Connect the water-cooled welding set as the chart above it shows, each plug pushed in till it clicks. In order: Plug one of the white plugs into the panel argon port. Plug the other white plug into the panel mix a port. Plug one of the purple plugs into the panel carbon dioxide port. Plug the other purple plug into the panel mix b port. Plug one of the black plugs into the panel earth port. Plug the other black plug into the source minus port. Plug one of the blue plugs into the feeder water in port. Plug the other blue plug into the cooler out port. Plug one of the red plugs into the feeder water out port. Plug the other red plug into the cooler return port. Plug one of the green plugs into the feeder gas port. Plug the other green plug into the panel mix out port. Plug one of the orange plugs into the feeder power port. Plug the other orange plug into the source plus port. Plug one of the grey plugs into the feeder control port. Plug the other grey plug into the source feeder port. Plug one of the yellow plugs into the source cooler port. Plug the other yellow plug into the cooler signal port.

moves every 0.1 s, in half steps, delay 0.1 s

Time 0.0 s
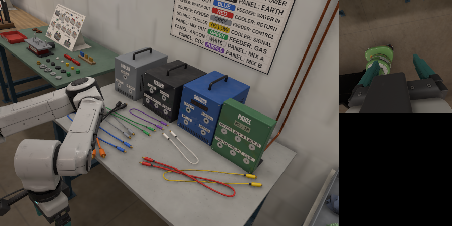C535 R445659345500600500576500435094e446612427

hold
R500496500
R500488500e500488500
R500476500e500476500
R500466500e500464500
R500456500e500458500
R500446500e500452500
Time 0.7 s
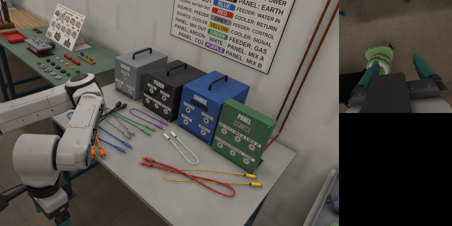C535 R445655345500600500576500435094e446608427

R498444500e500450500
R498448500e500450500
R500452500e500452500
R500452500e500452500
R500452500e500452500
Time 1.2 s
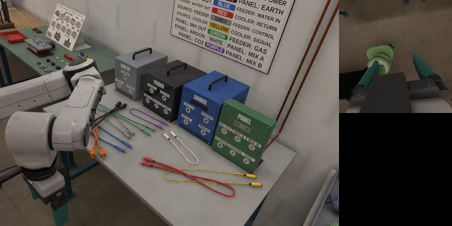C535 R445641345500600500576500435094e445595427

R500454500e500452500
R500452500e500452500
R500452500e500454500
R498454500e500456500
R500458500e500456500
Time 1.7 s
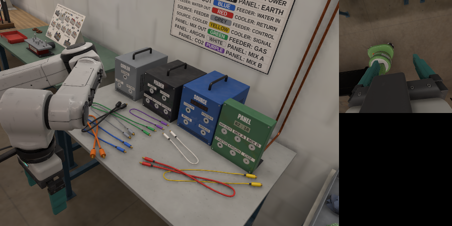C535 R445629345500600500576500435094e445583427

R500454500e500454500
R500452500e500454500
R498454500e500456500
R500458500e500456500
R500462498e500458500
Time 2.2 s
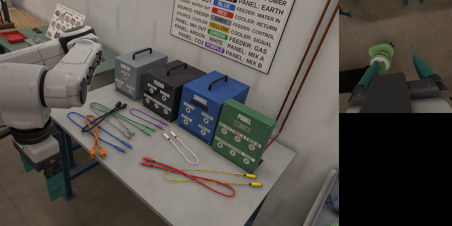C535 R445617345500600500576500435094e445571427

R500470500e502466500
R500482500e502480500
R500494500
hold
hold
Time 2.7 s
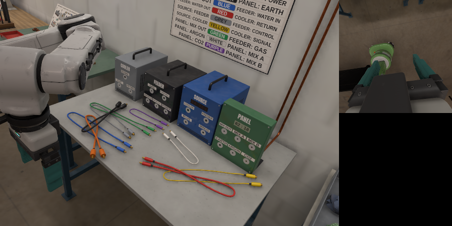C535 R445611345500600500576500435094e446564427

hold
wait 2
B502499500
B505497500
B509496500
B513494500
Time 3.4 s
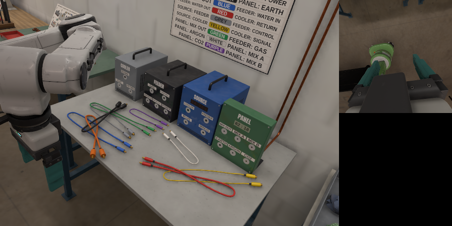C535 R446611346500600500576500435094e447564428

B517492500
B521490500
B524488500
B527486500
B530485500
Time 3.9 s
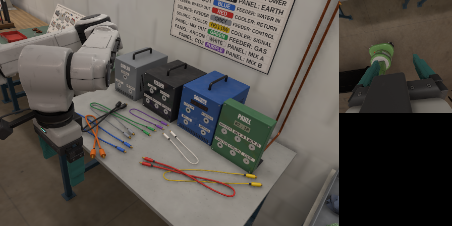C535 R456611350500600500576500435094e457564432

B533484500
B536483500
B538482500
B539481499
B540480499
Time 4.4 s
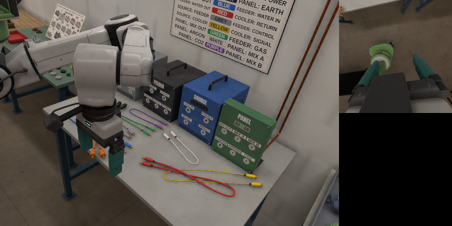C535 R475611358500600500576500435094e476564440

B541480500
B541480500
B541480500
B540480500
B540480500
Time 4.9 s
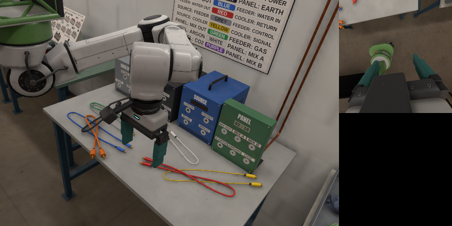C535 R498611368500600500576500435094e499564450

B539481500
B537482500
B534483500
B532484500
B530486499
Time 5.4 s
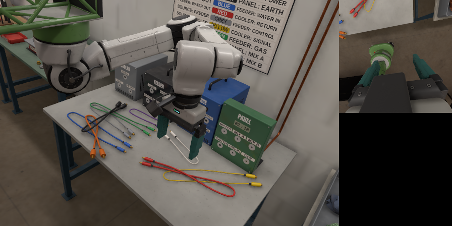C535 R519611377500600500576500435094e520564459

B526487499
B523488500
B520490500
B516493500
B512495500
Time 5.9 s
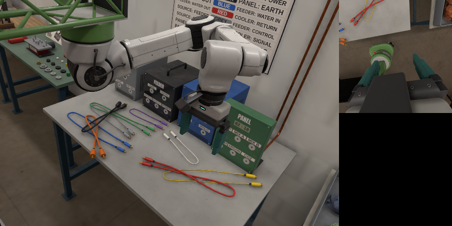C535 R533611383500600500576500435094e534564464

B508496500
hold
hold
hold
hold
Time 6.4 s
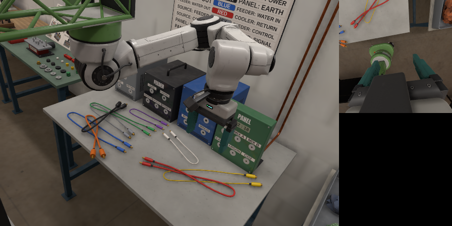C535 R537611384500600500576500435094e538564466

hold
R500510516500500500460
R501524538500498500460
R501544566500494500460
R500558586502488500500
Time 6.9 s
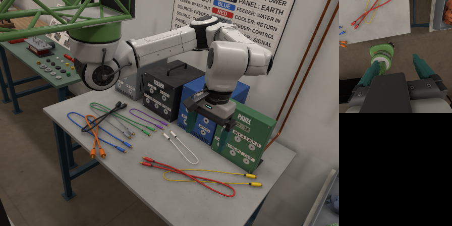C535 R537613388500600500576500435094e536566470

R502564600502482498460
R502564602502478498460
R500564602504476498461e434534589
R502564600504474498500e430532579
R502564598504472498500e426532575
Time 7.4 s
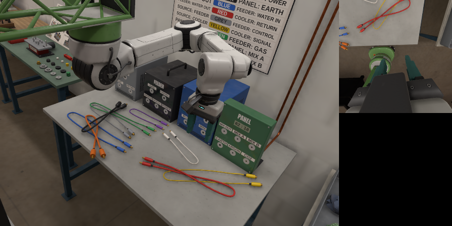C535 R537630412501600502585500448048e523577493

R502562598504470498500
R500562598506470498500
R502562598506472498500
R502562598506472498500
R502560598506470498500e423524542
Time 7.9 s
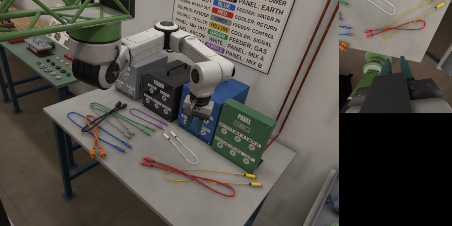C535 R538646438502600506596500472027e503586510

R500560598506470500500e425520536
R500562596506470500500e429524531
R500562596506470500500e433530525
R502560596506470500500e442524519
R500562596506470500500e446524515
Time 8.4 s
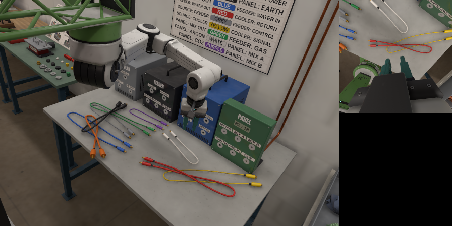C535 R538663464500599511600500498027e484593519

R500562596506470500500e452524511
R500562596506470500500
R500562596506470500500
R500564594506472500500
R498564594504472500500e476530500
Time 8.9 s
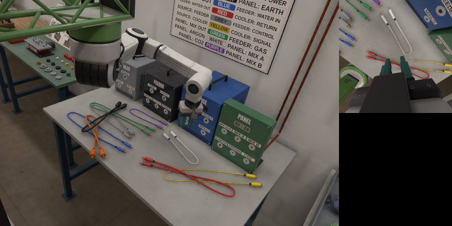C535 R538679489496599515597500525027e472600521

R498564594504470500500e484528498
R498564594504470502500
R498564588504474502500
R496564578504478500500
R495556558504484500500
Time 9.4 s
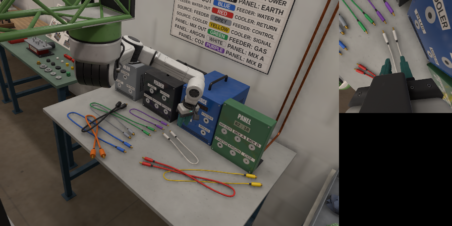C535 R538696513490598516587501549027e468609520

R495544538502490500500
R498528520e504510496
R498516510
R500506502502500500500
hold
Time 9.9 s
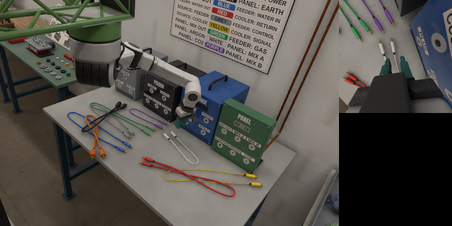C535 R537707523488598517583500556027e469615519

hold
hold
R500500500
hold
R496502502504500502500
R494506506510498506500
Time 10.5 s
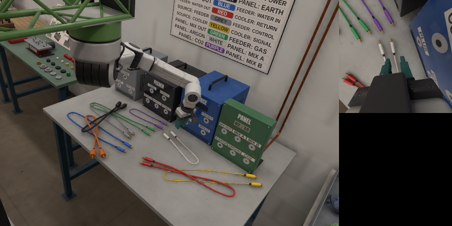C535 R537707523488598518583500556027e469615519

R488514510516498510500
R486520514522498516500
R482526516526498519500
R482532516528498519500
R482540516528500519500
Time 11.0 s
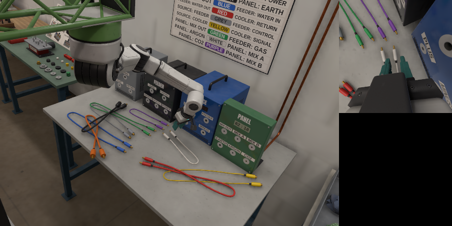C535 R533712526476591534582500558027e476616517

R486544514524500516500e555526475
R490546508518498512500
R492544506510498508500
R496532502504500504500
R500518500
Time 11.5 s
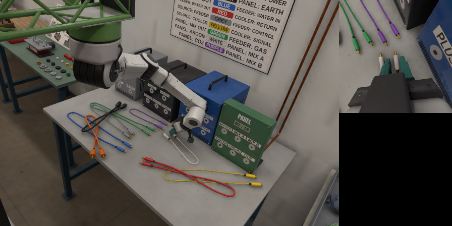C535 R530724529465581547581500559027e487623511

R500506500
hold
hold
R500500498500500500473
hold
hold
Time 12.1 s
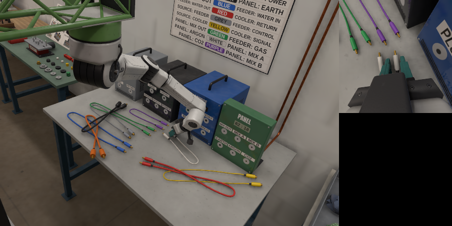C535 R530725529466581547581500559027e487624510

R500498500
hold
hold
hold
hold
R500482498
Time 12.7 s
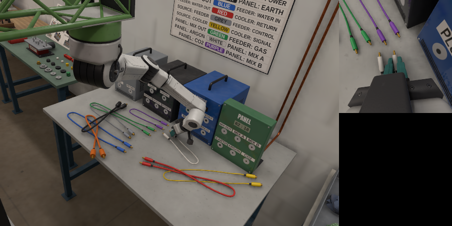C535 R530725529466581547581500559013e487624510

R502460496500504500500
R508436486500512500500e494452522
R517424474500520500500e500440522
R529434457500532500500e510448514
R541454447500540500500e522462502
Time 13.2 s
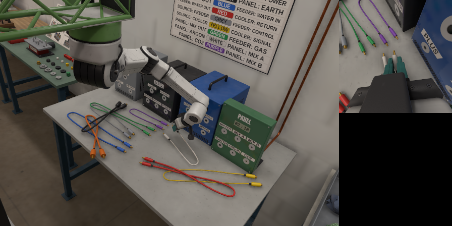C535 R534711523473581552589500546013e486613515

R551470439502542500500e534476493
R557476437500542500500e542480487
R561482435500542500500e546484483
R565484435500542500500e546486481
R567488435500540500500e548490477
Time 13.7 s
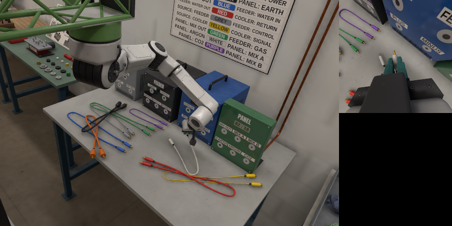C535 R547705509492581558599500514013e494609512

R565492433500540500500e549492475
R565494433500542500500e547494473
R565496433500542500500e545492473
R567496435500542500500e543496471
R569498435500542500500e543496469
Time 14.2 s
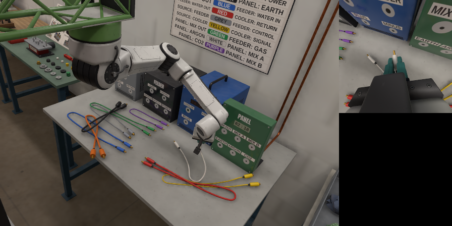C535 R564703492513581557597500477013e507607506

R569502435500542500500e543496467
R571506437500542498500e541498467
R569514439498540500500e537504467
R569520449498538500500e533510467
R563530473500530500500
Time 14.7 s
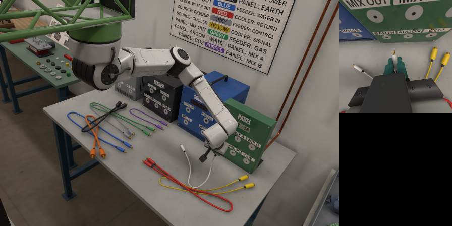C535 R582706476533581548582500443013e518606497

R552536499500520498500
R534528513
R516516512
R506506508500500500500
hold
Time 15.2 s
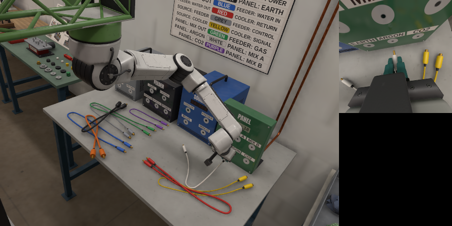C535 R592712475539581544575500434013e521611492

hold
hold
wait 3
R502500502
R504498504
R506498506
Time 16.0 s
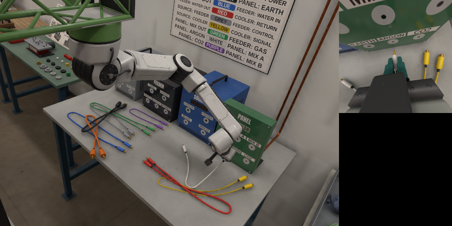C535 R592712476539581544575500434013e521611492

R508498508
R508500508
R508500508e502496498
R508498508e502496498
R508498508e502496498
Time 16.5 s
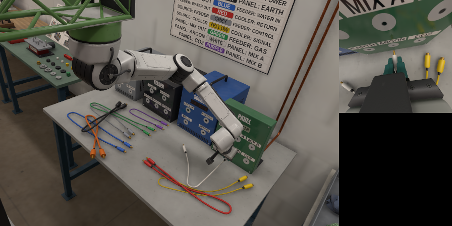C535 R594712478539581544575500434013e521611492

R508500508
R508500508
R508498508
R508498508
R508498510
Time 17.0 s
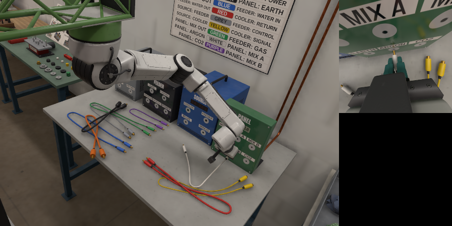C535 R597712480539581544575500434013e522611491

R508500508
R508498508
R508498510
R510498512
R510498514
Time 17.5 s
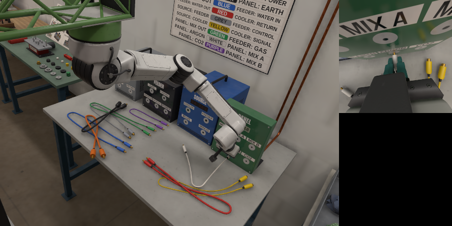C535 R598712482539581544575500434013e522612491

R510498514
R512498516
R514498516
hold
hold
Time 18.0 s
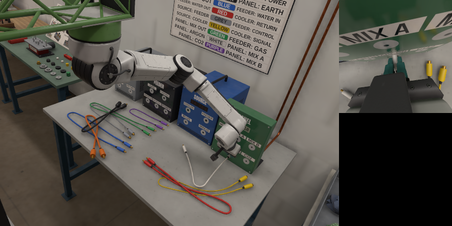C535 R599712483538582543575500434013e521612491

hold
R504498506502500498510
R500498504502500498513
R500498502
Re504494498
hold
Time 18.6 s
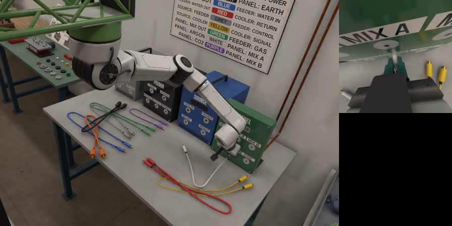C535 R599712483539581543575500434013e521612491

hold
hold
R498498498
R492486492
R484470486
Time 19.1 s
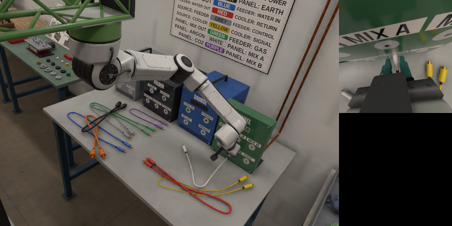C535 R599712483539581544575500434026e522611491

R466448475498496502500
R449434471496488502500e487452526
R432440483494478504500e483454528
R426458499490468508500e475470530
R424476512486460510500e465490533
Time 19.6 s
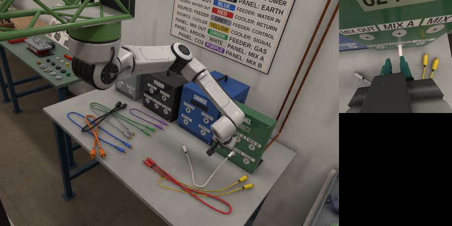C535 R587699478533583545581499442026e519602497

R424486516484458510500e459498535
R424496520482456510500e455506535
R427502525480456508500e451508535
R431506527480456506500e443514537
R433508527480458504500e439512537
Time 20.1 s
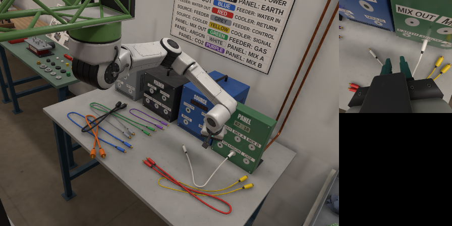C535 R568696484510592539597499476026e508602506

R433512527480458502500e435516535
R435514527480458500500e431518533
R441518527484462500500
R449524525488468500500
R466528521492478500500
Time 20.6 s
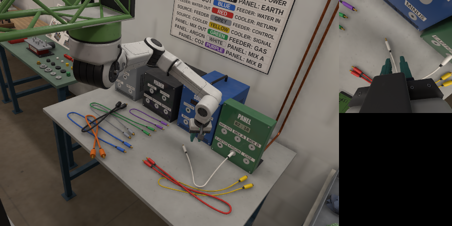C535 R551701491498597524599499515026e489607515

R482530518494488500500
R492522512
R496514506
hold
hold
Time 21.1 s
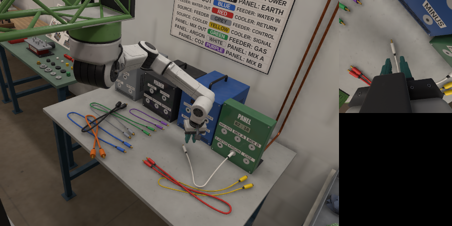C535 R548706494497598521598499520026e485611516

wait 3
R498506504504498500500
R496514510510498502500
R492528516516496504500e524502490
R490540522522494504500
R490552524522494506500
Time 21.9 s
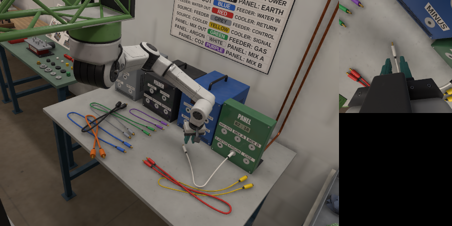C535 R547709496495596527598499522026e487612515

R490560522520494506500
R492560514514496504500
R496552508508498502500
R500532504504500500500e514518486
R500516500
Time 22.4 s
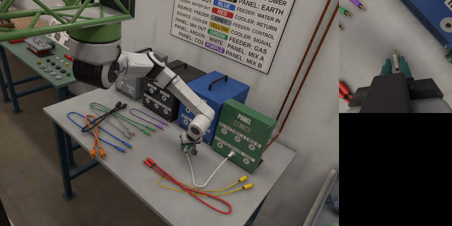C535 R545724500489591540597500526026e494621508

R500506500
hold
hold
R500498500500500500475
hold
hold
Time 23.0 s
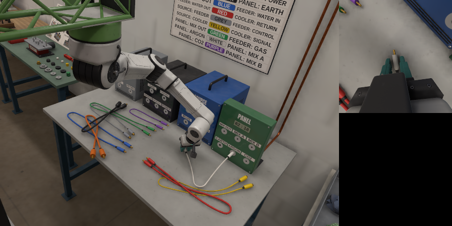C535 R545726501489591541597500526026e495621508

hold
hold
hold
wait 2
R500482498
R502460496500502500500
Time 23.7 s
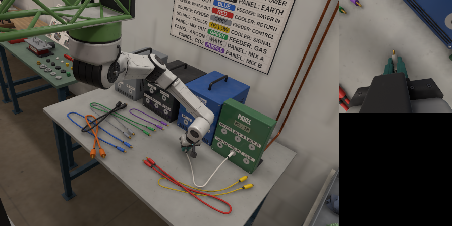C535 R545726501489591541597500526013e494621508

R508430492500506500500e502454516
R518414486500512500500e508440516
R534412477500524500500e518440508
R547426465500532502500e528450499
R555438459500538502500e536458491
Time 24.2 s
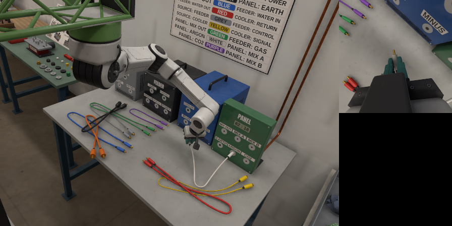C535 R551707497495591542599499513013e497607511

R559446455500540500500e538462487
R561452455500542500500e536466485
R561456453500542500500e536468483
R563460453500542500500e536470481
R565464453500544500500e536472479
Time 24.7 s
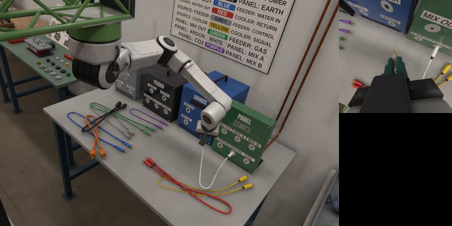C535 R564695486508591542598500480013e505600508

R567468455500544500500e532480479
R569470459500544500500e530482479
R573476465498542500500e528486479
R573486475498538500500e524494480
R566502497500528498500e518504484
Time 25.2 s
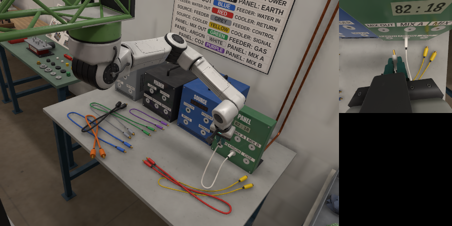C535 R582687475523591535583501445013e514595503

R552518517500516498500
R534520521
R518512514
R506504506
hold
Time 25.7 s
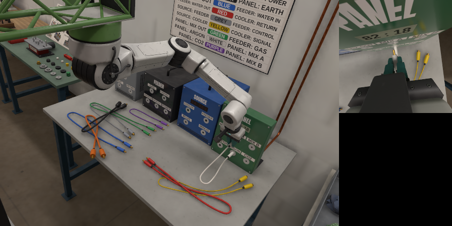C535 R594690477528591532575500434013e517598500

hold
hold
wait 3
R502498502498500502500
R506498504496500504500
R508498506496500504500
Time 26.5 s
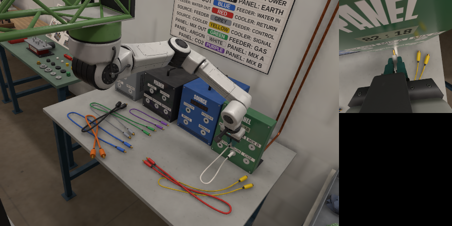C535 R594690478528591531575500434013e517598500

R506500506496500504500
R506500506496500504500
R508500508
R508498508
R508498508
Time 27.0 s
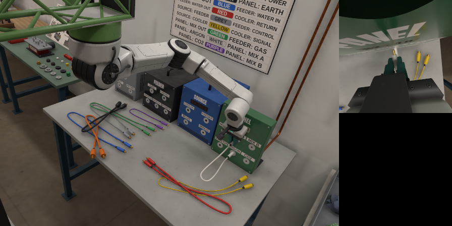C535 R596690480525593528575500434013e517599499

R508498508
R508500508
R508498508
R508498508
R510498510
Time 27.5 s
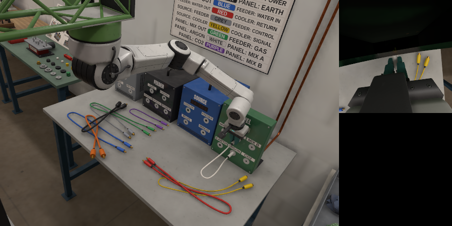C535 R598690481524593528575500434013e517600499

R510498512
R512498512e502498498
R514498514e502496498
R514498516e506496496
R512498514
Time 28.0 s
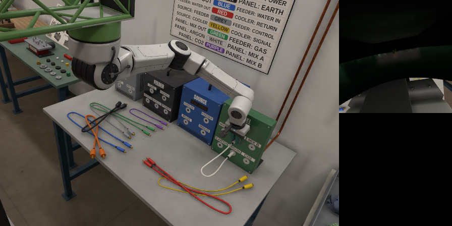C535 R599690483523593527575501434013e517600498

hold
hold
R504498506502500498510
R500498502502500498512
R500500500
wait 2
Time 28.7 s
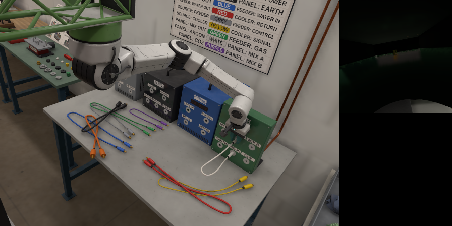C535 R599690484524593528575501434025e518600499

R498494500
R494480496
R484460492500502498500
R464442495500510500500
R444436509498518502500
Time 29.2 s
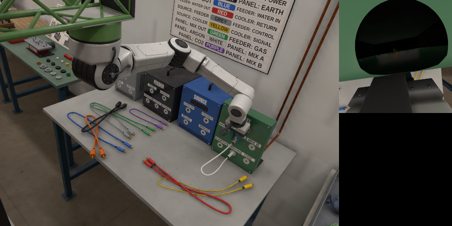C535 R598686482525593528575500434025e516597500

R427454529498526502500e427450557
R423480540498530502500e415470556
R447496531498522504500e429512543
R478500512e458554521
Re472574509
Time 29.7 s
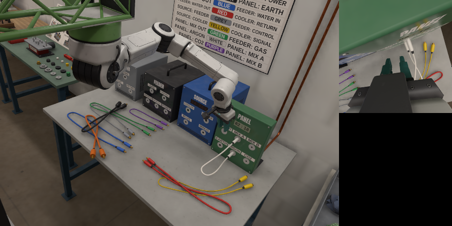C535 R582677489528593521560500420025e499590513

Re476576504
Re476576500
R502500500e480576494
Re482574490
Re484572486
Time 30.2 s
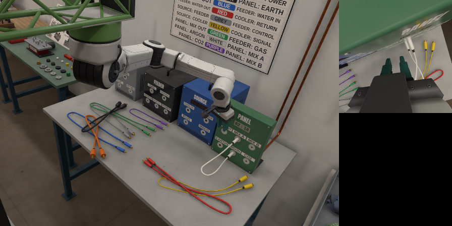C535 R582677489528594520559500419025e492613513

R500500500502500498500e484572482
Re486574476
R498500502500502500503e487574472
R472504517500512502500e458564485
R439508541500526502500
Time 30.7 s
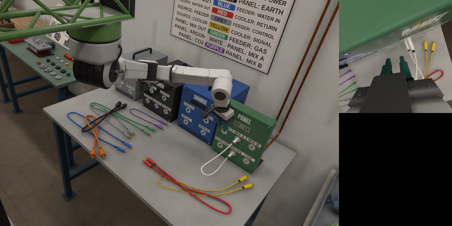C535 R582677489528594521559500419025e489628508

R417512554500534502500
R413516556498536504500
R415518554498536506500
R415520556498536506500e402496512
R415522556500538504500e404492508
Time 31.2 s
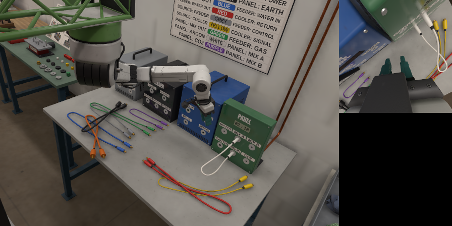C535 R561681503530595510531501405028e459634512

R415522558500538504500e408492502
R415524558500536504500e416492498
R415526558500536506500
R415528558500536506500
R415528556500536506500
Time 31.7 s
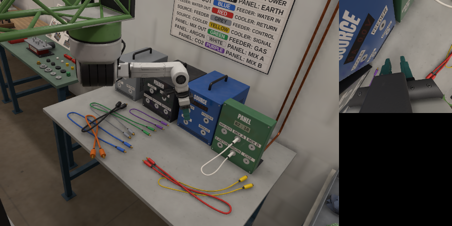C535 R540687516528596502502501400028e441632512

R415530556500536504500
R417530558500536504500
R419530562502538504500e460486493
R423528566502538504500
R431530569502534504500
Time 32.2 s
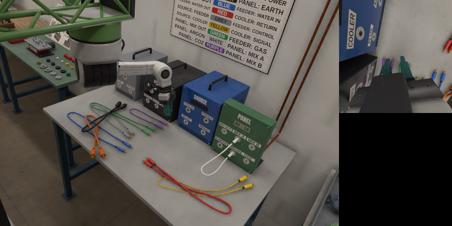C535 R519695532524597493469501405028e427631509

R443534565502532504500
R461536551502526504500
R479536534502518502500
R494528516
R500518506502504500500
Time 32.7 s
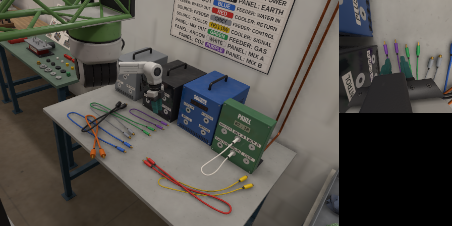C535 R506704546519598489446501416028e427630509

R502508500
hold
R500500500
hold
hold
R504506496498500498500
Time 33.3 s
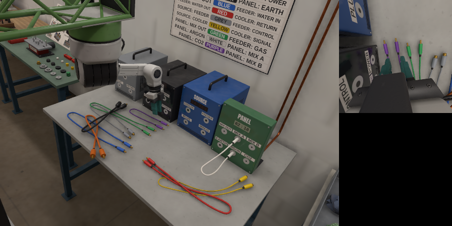C535 R506706547519598489445501417028e428631509

R508514490494500494500
R514528484490500486500
R518538480486500482500e506536480
R518554478486500482500e514542478
R518562482488502484500e520544478
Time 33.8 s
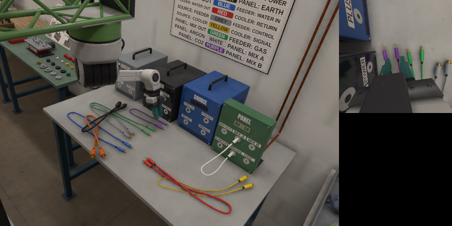C535 R509713544528594482445500417028e429637506

R510560486492500488500e522540480
R506550494496500494500
R502532498498500498500
R502518498
hold
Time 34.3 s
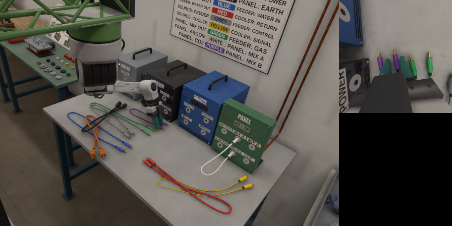C535 R511725541535591476444499417028e434645502

hold
R500500500500500500472
hold
hold
hold
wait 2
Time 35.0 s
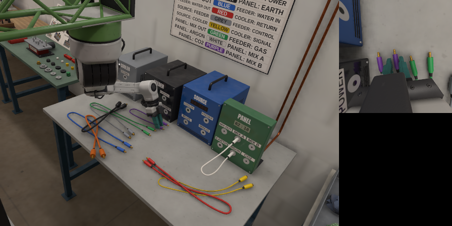C535 R511726541535591476444499417016e435645501

hold
hold
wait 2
R500478498
R502456494500498500500
R510428480500492500500
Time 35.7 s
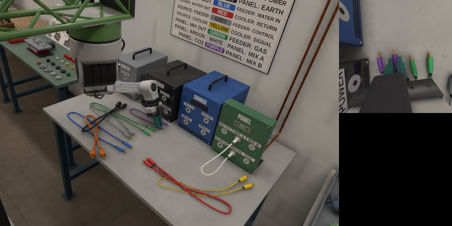C535 R511725541535591476444499417013e434645502

R521412460500486500500e452478501
R533412441500480500500e454480499
R543424431500474500500e468486497
R556436425498472498500e486494498
R561442427498472498500
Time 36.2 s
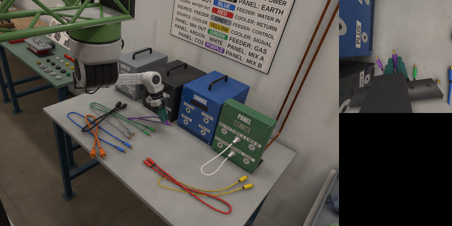C535 R518705530538591483457500410013e424641501

R567448429498472500500
R575452432500470500500
R581456434500470500500
R583460436500470500500
R583466436500470500500
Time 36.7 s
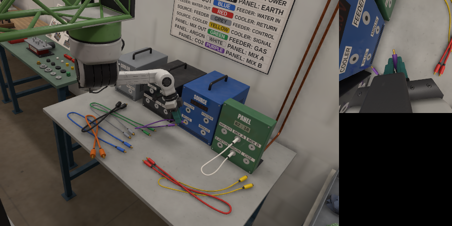C535 R536692512541591493482500402013e430641504

R581470434500470500500e582504514
R581474432500470498500e588504510
R581480430500470498500
R579484428500470500500
R579484428500470500500
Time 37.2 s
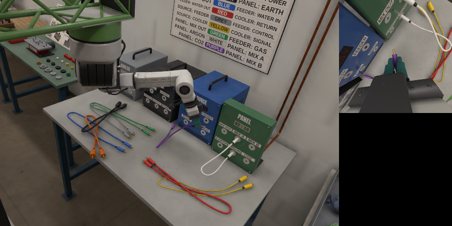C535 R560684493542591505511500401012e457643506

R580486426500470500500
R580488426500470500500e615500476
R580494426500468500500e615496470
R579500428500468498500e613496460
R577514432500468498500e605500450
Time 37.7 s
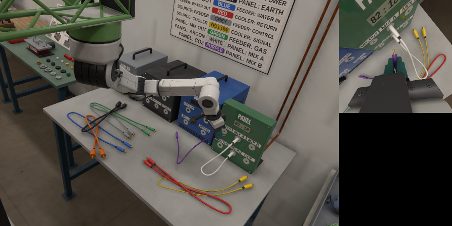C535 R580682474539591516538500408012e487643499

R575528440500468500500
R567552451500466500500
R559572465500466500500
R550588483502468498500
R546594499502472498500e541512445
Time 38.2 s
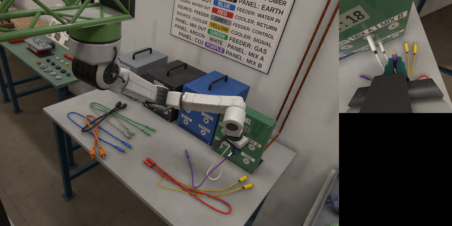C535 R597692462533591526562500421013e504645486

R542588515500478498500e535504457
R538572525500484498500
R528546525
R516524518
R508508512
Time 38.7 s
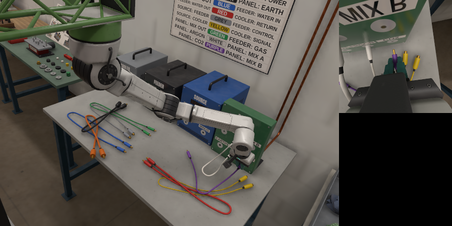C535 R607712464528590532575500434013e513646475

R502502504498500500500
hold
hold
hold
hold
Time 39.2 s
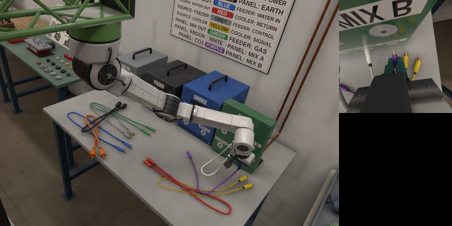C535 R608713465528591531575500433013e513646474

hold
R502498502
R504500506
R508500508
R508500508
R508498506
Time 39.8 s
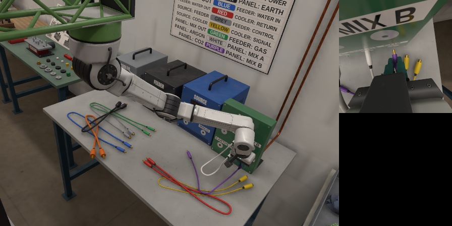C535 R609713467528591531575500433013e514646474

R506498508
R508498508
R508500508
R508500506
R506498508
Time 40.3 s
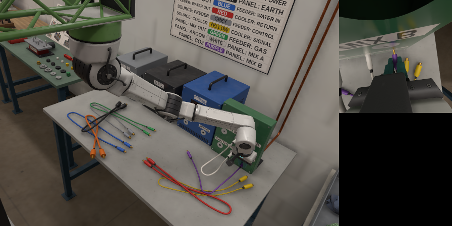C535 R611713469528591531575500433013e516645474

R508498510
R510500512
R510500512
R510500512
R512500516
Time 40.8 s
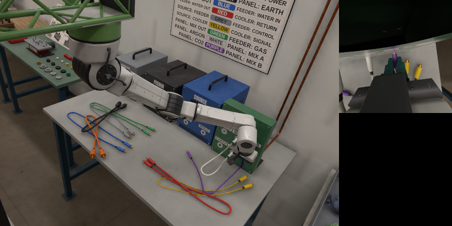C535 R612713470528591531575500433013e517644473

R514500518
R514498516
hold
hold
R500500502502500498500
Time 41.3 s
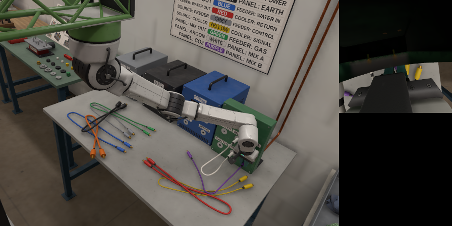C535 R613713471527592530575500433013e518643473

hold
hold
hold
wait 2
R500500502502498498510
R498500500502498498513
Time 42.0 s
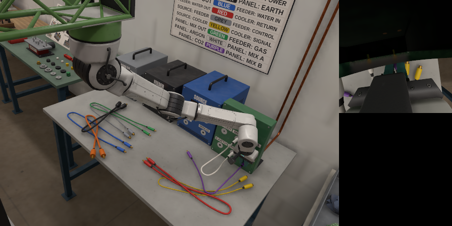C535 R613713471527591531575500433013e517643473

R498500500502500498500
hold
hold
hold
hold
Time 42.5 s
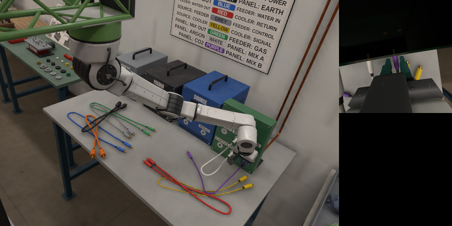C535 R613713471528591532575500433026e517644473

R498496500
R494480494
R486462488
R470434477500496500500
R455414469498492502500
R433410471496486504500e473498535
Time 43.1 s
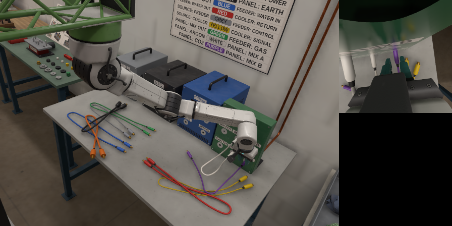C535 R610705468528590532575500434026e514644476

R414422478494482506500
R398442494492476506500
R392462508492474508500
R391486528490470508500
R397504542490468508500e424532522
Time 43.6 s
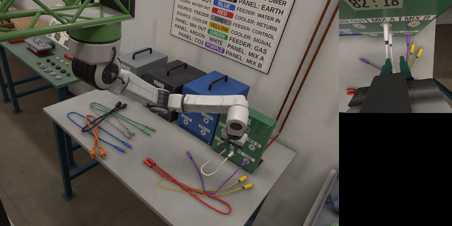C535 R588688465520593531585499448026e503648485

R407522550490466506500e424534514
R419532550490462504500e428536505
R431540543490456504500e438538491
R443538535492452502500e452534483
R453534525494448502500e466530477
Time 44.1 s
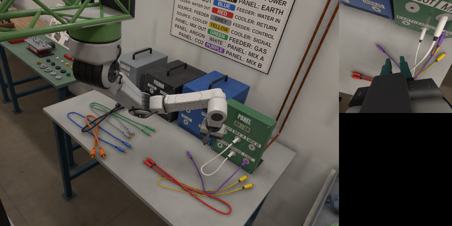C535 R565693476507596526597498478026e484657487

R462530517494444502500e479528474
R470528511496446500500e485524474
R476528512498454500500
R482528510498466500500
R488528508498478500500
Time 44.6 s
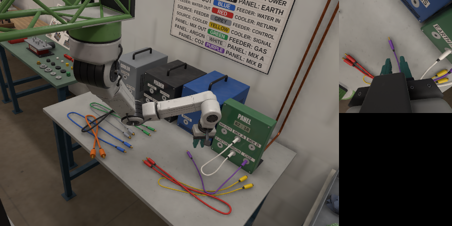C535 R556701481496597522597499524026e478664481

R494522508
R496514506500496500500
R498506502
hold
hold
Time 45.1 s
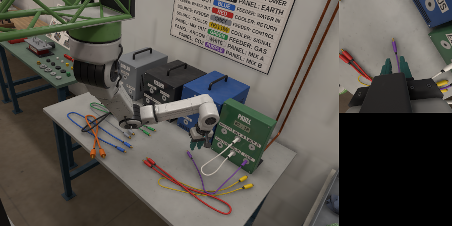C535 R554706483494598521594499534026e476666478

hold
hold
hold
R500498500
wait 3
R498508504
R496518508502498500500
R494536516
R494552520502496502500
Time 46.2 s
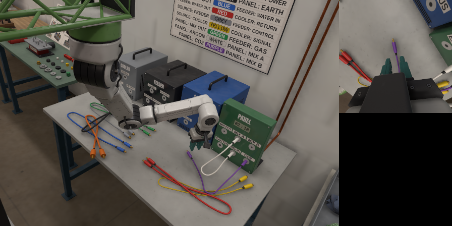C535 R553708483493598521594499534026e475667478

R492564520502496502500e490508492
R494566516502498502500
R496556510
R498540502
R500524500
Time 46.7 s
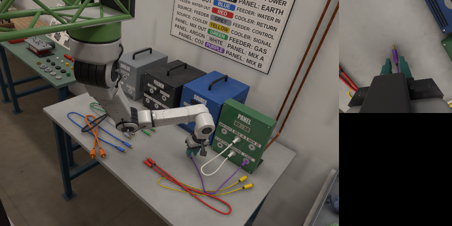C535 R552723488491597522593500536026e473669475

R500512502
hold
hold
R500498500500498500475
hold
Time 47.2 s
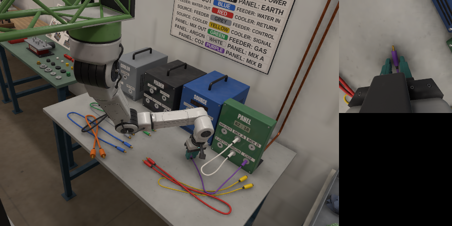C535 R552726488491597522593500536026e473669474

hold
hold
hold
hold
hold
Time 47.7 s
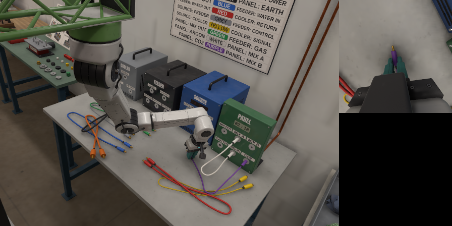C535 R552726488491597522593500537013e473669474

hold
R500484498500502500500
R502464496
R506436488502508500500
R510418478502514500500e512482524
R515414466500524500500e517478528
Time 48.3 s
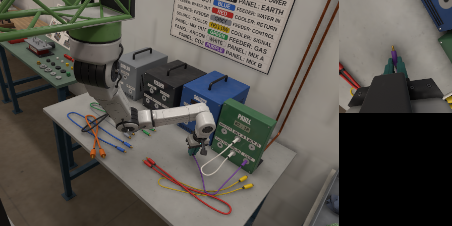C535 R553717486493597523594499533013e473669475

R519422456498530502500e526478525
R525432448500536502500e532480519
R529440445500538500500e538478517
R535448443500538500500
R541454443500538500500
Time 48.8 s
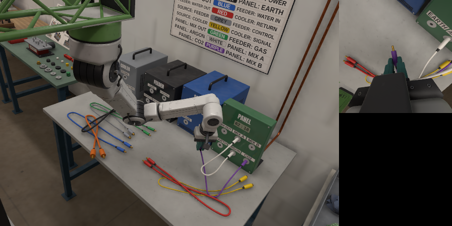C535 R559699474499597525600500504013e480663481

R549460443500540500500e558456521
R553464445498540500500e565440533
R557468445498540500500e571430533
R559472445498540500500e574432521
R563474447500538500500e570442503
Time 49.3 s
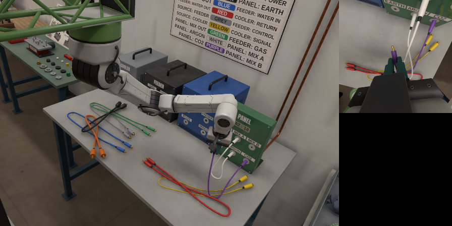C535 R572689459508597523595500469013e496651487

R569478451500538500500e564456487
R575482464498538500500e558462481
R580486482498536500500e552462483
R582496514500528498500e540466489
R581510544500520498500e528472493
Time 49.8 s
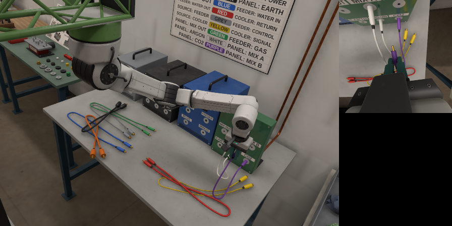C535 R591684451514597519580501440013e513638485

R569522557500512498500e520480492
R555530555500506498500e516486492
R535524541
R520516524
R508508512500500500500
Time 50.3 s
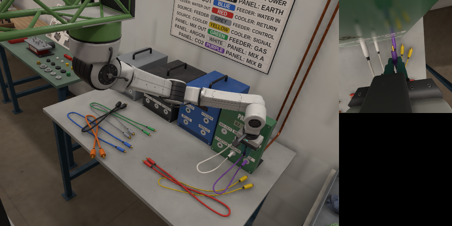C535 R606690462516597518575500434013e519633482

hold
hold
hold
hold
hold
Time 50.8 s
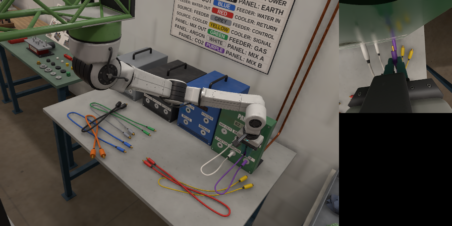C535 R606691463516597518575500433013e519633482

hold
R500498502
R504498504
R506498508
R508498508
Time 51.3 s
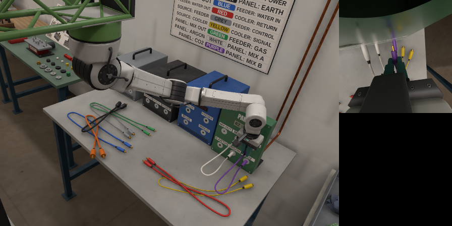C535 R607691464516597518575500433013e519632482

R508498508
R508498508
R508498508
R508498508
R506500508
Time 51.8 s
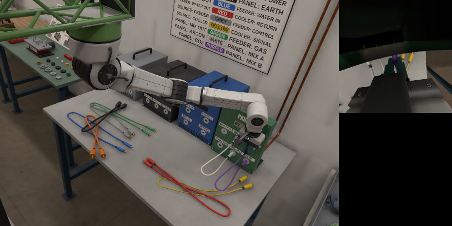C535 R609690466516597518575500433013e520631481

R506500508
R508498508
R508498510
R510500512
R510500512
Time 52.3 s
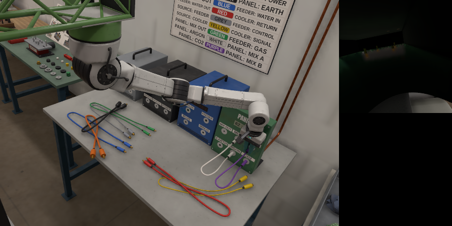C535 R610690468515597518575500433013e521630481

R512500512
R512500514
R512498514
hold
R508498510502500496500
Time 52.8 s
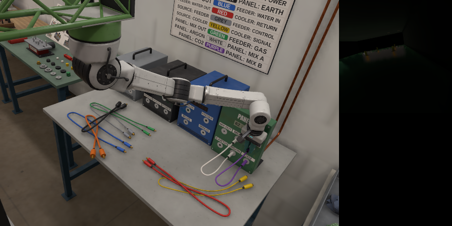C535 R611691469514597517575501433013e523630480

hold
hold
R504500504502500496510
R500500500502500496512
R498500500
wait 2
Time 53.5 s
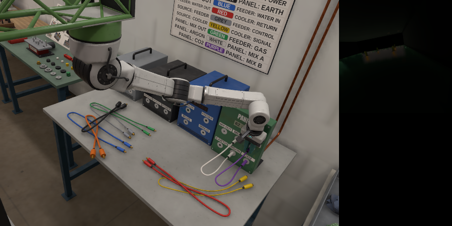C535 R611691469516597518574500433020e522630481

hold
hold
R498496498
R494478496
R484456498
R456438513500496500500
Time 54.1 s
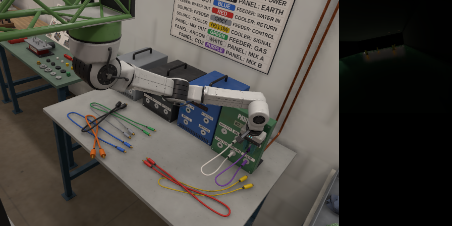C535 R611689468516597518574500433025e521630481

R423434530500494500500e445498563
R399454550500492502500e421510572
R387480564500492502513e403522570
R383500572498490502500e391532560
R382506574498490502500e387532550
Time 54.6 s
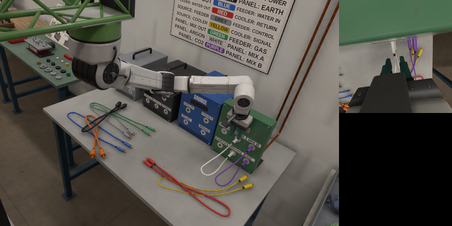C535 R588677479516597519578500438025e499634499

R384510574500490502500e385530540
R384512576500488502500e381528532
R384514576498488502500e380524524
R384516576498490502500e378520516
R384516576500490502500e378518508
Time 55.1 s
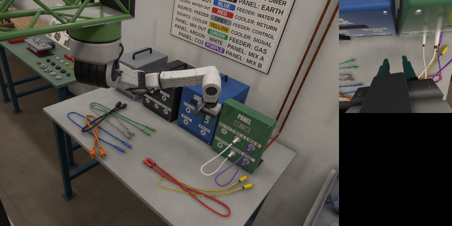C535 R561679497514597520583499445038e475640506

R384516576500488502500e380514500
R386518576498488502500e382512492
R388520576498488500500e386508486
R386520576500490500500e390504480
R386520576500490502500e399502474
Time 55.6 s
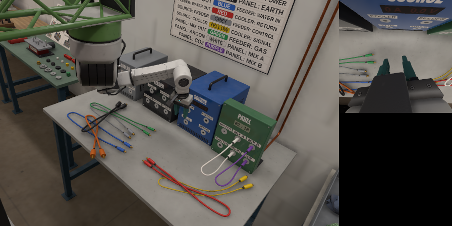C535 R532684517512597520588499453038e444643505

R388520576500488502500e407498470
R388522576498488500500e415496468
R388520576500488500500e421494466
R388522576500488500500e431494469
R390522576500488500500e441492471
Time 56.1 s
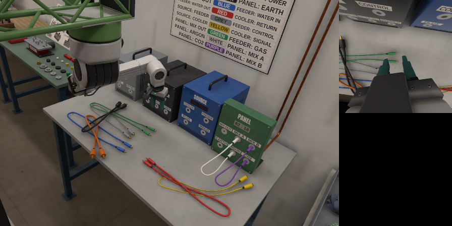C535 R503689536510597521593499462038e419643497

R388522576500488500500
R388522576500488500500
R390524576500490500500
R390524576500490500500e472486489
R390524576500488502500e478482496
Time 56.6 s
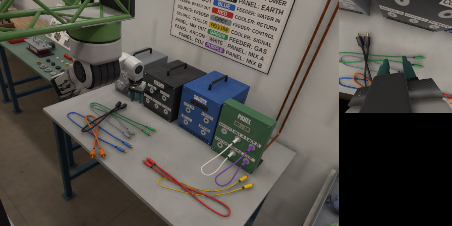C535 R474695556508597521596498472038e406642490

R394528574500488502500e488486502
R409532568500490500500e498492506
R431534557500492500500
R455532541
R480524524502498500500
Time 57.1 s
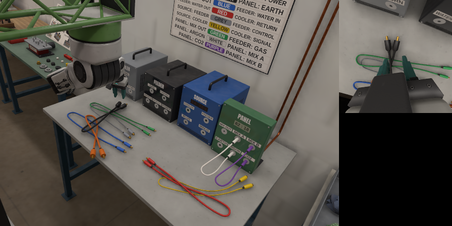C535 R449703574506598521598498481038e404638491

R494516512
R500508504
hold
hold
hold
hold
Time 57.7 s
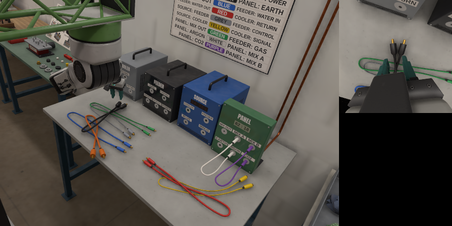C535 R446707578506597522598499481038e406639492

R498506500504500500480
R496512498508502498500
R492526496514506498500
R490538496520508498500
R490550494524508496500
R490558496522506496500e495538454
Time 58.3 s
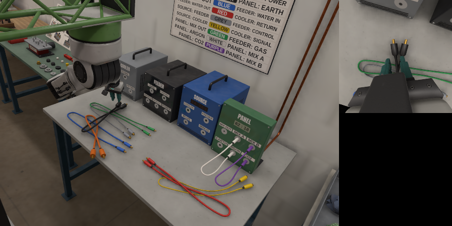C535 R445712577507595530598499478023e404644486

R492558496514504498500
R496548498508502498500
R500530498
R500518500500500500531
hold
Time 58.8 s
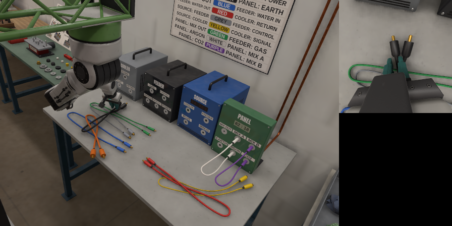C535 R443724576511590541597500475018e405651478

hold
R500514500
hold
R504514498
hold
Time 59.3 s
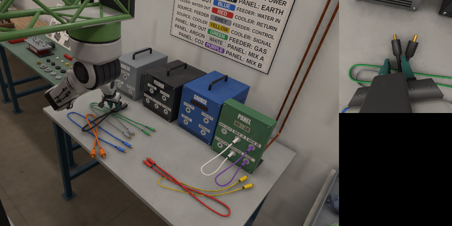C535 R443724577511591541597499475037e405651479

hold
hold
R510514496
R514514494
R518514494
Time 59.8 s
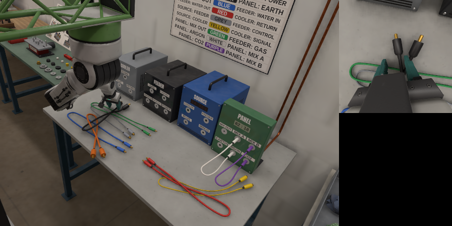C535 R443724577511591541597499475048e405651479

R518514492
R518514492
R516512494
R512502494
R508486496
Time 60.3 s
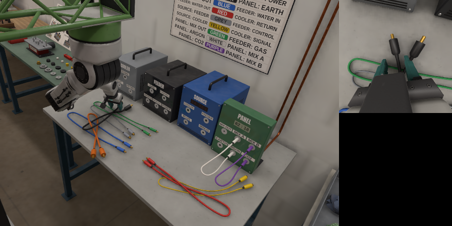C535 R446724576511591541597499475048e405651479

R504460498494500504500
R498436502490500504490e483462528
R494426506482500506500
R492436506476500508500
R492454506476500508500
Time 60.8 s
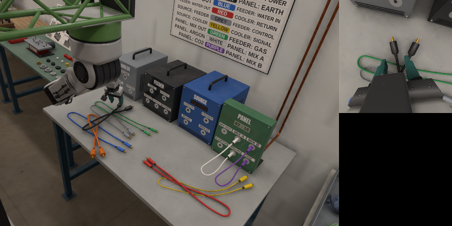C535 R446713576509594534597500475049e403645483

R492470506482500506500
R496484504488500502500
R500492500492500502500
R498498500
hold
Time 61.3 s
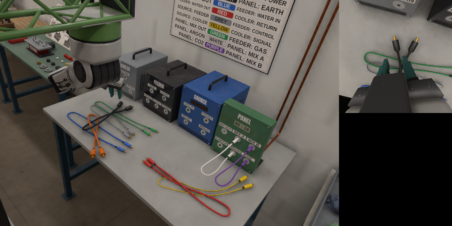C535 R445706577505598520597500475038e405638492

hold
hold
R504506504504500498500
R506516512508498496500
R510530520514496496500
R513542528518496496500
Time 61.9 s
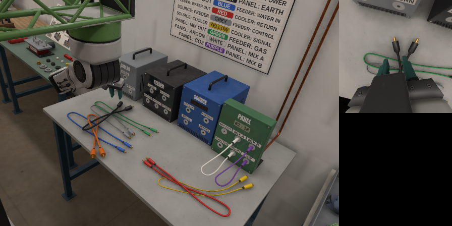C535 R445707578506597522597500475038e405639491

R515558528518496494500
R511564526518496496500
R508560518512498498500e524522496
R506550510508498498500e518514500
R502532504
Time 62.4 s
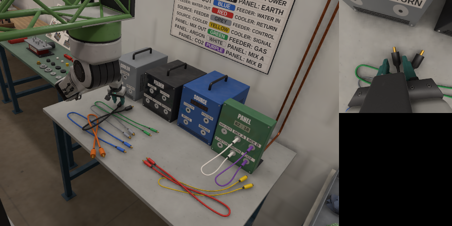C535 R448721585508593535598500478038e412646490

R502518500
hold
hold
hold
R500500500500500500462
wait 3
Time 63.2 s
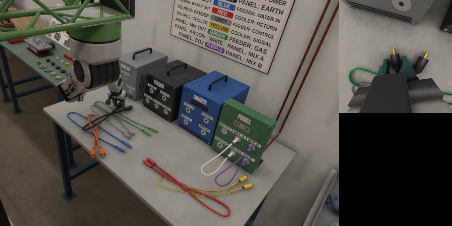C535 R448726585508592537598500479038e414647490

hold
hold
hold
hold
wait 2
R498474494500504500500
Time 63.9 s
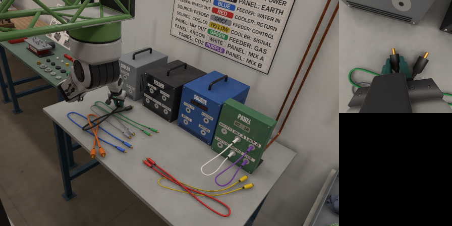C535 R448726585508592537598500479024e414647490

R498448484500510500500
R495432462502524500500
R493434438502540500500
R492444422502550498500
R492460414500554498500e439496435
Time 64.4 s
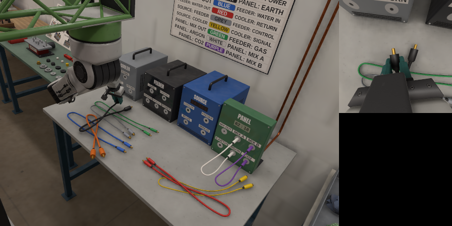C535 R448714578514592537593500464024e404646483

R494474408500556498500e445496435
R494480406500556498500e453496435
R504486400500554498500e461500435
R514488396500552498500e465500437
R526492393500550498500e471500441
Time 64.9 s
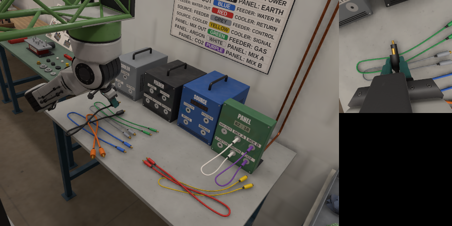C535 R446707555531591527566500425024e390646465

R534494389500546498500e477500444
R546496387498542498500e481500448
R554496387498538498500
R562498387498534500500
R566500387500530500500
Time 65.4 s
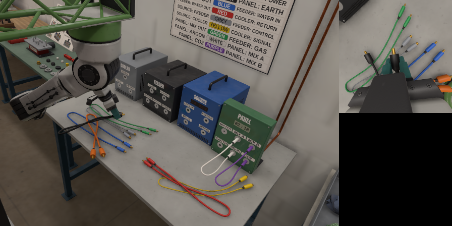C535 R456705526540590514532500405024e385646451

R572502387500528500500
R576502390498526500500
R582502390498522500500
R582500390498520500500e516520492
R584498392498518500500e524528496
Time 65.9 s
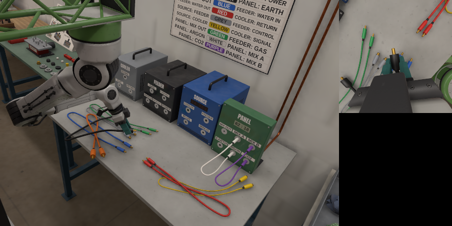C535 R477706495542591503507500400024e386650444

R588496394498514500500e532536501
R590494394500510500500e542542505
R592490396500506500500e554550503
R596486400e568558501
R598482406500496500500e580558518
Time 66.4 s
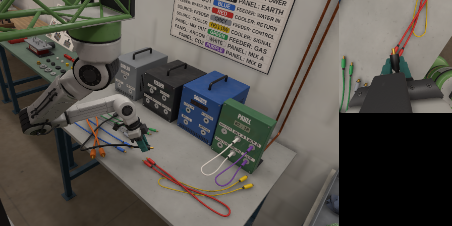C535 R498705470543590499498500400024e394658444

R602478414500488500500e593552548
R606476426500482500500e611548564
R611478448498474500500e633548555
R617484474498468500500e643548531
R614492506500464500500e638544491
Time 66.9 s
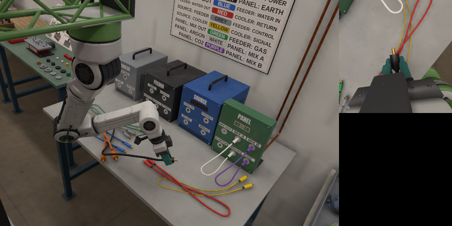C535 R525700450542590504509500400024e421672455

R609498534500460500500e625540447
R601502558500458500500e614532422
R592508576502460500500e610522414
R584512586502462500500e610512412
R580514592502462498500e616500410
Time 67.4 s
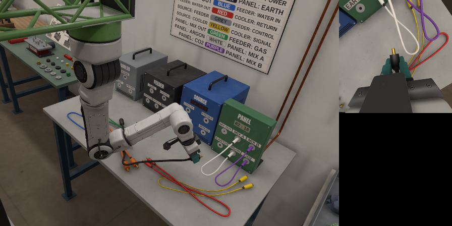C535 R553700459538591517542500409024e454681442

R578520594502462498500e622486416
R578526596502462500500e623474434
R572540591502466500500
R564548583502472500500
R545546559502482498500
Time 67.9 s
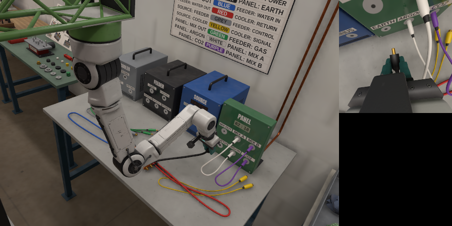C535 R573707481531591528568500427024e485677423

R523534534502490498500
R508520516
hold
hold
R498500504
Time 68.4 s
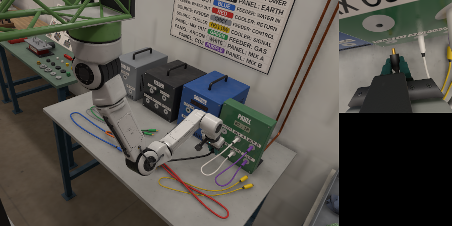C535 R580714489528591531575500433024e494673422

hold
hold
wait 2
R502498502
R506498506
R508500508
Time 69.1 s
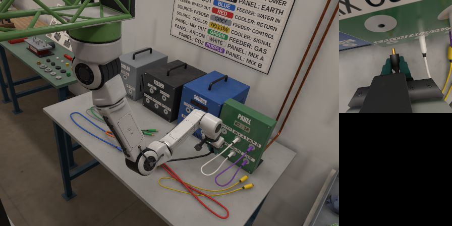C535 R580714490529590532575500433024e494673422

R508500508
R508498508
R508498508
R506498508
R506498508
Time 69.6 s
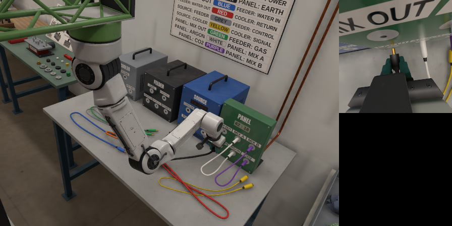C535 R582715492528591532574500433024e497671423

R508498508e506498508
R508498506
R508498508
R508498510
R508498510
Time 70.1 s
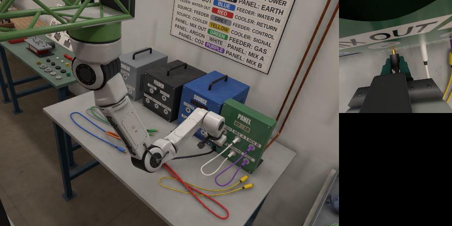C535 R583715494528591531574500433024e499671424

R508498510
R508498510
R510498512
R512500514
R512500516
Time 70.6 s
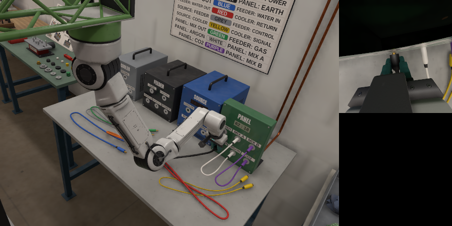C535 R584714495528591531574500433024e502669425

R510500512
hold
R500500500502500498500
hold
hold
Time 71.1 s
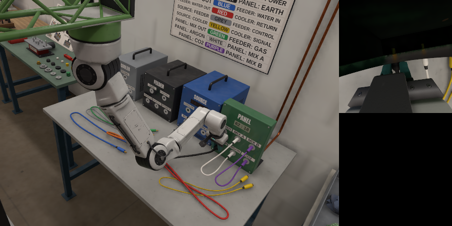C535 R585715496528591531574500433024e502669425

hold
hold
hold
R500500502502500498510
R498500502502500498512
hold
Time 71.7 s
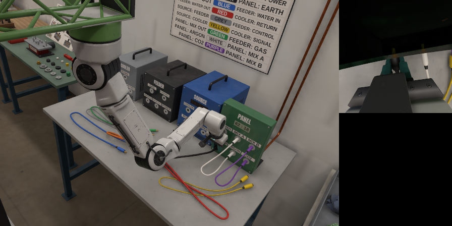C535 R585715496529591531574500433024e502669425

R498498500
hold
hold
hold
R498498500
R494482494500498500500
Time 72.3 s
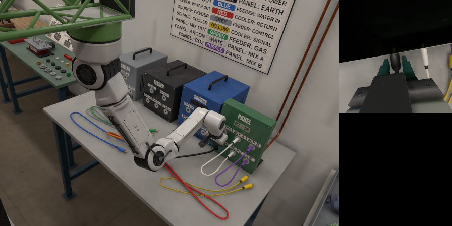C535 R585714496529590531574500433036e501669425

R484464490
R460442487500492502500
R434430495498486502500e470516493
R414442508498478502500e462520501
R401466524496470502503e460520507
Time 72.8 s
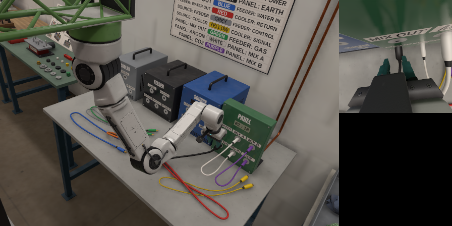C535 R577704494527591533578500437036e497671422

R397484534494466504500e460518511
R397492538494464504500e462516515
R397498540494464504500e462514517
R397500540494464502500e464514517
R397502538494464502500e466514517
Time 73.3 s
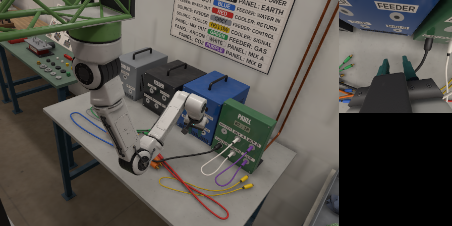C535 R551699502515592535593499462039e487676425

R399504538494464502500e466512517
R401506538494464502500e470508519
R401508540494464502500e472506519
R401510540492466502500e476506518
R401512538492466500500
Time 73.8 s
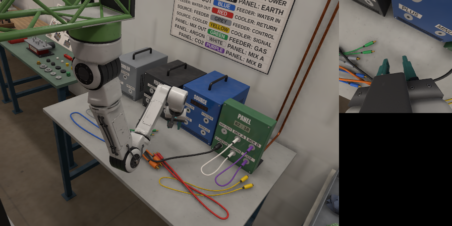C535 R523700513502595532600499497039e476679431

R401512540494464500500
R403514540494464500500
R401514538494464500500e500500514
R401512536494466498500e500500516
R397504530494466498500e504498518
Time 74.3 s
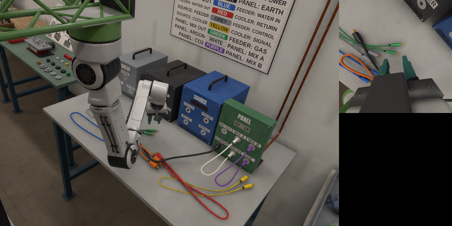C535 R500703522494596526597499525039e475680434

R397498524494466498500e510496518
R402492518496468498500e508498520
R410492514498474498500
R430500511498480500500
R452512509498488500500
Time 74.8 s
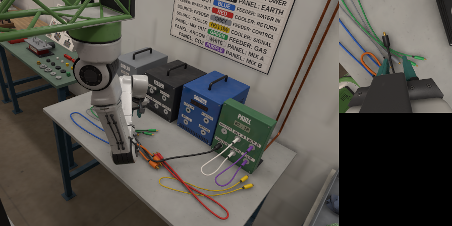C535 R474703528490598520586498552039e476679439

R474516507
R488512506500498500500
R498506502
R500502500
hold
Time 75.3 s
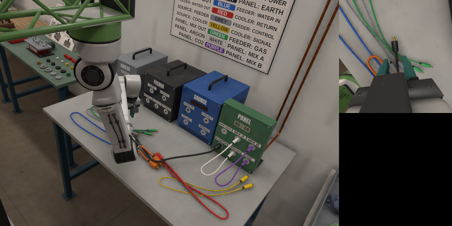C535 R467706530489598518582499557039e476679440

hold
hold
R498504504504498504503
R494512508506496506500
R488526514510496508500
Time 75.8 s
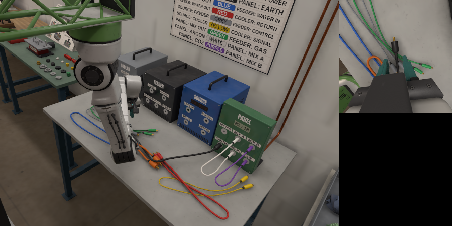C535 R467707530487597520582499557039e475679440

R482538518514494510500
R484550520516494512500
R486558518514494512500
R490556512508496508500
R494544504
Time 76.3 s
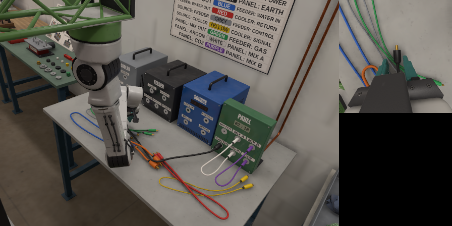C535 R463719535477593529579500561042e471681435

R498528502
R500514500502500500500
R500504500
hold
hold
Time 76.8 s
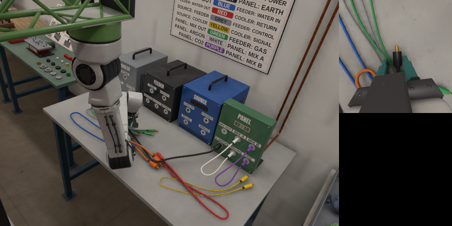C535 R462724535476592530579500562042e473680433

R500500500500500500460
R500500500500500500460
R500500500500500500460
hold
R500498500500500500464
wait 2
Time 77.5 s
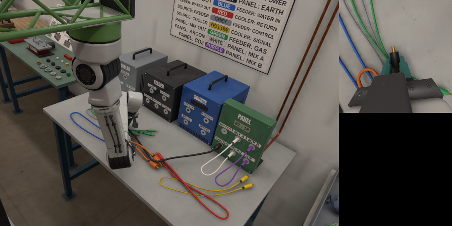C535 R463724535476592530579500561024e473680433

hold
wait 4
R502482500
R506462498500502500500
R520436494500508500500e498500504
R538422487500518500500e502498500
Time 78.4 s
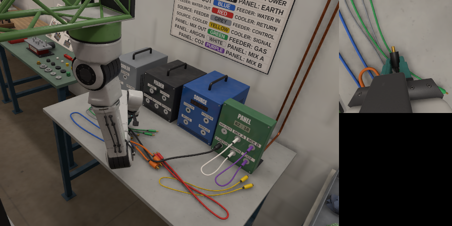C535 R463720535476592530579500561024e472680433

R560434479500526500500e508498490
R577456474500534500500e514496480
R587472472498538500500e519496474
R589478470500540500500
R589484470500540500500
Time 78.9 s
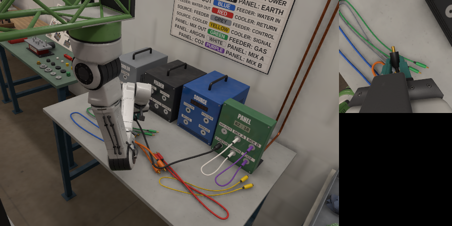C535 R479706530485592535592500540024e475680430

R591486470500540500500
R591490470500538500500
R591492468500540500500e502500488
R591494468498540500500e500500494
R589496468498540500500e498500500
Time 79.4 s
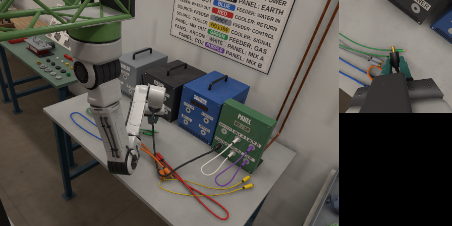C535 R503703522497592539600500505024e476679424

R589498470500538498500
R593498470500540498500
R593498472500540500500
R591500472500538500500
R591504472500538498500
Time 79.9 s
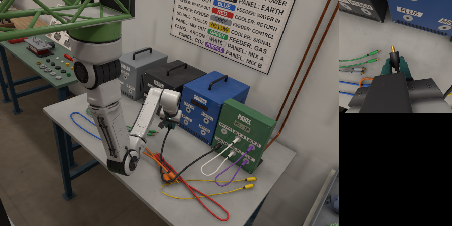C535 R529703513512592537594501467024e478679426

R593508472500540498500
R591518476500538500500
R588526480500536500500
R576534498500526498500
R560536513500516498500
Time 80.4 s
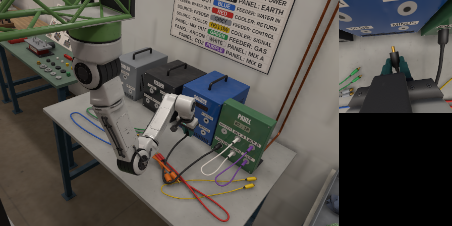C535 R550706508523592531580500440024e487676424

R538528519500508500500
R520514514
R506506508
hold
hold
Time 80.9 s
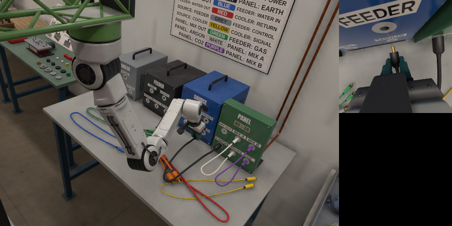C535 R559713511526592529575500434024e495673426

hold
hold
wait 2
R500498502
R504498504
R508498506
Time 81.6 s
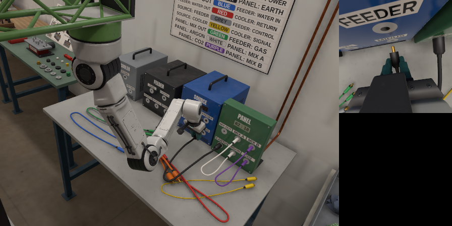C535 R559713511526592529575500434024e495673426

R508498506
R506498508
R508498508
R508498508
R506498508e506498510
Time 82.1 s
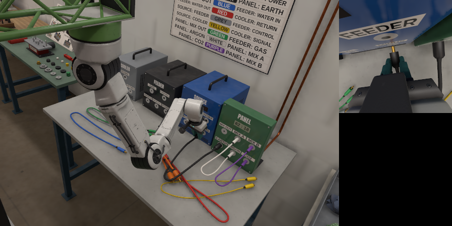C535 R561712513526592529575500434024e498671426

R506498508
R508498508
R510498510
R512498512
R516498516
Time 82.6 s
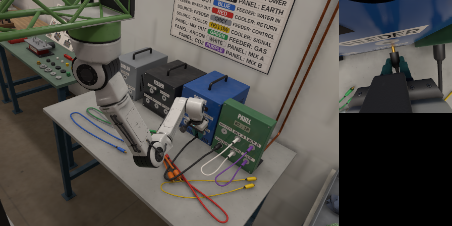C535 R562713514524593528575500434024e500670428

R500500500500500500500
R500496498504500496500
hold
hold
hold
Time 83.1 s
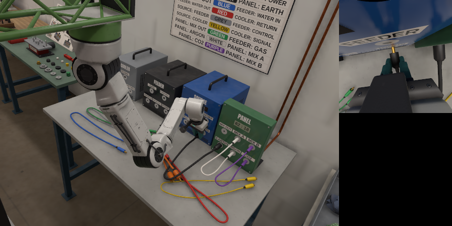C535 R562713514525592529575500434024e500671428

hold
R498498498500500498500
R494498494
R492498492
R492498492
R492500492
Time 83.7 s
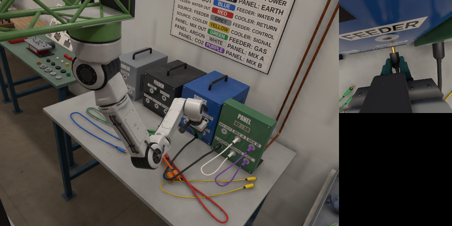C535 R561712513526592529575500434024e498671427

R492500492
R492500490
R492498490
hold
hold
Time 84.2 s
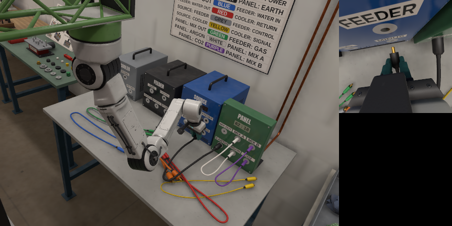C535 R559712511526592529575500434024e495673426

hold
hold
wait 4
R500500500494502506500
R500500498490502512500
R500498498486502514500
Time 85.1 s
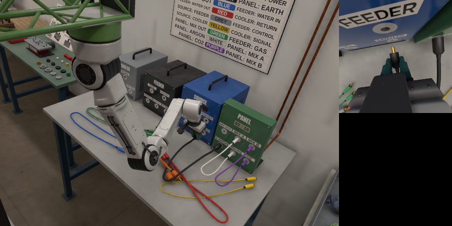C535 R559712511525593528575500433024e496672426

R498496498488502512500
R498496500492502508500
hold
R500498500498500502500
hold
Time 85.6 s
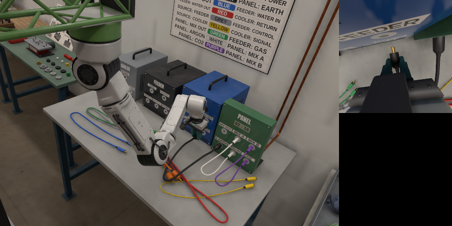C535 R559712511518597519574500432024e503668428

hold
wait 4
R500500502
R504498504
R506498506
R508498508
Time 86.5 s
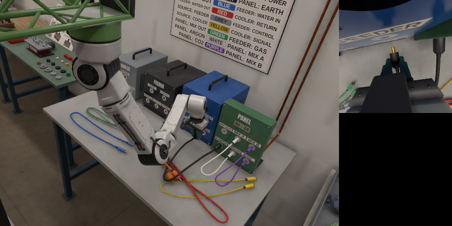C535 R559712511517597519574500432024e504668429

R506498508
R506498508
R506498508
R508500508
R508500508
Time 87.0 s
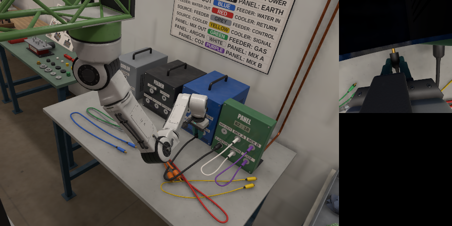C535 R561712513517597519574500432024e507666431

R508498508
R508496508
R506498508
R506498508
R508498510e502500510
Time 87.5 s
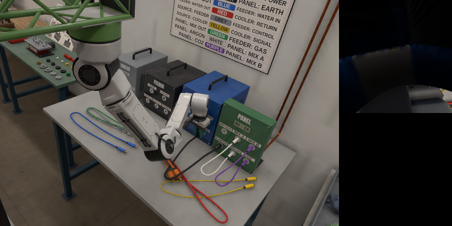C535 R563712515517597518574500432024e509665432

R510498512e502498512
R510498512e506496508
R512496514e508492506
R514496516
R514496516504500496500
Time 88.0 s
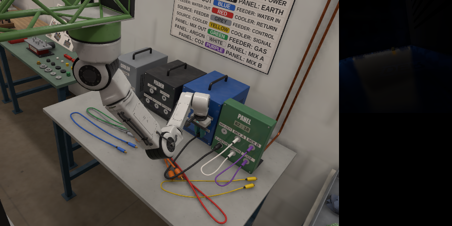C535 R564712516516597517573500432024e510664434

R500498500502500498500
hold
R498496498502500498500
hold
hold
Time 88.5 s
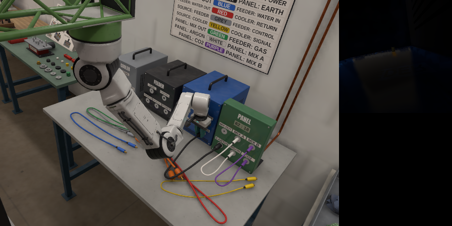C535 R564713516516597517573500432024e510664434

hold
R500494502502500498500
R504494504
R506494506502500498500
R508494510
R512494512
R514494516
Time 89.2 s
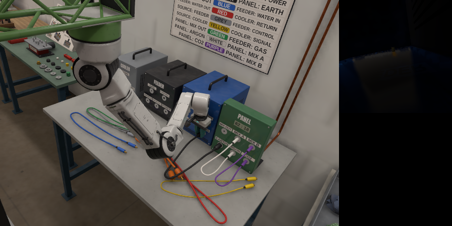C535 R564713516516597517573500432024e510664434

R516494518
hold
hold
R500498500500500500500
R500496500502500498500
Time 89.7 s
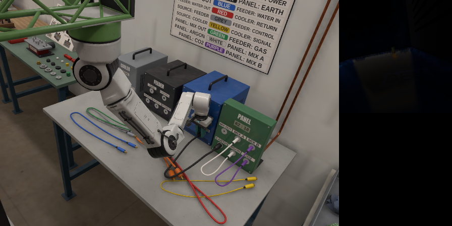C535 R565713517516597517574500432024e511663435

R500496502
hold
hold
hold
R500494502504500498510
R498494500504500498512
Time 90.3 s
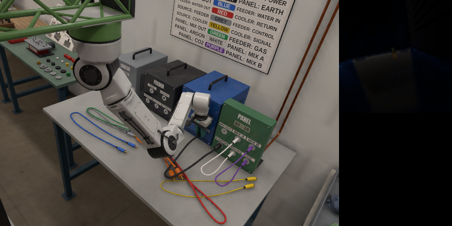C535 R565713517517597517574499432024e511663434

hold
hold
hold
R498498498
R494482494
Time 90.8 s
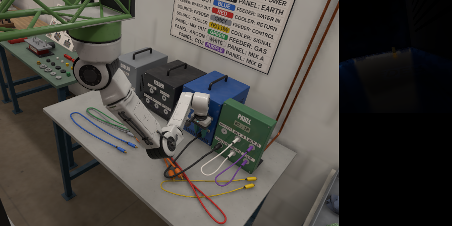C535 R565712517517597519574500432036e510664434

R488460490500502500500
R474436485500506500500
R458422481500512500500
R438422477500522500500e472520495
R422432476500530502493e460528505
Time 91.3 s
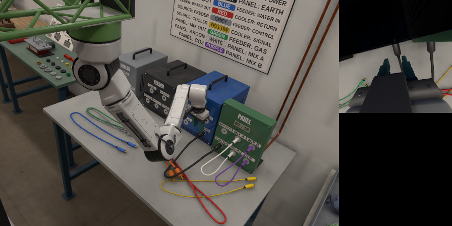C535 R558698514519596518569500428036e509665431

R414452478498536502500e450530513
R414470482498540502500
R420490488500542502500
R428500493500542502500e470516503
R430508495500542502500e518492476
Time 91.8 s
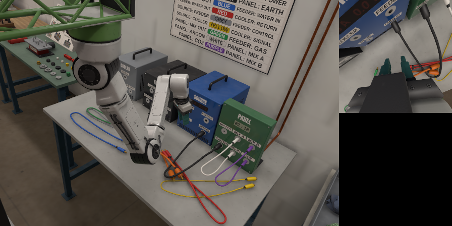C535 R537689509523597512541501409029e496672433

R430514493500546502500e557470459
R428520491500550504500e571458461
R428520491500550504500e570454477
R430518491500550504500e568452493
R428514489500550504500e564452507
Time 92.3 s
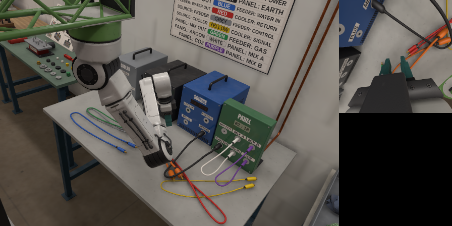C535 R519693507524597502501502400029e507666426

R426512489500550502500e558454519
R426510489500550502500e547458527
R420508488500548504500e537464535
R414508488502546504500e527472541
R404508492502532502500e515484548
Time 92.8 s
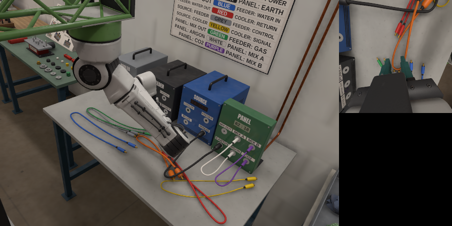C535 R500696504521597492458502409029e521655431

R392510496500512502500e499496556
R392516500500494502500e483510556
R400524502502484502500e469522545
R422530500500484502500e465528527
R450536497500492502500
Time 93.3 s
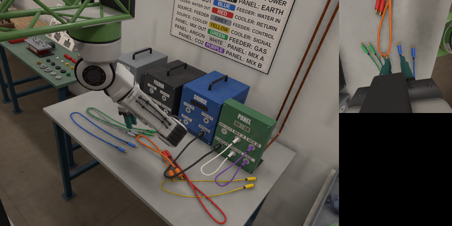C535 R474700504520598493455503411029e519655444

R478532496
R496522496
R502512498
hold
hold
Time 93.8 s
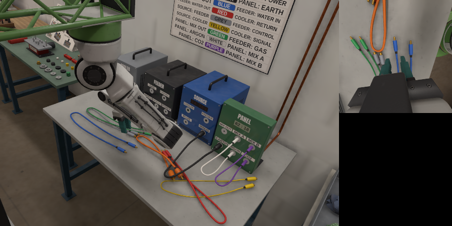C535 R470707503520598493457502410029e515658445

R502500500
R504506498
R508516496500504500500
R514534492498506502500
R518550490498506502500e506500478
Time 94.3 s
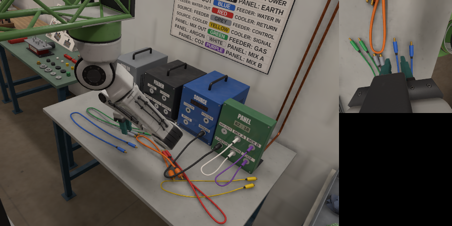C535 R471709502520598492455502411029e516658444

R518562492498506502500e504500480
R516566494500506502500e488512476
R510556496e475524471
R502540496500502500500
R500524498
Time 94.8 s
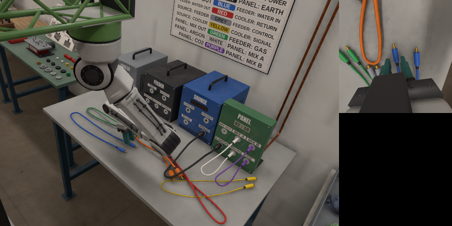C535 R475724501518598490451500413029e514661437

R500512500
hold
hold
R500500500500500500471
hold
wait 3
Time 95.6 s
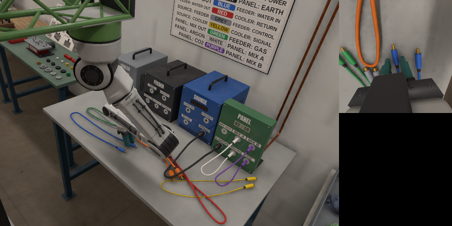C535 R475727501518598490451500413029e512662437

hold
hold
hold
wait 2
R500486500500498500500
R504470502500496500500
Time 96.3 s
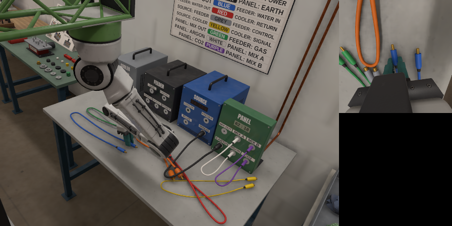C535 R475727501518598490451500413015e512662437

R514452510500488500500e518484510
R524444518500480498500e530474519
R533450529498468498500e538464525
R541464535498460498500e539458527
R545478537500456498500e544454523
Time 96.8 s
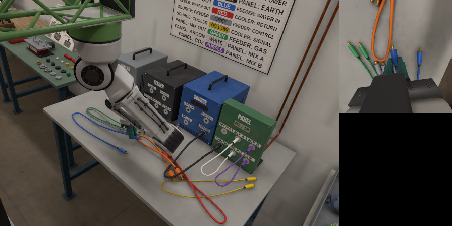C535 R480715505520598493468500405015e520655441

R547488539500456498500
R549494539500456498500e524474506
R549496541500456500500e514482498
R549496541500456498500e508492492
R549494541502458498500e500500492
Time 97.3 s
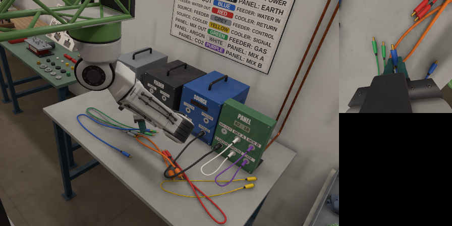C535 R491712514523597501503500400015e525649443

R543494537502466498500e498506492
R537492531500474498500e504496498
R526494521500484498500e502498500
R516494512500492500500e496504498
hold
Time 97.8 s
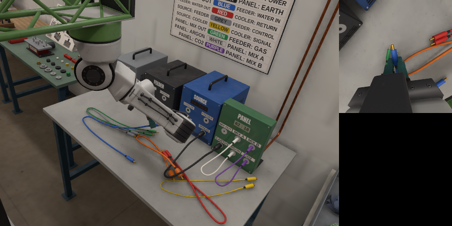C535 R502711523523597507530500405015e526648443

hold
hold
hold
B500506500
B500516500
B500527500
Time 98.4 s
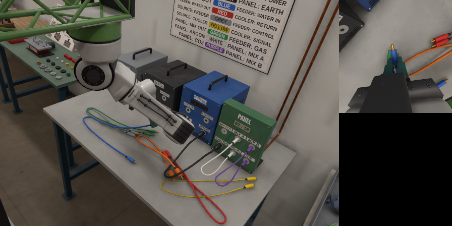C535 R502711524523597508531500405015e524649443

B500536500
B500544499
B501550499
B501554500
B500555500
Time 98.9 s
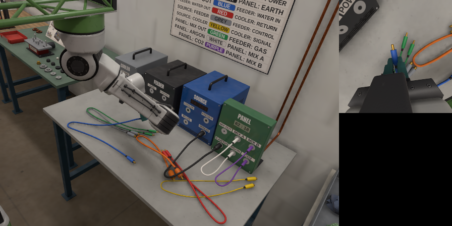C535 R486711538523597507531500405015e509649456

B500554500
B500550500
B501543500
B501534500
B500524500
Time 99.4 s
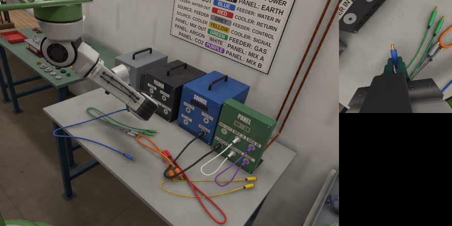C535 R466711556523597507531500405015e488649475

B500513500
hold
hold
hold
hold
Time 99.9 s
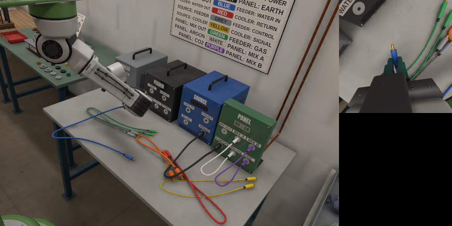C535 R461711560523597507531500405015e484649479

hold
R502490502500494500500 B500500500
R506482504500488500500
R518476512500476500500e506494492
R532478519500464500500e498506486
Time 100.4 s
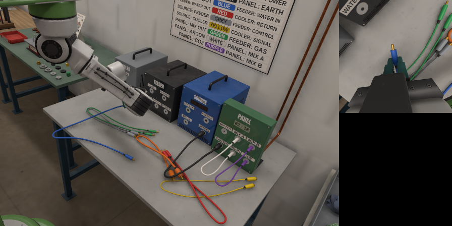C535 R461709561523597508535500406015e484648479

R541482529500458500500e494510486
R547490533500456500500e496506490
R549508535502456500500e504494498
R547528535502462500500e500498502
R541536535500474500500e488512512
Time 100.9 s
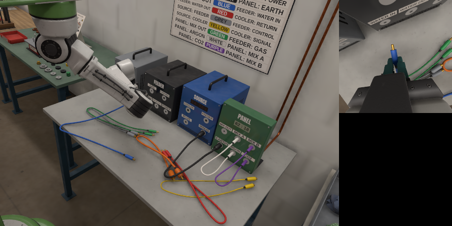C535 R472707568518597516566500425015e484648477

R533534531500488500500e486514518
R522524522
R512512512
hold
hold
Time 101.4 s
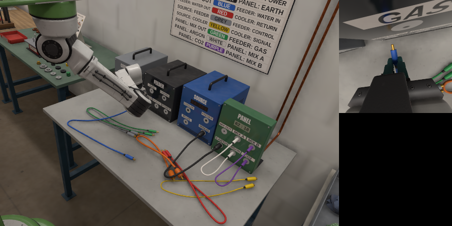C535 R479714575516597518574500433015e482650480

hold
R500498500500498500500
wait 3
R502500502
R504500506
R506500508
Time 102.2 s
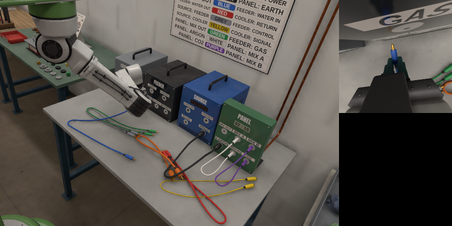C535 R480714575516597518575500434015e483650480

R506498508
R508500508
R508500508
R508500508
R506498508
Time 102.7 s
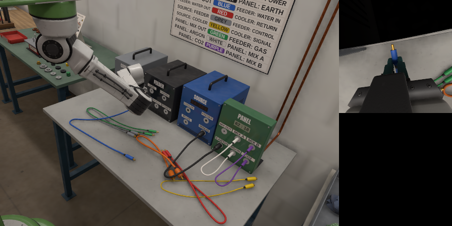C535 R482714577516597518575500434015e483649482

R508498508
R508498508
R508500512
R508500512
R508500512
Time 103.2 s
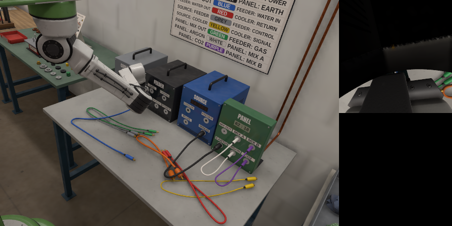C535 R483714579516597518575500433015e483648484

R510498512
R512498514
R516498518
R500500500500500500500
R498498500504500498500
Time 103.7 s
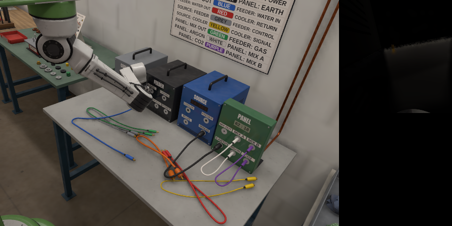C535 R484714580514598516575500433015e483647486

hold
hold
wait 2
R498498502502498498500
R500498504504498496500
R504500506506498494500
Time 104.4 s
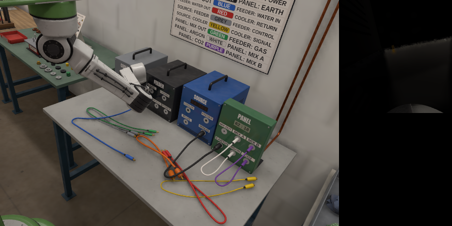C535 R484714580515597517574500433015e483648485

R506498508502498498500
R508496510498498504500
R510498514
R514500516506500496500
R512502516508500492500
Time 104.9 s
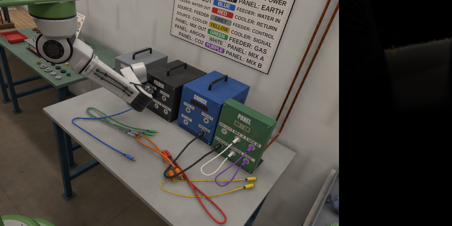C535 R485714580514598516575500433015e483647487

R514500516506498496500
R514498518504498500500
hold
hold
hold
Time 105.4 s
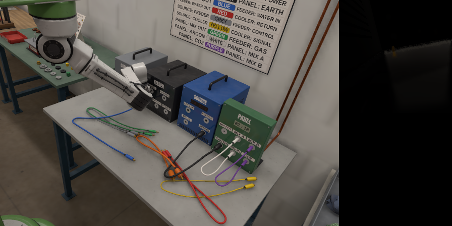C535 R485714581515598516574500433015e483647487

R504498508504498496510
R498498500506498496512
R496498500
hold
hold
R500496498500500500500
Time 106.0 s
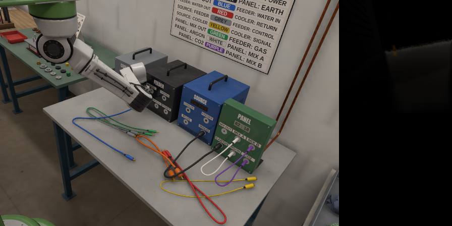C535 R485714581516597518575500434027e483648486

R496480494
R494460486500502500500
R489438466500508500500
R485428444500516500500
R486444422500526500500e503508436
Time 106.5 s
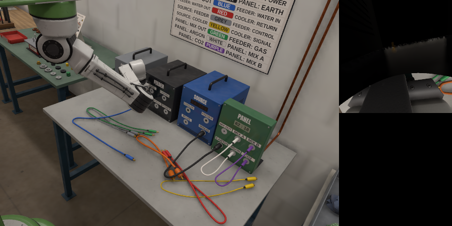C535 R483707578516597518573500432027e485647482

R488470406500534502503e491520426
R490490398500540502500e480528418
R490500396500540502500
R492506396498540502500
R492508398498540502500
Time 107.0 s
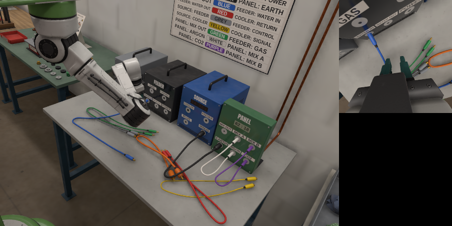C535 R480698554520597514551502414027e481652463

R492510398498540502500e458524417
R492512396500540500500e458516415
R492516396500540500500e454510413
R490518396498540502500e450506413
R490520396498538502500e450498413
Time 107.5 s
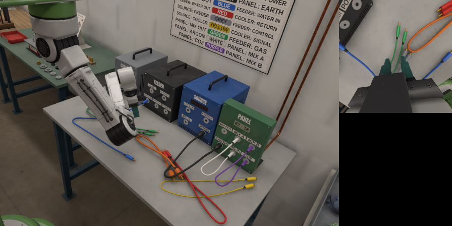C535 R478701525523597506514503401030e468657436

R492522394500538502500e448492411
R492522394500538502500e446486411
R492520394500536502500e442478413
R490518394498536502500e440472417
R488512394500536502500e434468419
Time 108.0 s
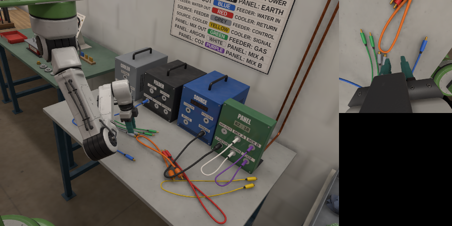C535 R476706501522597499484503401030e456654417

R488504396500538502500
R486498398500538502500e395490440
R486498402500534500500e371502455
R486500408500528500500e371500467
R489502430498518500500e406496480
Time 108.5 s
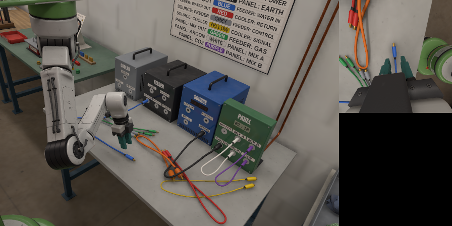C535 R473707474520598493453503412030e432650399

R493506458e446496491
R498504482e476500498
R500502494e492500500
hold
hold
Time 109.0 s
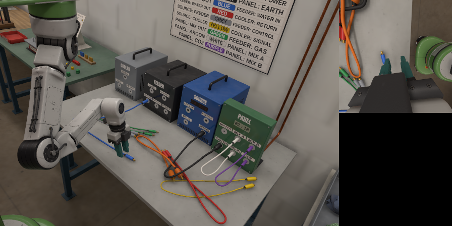C535 R472708464519598491446503416030e418649396

hold
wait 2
B506504500
B516512500
B525518500
B529521500
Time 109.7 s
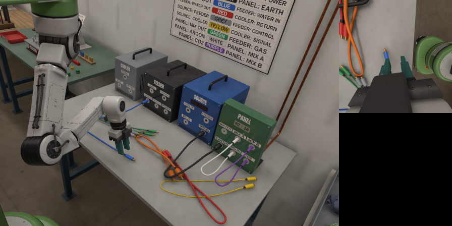C535 R472708470519598491446503416030e418649400

B527520500
B522516500
B513510500
hold
hold
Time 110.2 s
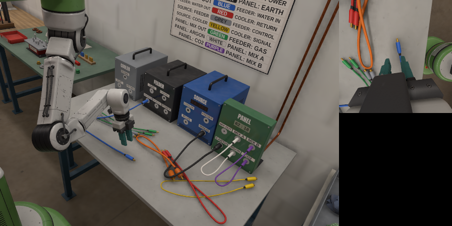C535 R473708483519598491446502416030e419649415

hold
hold
hold
hold
R502504496498500496500e492504504
R506510490494500492500e482512510
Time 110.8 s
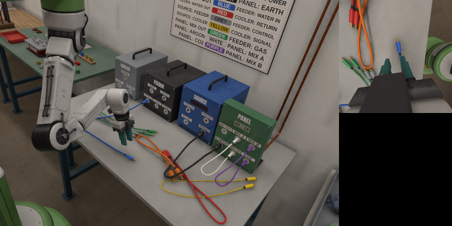C535 R473708483519598491446503416030e419649416

R510522484490498488500e474516513
R516534478486498484500
R516548476484500482500
R514556478486500482500
R510554484490500488500e498506506
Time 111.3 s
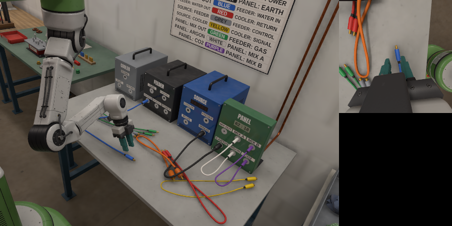C535 R476716479530594482447501415030e415652418

R506546492494498494500e504506506
R502530498e502504504
R500516500e498504502
Re498500500
R500502500
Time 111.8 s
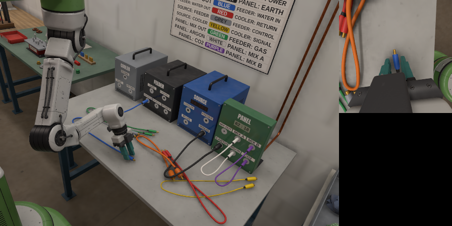C535 R478726477536591478448500415030e415653420

hold
R500500500500500500470
hold
hold
hold
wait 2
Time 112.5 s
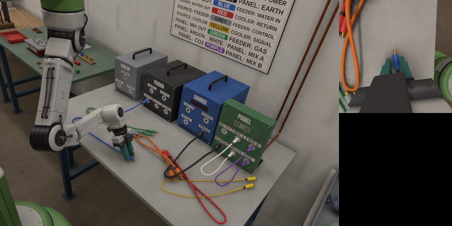C535 R478726477536591478448500415022e415653420

hold
hold
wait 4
R500500502
hold
hold
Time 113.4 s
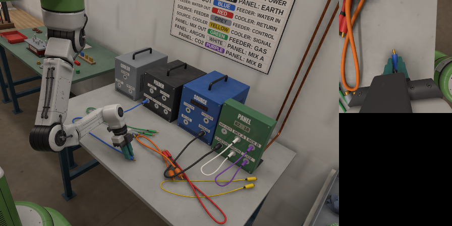C535 R478726477536591478448500415015e415653420

hold
R500482502
R500460508
R503436528502500500500e514506506
R507424556502498498500e530522523
R508432584502494498500e541542547
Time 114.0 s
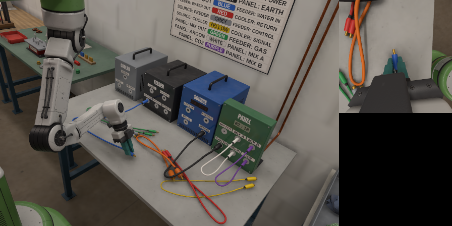C535 R478719480536591478448500415014e416654420

R504452604504488498500e545556567
R498472612504482498500e543554571
R488484612504476496500e537544569
R478492608504472496500e531532559
R470496603506468498500e527526551
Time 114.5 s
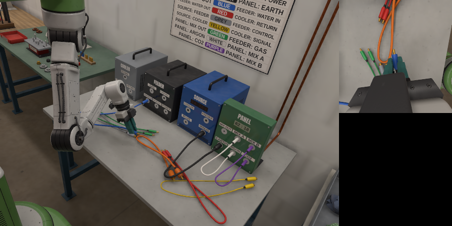C535 R478707505540591486459504409014e426666435

R466498599506466500500e525522545
R462500595506464500500e521520542
R458500593506462498500e517518542
R456500591506462498500e513518542
R456498591506462500500e509518546
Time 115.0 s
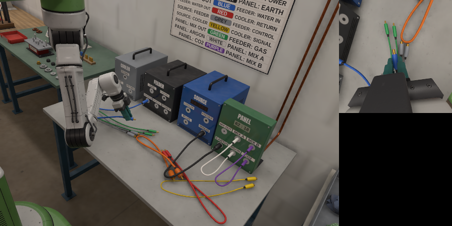C535 R468707533543590505492509401015e433673450

R456496591508464502500e505518550
R456496593508464502500e501518552
R454496593506464500500e495518556
R454494593506464500500e489518560
R456492593506464502500e483518562
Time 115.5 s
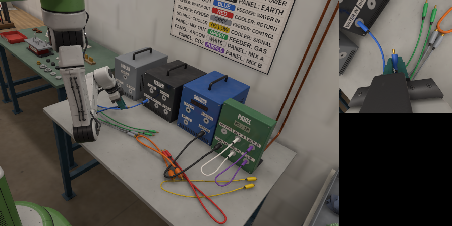C535 R457706555539590522522514403015e433677462

R456490593506466502500e475518566
R454490595506466502500e467516569
R454492595506466502500e461512571
R454494595504466504500e457508573
R452500593504466504500e455506571
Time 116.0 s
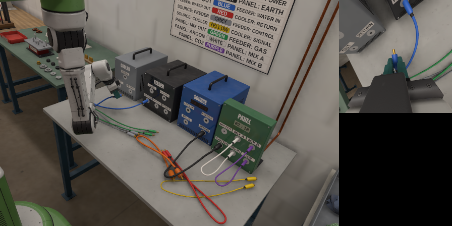C535 R445704582527589537553519417015e423681484

R450506593506466504500
R456514591506466502500
R462520591504468502500
R478530582502476502500
R497532566502484502500
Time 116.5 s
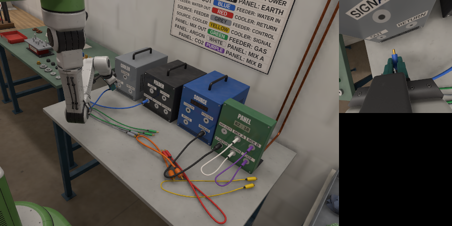C535 R434707604513588545573523435015e413681498

R507526542
R510516522
R508508508
hold
hold
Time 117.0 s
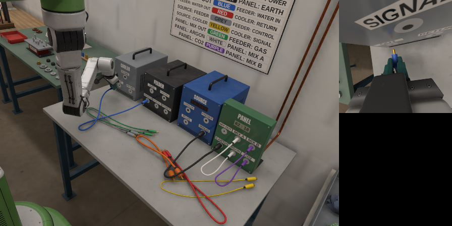C535 R434713614509588547577524441015e408679507

hold
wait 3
R502500502
R504500506
R504500508
R504500508
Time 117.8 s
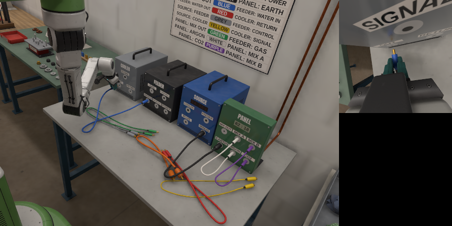C535 R435713615509588547577524441015e408679508

R506500508
R508498510
R506498510
R506498508
R506500508
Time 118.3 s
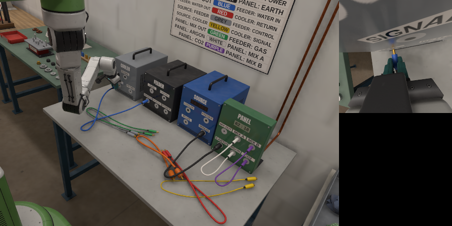C535 R436713617509588547577524441015e407678511

R508500508
R508500508
R510500510
R508500510
R510500512
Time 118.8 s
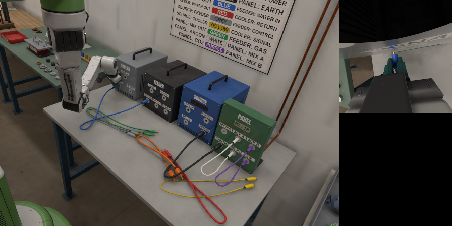C535 R438713619509588547577524441015e406677514

R512500514
R514498516
R510498512
R500500500500500500500
R500500500504500500500
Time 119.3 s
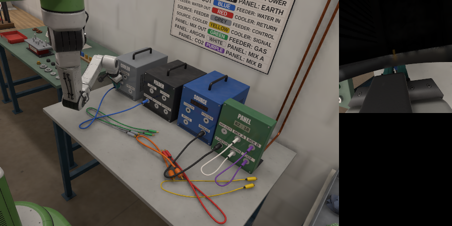C535 R438713620508589545577523440014e405676516

hold
hold
hold
hold
R502498500502502498510
R500498500502502498508
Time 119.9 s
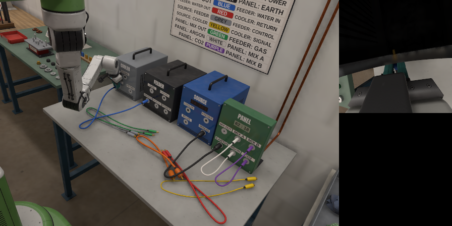C535 R438713620508588547577524441015e406677515

R500498500502500498513
hold
R500498498500500500500
hold
hold
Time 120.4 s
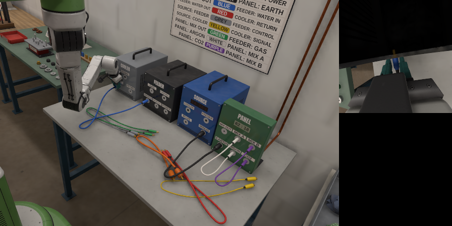C535 R438713620508588547577524441027e406677515

R500500500
R500498498
R498484490
R498464478500502500500
R505444458498510500500
R515434438496518500500
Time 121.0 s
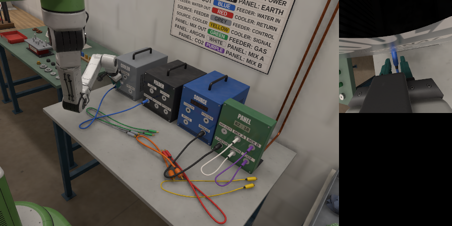C535 R438708617509588547576524440028e406677513

R527448427494528500500
R542470425492538502473
R549490427492544502500
R551498429490546502500
R551504429490546504500
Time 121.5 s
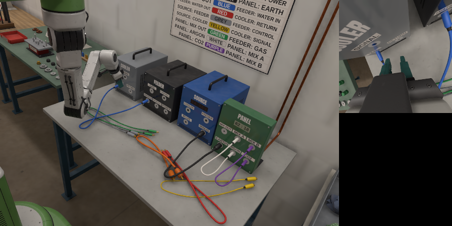C535 R448699598521590537554521419028e410680505

R551504431490546506500
R551506433490546506500
R549506435490546506500
R549508435492546506500
R547508437492546508500
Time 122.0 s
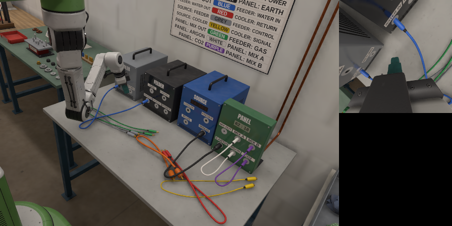C535 R461700581528594519516515402000e414681501

R547508437492546510500
R547508439494546510500
R547508437494546508500
R545508437494546510500
R545506437496546510500
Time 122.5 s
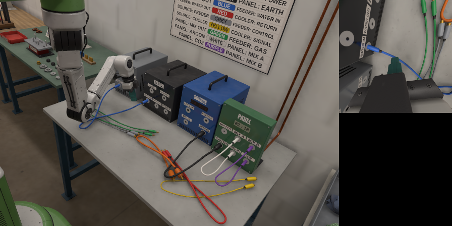C535 R473703565525597502474509404000e416681500

R547504437498546510500e498496520
R543502443498542508500e483494536
R535502449498536508500e475490548
R535502447500532508500e479488550
R541506439500532506500e493490540
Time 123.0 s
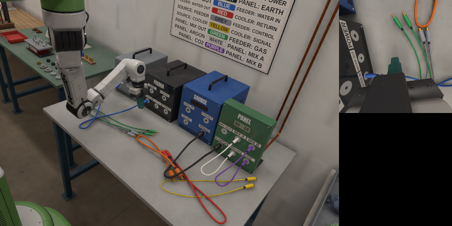C535 R485704548514599493438503422000e413679509

R541510439500526504500
R531510455500516502500
R517506474
R506502488
R502500496498500500500
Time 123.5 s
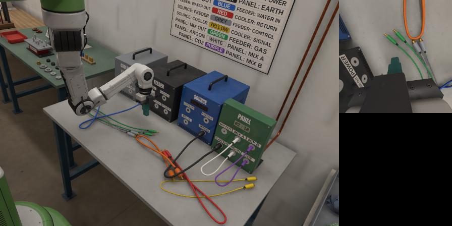C535 R491706538511599491428502431000e414678511

hold
hold
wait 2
B499498500
B494492500
B488483500
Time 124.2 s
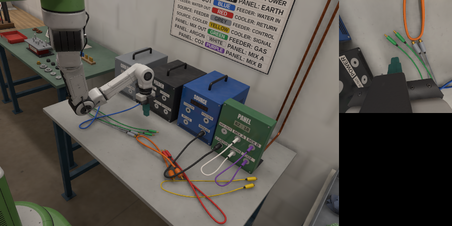C535 R492706538511599490428501431000e415678511

B482474500
B478469500
B477467500
B479468500
B482473500
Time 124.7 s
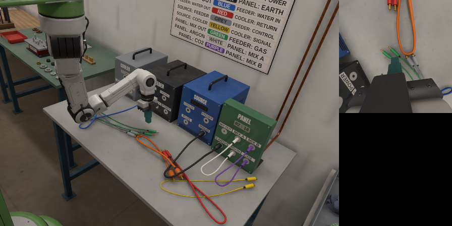C535 R496706521511599490428501431000e419678495

B487482500
hold
hold
hold
hold
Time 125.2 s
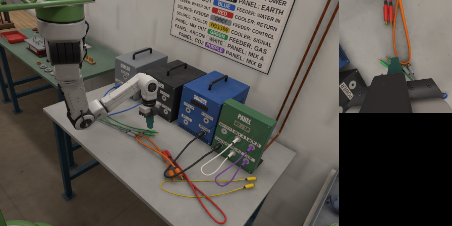C535 R498706513511599490428501431000e421678486

hold
hold
R502498498500500502523
R504498496
R504500496
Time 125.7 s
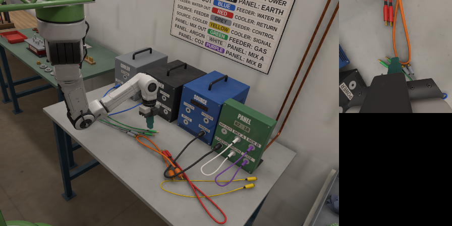C535 R498706512510599490428501431000e421678486

hold
hold
hold
hold
hold
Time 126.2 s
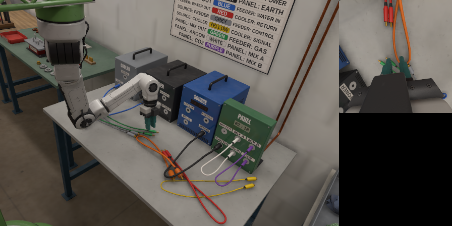C535 R499706512510599490428501431023e422678486

hold
hold
R500500498
hold
R500500498
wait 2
R504508496
R508520494
R512538490498498502500
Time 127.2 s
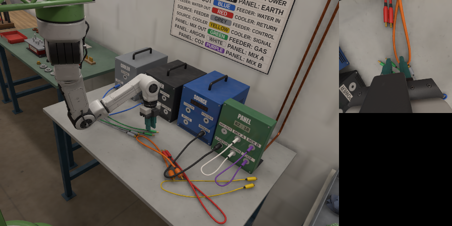C535 R500708511510599490428500431023e422678485

R514554488
R514566488
R512568492
R508558494
R502542498
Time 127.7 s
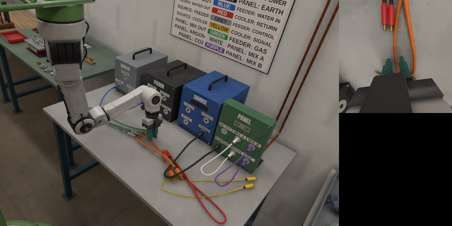C535 R503723508509599489429499430023e424680478

R500524500
R500510500
hold
R500500500
R500500500
R500500500500500500495
hold
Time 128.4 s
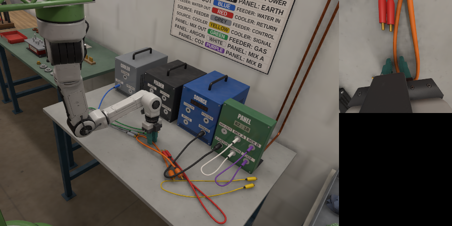C535 R503727508509599490429499430023e424680476

hold
hold
R500500500500500500495
hold
R500498500500500500496
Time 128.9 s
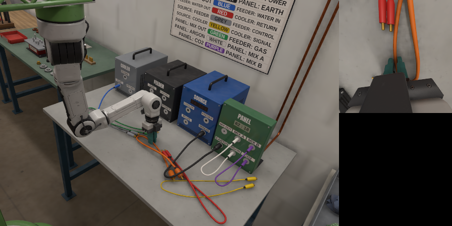C535 R503727508509599490429499430013e424680476

hold
R500500500500500500497
hold
hold
hold
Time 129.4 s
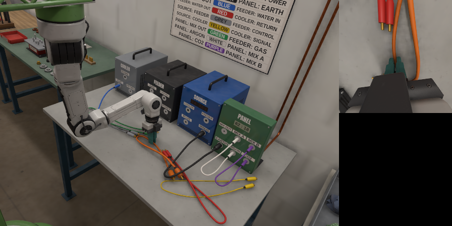C535 R503727508509599489429499430009e424680476

hold
hold
R502488494502500498500
R500476486502498498500e494500498
R492462476500492498500e478498514
R481454470500488500500
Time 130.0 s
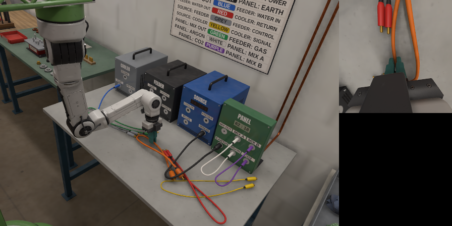C535 R503724507510599491429501429009e424681475

R469452467500482500500
R457458469500478500500
R447464473498476500500
R444468477498476500500
R440472481498476500500
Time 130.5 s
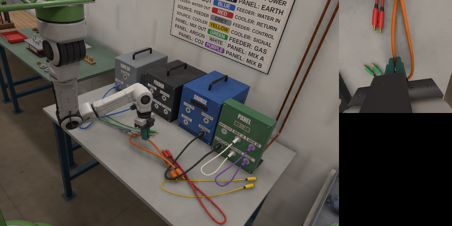C535 R493713499512599493443501418009e409678483

R436476485498478502500e434482509
R432480491498484502500e430480505
R428482497498490500500e424474506
R424486504e418468508
R424490510500502500500e420462506
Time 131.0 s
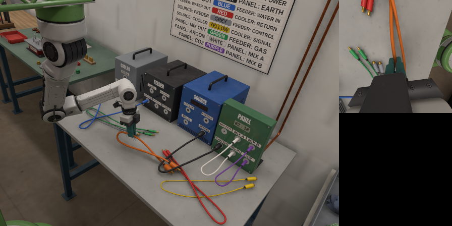C535 R475707496513599494456501410009e391673486

R424496516500508502500e422458504
R426500521500512500500e424454504
R430502523500516500500e428454505
R431502525500520500500e434454503
R433504527500522500500e440452503
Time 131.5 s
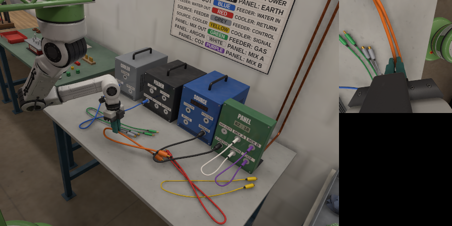C535 R457707501512599493447501415009e370662487

R435508529500524502500e444450505
R437508529500524502500e450450505
R437508529500524500500e454454499
R435508529500524500500e458462485
R437508529500522500500e462462485
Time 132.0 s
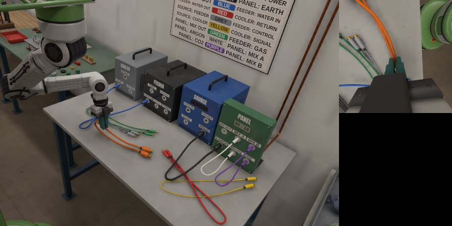C535 R440709508511599491431501428009e356649488

R437508529500520500500e464458491
R435508529500520500500e464456495
R435508529500518500500e468458493
R441508527500514500500e474464491
R458506519500508500500
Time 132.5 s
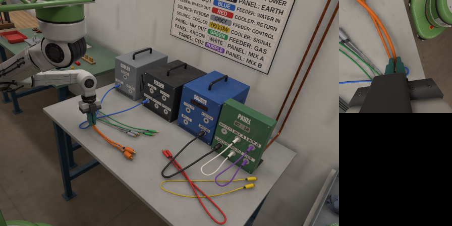C535 R424711515509599489419501441009e347639485

R476502512500504500500
R488500506
hold
hold
hold
R504508498
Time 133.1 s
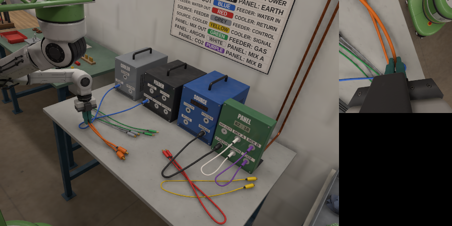C535 R419712518508599489418500443009e344635484

R506518496
R510534496500502500500
R512546494
R514552494
R514550494e520530498
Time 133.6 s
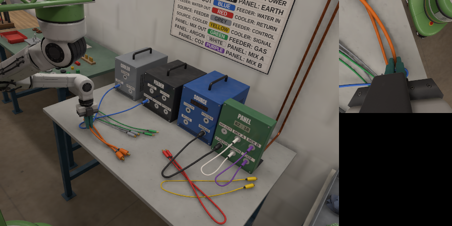C535 R421721517508599489417500444009e347639485

R508536496e516522496
R504520498500500500540
hold
hold
hold
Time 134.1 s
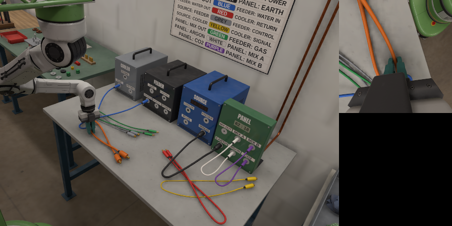C535 R422727516508599489417500444017e349642484

hold
hold
hold
hold
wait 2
R500488500
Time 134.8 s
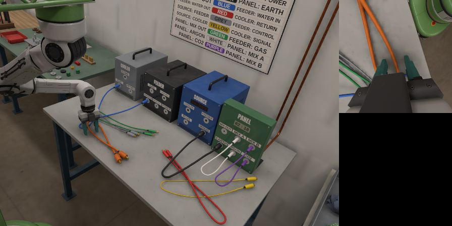C535 R422726516508599489417500444049e349642484

R500474500
R500454500
R500442498
R500440498500500502500e488482504
R500448500
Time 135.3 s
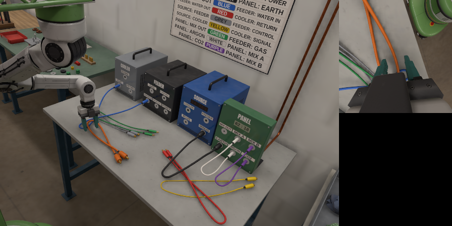C535 R422718516508599489417500444049e347639485

R500468500
R500488500
hold
hold
R520496494500498500481
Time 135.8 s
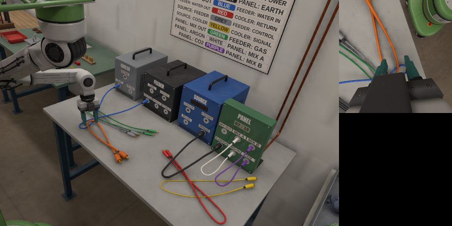C535 R422711516507599489417500444049e346637486

R540492487500492500500
R564482479500482500500
R577476476500470500500e544554509
R583470474498460498500e552564501
R579472476498454498500e556564495
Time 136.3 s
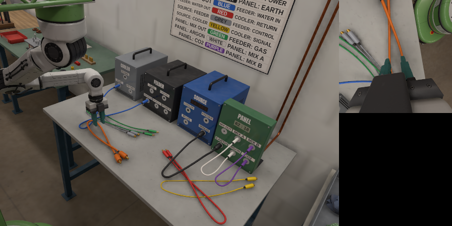C535 R438706511510599490430500428030e355647488

R572474479500452500500e558562493
R570478479500450500500e562560489
R568482479500450500500e562554493
R566486479500448500500e556538511
R564488479500448498500e549526527
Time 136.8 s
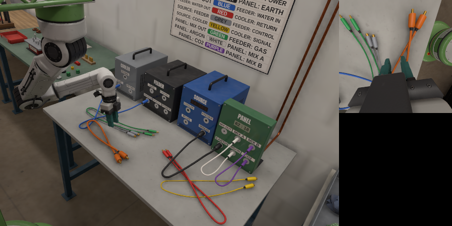C535 R457701506514599495468500405030e370661488

R564492477500448498500e549520533
R564494477500448498500e553520531
R564496477500448498500e557520527
R560496479500446498500e562520525
R560496481500446498500e564520521
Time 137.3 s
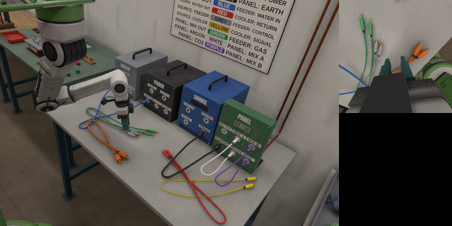C535 R472700501516599501510500401030e381666494

R558496481500446498500e568524507
R558496481500446498500
R556496481500446498500
R556494481500448500500
R548496483500456500500
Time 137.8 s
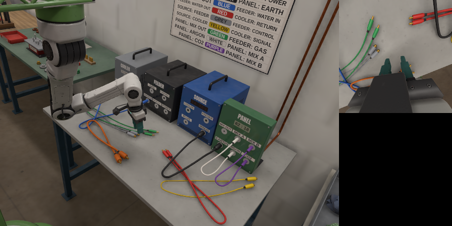C535 R487699496515599509556499417030e399673492

R538498487502462500500e550512485
R530500491502466500500e535492535
R534500489502466498500e539478571
R540500489502462498500e550472581
R546500485502456498500e562468577
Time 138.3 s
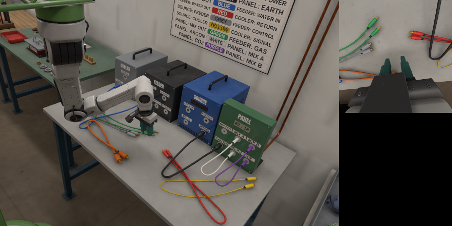C535 R497698493510598514580500441030e413675494

R550504483500450498500e573466567
R552506481500448498500e579466556
R552506481500446498500e583468542
R552506479502446498500e583470530
R552506479502446498500e582470518
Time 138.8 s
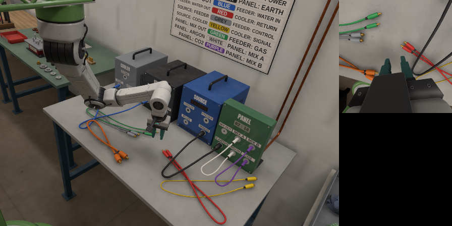C535 R510700488503598519598500482030e433667510

R550504479502446500500e578472508
R550502479500444500500e574474501
R548504479500446498500e568476497
R544506483500448498500e562474497
R538508485500454500500e554472499
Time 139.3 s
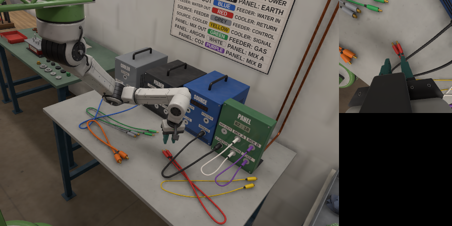C535 R523701483494598519595500531030e453660512

R528514493500464500500e540476503
R518518498500476500500e522484504
R506518502500488498500e506494502
R500514502500496498500
hold
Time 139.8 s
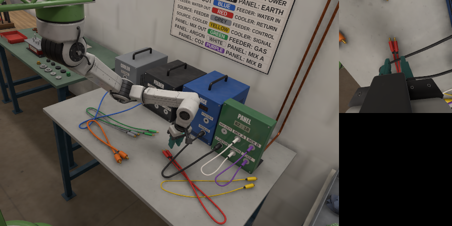C535 R528705482489598517585500553030e462655512

hold
R500498500500500500500
hold
R500500500500500500487
R500504500502500502500
R502512502506500504500
R504524504514500508500
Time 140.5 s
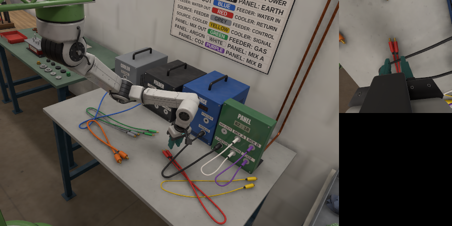C535 R528706482489598518585500553030e462655512

R504538506520502512500
R504552504520502512500
R504562506520502510500
R502562504516502508500e527500473
R502554502
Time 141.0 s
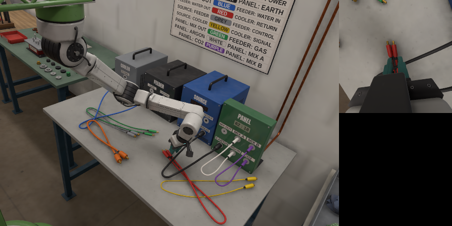C535 R529719483479592534585500552017e470654505

R502538502504500502500
R500524500502500500530
R500512498500500500500
hold
hold
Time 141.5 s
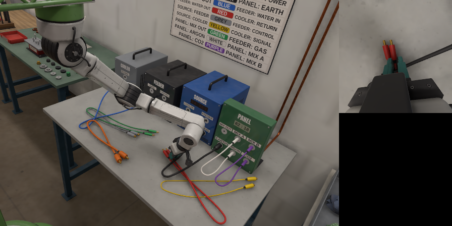C535 R529725484478590537585500552017e472655503

hold
hold
hold
hold
hold
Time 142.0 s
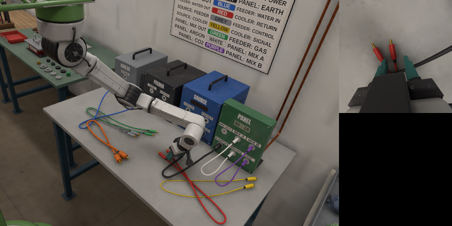C535 R530725484477590536586501552045e472655502

R494510498
R490510496
R486510492
R484510492
R484510490
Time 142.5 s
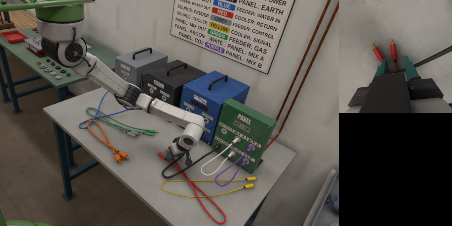C535 R529725483478591536585500552046e471655503

R484510492
R486502492
R490490496
R498464498496500498500
R502438500492500496482e493486528
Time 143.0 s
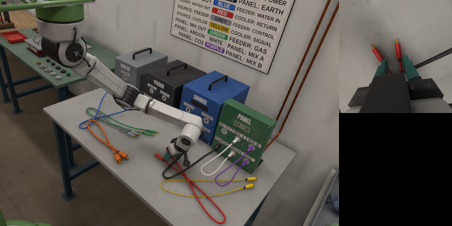C535 R526724482478590536585500552047e469656503

R506428504486500492500e487484536
R508432504480500488500e479490534
R510448504480500488500
R510466502482500490500
R506482500488500494500
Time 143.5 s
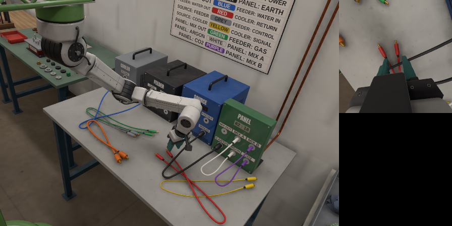C535 R528708482486596524585500552033e465654511

R502490500492500496500
hold
R500500500
hold
hold
R498506504504500502500
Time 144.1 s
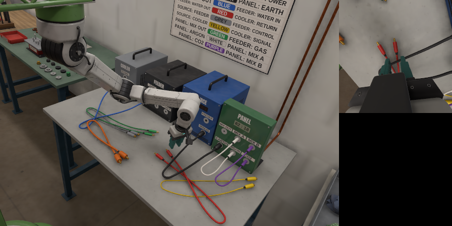C535 R529706482489598518586500552029e463654512

R494514510508500504500
R490528518514502508500
R488542524520502510500
R488556524522502512500
R488562522520502510500e514502486
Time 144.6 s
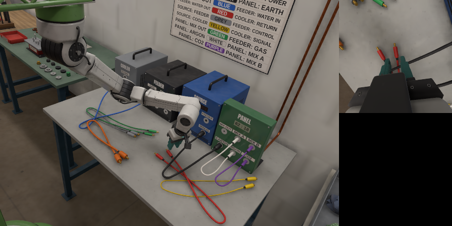C535 R527711486484595527586500551029e464654511

R492560516512502506500e510504486
R496550510506500504500e504506486
R498534502502500502500e502506488
R500518500
R500506500
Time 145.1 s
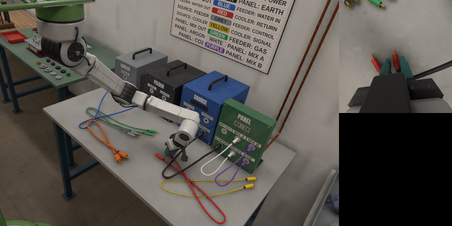C535 R525725489478591536586501550029e466656507

hold
hold
R500500500500500500471
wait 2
R500498500
hold
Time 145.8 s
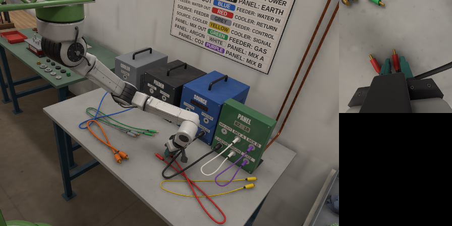C535 R525726489479591536587500550028e466656507

hold
hold
hold
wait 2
R500480500500502500500
R498460502500506500500
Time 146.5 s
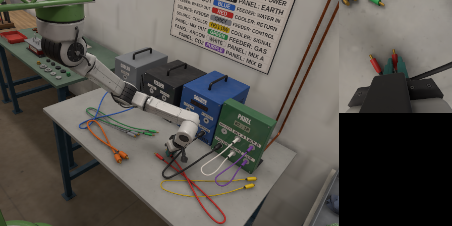C535 R525726489479591536587500550015e466656507

R492442510500520498500
R486438516500536500500
R478446522502548500500e473472557
R472462523502554502500e467468559
R464474523500556502500e455470559
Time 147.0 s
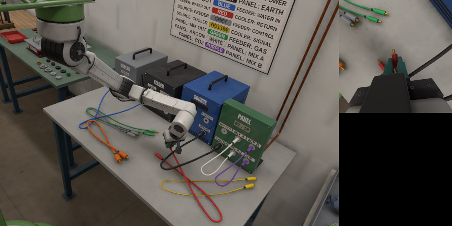C535 R523713492489591541596499529015e461652516

R458480521500556502500e447468559
R446482517500552500500e439466559
R432478515500548502500e433462559
R416476512500542502500e425458558
R406476514500536502500e417456554
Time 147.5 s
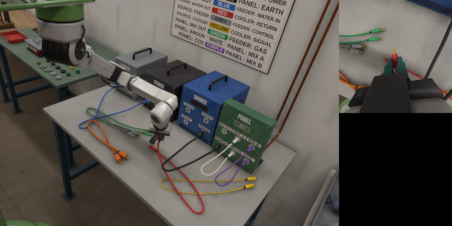C535 R510707497509590542598500481015e447643532

R398480518498530502500e411450550
R397484524498528502500e405440548
R405492540500528500500e401424546
R419498558500530500500e401410540
R446500583500528502500e411398536
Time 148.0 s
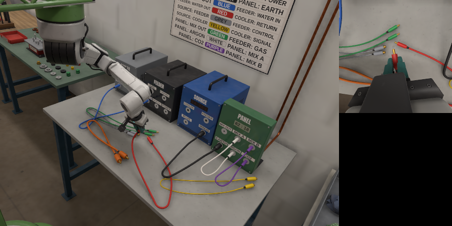C535 R485703503520590538588500453015e423628545

R478496604500522502500e433396529
R508494616500514500500e458406521
R528494621498510500500e482418516
R540498621498508500500e492448508
R544508619500506500500e488484502
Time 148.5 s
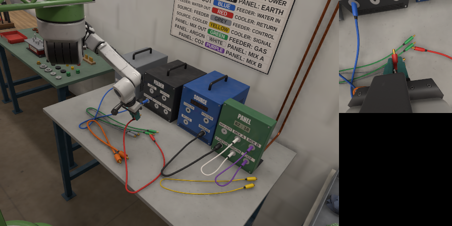C535 R480702529526591534579500438015e409604551

R546522615500506498500e504502500
R546532609500506498500e530502503
R544536593e544508503
R539536571e542518501
R527528545502502500500e532514501
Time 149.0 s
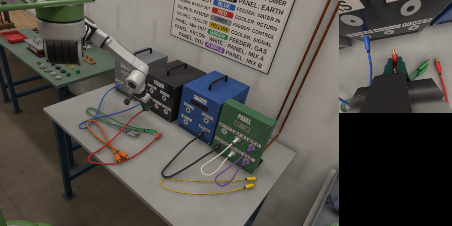C535 R492708558528591532576500435015e413602552

R516518522
R508506508
hold
hold
hold
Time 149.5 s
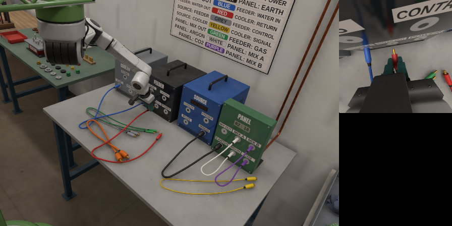C535 R496713565528590532575500434015e418605552

hold
hold
hold
hold
hold
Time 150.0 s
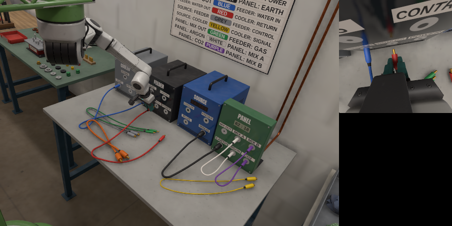C535 R496713565528590532575500434015e418605552

hold
hold
R502500502
R504500506
R506500508
R508500508
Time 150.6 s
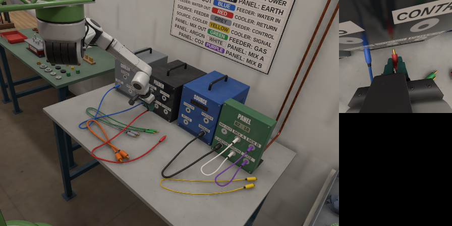C535 R497713565528590532575500434015e418605552

R508500508
R508500508
R508498508
R508498508
R508498508
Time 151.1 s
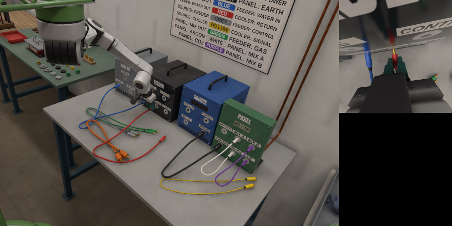C535 R498713567528590532575500434015e420605552

R506500508
R508500508
R510500510
R510498512
R510498512
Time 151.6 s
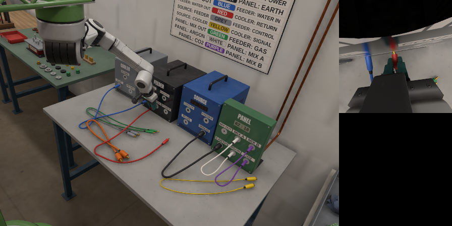C535 R500713569527591532575500434015e421605552

R512498514
R514498516
R516498516
R512498514
Re506498500
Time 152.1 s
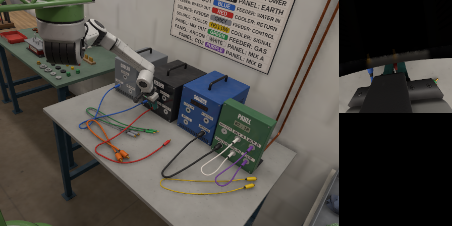C535 R501713570526591531575501434015e423605552

hold
hold
hold
R510498510502500496500
hold
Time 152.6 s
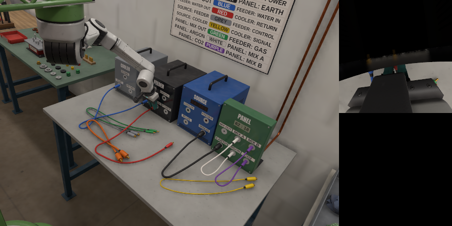C535 R501713570527591531575501434014e423605552

hold
hold
hold
hold
R504500504504500496510
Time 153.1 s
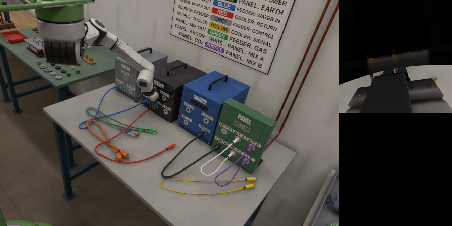C535 R501713571527591531575500434014e423605552

R500500500504500496513
R498500498502500498500
hold
hold
hold
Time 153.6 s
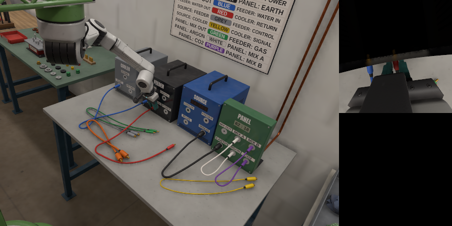C535 R501713570528591532575500434025e423605552

hold
hold
Re482518496
Re466538491
Re460550487
Re464550485
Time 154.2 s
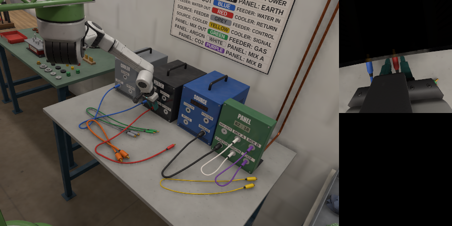C535 R501713570528591532575500434027e419609551

R498492496e464542485
R494476490e464524489
R488454478
R485430458500502500500
R491424430498502502500
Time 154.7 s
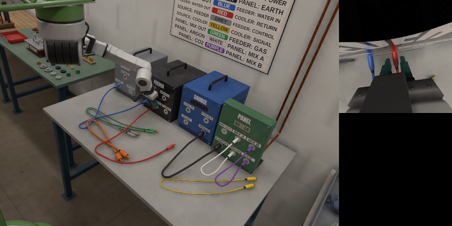C535 R500708568528591532575500434027e410616549

R508442402494504504500e508472508
R524466384492506506500e538486509
R534484377492506508500e560506505
R539494375492506510500e574518501
R543502375492506510500e586526496
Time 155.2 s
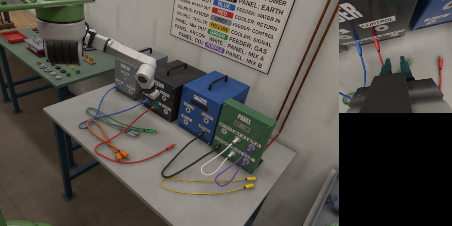C535 R503696544526593527572500431027e413612550

R545508375490506508500e592528490
R546512377490506508500
R546516381492506508500
R544522391494506508500
R540528413494504506500e581532468
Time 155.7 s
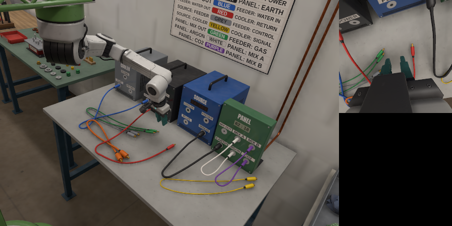C535 R514698512520596518569500427027e437620547

R531532445496504504500
R521532474
R510524494
R504512500
R502504502
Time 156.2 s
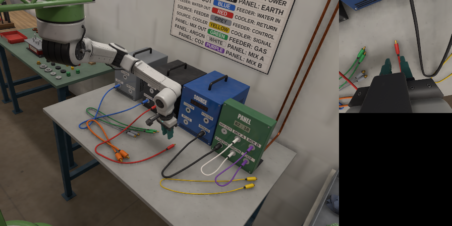C535 R521705499517597515567500426027e449626541

hold
hold
R504504502502500496500
R508512504506500492500
R514526506512500488500
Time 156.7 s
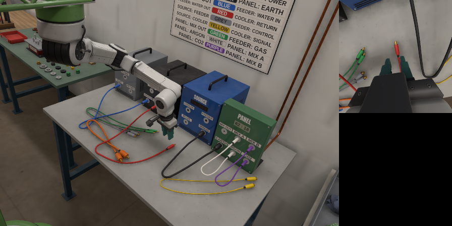C535 R522706499518597516567499425027e449627541

R518540508516500482500
R520554508516498482500e506530482
R518560508516498482500e506534478
R512560506512500488500e504532478
R506550502506500492500e500528482
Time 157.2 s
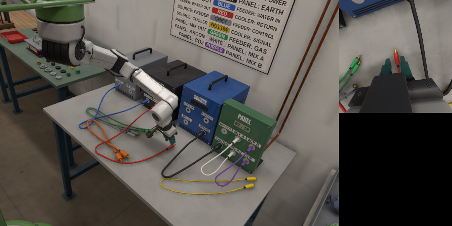C535 R526718501531591528567500426027e451633537

R504534502
R500518500
R500506500
hold
hold
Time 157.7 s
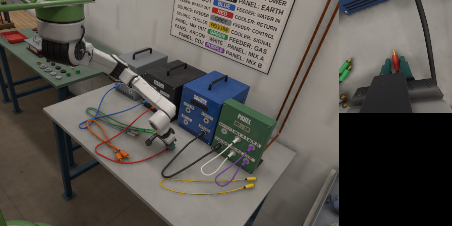C535 R527726502534589530567500426027e451638534

R500498500500500500473
hold
hold
hold
hold
hold
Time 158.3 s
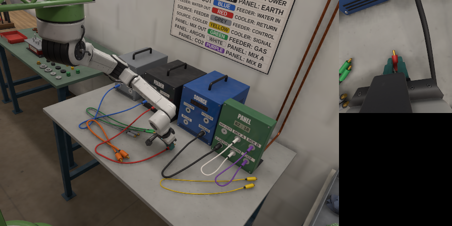C535 R527726502534589530567500426015e451638534

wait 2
R498480498
R498458494500496500500
R496434482500486500500e510484506
R493420468500478502500e522486500
R491414460500470502500e530494491
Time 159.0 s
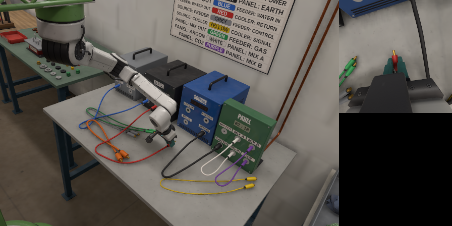C535 R527718500533589531570499429015e451636535

R491418454500464502500e536504481
R489426448500460502500e545512471
R487432446500458502500e551512465
R485434444500456500500e563496467
R485436444500456500500e575474469
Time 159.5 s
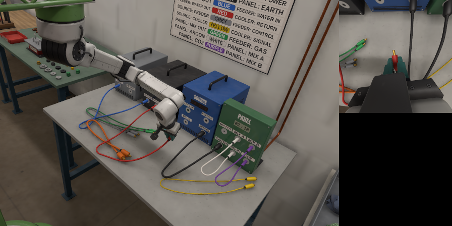C535 R524698488520590539589500454015e461636530

R479434448498458502500e573462475
R469432457498458502500e558458483
R452428479498462500500e540440505
R436426503498470500500e517424526
R423434530498484502500e481428550
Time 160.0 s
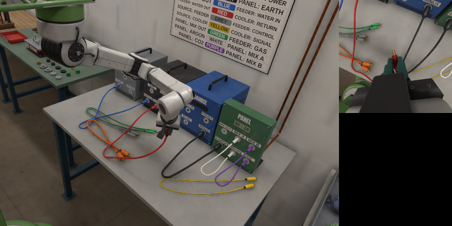C535 R517680477505590543599499490015e476626526

R417446552e445446563
R417460570500506502500e417454570
R418468578500512502500e397456572
R422476582500516502500e381452570
R426484585500518502500e367448563
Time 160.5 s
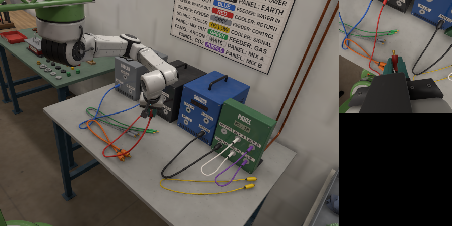C535 R497667490504590542600499492015e461611541

R430490587500518502500e355442553
R434496589500518500500
R436502591500520500500e322462520
R438508593500520500500e302500496
R442514595498518500500e301526470
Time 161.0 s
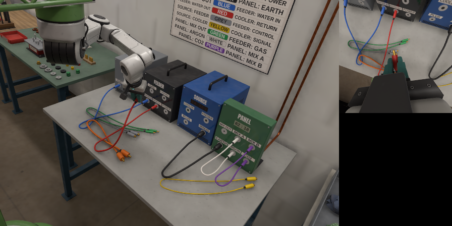C535 R479665513510590541597500475015e422599553

R446522595500516500500e321522454
R452530597500516500500e349514445
R456536597500516500500e375508443
R460544595500516500500e399524442
R464548595500516500500e425522450
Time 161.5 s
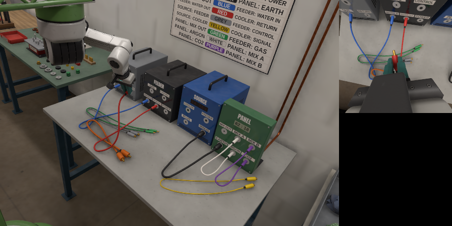C535 R465672538516591539592500461015e379603542

R468556595500514500500e451512465
R472560593500512500500e474502481
R476562592500512500500
R478562592500512500500
R480564594500512500500
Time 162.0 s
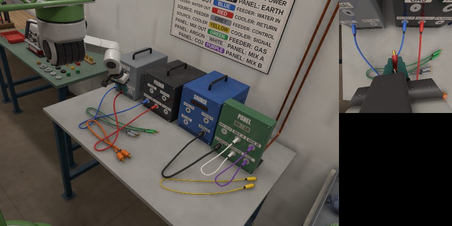C535 R457686563521591536587500450015e367606534

R482566594500512500500e520514510
R486566594500512500500e528518515
R492566592502510500500e536526517
R500564584500510500500
R506556576500508500500
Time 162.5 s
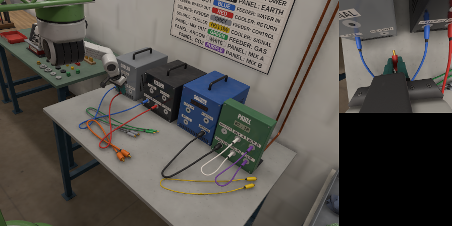C535 R452703587524591534581500442015e372611536

R511540554
R513524530
R512510510
hold
hold
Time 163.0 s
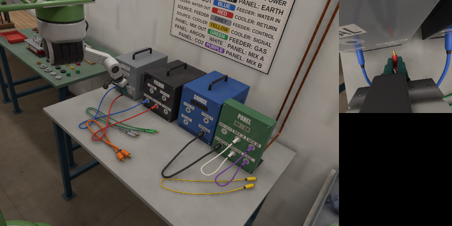C535 R454713599525591533579500439015e380618539

hold
hold
R500498500
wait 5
R502500502
R504502506
R506502508
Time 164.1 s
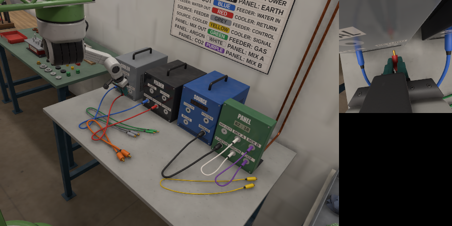C535 R454713600525591533579500439015e381618539

R506500508
R506500508
R506500508
R508500508
R508498508
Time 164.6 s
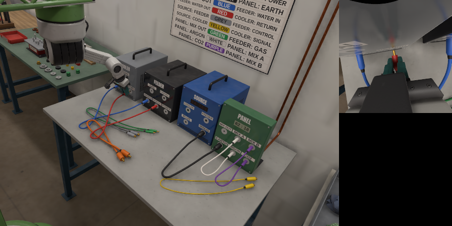C535 R456713602525591533579500439015e383619540

R506498508
R506498508
R508498508
R508498510e512496506
R510498512
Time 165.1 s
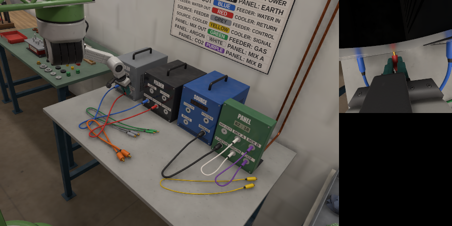C535 R457713604525591533579500439015e385620540

R510498512
R510500514
R512500516
R512500514
hold
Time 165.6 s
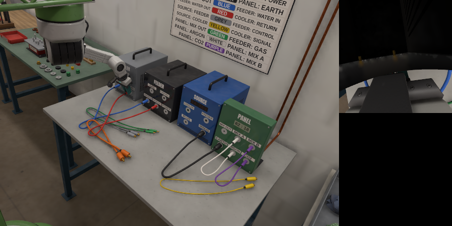C535 R459713605525591532579500439015e387619541

hold
R504500504504500498510
R500500500504500498512
hold
R500500498
hold
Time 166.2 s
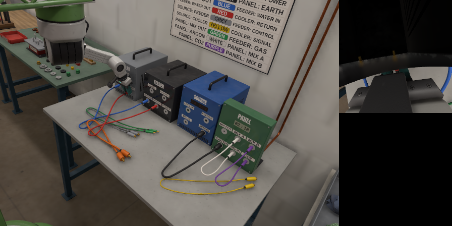C535 R459713605525591533579501439025e387619541

R498496498
R494482494
R490462484500502500500
R491438464498506500500e456452495
R495426442498512500500e452440495
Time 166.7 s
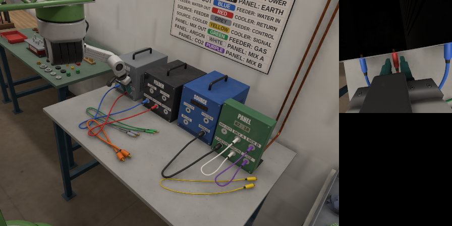C535 R458709604525591534579501439027e384617541

R510438422496522502500e462446495
R526458409496532504500
R538478403494536506500
R542488403494538508500
R544496405494538508500e520482514
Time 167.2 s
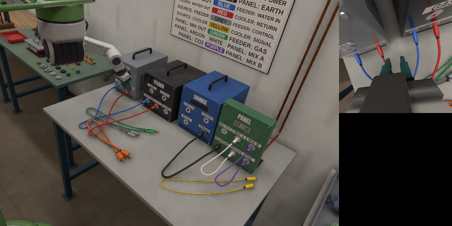C535 R461696584529592526565501424027e376605540

R546498407496538508500
R546502409496538508500
R546506409496538508500
R546510411496538508500e548500521
R548510411498538508500e558500523
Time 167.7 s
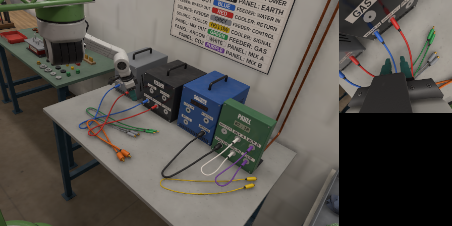C535 R473696560529595512535501406027e383603544

R548512413498538510500e564504523
R548514413498538508500e568506521
R546518419500534508500
R541522431500530506500
R533528451500520504500
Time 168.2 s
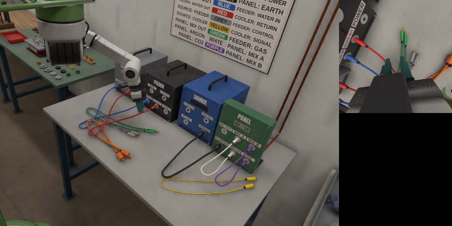C535 R485700538524597502502502400027e399604550

R525530472500512502500
R514524488
R508514496
R502506498
hold
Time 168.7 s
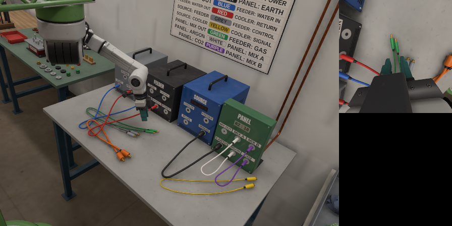C535 R491706531522598500492502400027e408610550

R500500500
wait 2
R504502500500498496500
R506506498498496490500
R512514496498494480500
R516520496499492472500
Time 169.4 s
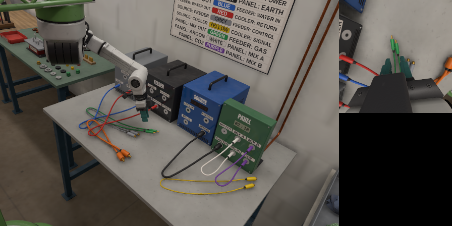C535 R492707531525597500493501400027e406611550

R518526494497490468500
R518530494497490468500
R516538496499492470500
R516544498501492472500
R510548498500494478500e481552468
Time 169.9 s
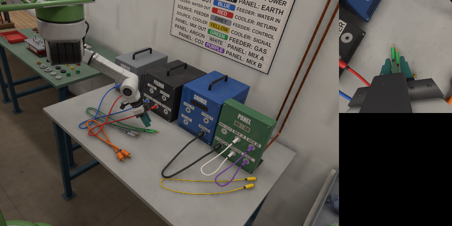C535 R496715529549587500501500400027e395625542

R506546498500496486500e494538478
R502532498e500522488
R500518498e502512494
R500506500e502504498
Re502504498
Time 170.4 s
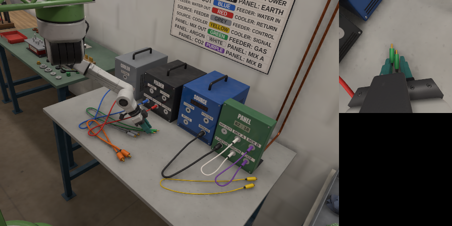C535 R498724529559581502504500400027e393633537

hold
R500504500500500500473
hold
hold
hold
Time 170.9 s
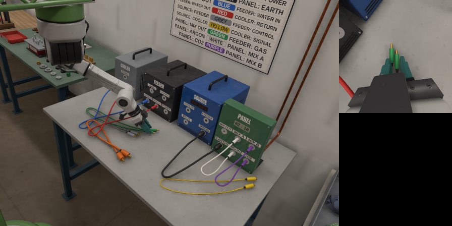C535 R498724529559581503504500400027e393634537

hold
hold
hold
hold
hold
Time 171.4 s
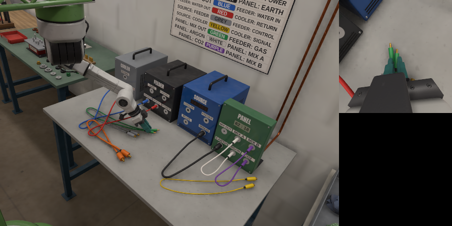C535 R498724529559581503504500400013e393634537

hold
R500486498
R500466500500498502500
R500434506500494500500
R496412510500488500500e468470503
R490400520500480500500
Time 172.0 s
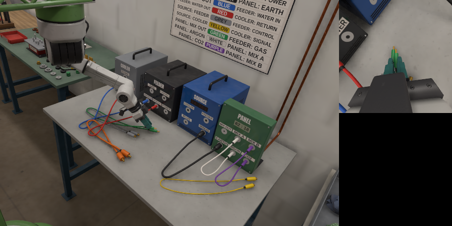C535 R498715530559581504507500400012e390632537

R487404528500474500500
R483414540500468500500
R479426548500464500500
R475442560500460500500
R471456567500458500500
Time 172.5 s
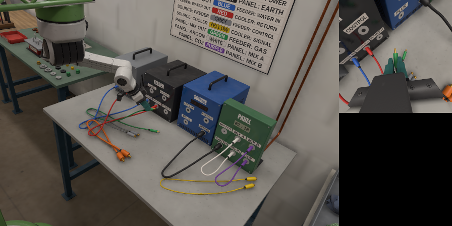C535 R493692539555581520533500406012e380627534

R468470575500458500500
R468482579500460500500e492506492
R472494583500460500500e500508496
R478502588502462500500
R494512582502470500500
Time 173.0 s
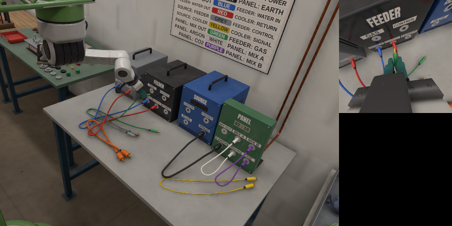C535 R486687560545581538565499424012e377629531

R507520568500478502500
R511518544500488500500
R510512524
hold
hold
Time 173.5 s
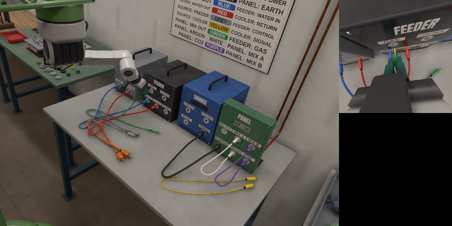C535 R487691573539581544575500434012e382633533

R500500500
hold
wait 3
R498496498494500506500
R496494496486500514500
R494494496478500520500
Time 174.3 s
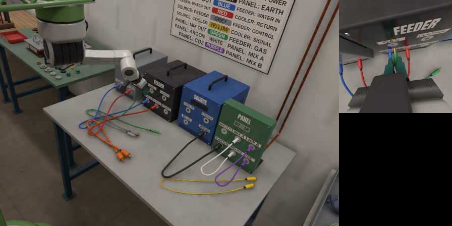C535 R487691573537583542575500434012e383632533

R494494494474500523500
R494492494474500523500e541462535
R494492494478500520500e537466529
R496494496486500514500
R498496496492500508500
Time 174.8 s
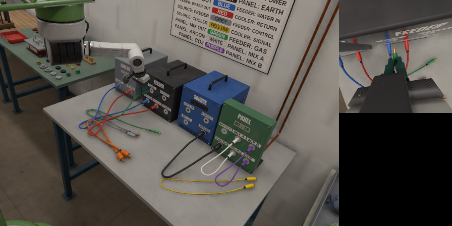C535 R485690571520595523575500434012e392624541

hold
hold
hold
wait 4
R500500502498500502500
R502500506496500504500
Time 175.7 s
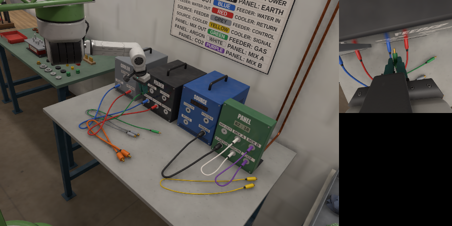C535 R485689571518596521575500434012e394622543

R506500508494500506500
R508498506494500506500
R506498508494500506500
R506498508
R506498508
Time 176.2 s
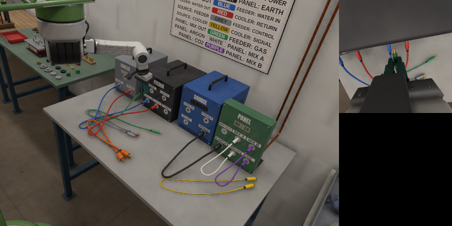C535 R486689573514598516575500434012e398621544

R508500508
R508500508
R508500508
R506498508
R508498508
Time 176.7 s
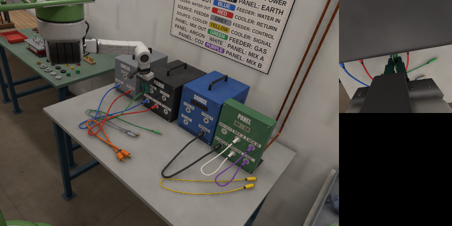C535 R488690575513598516575500434012e401621545

R508498506
R508498508
R510498510
R512498514
R514498518
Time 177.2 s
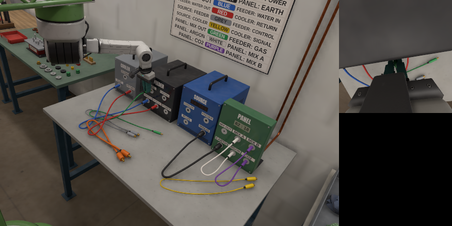C535 R489690576512598514575500434012e403621546

R500500500502500498500
R492502490
hold
hold
hold
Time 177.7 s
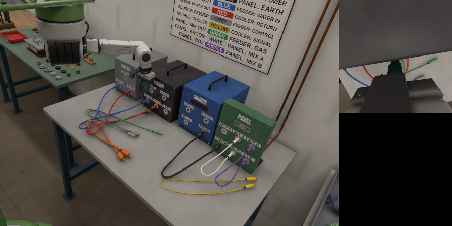C535 R489690576513598514575500433000e403621546

hold
R502498500502500498500
R504498502
R504498504
R506500506
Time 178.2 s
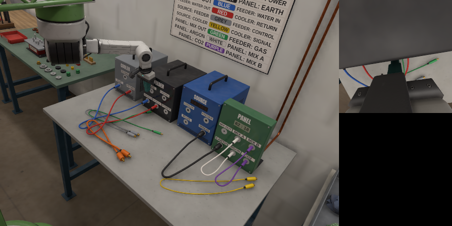C535 R490689576513598515575500434000e402622545

R506500506
R506500506
R504498506
R504498506
R506498504
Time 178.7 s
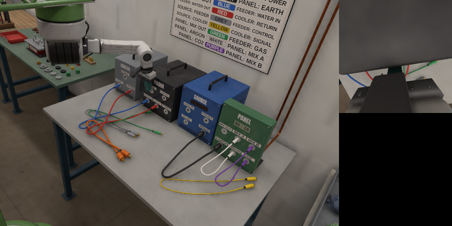C535 R491689578513598515575500434000e404621546

R504500502
hold
hold
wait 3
R494498494
R488498486
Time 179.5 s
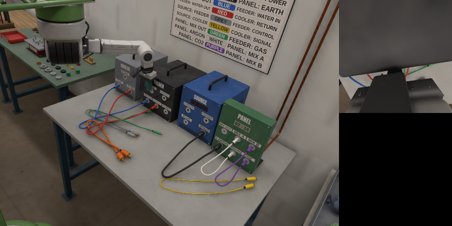C535 R491689579513598515575500434000e405621546

R484500482
R484500482
R482500482
R482500482
R484500482e482494498
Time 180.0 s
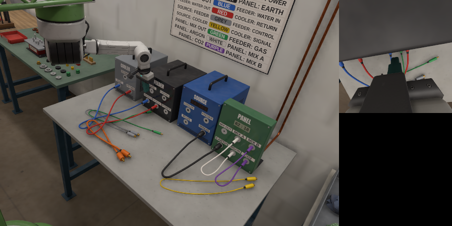C535 R487689574514598515575500434000e400622545

R486498482e484494498
R490498490
hold
hold
hold
hold
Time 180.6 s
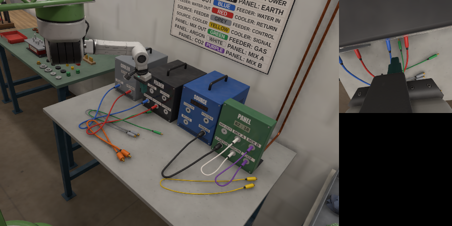C535 R485689571513598515575500434000e397622544

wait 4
R498500500
hold
hold
hold
R508530496500498500523
R516560492500496500500
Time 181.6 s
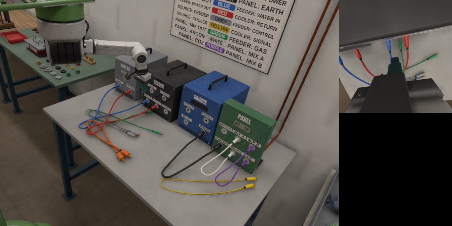C535 R485690572513598515575500434000e397622544

R520570488
R514560490500496502500
R510546492
R508534494e514512498
R504518498
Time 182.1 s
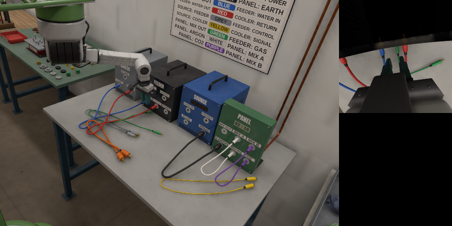C535 R489705569512598515577500436023e403630541

R504508498
R502502500
hold
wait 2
R498500500498498496497
R498502502496496492500
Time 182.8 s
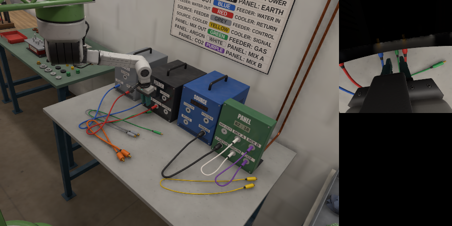C535 R489707569512598515577501436023e404631542

R498504504492494486500
R498506506490492480500
R498514508490490478500
R502522508492492478500
R508536506496496486500
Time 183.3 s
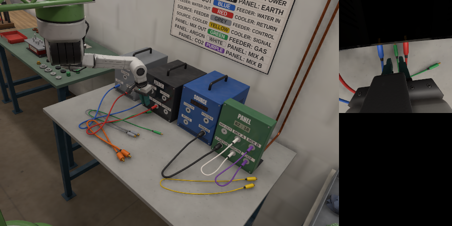C535 R489709570524597510579486441020e398636537

R514546506
R518550504
R516548504e528514497
R512540502
R510530502
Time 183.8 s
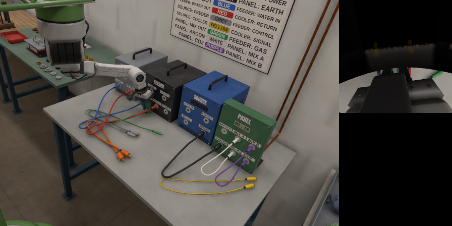C535 R492720572530595509579480443020e402643534

R506520502
R504510500
hold
R500500500
hold
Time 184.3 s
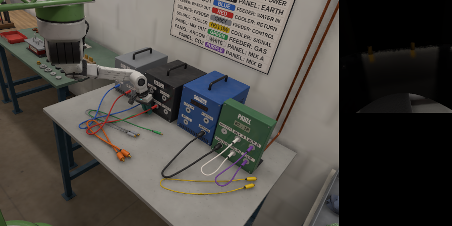C535 R494725572530595509579480443020e405644533

R498500500500498500480
hold
R500498500500500500500
hold
hold
hold
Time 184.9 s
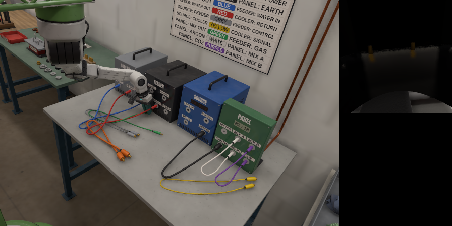C535 R493725572530595509580480443013e405644533

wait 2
R496490500
R492476498
R486458496502500500500
R484446496504500500500
R480438498508502500500e460472509
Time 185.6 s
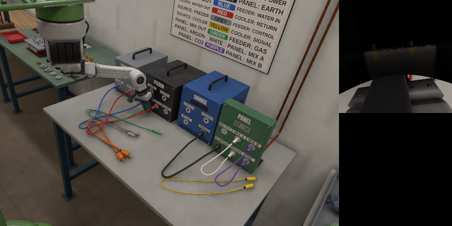C535 R492720572530595510580481443013e402643533

R480438496512502498500e458470507
R482442496516502498500
R486448498520502498500
R488454500522504496500
R490456498524506496500
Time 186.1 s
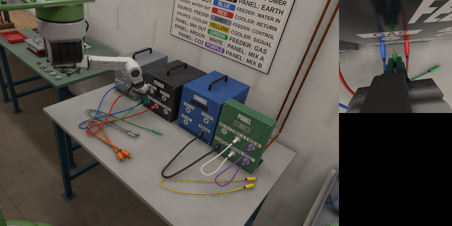C535 R487705571531593521579487440013e391636534

R490458500524506496500
R494462502524504496500
R500470506522504496500
R506476510516504496500
R506486510510504498500e498492504
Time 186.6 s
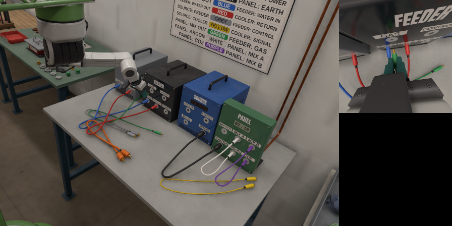C535 R486695572536585538576498435012e384635532

R506494508e504492506
Re504496504
hold
R500498500
hold
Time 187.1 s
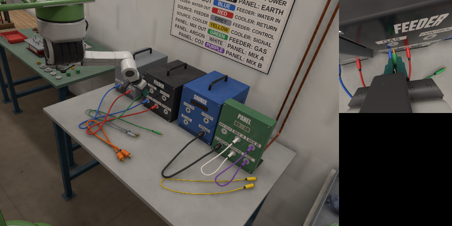C535 R487694573537583541574500433012e384633533

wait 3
R502500502
R504500504
R508498506
R508498506
R508498508
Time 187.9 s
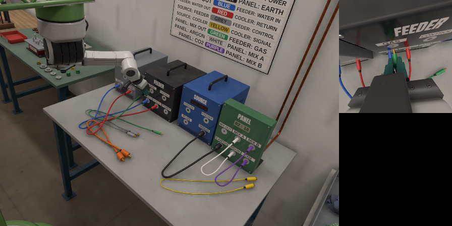C535 R488694575537583541574500433013e386633534

R506498508
R506498508
R508500508
R508500508
R508500508
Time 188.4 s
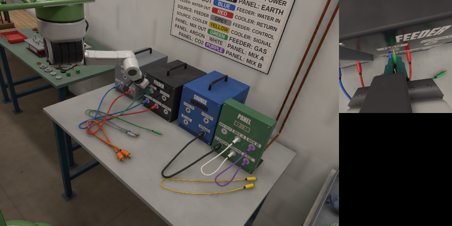C535 R490694577537583541574500433013e387633535

R508500508
R510500510
R508500510
R510500510
R512500512
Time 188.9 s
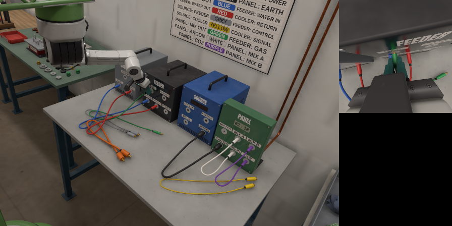C535 R491694578537583541574500433013e389633535

R514500516
R512500514
R500500500500500500500
R500500500502500498500
hold
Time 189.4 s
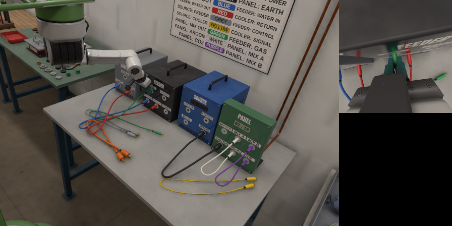C535 R492694579536584541575500433013e390633536

hold
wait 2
R502500500502500498510
R500500500502500498508
hold
hold
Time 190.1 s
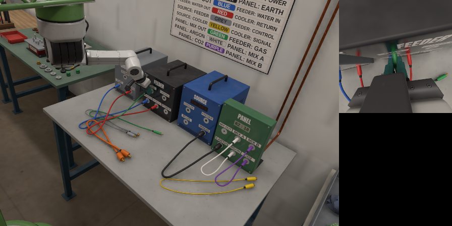C535 R492694579537583542575500434013e390633535

hold
hold
R500500498500500500505
hold
hold
R500498500
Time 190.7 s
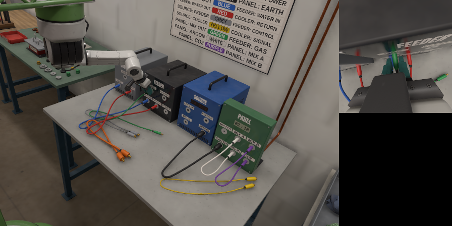C535 R492694579537583542575500433024e389633535

R498496498
R492482492
R484466480500502500500
R479446462498508502500
R477438444496518504500
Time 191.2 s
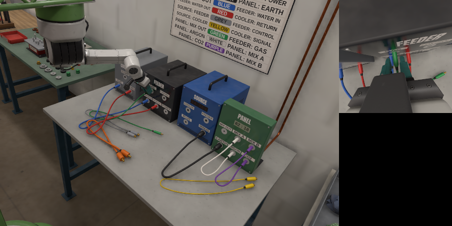C535 R490690577538583542574500433026e387632535

R487458432494532508500e472456509
R501486428492544512500
R513508430492550514500
R517518434492552514500
R519526438492552516500
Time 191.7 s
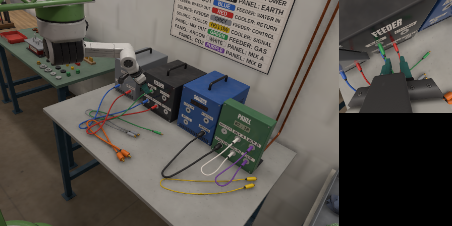C535 R488683560541588526552501414026e382623537

R519530440494550518500
R521534442496550518500
R521536444498550518500e556486525
R521538446498550518500
R521540446500550516500
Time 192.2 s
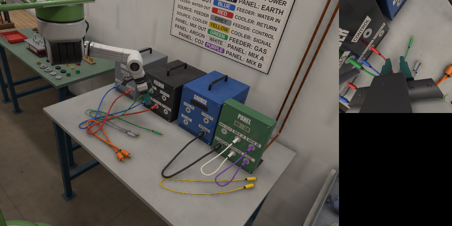C535 R494692544532595502504501400026e396619545

R521544450502546514500
R523544456502540512500
R521542468502528508500
R516538480502516504500
R510528490
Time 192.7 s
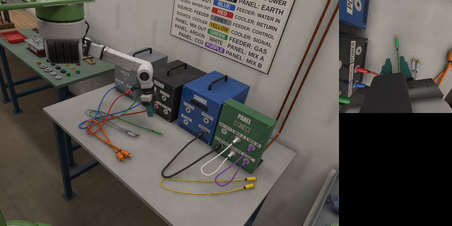C535 R499702533521598494471501404026e408621546

R506516496500502500500
R502506498
hold
hold
hold
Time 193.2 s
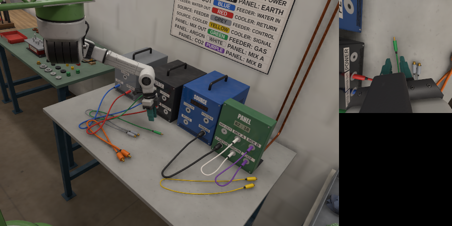C535 R501706532521598494468501405026e410624546

R506506498498500496500
R512514496496502492500
R522526492494504486500e494526488
R528538489492504480500e492538482
R530554489492504478500
R526562489492504480500
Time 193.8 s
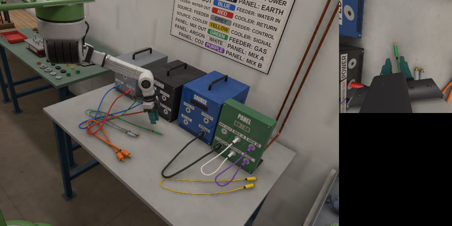C535 R505711531529595490466500406026e409629543

R518560490494502486500
R510552496498502492500
R504534498
R502518498500500498500
R500506500
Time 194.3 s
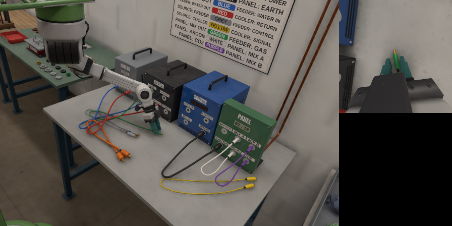C535 R509725529539591485464500407026e410641537

hold
hold
R500498500500500500475
hold
hold
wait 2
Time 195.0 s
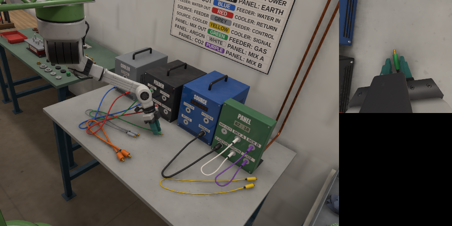C535 R509726529539591485464500407022e409641536

hold
hold
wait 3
R500480498
R504458496500498500500
R514432490500492500500e502466522
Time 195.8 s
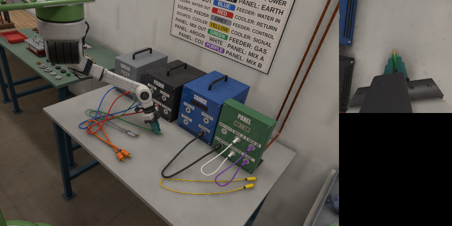C535 R509725529540591485464500407013e409641536

R526416481500486502500
R547420467500476502500
R559436457500468500500
R567448451500464500500
R569454449500462500500
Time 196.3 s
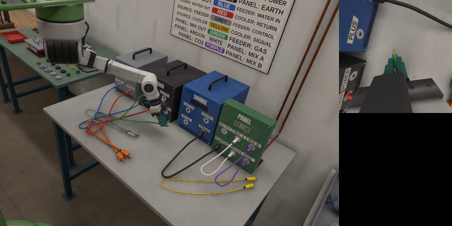C535 R518707522541591492480500402013e414634541

R571460447500462500500
R571464447500462498500e586512486
R571466449500462498500
R571470449500462500500
R571472447500460500500
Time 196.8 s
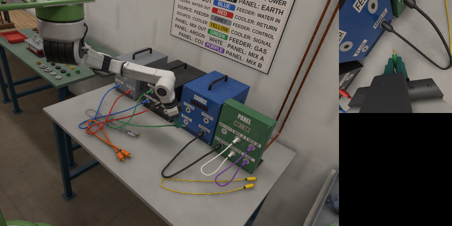C535 R536696509542591506513500401013e435638538

R571474447500460500500
R573474449500460500500e605496458
R573476451500462500500e607488454
R575476452502462500500e603484448
R575478454502460498500e601482438
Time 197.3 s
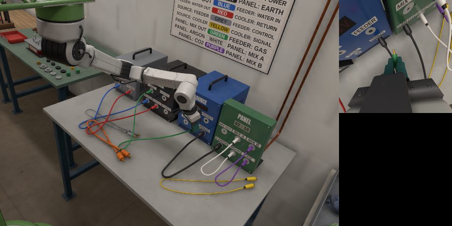C535 R555690496537591519547500412013e462638528

R579482460500462498500e595478434
R579492468500464500500e587476432
R572506489500472500500
R560518509500482498500
R538518519500492498500
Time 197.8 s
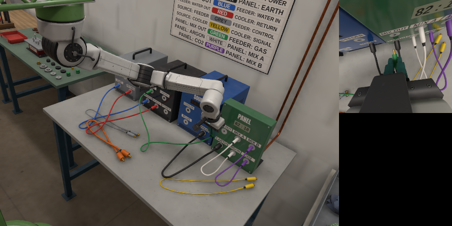C535 R575687487528591530572501431013e486633511

R520512514
R508506510
hold
hold
hold
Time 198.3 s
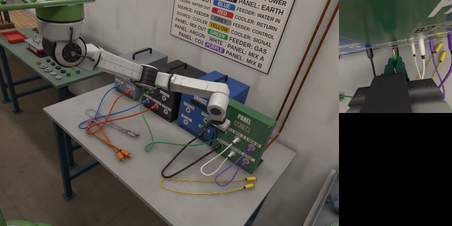C535 R580690490528591531575500434013e489632508

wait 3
R502498500
R504498504
R506498506
R506498508
R508498508
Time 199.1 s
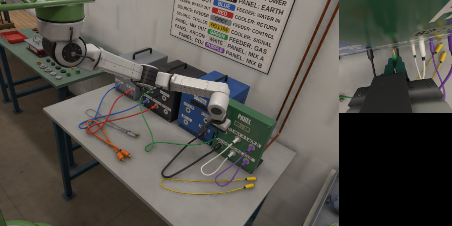C535 R581690491528591531575500434013e489632507

R508498508
R508498506
R506498506
R506498506
R508498508
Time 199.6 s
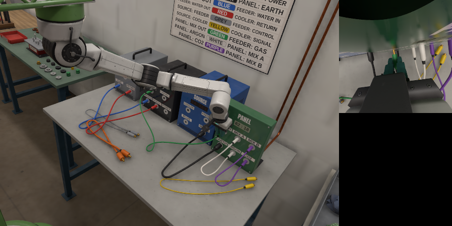C535 R583690493528591531575500434013e490631507

R508498510
R510498510
R510498510
R510498512
R512500514
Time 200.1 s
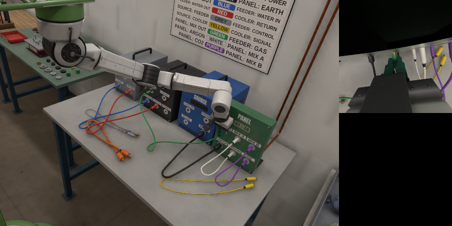C535 R584690495527591531575500434012e491630506

R514500514
R514498514
hold
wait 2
R504498504502500496510
R500498500502500496513
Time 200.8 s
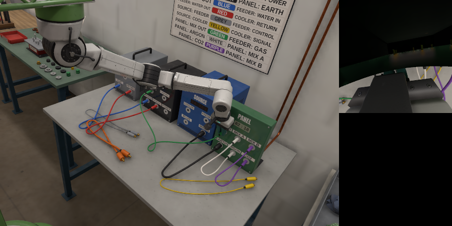C535 R585690496526592530575501434012e492629506

hold
R498498500
R500498500502500498500
hold
hold
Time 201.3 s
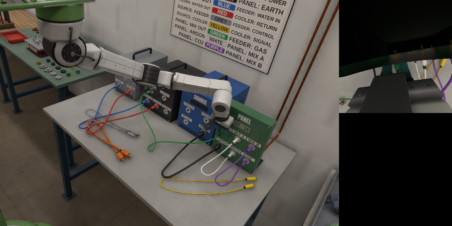C535 R585690496528591531575500434025e491630506

R498498498
R492482494
R482464488500502500500e494490520
R458444479500508500500e479490538
R434438475498514502500
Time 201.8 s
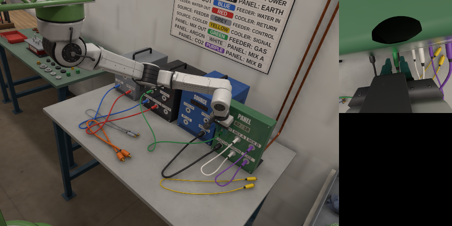C535 R584686494528591531575500433025e490629508

R412456478498522504500
R400484486498530506513
R394504492498534506500e417530558
R392512494498534506500e413526554
R392518496498534506500e409526548
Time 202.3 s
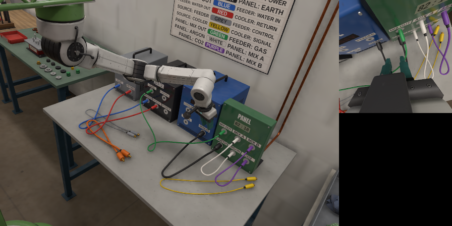C535 R562678490532592524559500419025e474633522

R394520496496534506500e407524540
R394522498498534508500e407520536
R394524498498534508500e405514534
R394526498498534508500e403510530
R394528500498534508500e401504528
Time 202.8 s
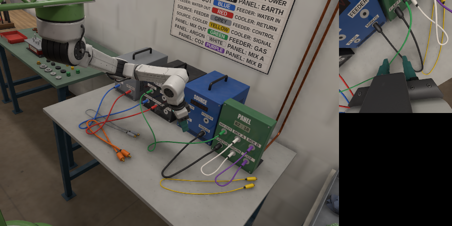C535 R534683489533594512532501405038e450639533

R396530500498536508500e403496526
R396530500500536508500e403488524
R396532500500536508500e404482520
R398532502500534508500e406474520
R398534502500534506500e408468516
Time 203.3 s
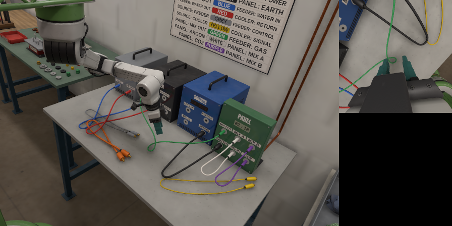C535 R507691489530595502501502400038e425637539

R396532500500534506500
R394530498502534508500
R394528496502532508500
R398528494502528506500
R406528492500524504500
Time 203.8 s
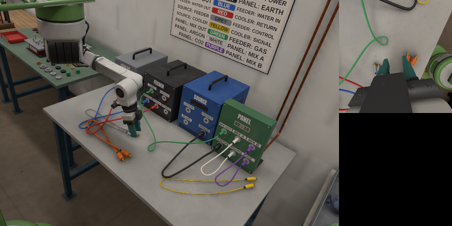C535 R480699489524597495471502404038e402628543

R432530491500518504500
R460532491500512504500
R484526494
R496516496500502500500
R502508498
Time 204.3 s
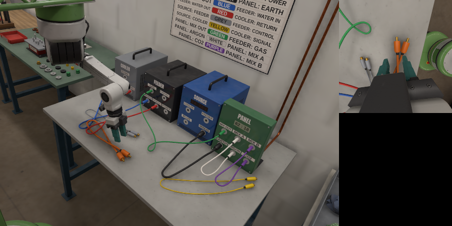C535 R465707487520598492457501410038e393623542

hold
hold
hold
R508502496500502498496
R518506490498504496500
R532512481494508494500
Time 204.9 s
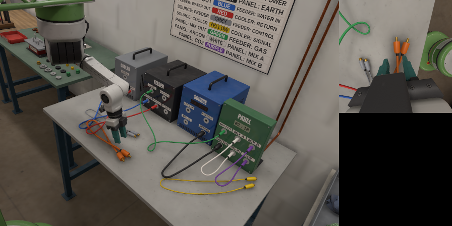C535 R466708486521597492457502410038e393624542

R545516471492512492500
R553526467492514490500
R551532469492514488500
R536536477494510490500
R520534484496506494500
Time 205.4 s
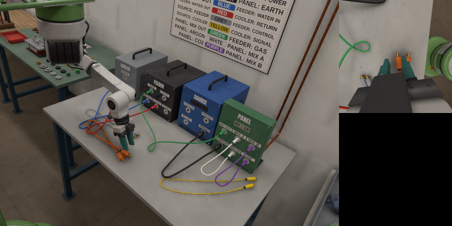C535 R477714480527595484448500415034e402631541

R510524492
R502514500
R494516504
R488524508
R486526508
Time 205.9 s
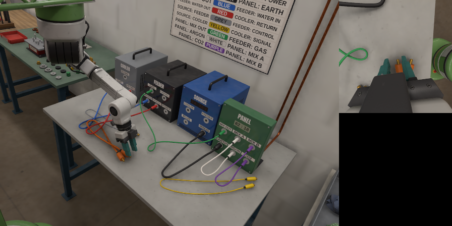C535 R480720478529594481446500416034e404634540

R486524510
R484520510
R482512512
R482506512
R480504510
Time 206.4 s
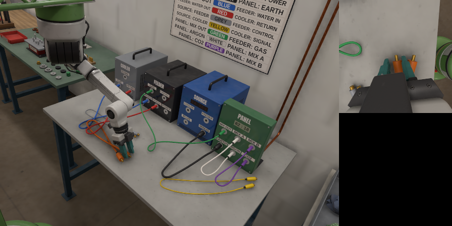C535 R476726480529594481446500416034e401633539

R482502508
R486500506
R492500502
R496500500
hold
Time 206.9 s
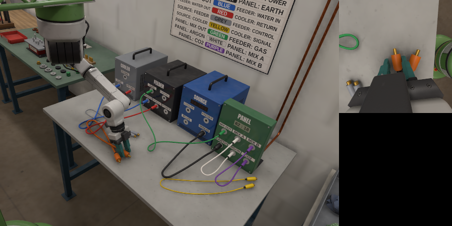C535 R472726482529594481446500416034e398631540

R500500500500500500466
hold
hold
hold
hold
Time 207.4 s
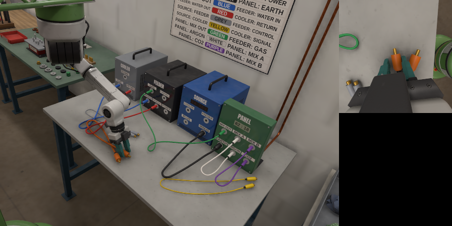C535 R472726482529594481446500416034e398631540

hold
hold
hold
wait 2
R500482500
R502464504500496500500
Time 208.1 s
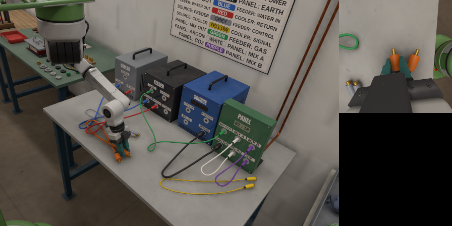C535 R472726482529594481446500416024e398631540

R508442514500490500500
R518426524500482498500
R525422537498474498500
R531430545498468496500
R535440551498464496500
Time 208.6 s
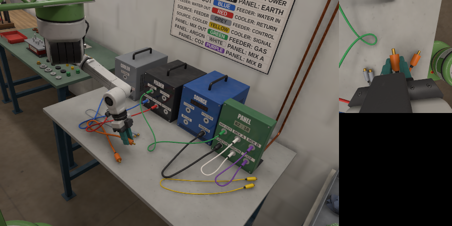C535 R476710488533593485459500409024e394625541

R537446555500460496500
R537454559500458496500
R537460559500458496500
R539466563500458496500
R539474565500458496500
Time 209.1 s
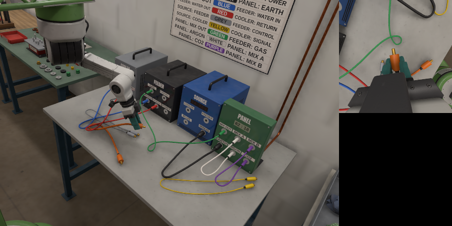C535 R485697503539592498494500400024e389625539

R539484567500458496500
R537492569502458498500
R537500571502458498500
R535506573502458498500
R533514575500460500500
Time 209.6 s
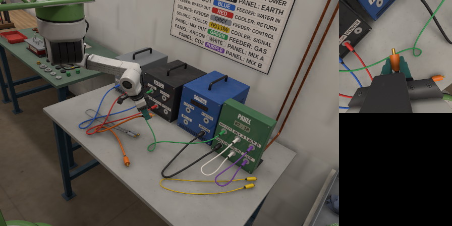C535 R495695521540591513531500405024e392632537

R533520573500460500500
R533526573502462500500
R533532571502462500500e542526495
R533540571500464500500e546524495
R533548567500468500500e546526493
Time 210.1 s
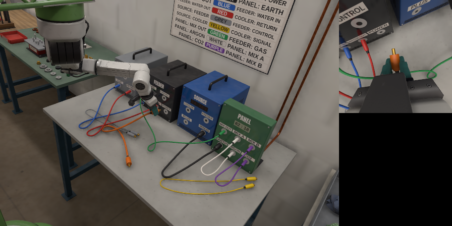C535 R504703542532591527564500423024e403641535

R527552557502474500500e542526491
R523552542502482500500e536522491
R515540526502490500500
R508524512
R502510504
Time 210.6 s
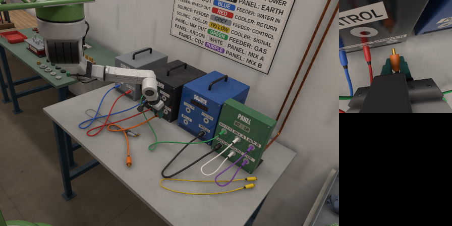C535 R509714552527591532575501433024e411646533

hold
hold
hold
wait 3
R502498502
R506498504
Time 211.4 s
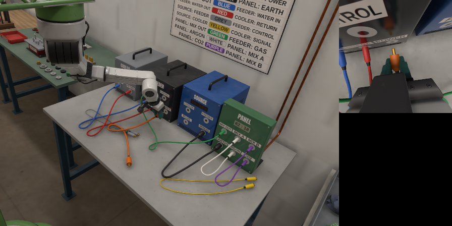C535 R509715552528591532575501433024e411646533

R508500506
R508500506
R508498508
R508498508
R508498508
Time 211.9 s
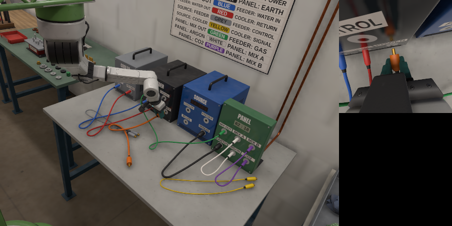C535 R511715553528591532575501433024e413646533

R508500508
R506500508
R506498508
R506498508
R508500508
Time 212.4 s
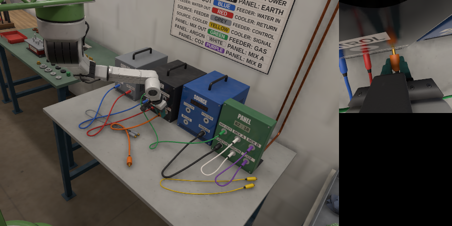C535 R513715555527591532575501433024e415645534

R510498508500500498500
R510498510
R510498508
R510498510
R512500512
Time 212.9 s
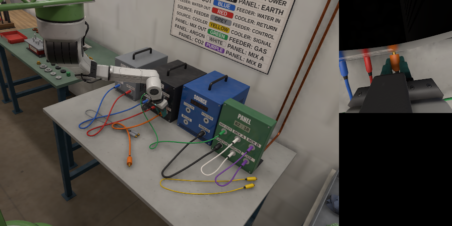C535 R514715557527591531575500434024e416645534

R514500514
R512500512
hold
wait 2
R504500504502500498510
R500500498502500498512
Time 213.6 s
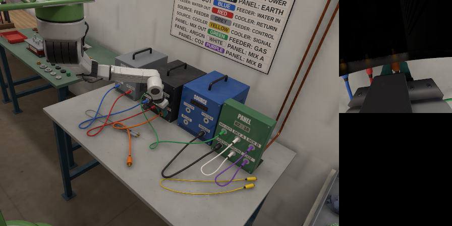C535 R515715558527591531575500434024e418645534

R498500496
hold
hold
hold
hold
R498496500e500492506
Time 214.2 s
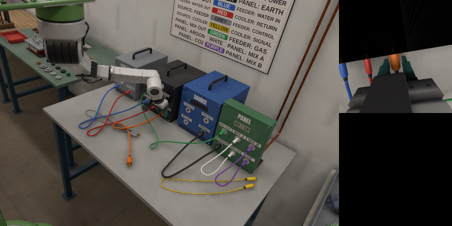C535 R515715558528591532575500434036e417645534

R494480492500502500500
R486460484500504500500
R477438468498512502500
R469428449498524502500
R467442439498538504500e452464517
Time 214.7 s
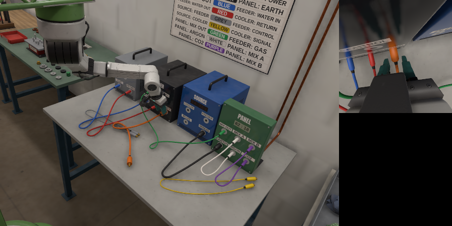C535 R511705553530591530571500429036e413642536

R469462435498548504503e456464515
R473478435498552504500e462466513
R473486435498554504500
R473490437498556506500
R473492439498556506500
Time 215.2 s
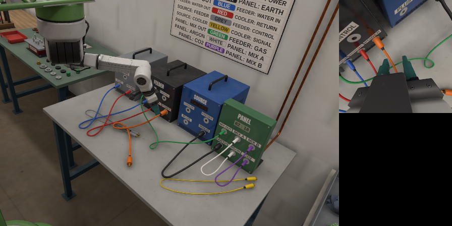C535 R503697535536592512529501404039e400632540

R473494439498556506500
R473496439498554506500
R473498439500556506500
R473500441500556508500
R473502441500556506500
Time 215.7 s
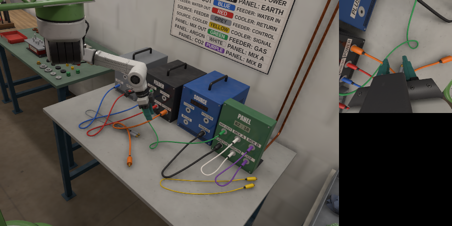C535 R497696521533594496484501401039e398626542

R473502443502554506500e514470516
R473502443502556506500
R473504443502556506500
R473506443502556506500
R473506443504554504500
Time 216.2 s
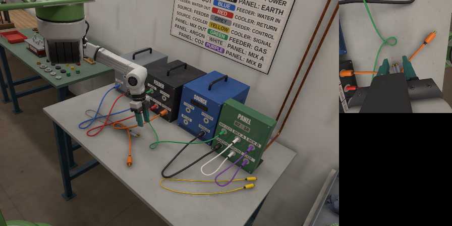C535 R490697506523596483439501421039e402619546

R473506445504554504500
R473506445504554504500
R473506443504556504500
R473508445504556502500
R475514447504552502500
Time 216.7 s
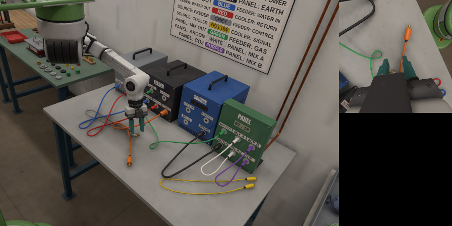C535 R482699490509597479406501465039e414616549

R477520450504546502500e556500503
R483524458504534502500
R489526468502522500500
R494522482500512500500
R498516490
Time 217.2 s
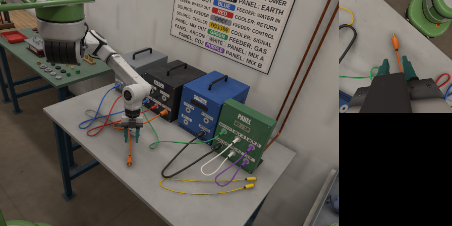C535 R478705481503598480400501491039e423617549

hold
hold
hold
R500504496498500500500
R500508490494500500500
R502518480488498500500
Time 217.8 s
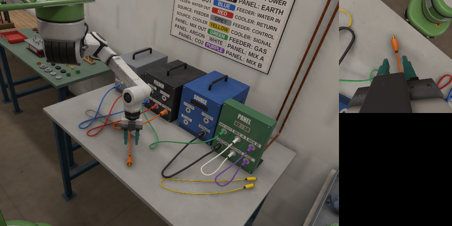C535 R478707480502598479400501492039e424619548

R503528474482498498500
R501538470480498498500
R501544470480498498500
R501550472482498500500
R500554480486498500500
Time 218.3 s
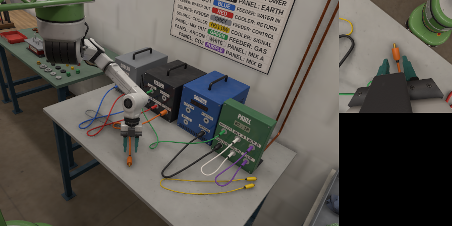C535 R479715473504594465400500491039e421627545

R500548488492500500500
R500536494496500498500
R502522498498500498500
R500512500
hold
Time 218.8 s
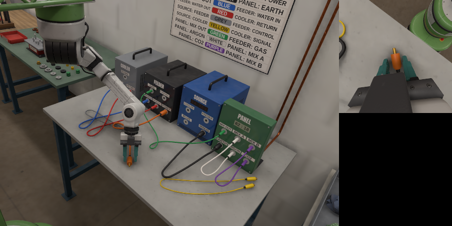C535 R479725470504591458400500490039e419635541

hold
R500498500500500500461
hold
hold
hold
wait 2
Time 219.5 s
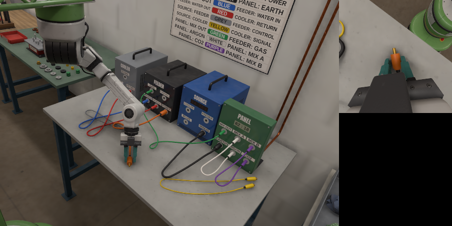C535 R479726470504591458400500490026e419635541

hold
hold
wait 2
R502482500500498500500
R504462502500494500500
R514440510500482500500
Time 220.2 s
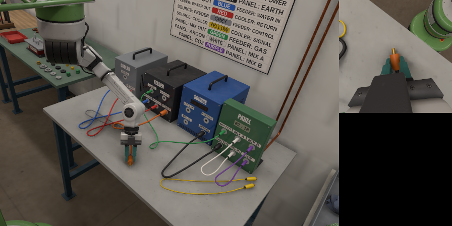C535 R479724471505591458401500489024e419634541

R524428516500470500500
R534430523500460500500
R540440525500452500500
R541450529500448500500
R541456531500448500500
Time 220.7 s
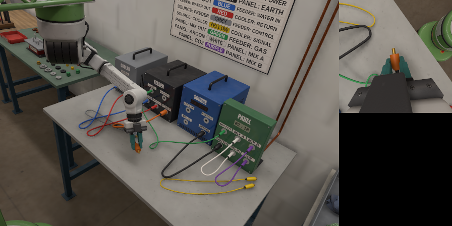C535 R487707476518591462409500458024e413629544

R543462531500446500500
R543466533500446500500
R543472535500444500500
R543476537500444500500
R545482539500444502500
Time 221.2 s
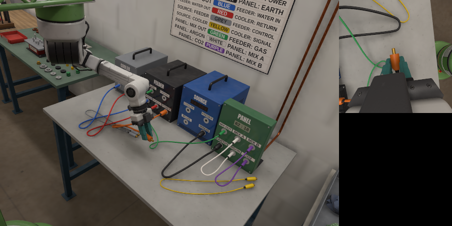C535 R498699484534591474440500420024e408633541

R545488543502446502500
R543494545502446500500
R543498547502446500500
R543502549500446500500
R543506549500446500500
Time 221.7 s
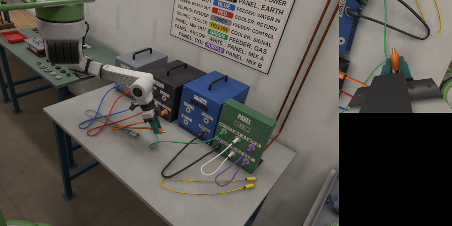C535 R510696496541591493484500401024e410641536

R541512551500446500500
R543518551502448500500
R543522553502448500500
R541524553502450500500e542526477
R541526555500450500500e544522479
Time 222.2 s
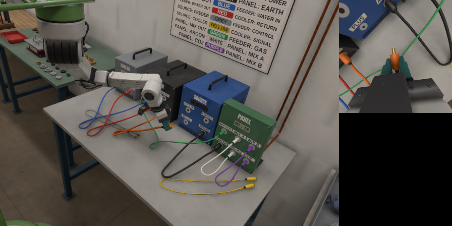C535 R521701510540591513531500405024e417651529

R543528557500452500500
R545532557500454500500
R545534557502456500500
R545536557502462500500
R543534553502470500500
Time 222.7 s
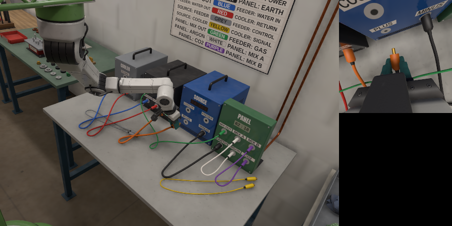C535 R532709525531591528567500426024e430656523

R533526539500482500500e540494499
R520516520
R510506508
hold
hold
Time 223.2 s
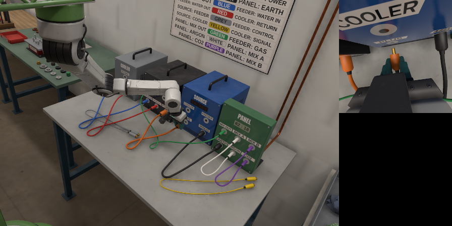C535 R538714532528591531575500434024e439656522

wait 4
R500498502
R504498506
R506498508500498500500
R508498508
R508498508
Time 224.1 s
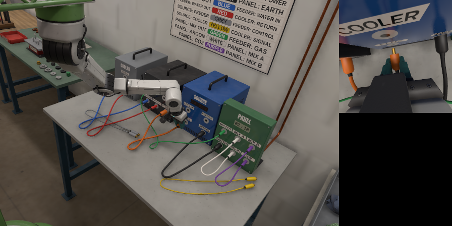C535 R539714533528591532575500434024e439655523

R508498508
R508498508
R508498508
R508500508
R508500508
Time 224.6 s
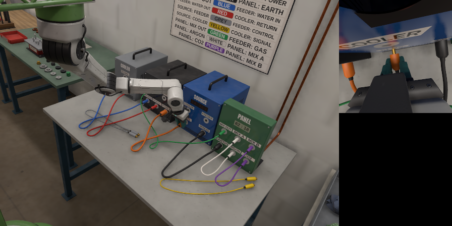C535 R541714535528591531575500434024e442654523

R508498510
R508498512
R508498510
R510498512
R512500514
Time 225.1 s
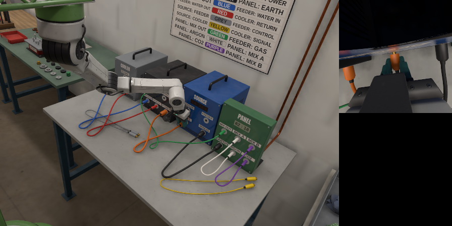C535 R542714537527591531575500434024e443654523

R512500516
R512500514
R508498512
hold
hold
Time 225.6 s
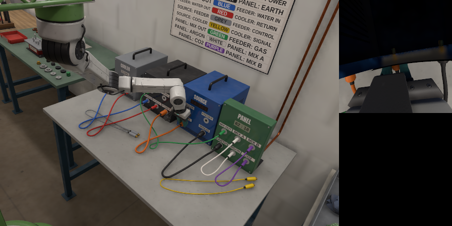C535 R543714538527591531575500434024e444653523

R502500506502500498510
R498500500504500496512
hold
hold
R498498500500500500500
hold
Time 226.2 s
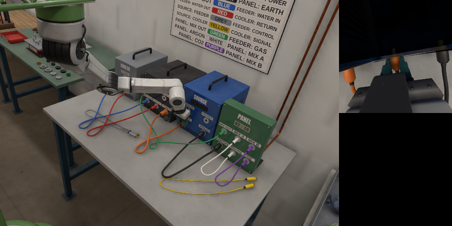C535 R543714538528591532575500434029e444654523

hold
R500496498
R494482494
R484462486500502500500e486492514
R464438477500508502500e466488521
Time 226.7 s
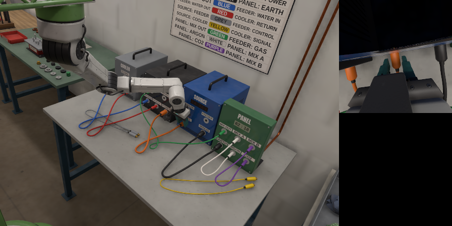C535 R542711537528591532575500433036e443653523

R447424473498516502500e447488525
R428438475496528504500
R418460480496538506495
R412478486496544508500
R412488488496546508500
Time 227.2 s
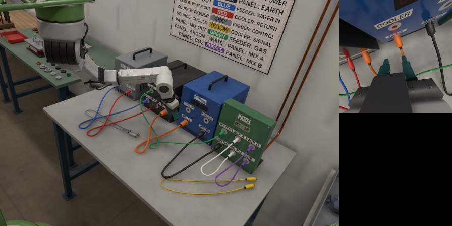C535 R526697531532592523558501418036e427651529

R412496490496546508500e410476514
R412498492496546508500
R410502494498548510500
R412506496498548510500
R414508496498548510500
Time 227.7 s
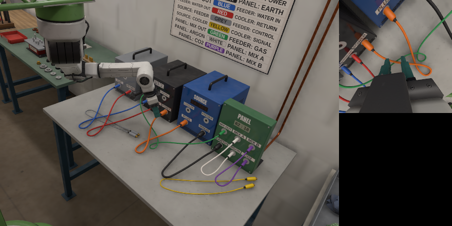C535 R503696529532595508520502402031e404645532

R412510496498548510500
R412512496500548510500
R414514496500546510500
R422516496502544508500
R430520497502540506500
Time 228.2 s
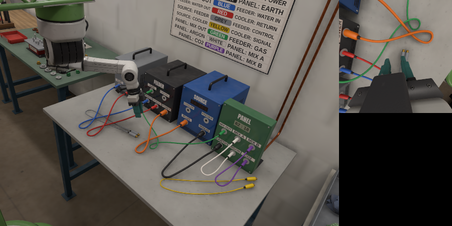C535 R481699528524597496478502402031e386636532

R452528497502530506500
R476532496500518504500
R492526496500508502500
R500516498
hold
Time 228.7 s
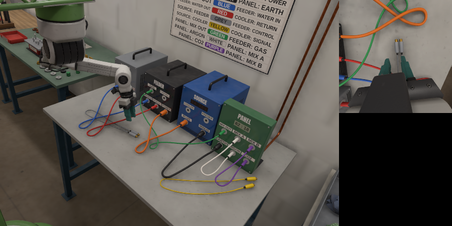C535 R472706527520598493460502409031e379632531

R502502500
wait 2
R500504498498502496484
R500512498496504492500
R500526500492508486500
R500540500488510482500
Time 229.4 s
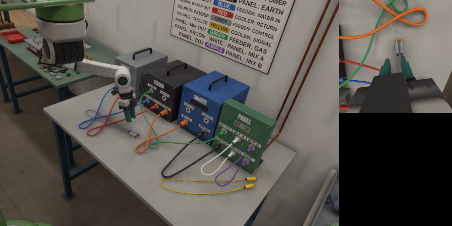C535 R473708527523597491459502409026e378634529

R500552500486510480500
R500560498488508482500
R500558498492506486500
R498550498
R498532500
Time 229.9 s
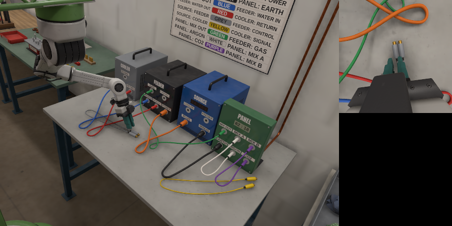C535 R473721527536591480451500413015e375642521

R500518500500500500530
hold
hold
hold
hold
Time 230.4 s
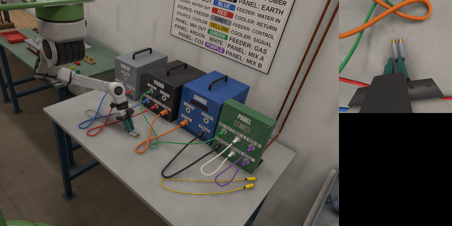C535 R473725527537590479451500413015e376644520

hold
hold
hold
hold
R498500496
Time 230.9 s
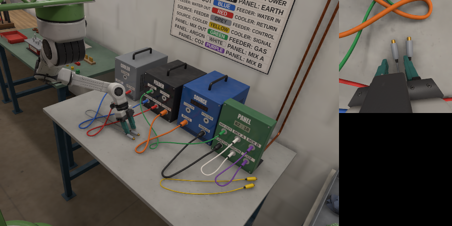C535 R473726527537591479451500413045e376644520

R496500492
R494498490
R494498490
R494500490
R494498490
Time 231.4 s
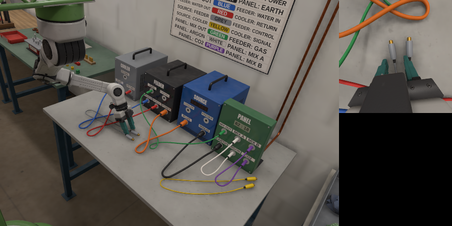C535 R472726525537591479451500413045e375644519

R496488494
R498474498e494482512
R500450502502500504500e494470524
R502434504506500508486
R504428508510500516500
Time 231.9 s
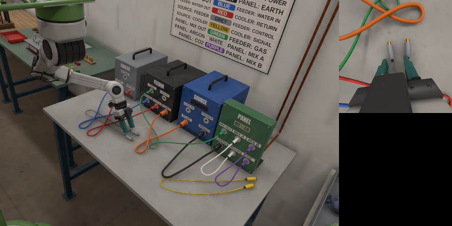C535 R471720524536591480451500413045e373641521

R504436510512500522500
R504454510512500520500
R504472508510500516500
R502484506506500512500
hold
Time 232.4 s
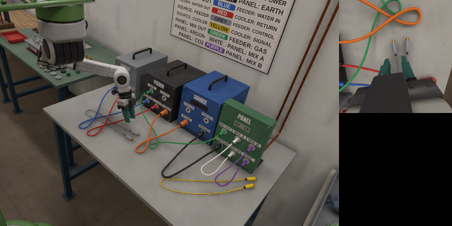C535 R472707526521597489451500413031e379631531

hold
R500498500
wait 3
R504506496498500498500
R510516494496500492500
R518530490492500486500
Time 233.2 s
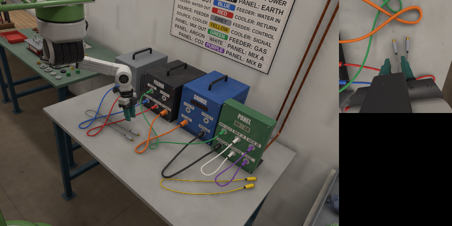C535 R472706527519598489451500413031e380631533

R524542486490500480500
R526556485490500480500
R524564486490500482500
R516560490492500488500
R508550496496500492500
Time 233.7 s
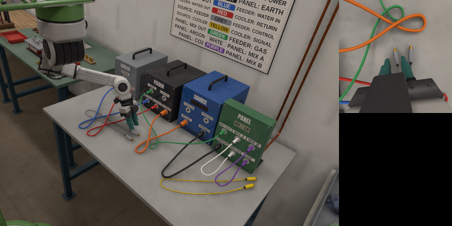C535 R478718523533592481451500413031e379641525

R502534498
R500518500
R500506500
hold
R500500500
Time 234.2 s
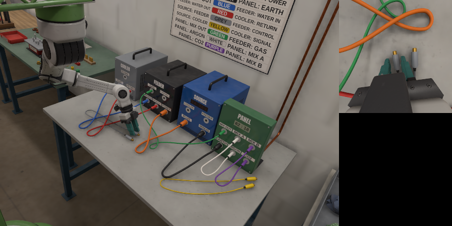C535 R479726523537591480451500413031e381646522

R500500500500500500469
hold
hold
hold
hold
hold
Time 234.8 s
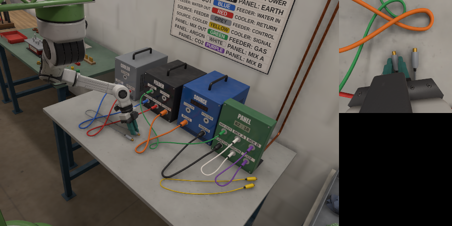C535 R479726523536591480451500413017e381646522

hold
hold
R500482500
R502464502500498500500
R506438506500492500500
R514420510500484500500
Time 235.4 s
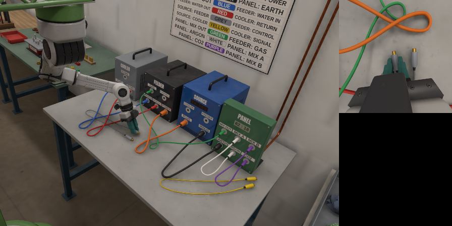C535 R479723523537591480452500412016e380644522

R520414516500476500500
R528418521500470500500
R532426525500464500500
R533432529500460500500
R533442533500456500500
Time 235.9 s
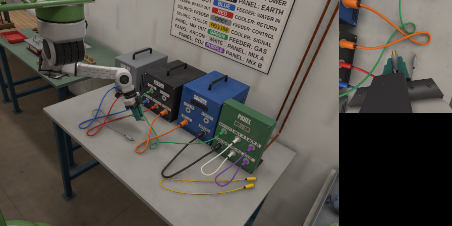C535 R486701528540591490476500403016e380639527

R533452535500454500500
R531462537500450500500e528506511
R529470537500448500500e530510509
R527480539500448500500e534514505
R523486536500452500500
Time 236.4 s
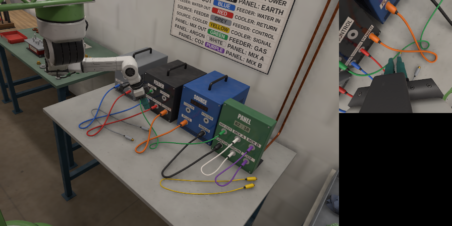C535 R493690537541591506515500401006e386641529

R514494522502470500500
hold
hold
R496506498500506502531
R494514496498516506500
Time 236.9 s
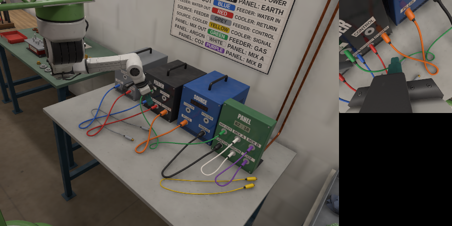C535 R496689542539591515536500407000e391643529

R490520492496530510500
R488524488496542516500
R486526488498550520500
R486526490500554522500
R486528492500554522500
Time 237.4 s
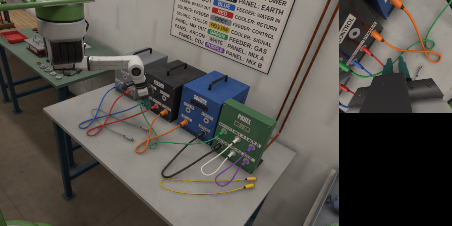C535 R494694540531595503509500400024e393638534

R486526492502552522500
R488526492504548520500
R490526492504542516500
R494524494504530512500
R500522496504520508500
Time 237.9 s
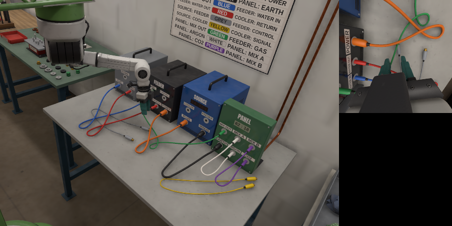C535 R490701537513599495465500406031e401632540

R502516498502510504500
R502512498
hold
hold
hold
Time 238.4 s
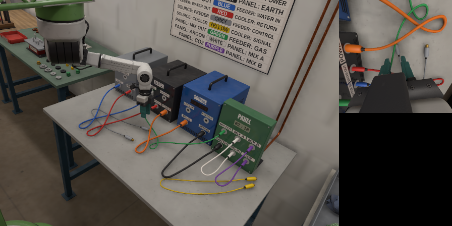C535 R491705537509600495456500410031e404632541

R500504498498500496500e494498500
R502510496496498492500e486506494
R502518496494496486500
R504528494492496480500
R502538492490494476500
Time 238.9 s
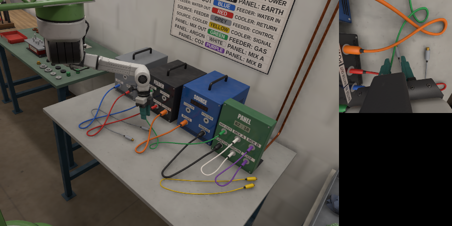C535 R491709536518598492458500409031e399635538

R502544490490494476500
R504550492490494478500
R504556494492496482500
R502552496494498488500
R500542498498498494500
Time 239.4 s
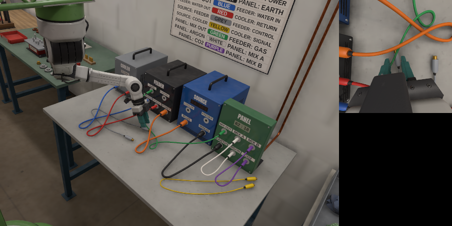C535 R492721535534593486462500408032e393645528

R500528496
R500520492498500500468
hold
hold
hold
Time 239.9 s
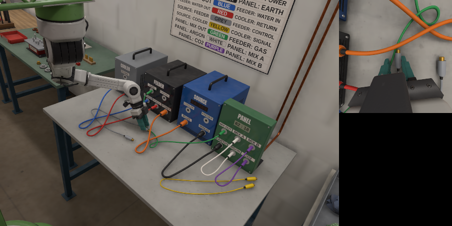C535 R492725535537592487463502407031e392648525

hold
R500510488
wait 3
R500494488
R500474488496500502500
R502442494496494502500
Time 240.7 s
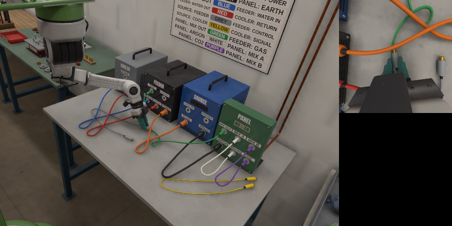C535 R492724535537592487462502407017e392648526

R500414498498486502500e486466522
R498402498500478504500
R498404496500470504500
R500416498498462504500
R502428504498456504500
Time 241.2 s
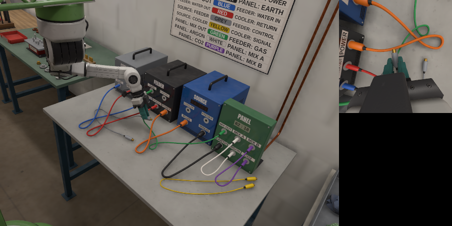C535 R492704534536593491477500403017e388641530

R508442512498452502500
R514456518500448502500
R517472526500446502500
R519482532500444502500
R521490538500444502500
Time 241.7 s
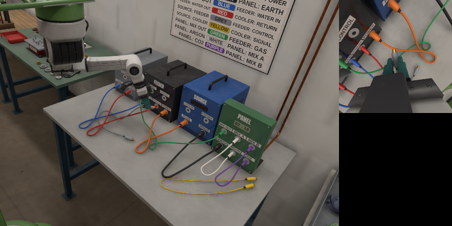C535 R494690538534594508525499403017e392642531

R523496540500444502500e542512507
R527502543502446500500e548510507
R531508547502450500500
R533516549502460500500
R533522545500470500500
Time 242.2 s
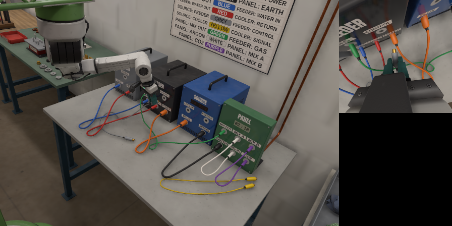C535 R500690548527594521564499423017e402644532

R525520531500484500500
R516512518502494500500
R508506508
R502500502500500500500
hold
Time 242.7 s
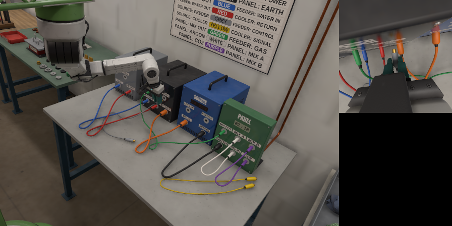C535 R506694556523594526574500433017e410646533

hold
R500500500
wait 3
R498492500500498500500
R496488502500496500500
R496488504
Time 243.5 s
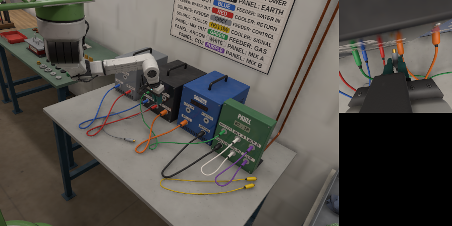C535 R506693556523594526575499434017e410645533

R498492504500498500500
hold
hold
hold
hold
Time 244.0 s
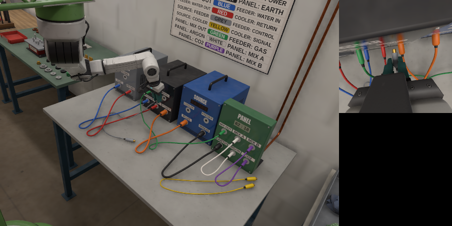C535 R505692557523594526576499435017e410645533

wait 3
R500498500
R504498504
R506498508
R508498508
R508498508
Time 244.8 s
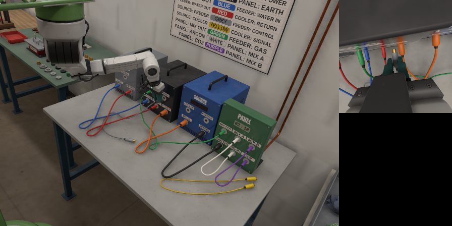C535 R506692557523594526576499435017e410645533

R508498508
R508498508
R508498508
R506500508
R508500508
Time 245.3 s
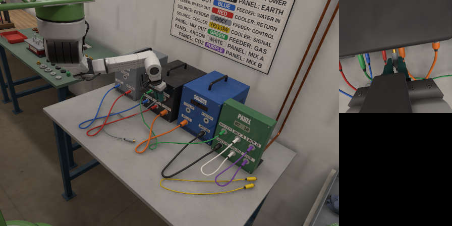C535 R508692560523594526576500435017e412644534

R508500508
R510500510
R510500512e506492508
R512498514
R512498514
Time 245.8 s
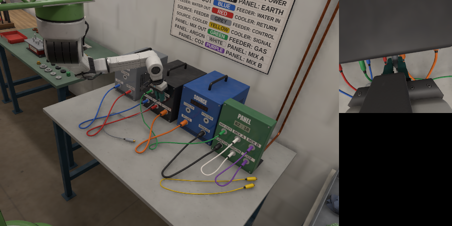C535 R509692561522595524576500435017e414643536

hold
hold
R504498504504500496510
R500498500504500496513
hold
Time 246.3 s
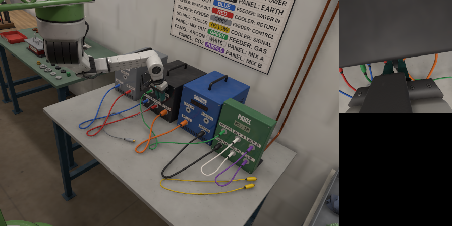C535 R510692561522594525576500435017e415642536

R500498500
hold
R498496498
R494484494
R488466488
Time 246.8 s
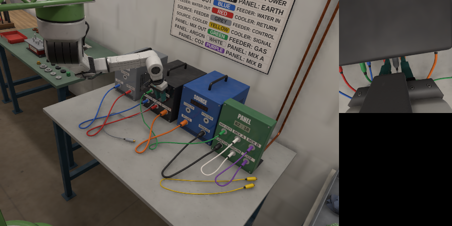C535 R510691561523594526576499435030e414643536

R476444476500506500500
R465432461500512502500
R453450447498522504500e454484503
R447478437498532504500e442492493
R443504433498538504500e434502483
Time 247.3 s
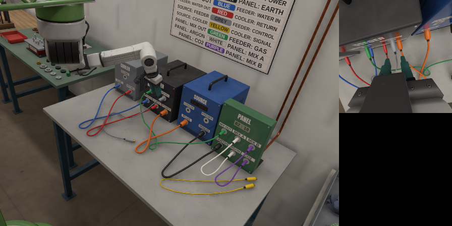C535 R500679550525594522565500424030e403639536

R441516433498540504500e434506475
R441524435496542506500e436504475
R443530435496542506500e440500475
R445536437498540506500
R445538437498540506500
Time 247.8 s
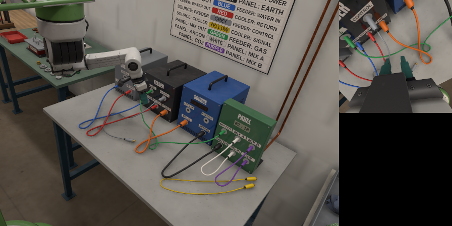C535 R486684535527595512537501407030e390640531

R445538439498540508500
R445540439500540508500
R447542439500540506500
R449544441500540504500
R455546447500536504500
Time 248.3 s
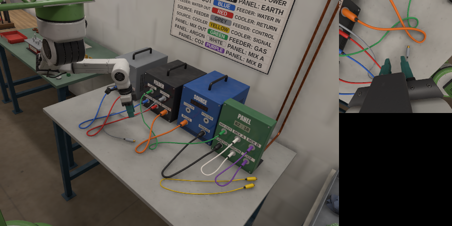C535 R473695519525597503502502400030e377639525

R465546455500530504500
R481544470500520504500
R494538482500512502500
R502526490
R504514496
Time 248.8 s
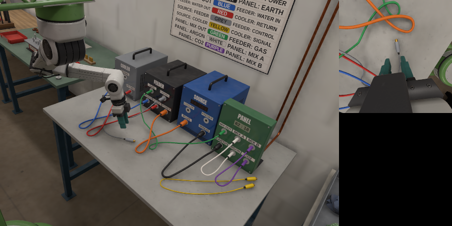C535 R467706511522597498482502402030e372637522

hold
hold
R500500500
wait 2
R504504498498500496500
R510512496496500492500
R518526494496500486500
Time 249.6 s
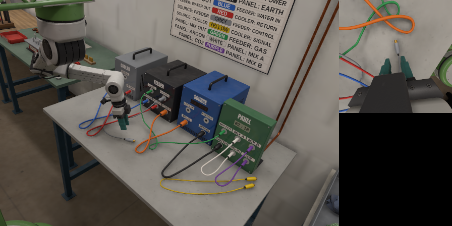C535 R467707510523597498482502402030e372638521

R524538490494500480500
R524552488494498478500
R522560490494498480500
R516558492496500486500
R506548496498500492500
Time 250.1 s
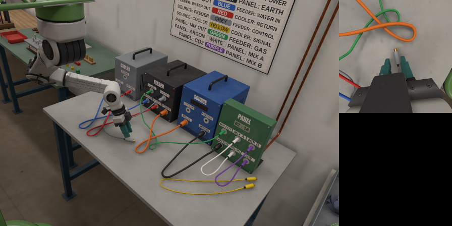C535 R473718508538592494483500401030e370644515

R502530498
R500516500
R500506500
hold
hold
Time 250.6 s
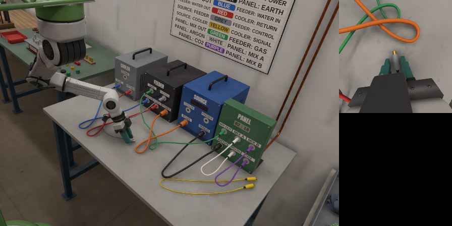C535 R474726508541591493483500401030e371646513

R500498500500500500471
hold
hold
hold
hold
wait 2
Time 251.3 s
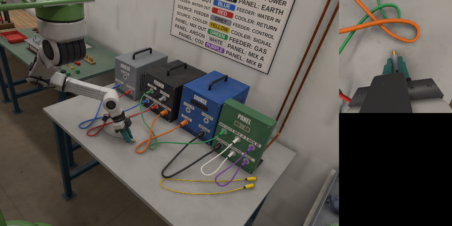C535 R474726508541591493483500401017e371646513

hold
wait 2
R502484500
R506462498500498500500
R520436496500494500500e502502500
R538418495500488500500
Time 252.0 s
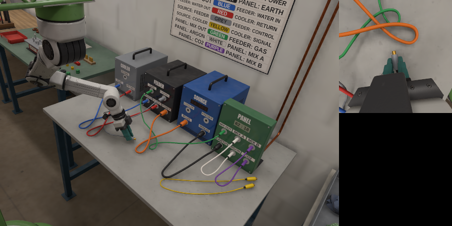C535 R476719507542591494485500401017e371646513

R556416493500482500500
R568422491500478500500
R576430490500476500500
R582438490500474500500
R586446492500470500500
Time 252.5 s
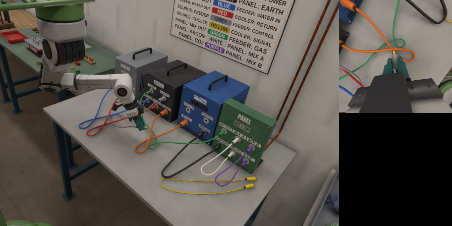C535 R491701506542591500502499400017e382653514

R588454494500470500500
R590460496502468500500e618550478
R594468498502468500500e620542476
R594476500502466498500e618528480
R594482502502466498500e612512488
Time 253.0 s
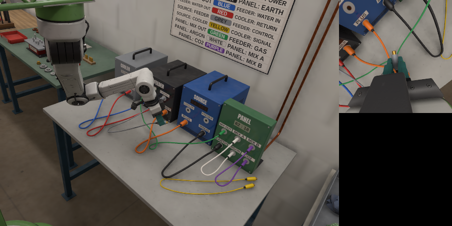C535 R514690504540591512529499404017e411665511

R594486504502466498500e608498496
R594492506500466500500e606486504
R594498510500466500500e604476508
R596500512502466498500e600470508
R596504516502468498500e596464506
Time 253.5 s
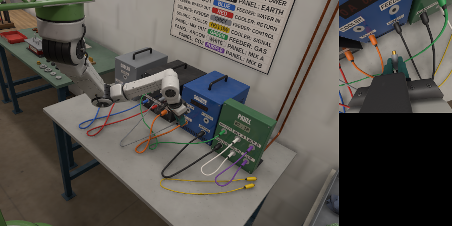C535 R538688506533591523557500418017e440664511

R596508522502470498500e592462502
R587514528502476498500e578462500
R575518530502482498500e562468499
R549516527
R528512519500496498500
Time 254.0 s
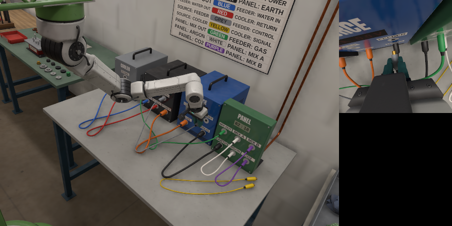C535 R559692511527591531574500433017e462655511

R512504510
hold
hold
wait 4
R500500504
R504498506
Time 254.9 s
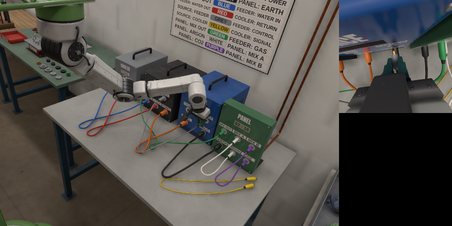C535 R562693513528591531575500434017e464654511

R506498508
R508498508
R508498508
R508498508
R506500508
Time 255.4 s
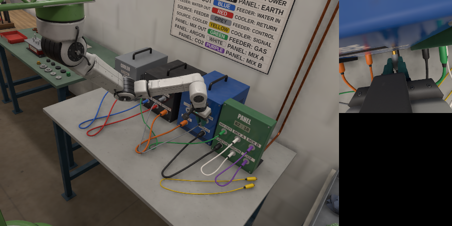C535 R563693515528591531575500434017e465653511

R506500506
R508498506
R508498510
R508500510
R510500512502500498500
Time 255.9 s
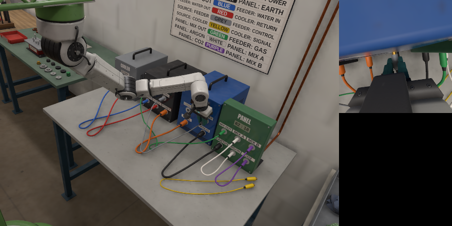C535 R565693517527591530575500434017e467651512

R512500514
R514500516
R512500516
hold
hold
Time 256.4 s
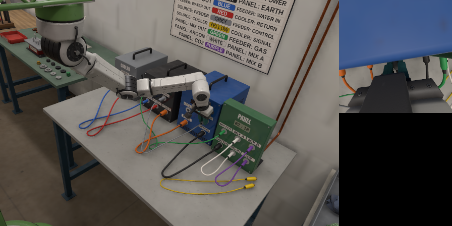C535 R566693518527591530575500433017e468651512

R504500506502500498510
R500500502502500498513
R498500500
hold
hold
R498496498
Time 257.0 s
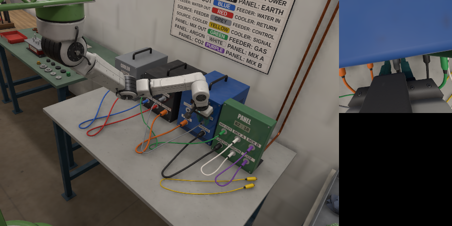C535 R566693518527591531575500434030e467651512

R494480492
R488462482500502500500
R481442458498508500500
R477436432498514502500e500494506
R480456410498524504500e506496498
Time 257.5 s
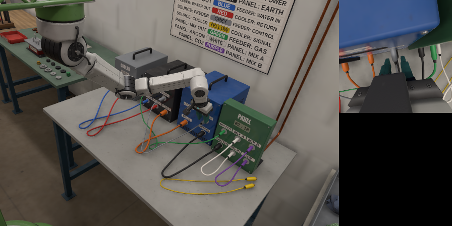C535 R563684512529591529572499431030e466651512

R486482396496532506470e510502488
R492504390496536508500
R494512390496536508500
R496518392496536508500
R496520392496536508500
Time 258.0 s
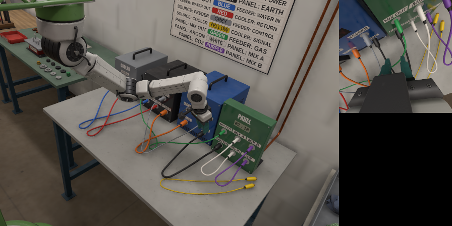C535 R560682485531593518550501413024e469652509

R496524394496536510500
R496526396496536510500
R496528396498538510500e529496469
R496530396498538510500e531494467
R498532398498536508500e533494463
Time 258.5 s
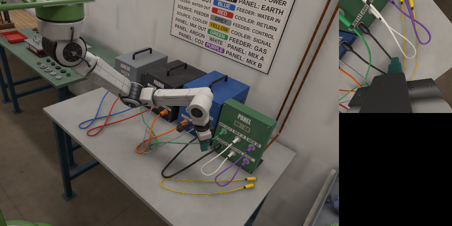C535 R559689458526596506518501402000e476652500

R498532398498534508500
R496530396500536508500
R496530396500536508500
R496534396500534508500
R496536396502532508500
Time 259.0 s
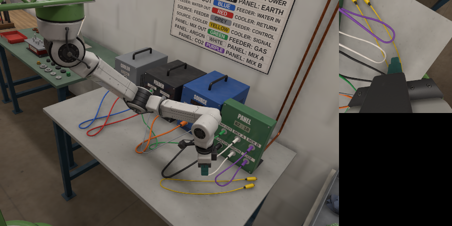C535 R558697431519598498486501401000e485651489

R496536398502528506500
R496536406500522504500
R495530432500514502500
R497518460
R500506484
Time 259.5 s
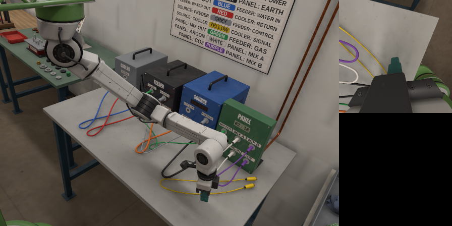C535 R557706408514599497467501406000e492648472

hold
R500500500
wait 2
B500503500
B500513500
B500526500
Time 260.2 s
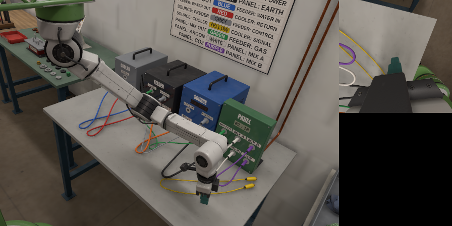C535 R557707407514599496467501406000e492648471

B500538501
B501546501
B501552500
B500555500
B500553501
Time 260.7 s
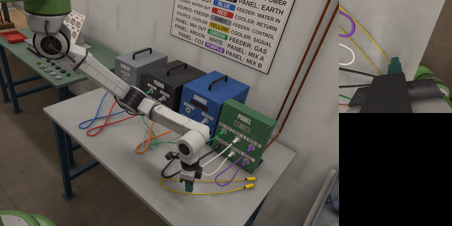C535 R541707422514599496467501405000e476648485

B501547501
B501537500
B500526500
B500513500
hold
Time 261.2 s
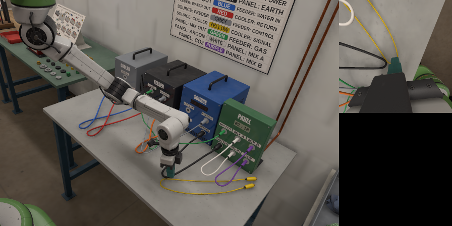C535 R524707437515599496468501405000e458648500

hold
hold
R498494496500500500519
R496490492
R494490490498500502500
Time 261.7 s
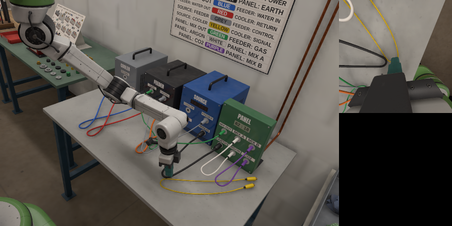C535 R523707437514599496468501405000e458648501

R494496492
hold
R496502498
hold
hold
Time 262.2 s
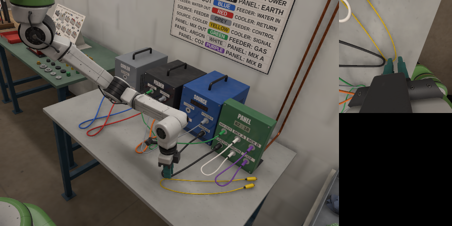C535 R522705436514599495468500405019e458648500

hold
R504508498
R510520498500498500500
R516538498500494500500
R518554496500492500500
R516566496500494500500
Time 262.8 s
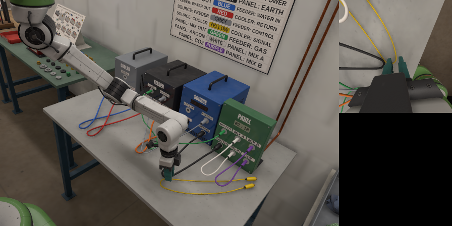C535 R524710435514599496469500405019e459648498

R514568498500496500500
R508558498
R504542498500498500500
R502524500
R500512500
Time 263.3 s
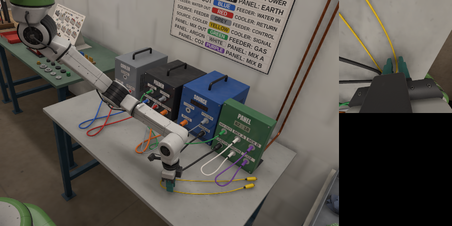C535 R527725435513599496473500404019e459648491

R500504500
R500502500
hold
R500498500500500500495
hold
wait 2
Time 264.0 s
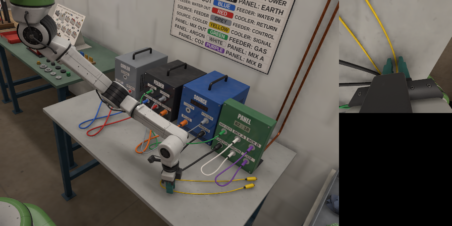C535 R527727435513599496473500404019e458649490

hold
R500500500500500500496
hold
R500500500500500500497
hold
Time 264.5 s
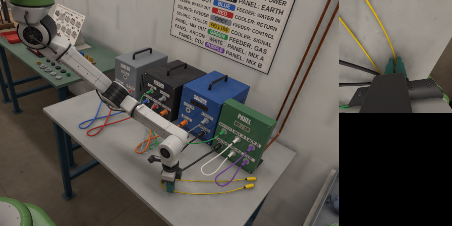C535 R527727435513599496473500404005e459649490

R500498500500500500497
hold
hold
R500500500500500500505
hold
hold
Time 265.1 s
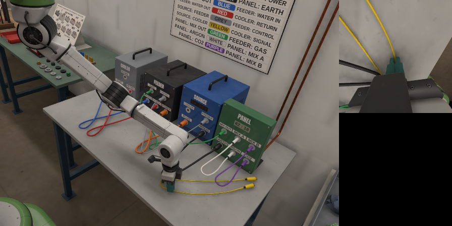C535 R527727435513599496473500404004e459649490

hold
hold
hold
hold
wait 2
R490490494500498498500
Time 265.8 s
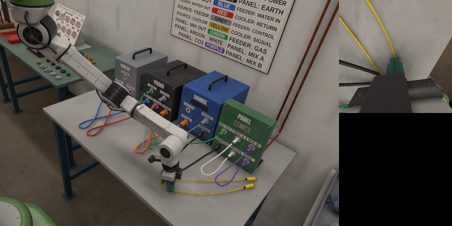C535 R527727435513599496473500404005e459648490

R478482488500496498500
R460478475500492500500
R447478465500486500500
R439480459500480500500e482518502
R439484457500478500500
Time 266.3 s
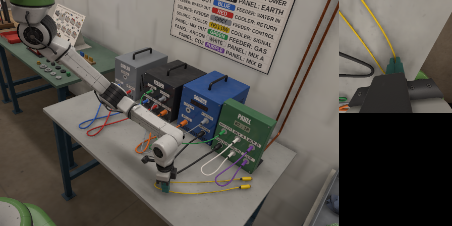C535 R520723430514599497479500402005e455652492

R439488455500478502500
R437492457500478502500
R437494457500476500500
R437496457500476500500
R437498457500476500500
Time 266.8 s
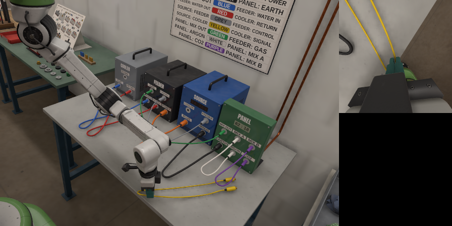C535 R504720419514599500499500400005e450657489

R439498459500476500500
R439500459500476500500
R437498461500476500500e484510476
R433500463500476502500e484512478
R431500465500478500500e480514478
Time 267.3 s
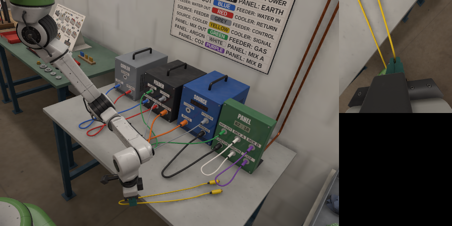C535 R488720408514599503521500402005e445661482

R427500469500480500500
R424498474500482500500
R420498484500488500500
R416500498500494502500
R418500514500502500500
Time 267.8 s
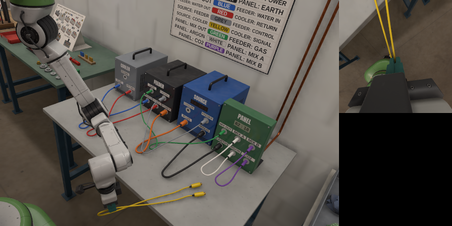C535 R469719401514599505537500407005e438666478

R425500529500510500500
R435500543502518500500e447530545
R447498551502524502500e449526553
R457498555502526502500e451522557
R463500557502528500500e463514561
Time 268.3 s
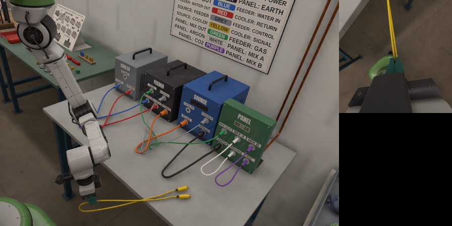C535 R450719409514599503527499404005e424674488

R469500559502530500500e487500570
R473502561502532500500e512488578
R479504564502532502500
R483506564502534502500
R489506564502534502500
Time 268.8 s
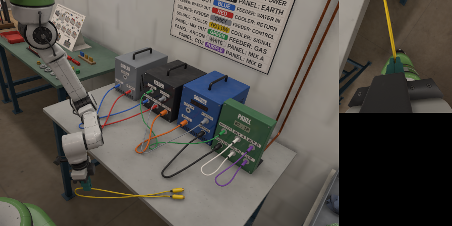C535 R442719424515599499501499400005e422674506

R493508566502534502500
R499508564500534502500
R503506562500534500500
R507508560502534500500
R509508558502534502500
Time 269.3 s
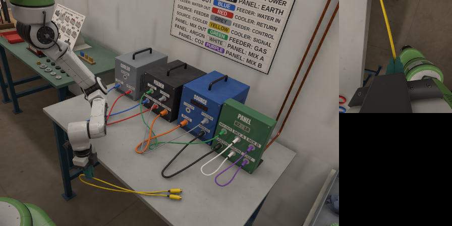C535 R441721440514599495470500405005e429664526

R513510558500534502500
R515510558500534500500
R515508558500534500500e523440556
R517508560500532500500e521438552
R517510560500532500500
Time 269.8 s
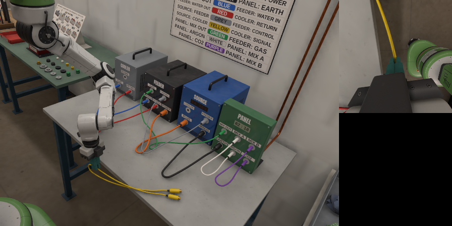C535 R444723455512599492443500418005e435650541

R517510562500530500500
R517510562500528500500
R515510560500524502500
R513506546500516502500
R509504530500508500500
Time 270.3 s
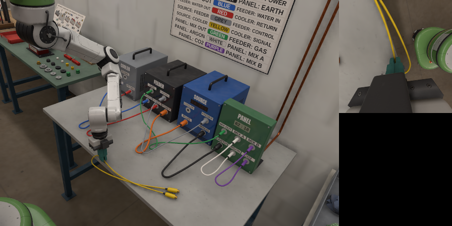C535 R448726471509599489423500436005e437635553

R504502514
hold
hold
hold
R500500498500500500523
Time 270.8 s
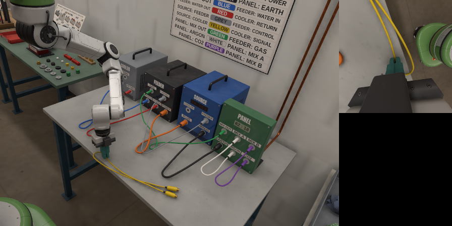C535 R449727475509599489421500438005e437632556

hold
hold
hold
hold
hold
hold
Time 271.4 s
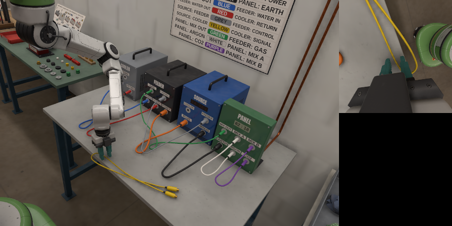C535 R449727475509599489421500439028e437632556

hold
R500478500
R504456498500498500500
R522432488500492500500e520472502
R545422475500486500500e530476493
R569430461498480498500e536488477
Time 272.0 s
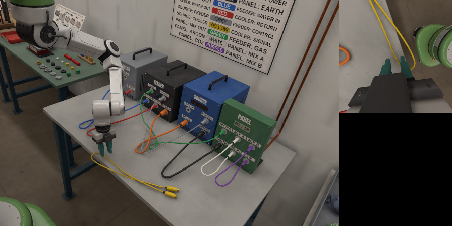C535 R451719474509599489423500437028e438629557

R585448452498474498503e541502463
R597462446498470498500e547510449
R599470444498470498500e547512443
R599474444498470496500e545512441
R599478444498470496500e545510437
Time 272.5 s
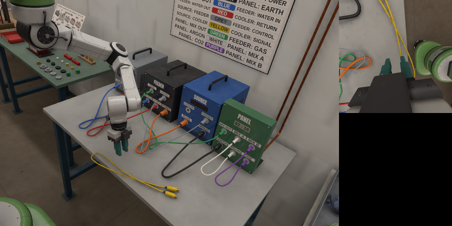C535 R475705460513599490441500419028e452629544

R601484446498468496500e545506433
R601486446498468496500e545504429
R601488446498470496500e544500425
R601492446498470496500e542498421
R597496450498472496500e538496421
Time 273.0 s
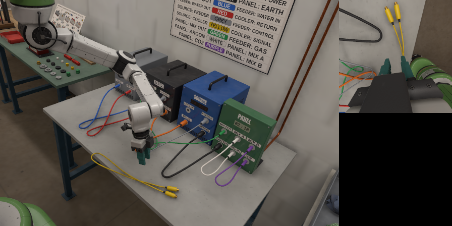C535 R499701448517598493463500407031e461630529

R589504456500476496500e532496425
R567516469500482496500e519500440
R544524481500490496500
R524522492500496498500
R512514496
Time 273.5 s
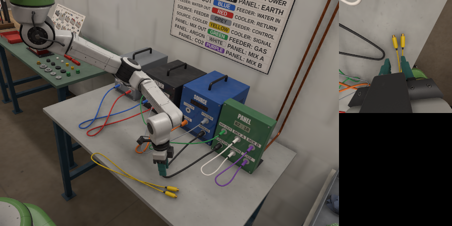C535 R518704438520598496482500402031e468630512

R504506500
R500502500
hold
hold
hold
R508502500498500496496
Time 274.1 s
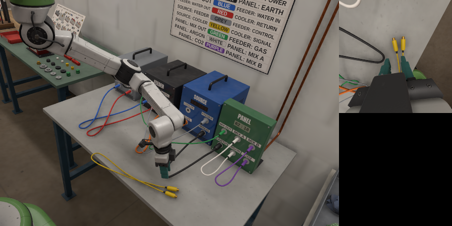C535 R520706437520598497482500402031e468631510

R518504498498498494500
R530510495498498490500
R542516493498498484500
R552524491496498480500
R554528491496498480500
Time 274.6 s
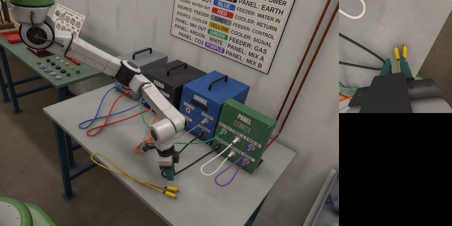C535 R527708436529596495483500401027e468632508

R550536491496498482500
R542542493496498484500e499512472
R530540497498498488500
R516534498
R506522500500500496500
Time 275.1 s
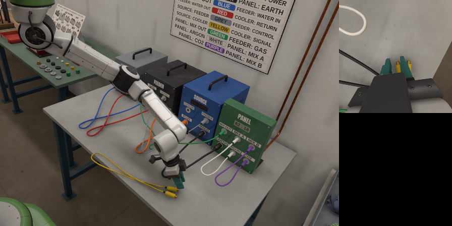C535 R538718435541591494485500401027e468635501

R500514500
R492512500
R486518500
R484518502
R482516504
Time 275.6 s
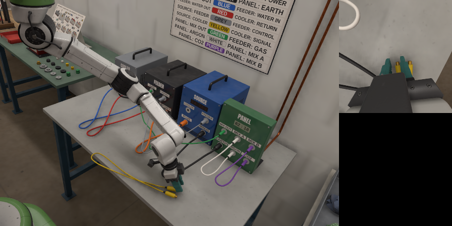C535 R537723435542590494485500401027e466637500

R480514504
R480512504
R480506502
R478502502
R480500500
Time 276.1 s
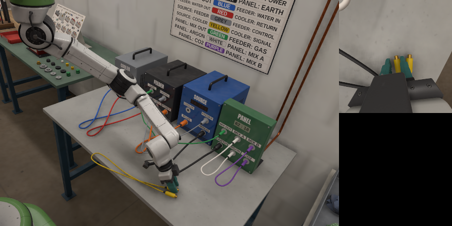C535 R531726435542590494485500401027e464640503

R484500500
hold
R496500498
hold
R498500498500500500473
R500500500
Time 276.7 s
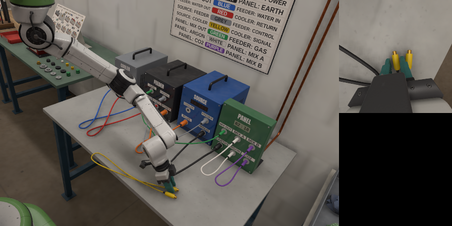C535 R529726435542590494485500401027e463641504

hold
hold
hold
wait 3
R500484502e506488508
R500464506500498500500e510482518
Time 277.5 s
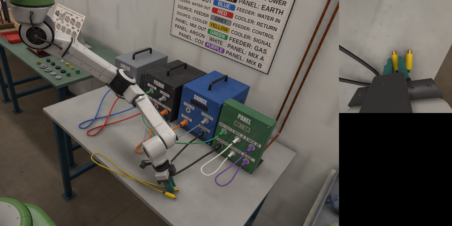C535 R529726435542590494485500401017e463641504

R500440520500492500500e507476536
R497424538500488500500e505472550
R499420556500482500500e501470560
R499426568500478502500e497472562
R496436576500476502500e493476562
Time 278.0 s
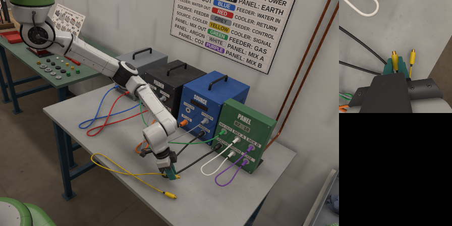C535 R528711443543590497493500400017e465635514

R496440582500474500500e489476562
R496448586500472500500
R498450588500472500500
R500458590502472502500
R502462590502472502500e481480550
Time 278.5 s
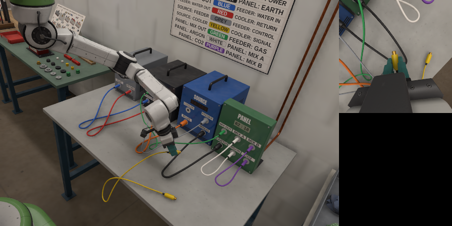C535 R528696464542590506516499401017e461629531

R504466592500470500500e479482548
R504472594500470500500e477486546
R506478596500470500500e475490542
R508484596500470500500e475490538
R510492596500470500500e477494532
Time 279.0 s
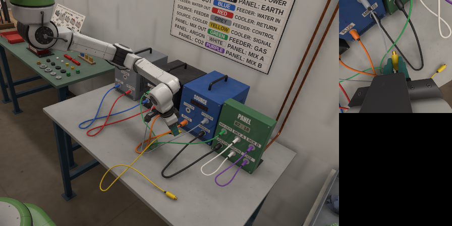C535 R528688488539591517541499409017e455626543

R512498594500470500500e479496528
R514502596502472500500
R516504596502472500500
R520512596500474500500
R524516593500476500500e494498508
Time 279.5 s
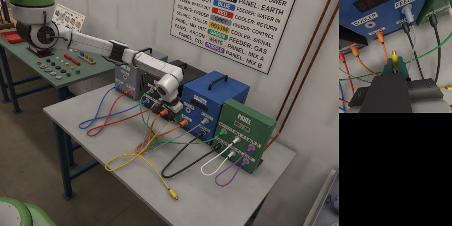C535 R532687513533590527563500423017e449625550

R526520583500480500500e498496504
R527522567500486500500
R521520542
R514512522
R506504508
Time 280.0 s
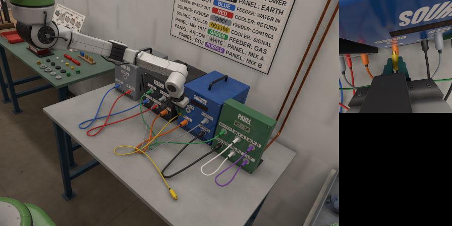C535 R538693532528591531575500433017e449625550

hold
hold
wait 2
R500498500500498500500
hold
hold
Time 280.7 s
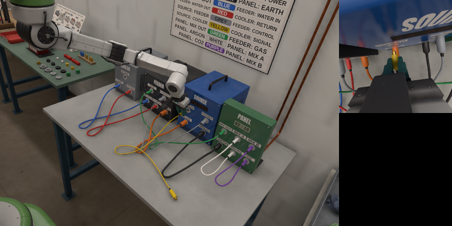C535 R539693533528591531575500434017e449625550

hold
R502500502
R504498504
R506496506
R508496508
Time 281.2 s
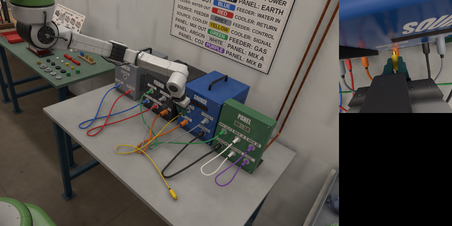C535 R540693534528591531575500434017e449625550

R508498508
R508498508
R508498506
R508500508
R506500508
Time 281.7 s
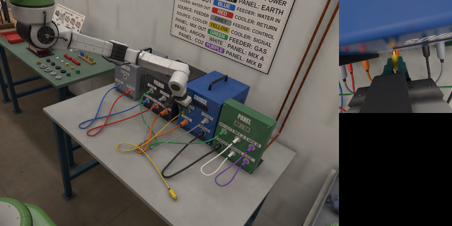C535 R542693536528591531575500434017e450625549

R508498508
R508498510
R510498512
R512498512
R514498516
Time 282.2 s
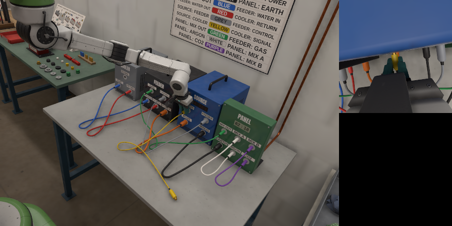C535 R543693537527591531575500434017e451624549

R514500516
hold
hold
R504500506502502496510
R500500502502502496513
R500498500502500498500
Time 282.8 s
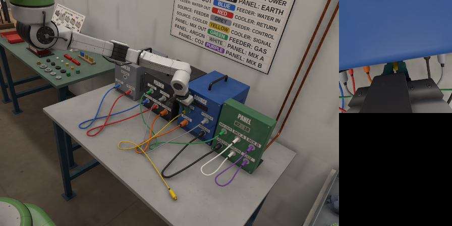C535 R543693538527591531575500434017e451624548

R500498500
hold
R498498500
R492482492e498488510
R486462482500504500500
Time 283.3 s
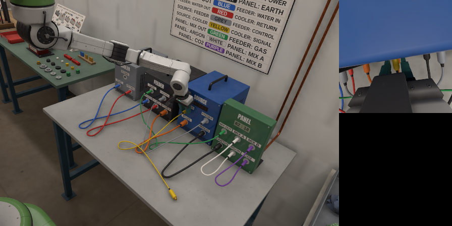C535 R543693538528591531575500434030e451624549

R479442460500512500500
R473436435498520502500
R474454419498532504500e498484510
R480478412498540504500e502490502
R484498410498546504500e506498494
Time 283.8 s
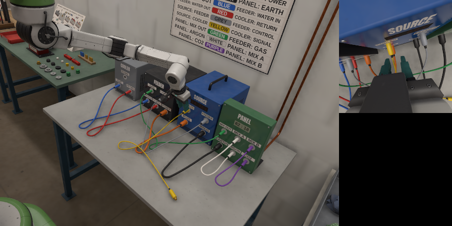C535 R538681526531591527565500424030e449620553

R484506410498548506500
R484510410498548506500
R486514412498548506500
R486516414498548506500
R486518414500546506500e520502476
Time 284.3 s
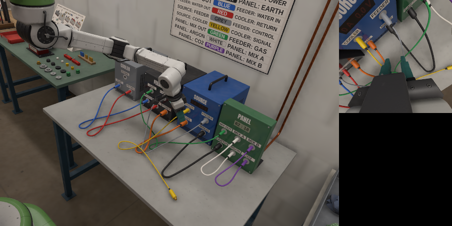C535 R534682502535593511528501404030e451621550

R486520414500546506500
R488520414500548508500
R488522416500548508500
R486524416502548506500
R486526418502546506500e527504461
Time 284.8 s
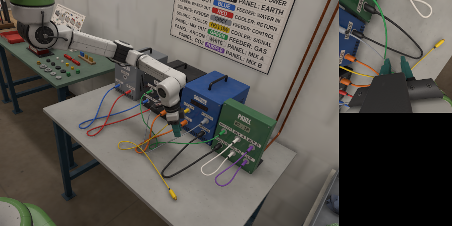C535 R531687480531595497485502401030e457623542

R486526418502546506500e529502457
R488526418502546506500
R486526416502548506500
R488526418504548504500
R488528420504546504500
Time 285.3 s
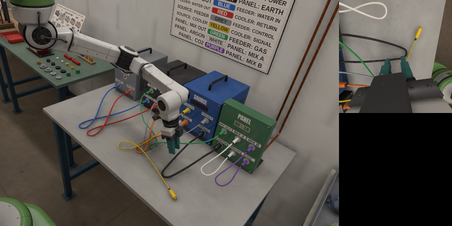C535 R527694459522597488446502416030e464624530

R490532422504542504500
R491536428502538502500e519508436
R495536446502528502500
R501534464502518500500
R502526480500508500500
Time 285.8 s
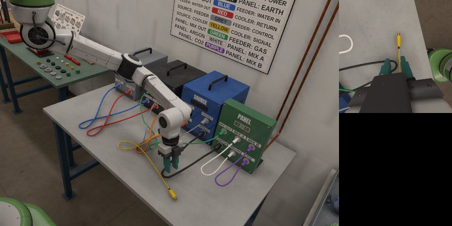C535 R525703440514598484420502440030e469627514

R502516490
hold
hold
hold
R500500500
R500500498500502500500
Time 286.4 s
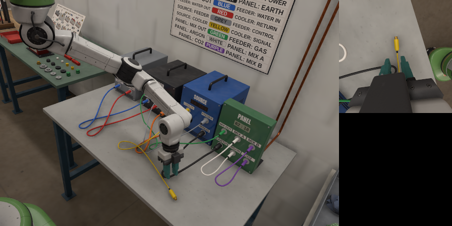C535 R525707437513598484418502443030e469629510

R502502496498502498500
R504508492494504496500
R508516484488506494500
R512524476484508492500
R513534472482508492500
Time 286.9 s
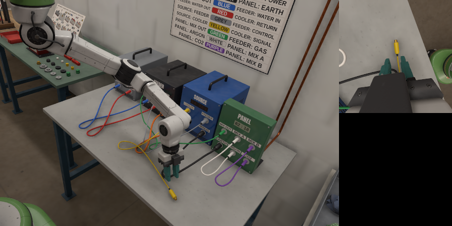C535 R527710435516596478416501446030e468631510

R513542472482508492500
R510550476484508492500
R508552480486506492500
R504548486492504496500
R502536494496502498500
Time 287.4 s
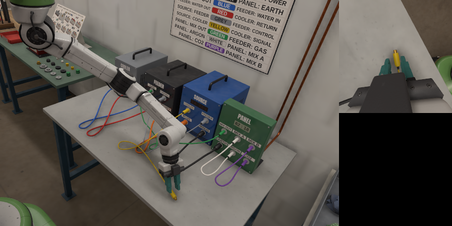C535 R529721429520591464412500452030e463640506

R500522498
R500512498
hold
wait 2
R500500502500500500470
hold
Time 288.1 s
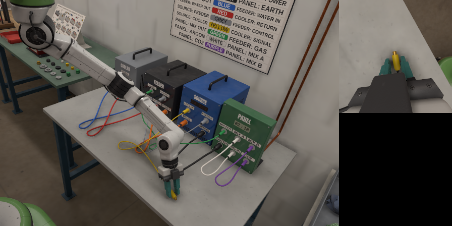C535 R530726428520591463412500453030e462643503

hold
hold
hold
hold
hold
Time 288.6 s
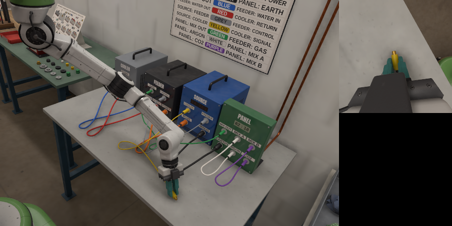C535 R530726428520591463412500453017e462643503

hold
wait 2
R498478502500498500500e508486516
R496456508500494500500
R489432526500488500500
R481420542500480500500
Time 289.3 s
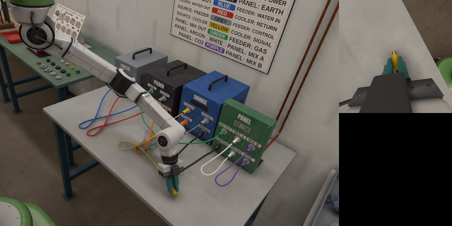C535 R529720429521591463413500450017e463641506

R475416556500470500500e492468588
R473422561500466502500e486468586
R471430567500464502500
R469436571500462502500
R467438573500462500500
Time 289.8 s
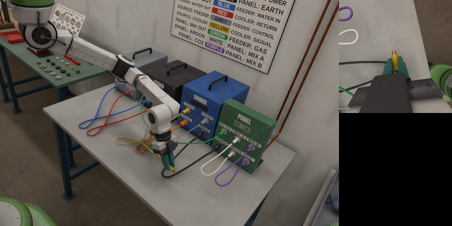C535 R523700445531590470431500428017e459634528

R466442575500460500500
R464448577500460502500e465484561
R462452579502460502500
R458456581502462502500
R454460583500462500500
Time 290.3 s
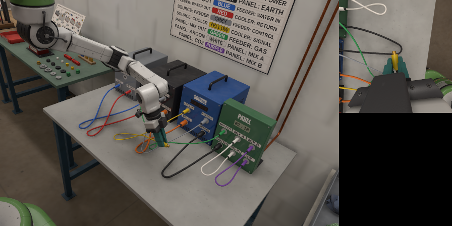C535 R513687464539591483459500409017e450631545

R452464585500462500500e445494557
R448468587500464500500e441492555
R446472587500466502500e435494551
R444476589500466502500e429496549
R442482591502466502500e423498546
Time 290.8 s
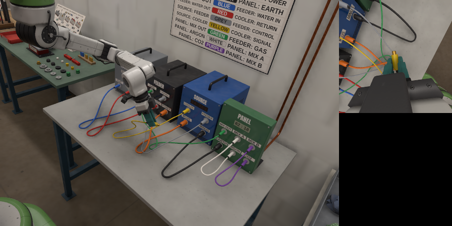C535 R500678487543590495490499400017e434630559

R438486591502466500500e417498544
R436490591500468500500e409496542
R436492591500468502500e405494538
R436496591500470502500e399494532
R434498591500472500500e391492526
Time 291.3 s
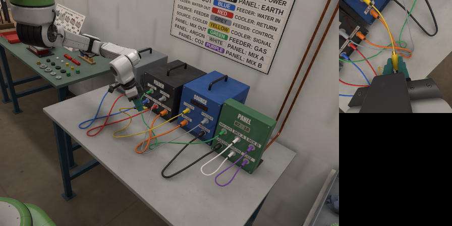C535 R484675510542591508519500402017e412629571

R434500593500472500500e388488522
R436502595500472502500e388484514
R438502595500472502500e390482508
R438504595500472500500e390480500
R440506597500474500500
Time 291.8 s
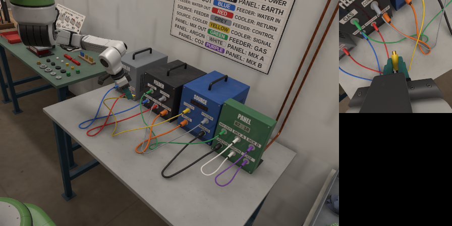C535 R467676535538591518543500410017e383625575

R444508599500474500500
R446512603500476500500
R448514605502476500500e416476482
R452518605502476500500
R458520605500478502500
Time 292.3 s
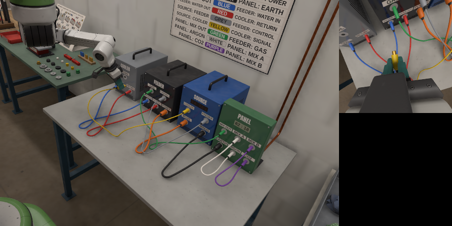C535 R453679561534590526562500422017e356620572

R462524607500480500500
R464526611500482500500
R470530611500482500500e476498490
R476532610500482500500e494498498
R488536604502486500500e510506502
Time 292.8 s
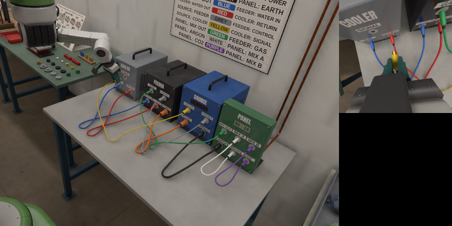C535 R444686590528591531575500434017e346619568

R498536592502490500500e520512506
R507530564500494500500e522512506
R509518534500496500500e518508506
R508506512
R504502504
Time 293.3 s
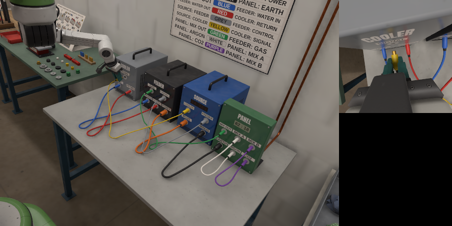C535 R444693607526591533579500439017e350621569

R500500500
hold
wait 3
R502498502
R506498506
R508498508
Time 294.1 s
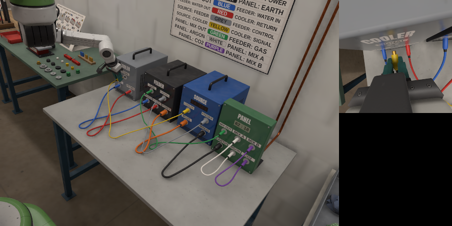C535 R444693607526591533579500439017e351621569

R508498508
R508498508
R508498508
R508500508
R506500508
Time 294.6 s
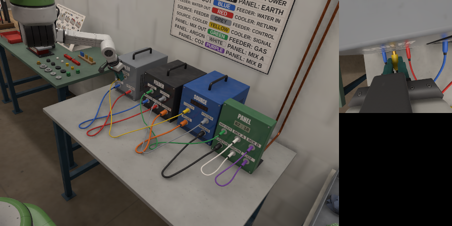C535 R446693610526591533579500439017e353621570

R506498508
R508498508
R510498510
R510498512
R510498512
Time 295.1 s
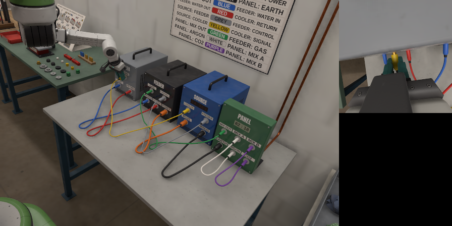C535 R448693612525591533580500439017e355621571

R512500514
R512500516
hold
hold
R504500504504500496510
R500500498504500496513
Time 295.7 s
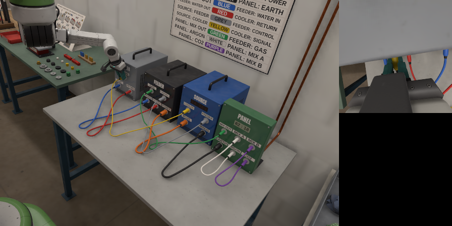C535 R449693613525591532579500439017e356621572

R498500498502500498500
hold
R500498498
hold
hold
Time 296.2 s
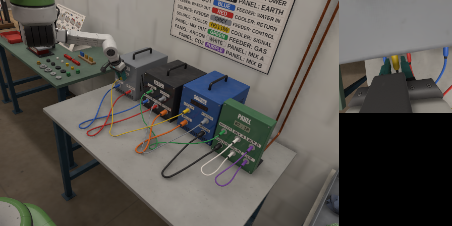C535 R448693612526591533579500439030e355621571

R498498498
R494486494e492486502
R490466488
R480438476
R469418463
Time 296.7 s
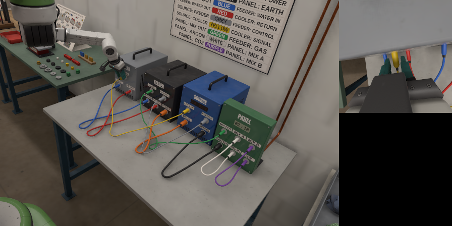C535 R447690611526591534579500439030e354619571

R453414449e442452487
R445424439500500500540e432454479
R441450437500500500540e435468471
R447474443498500500540e445482469
R465494463498500502540
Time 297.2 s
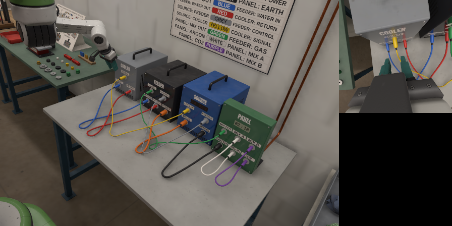C535 R436671598526590534579500439030e339609567

R482504482500500502540
R494506494500500500540
R498502498500500500535
hold
hold
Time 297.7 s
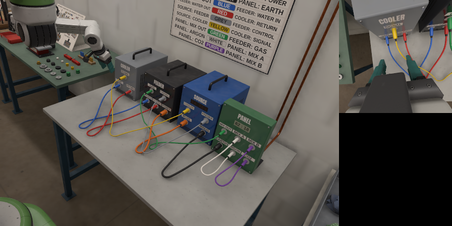C535 R431671593526590534579500439063e334608564

hold
hold
hold
hold
hold
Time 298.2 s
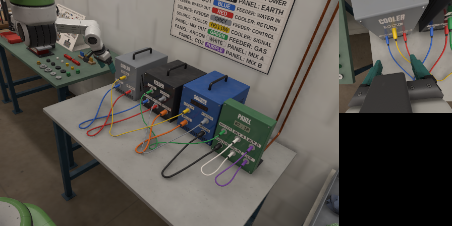C535 R431671593526591534579500439080e334608564

hold
hold
hold
hold
hold
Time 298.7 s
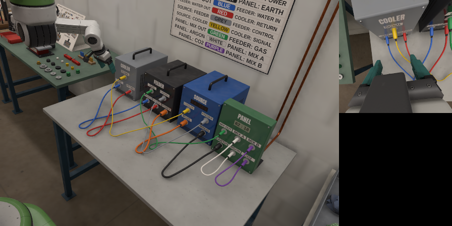C535 R431671593526591534579500439080e334608564

done
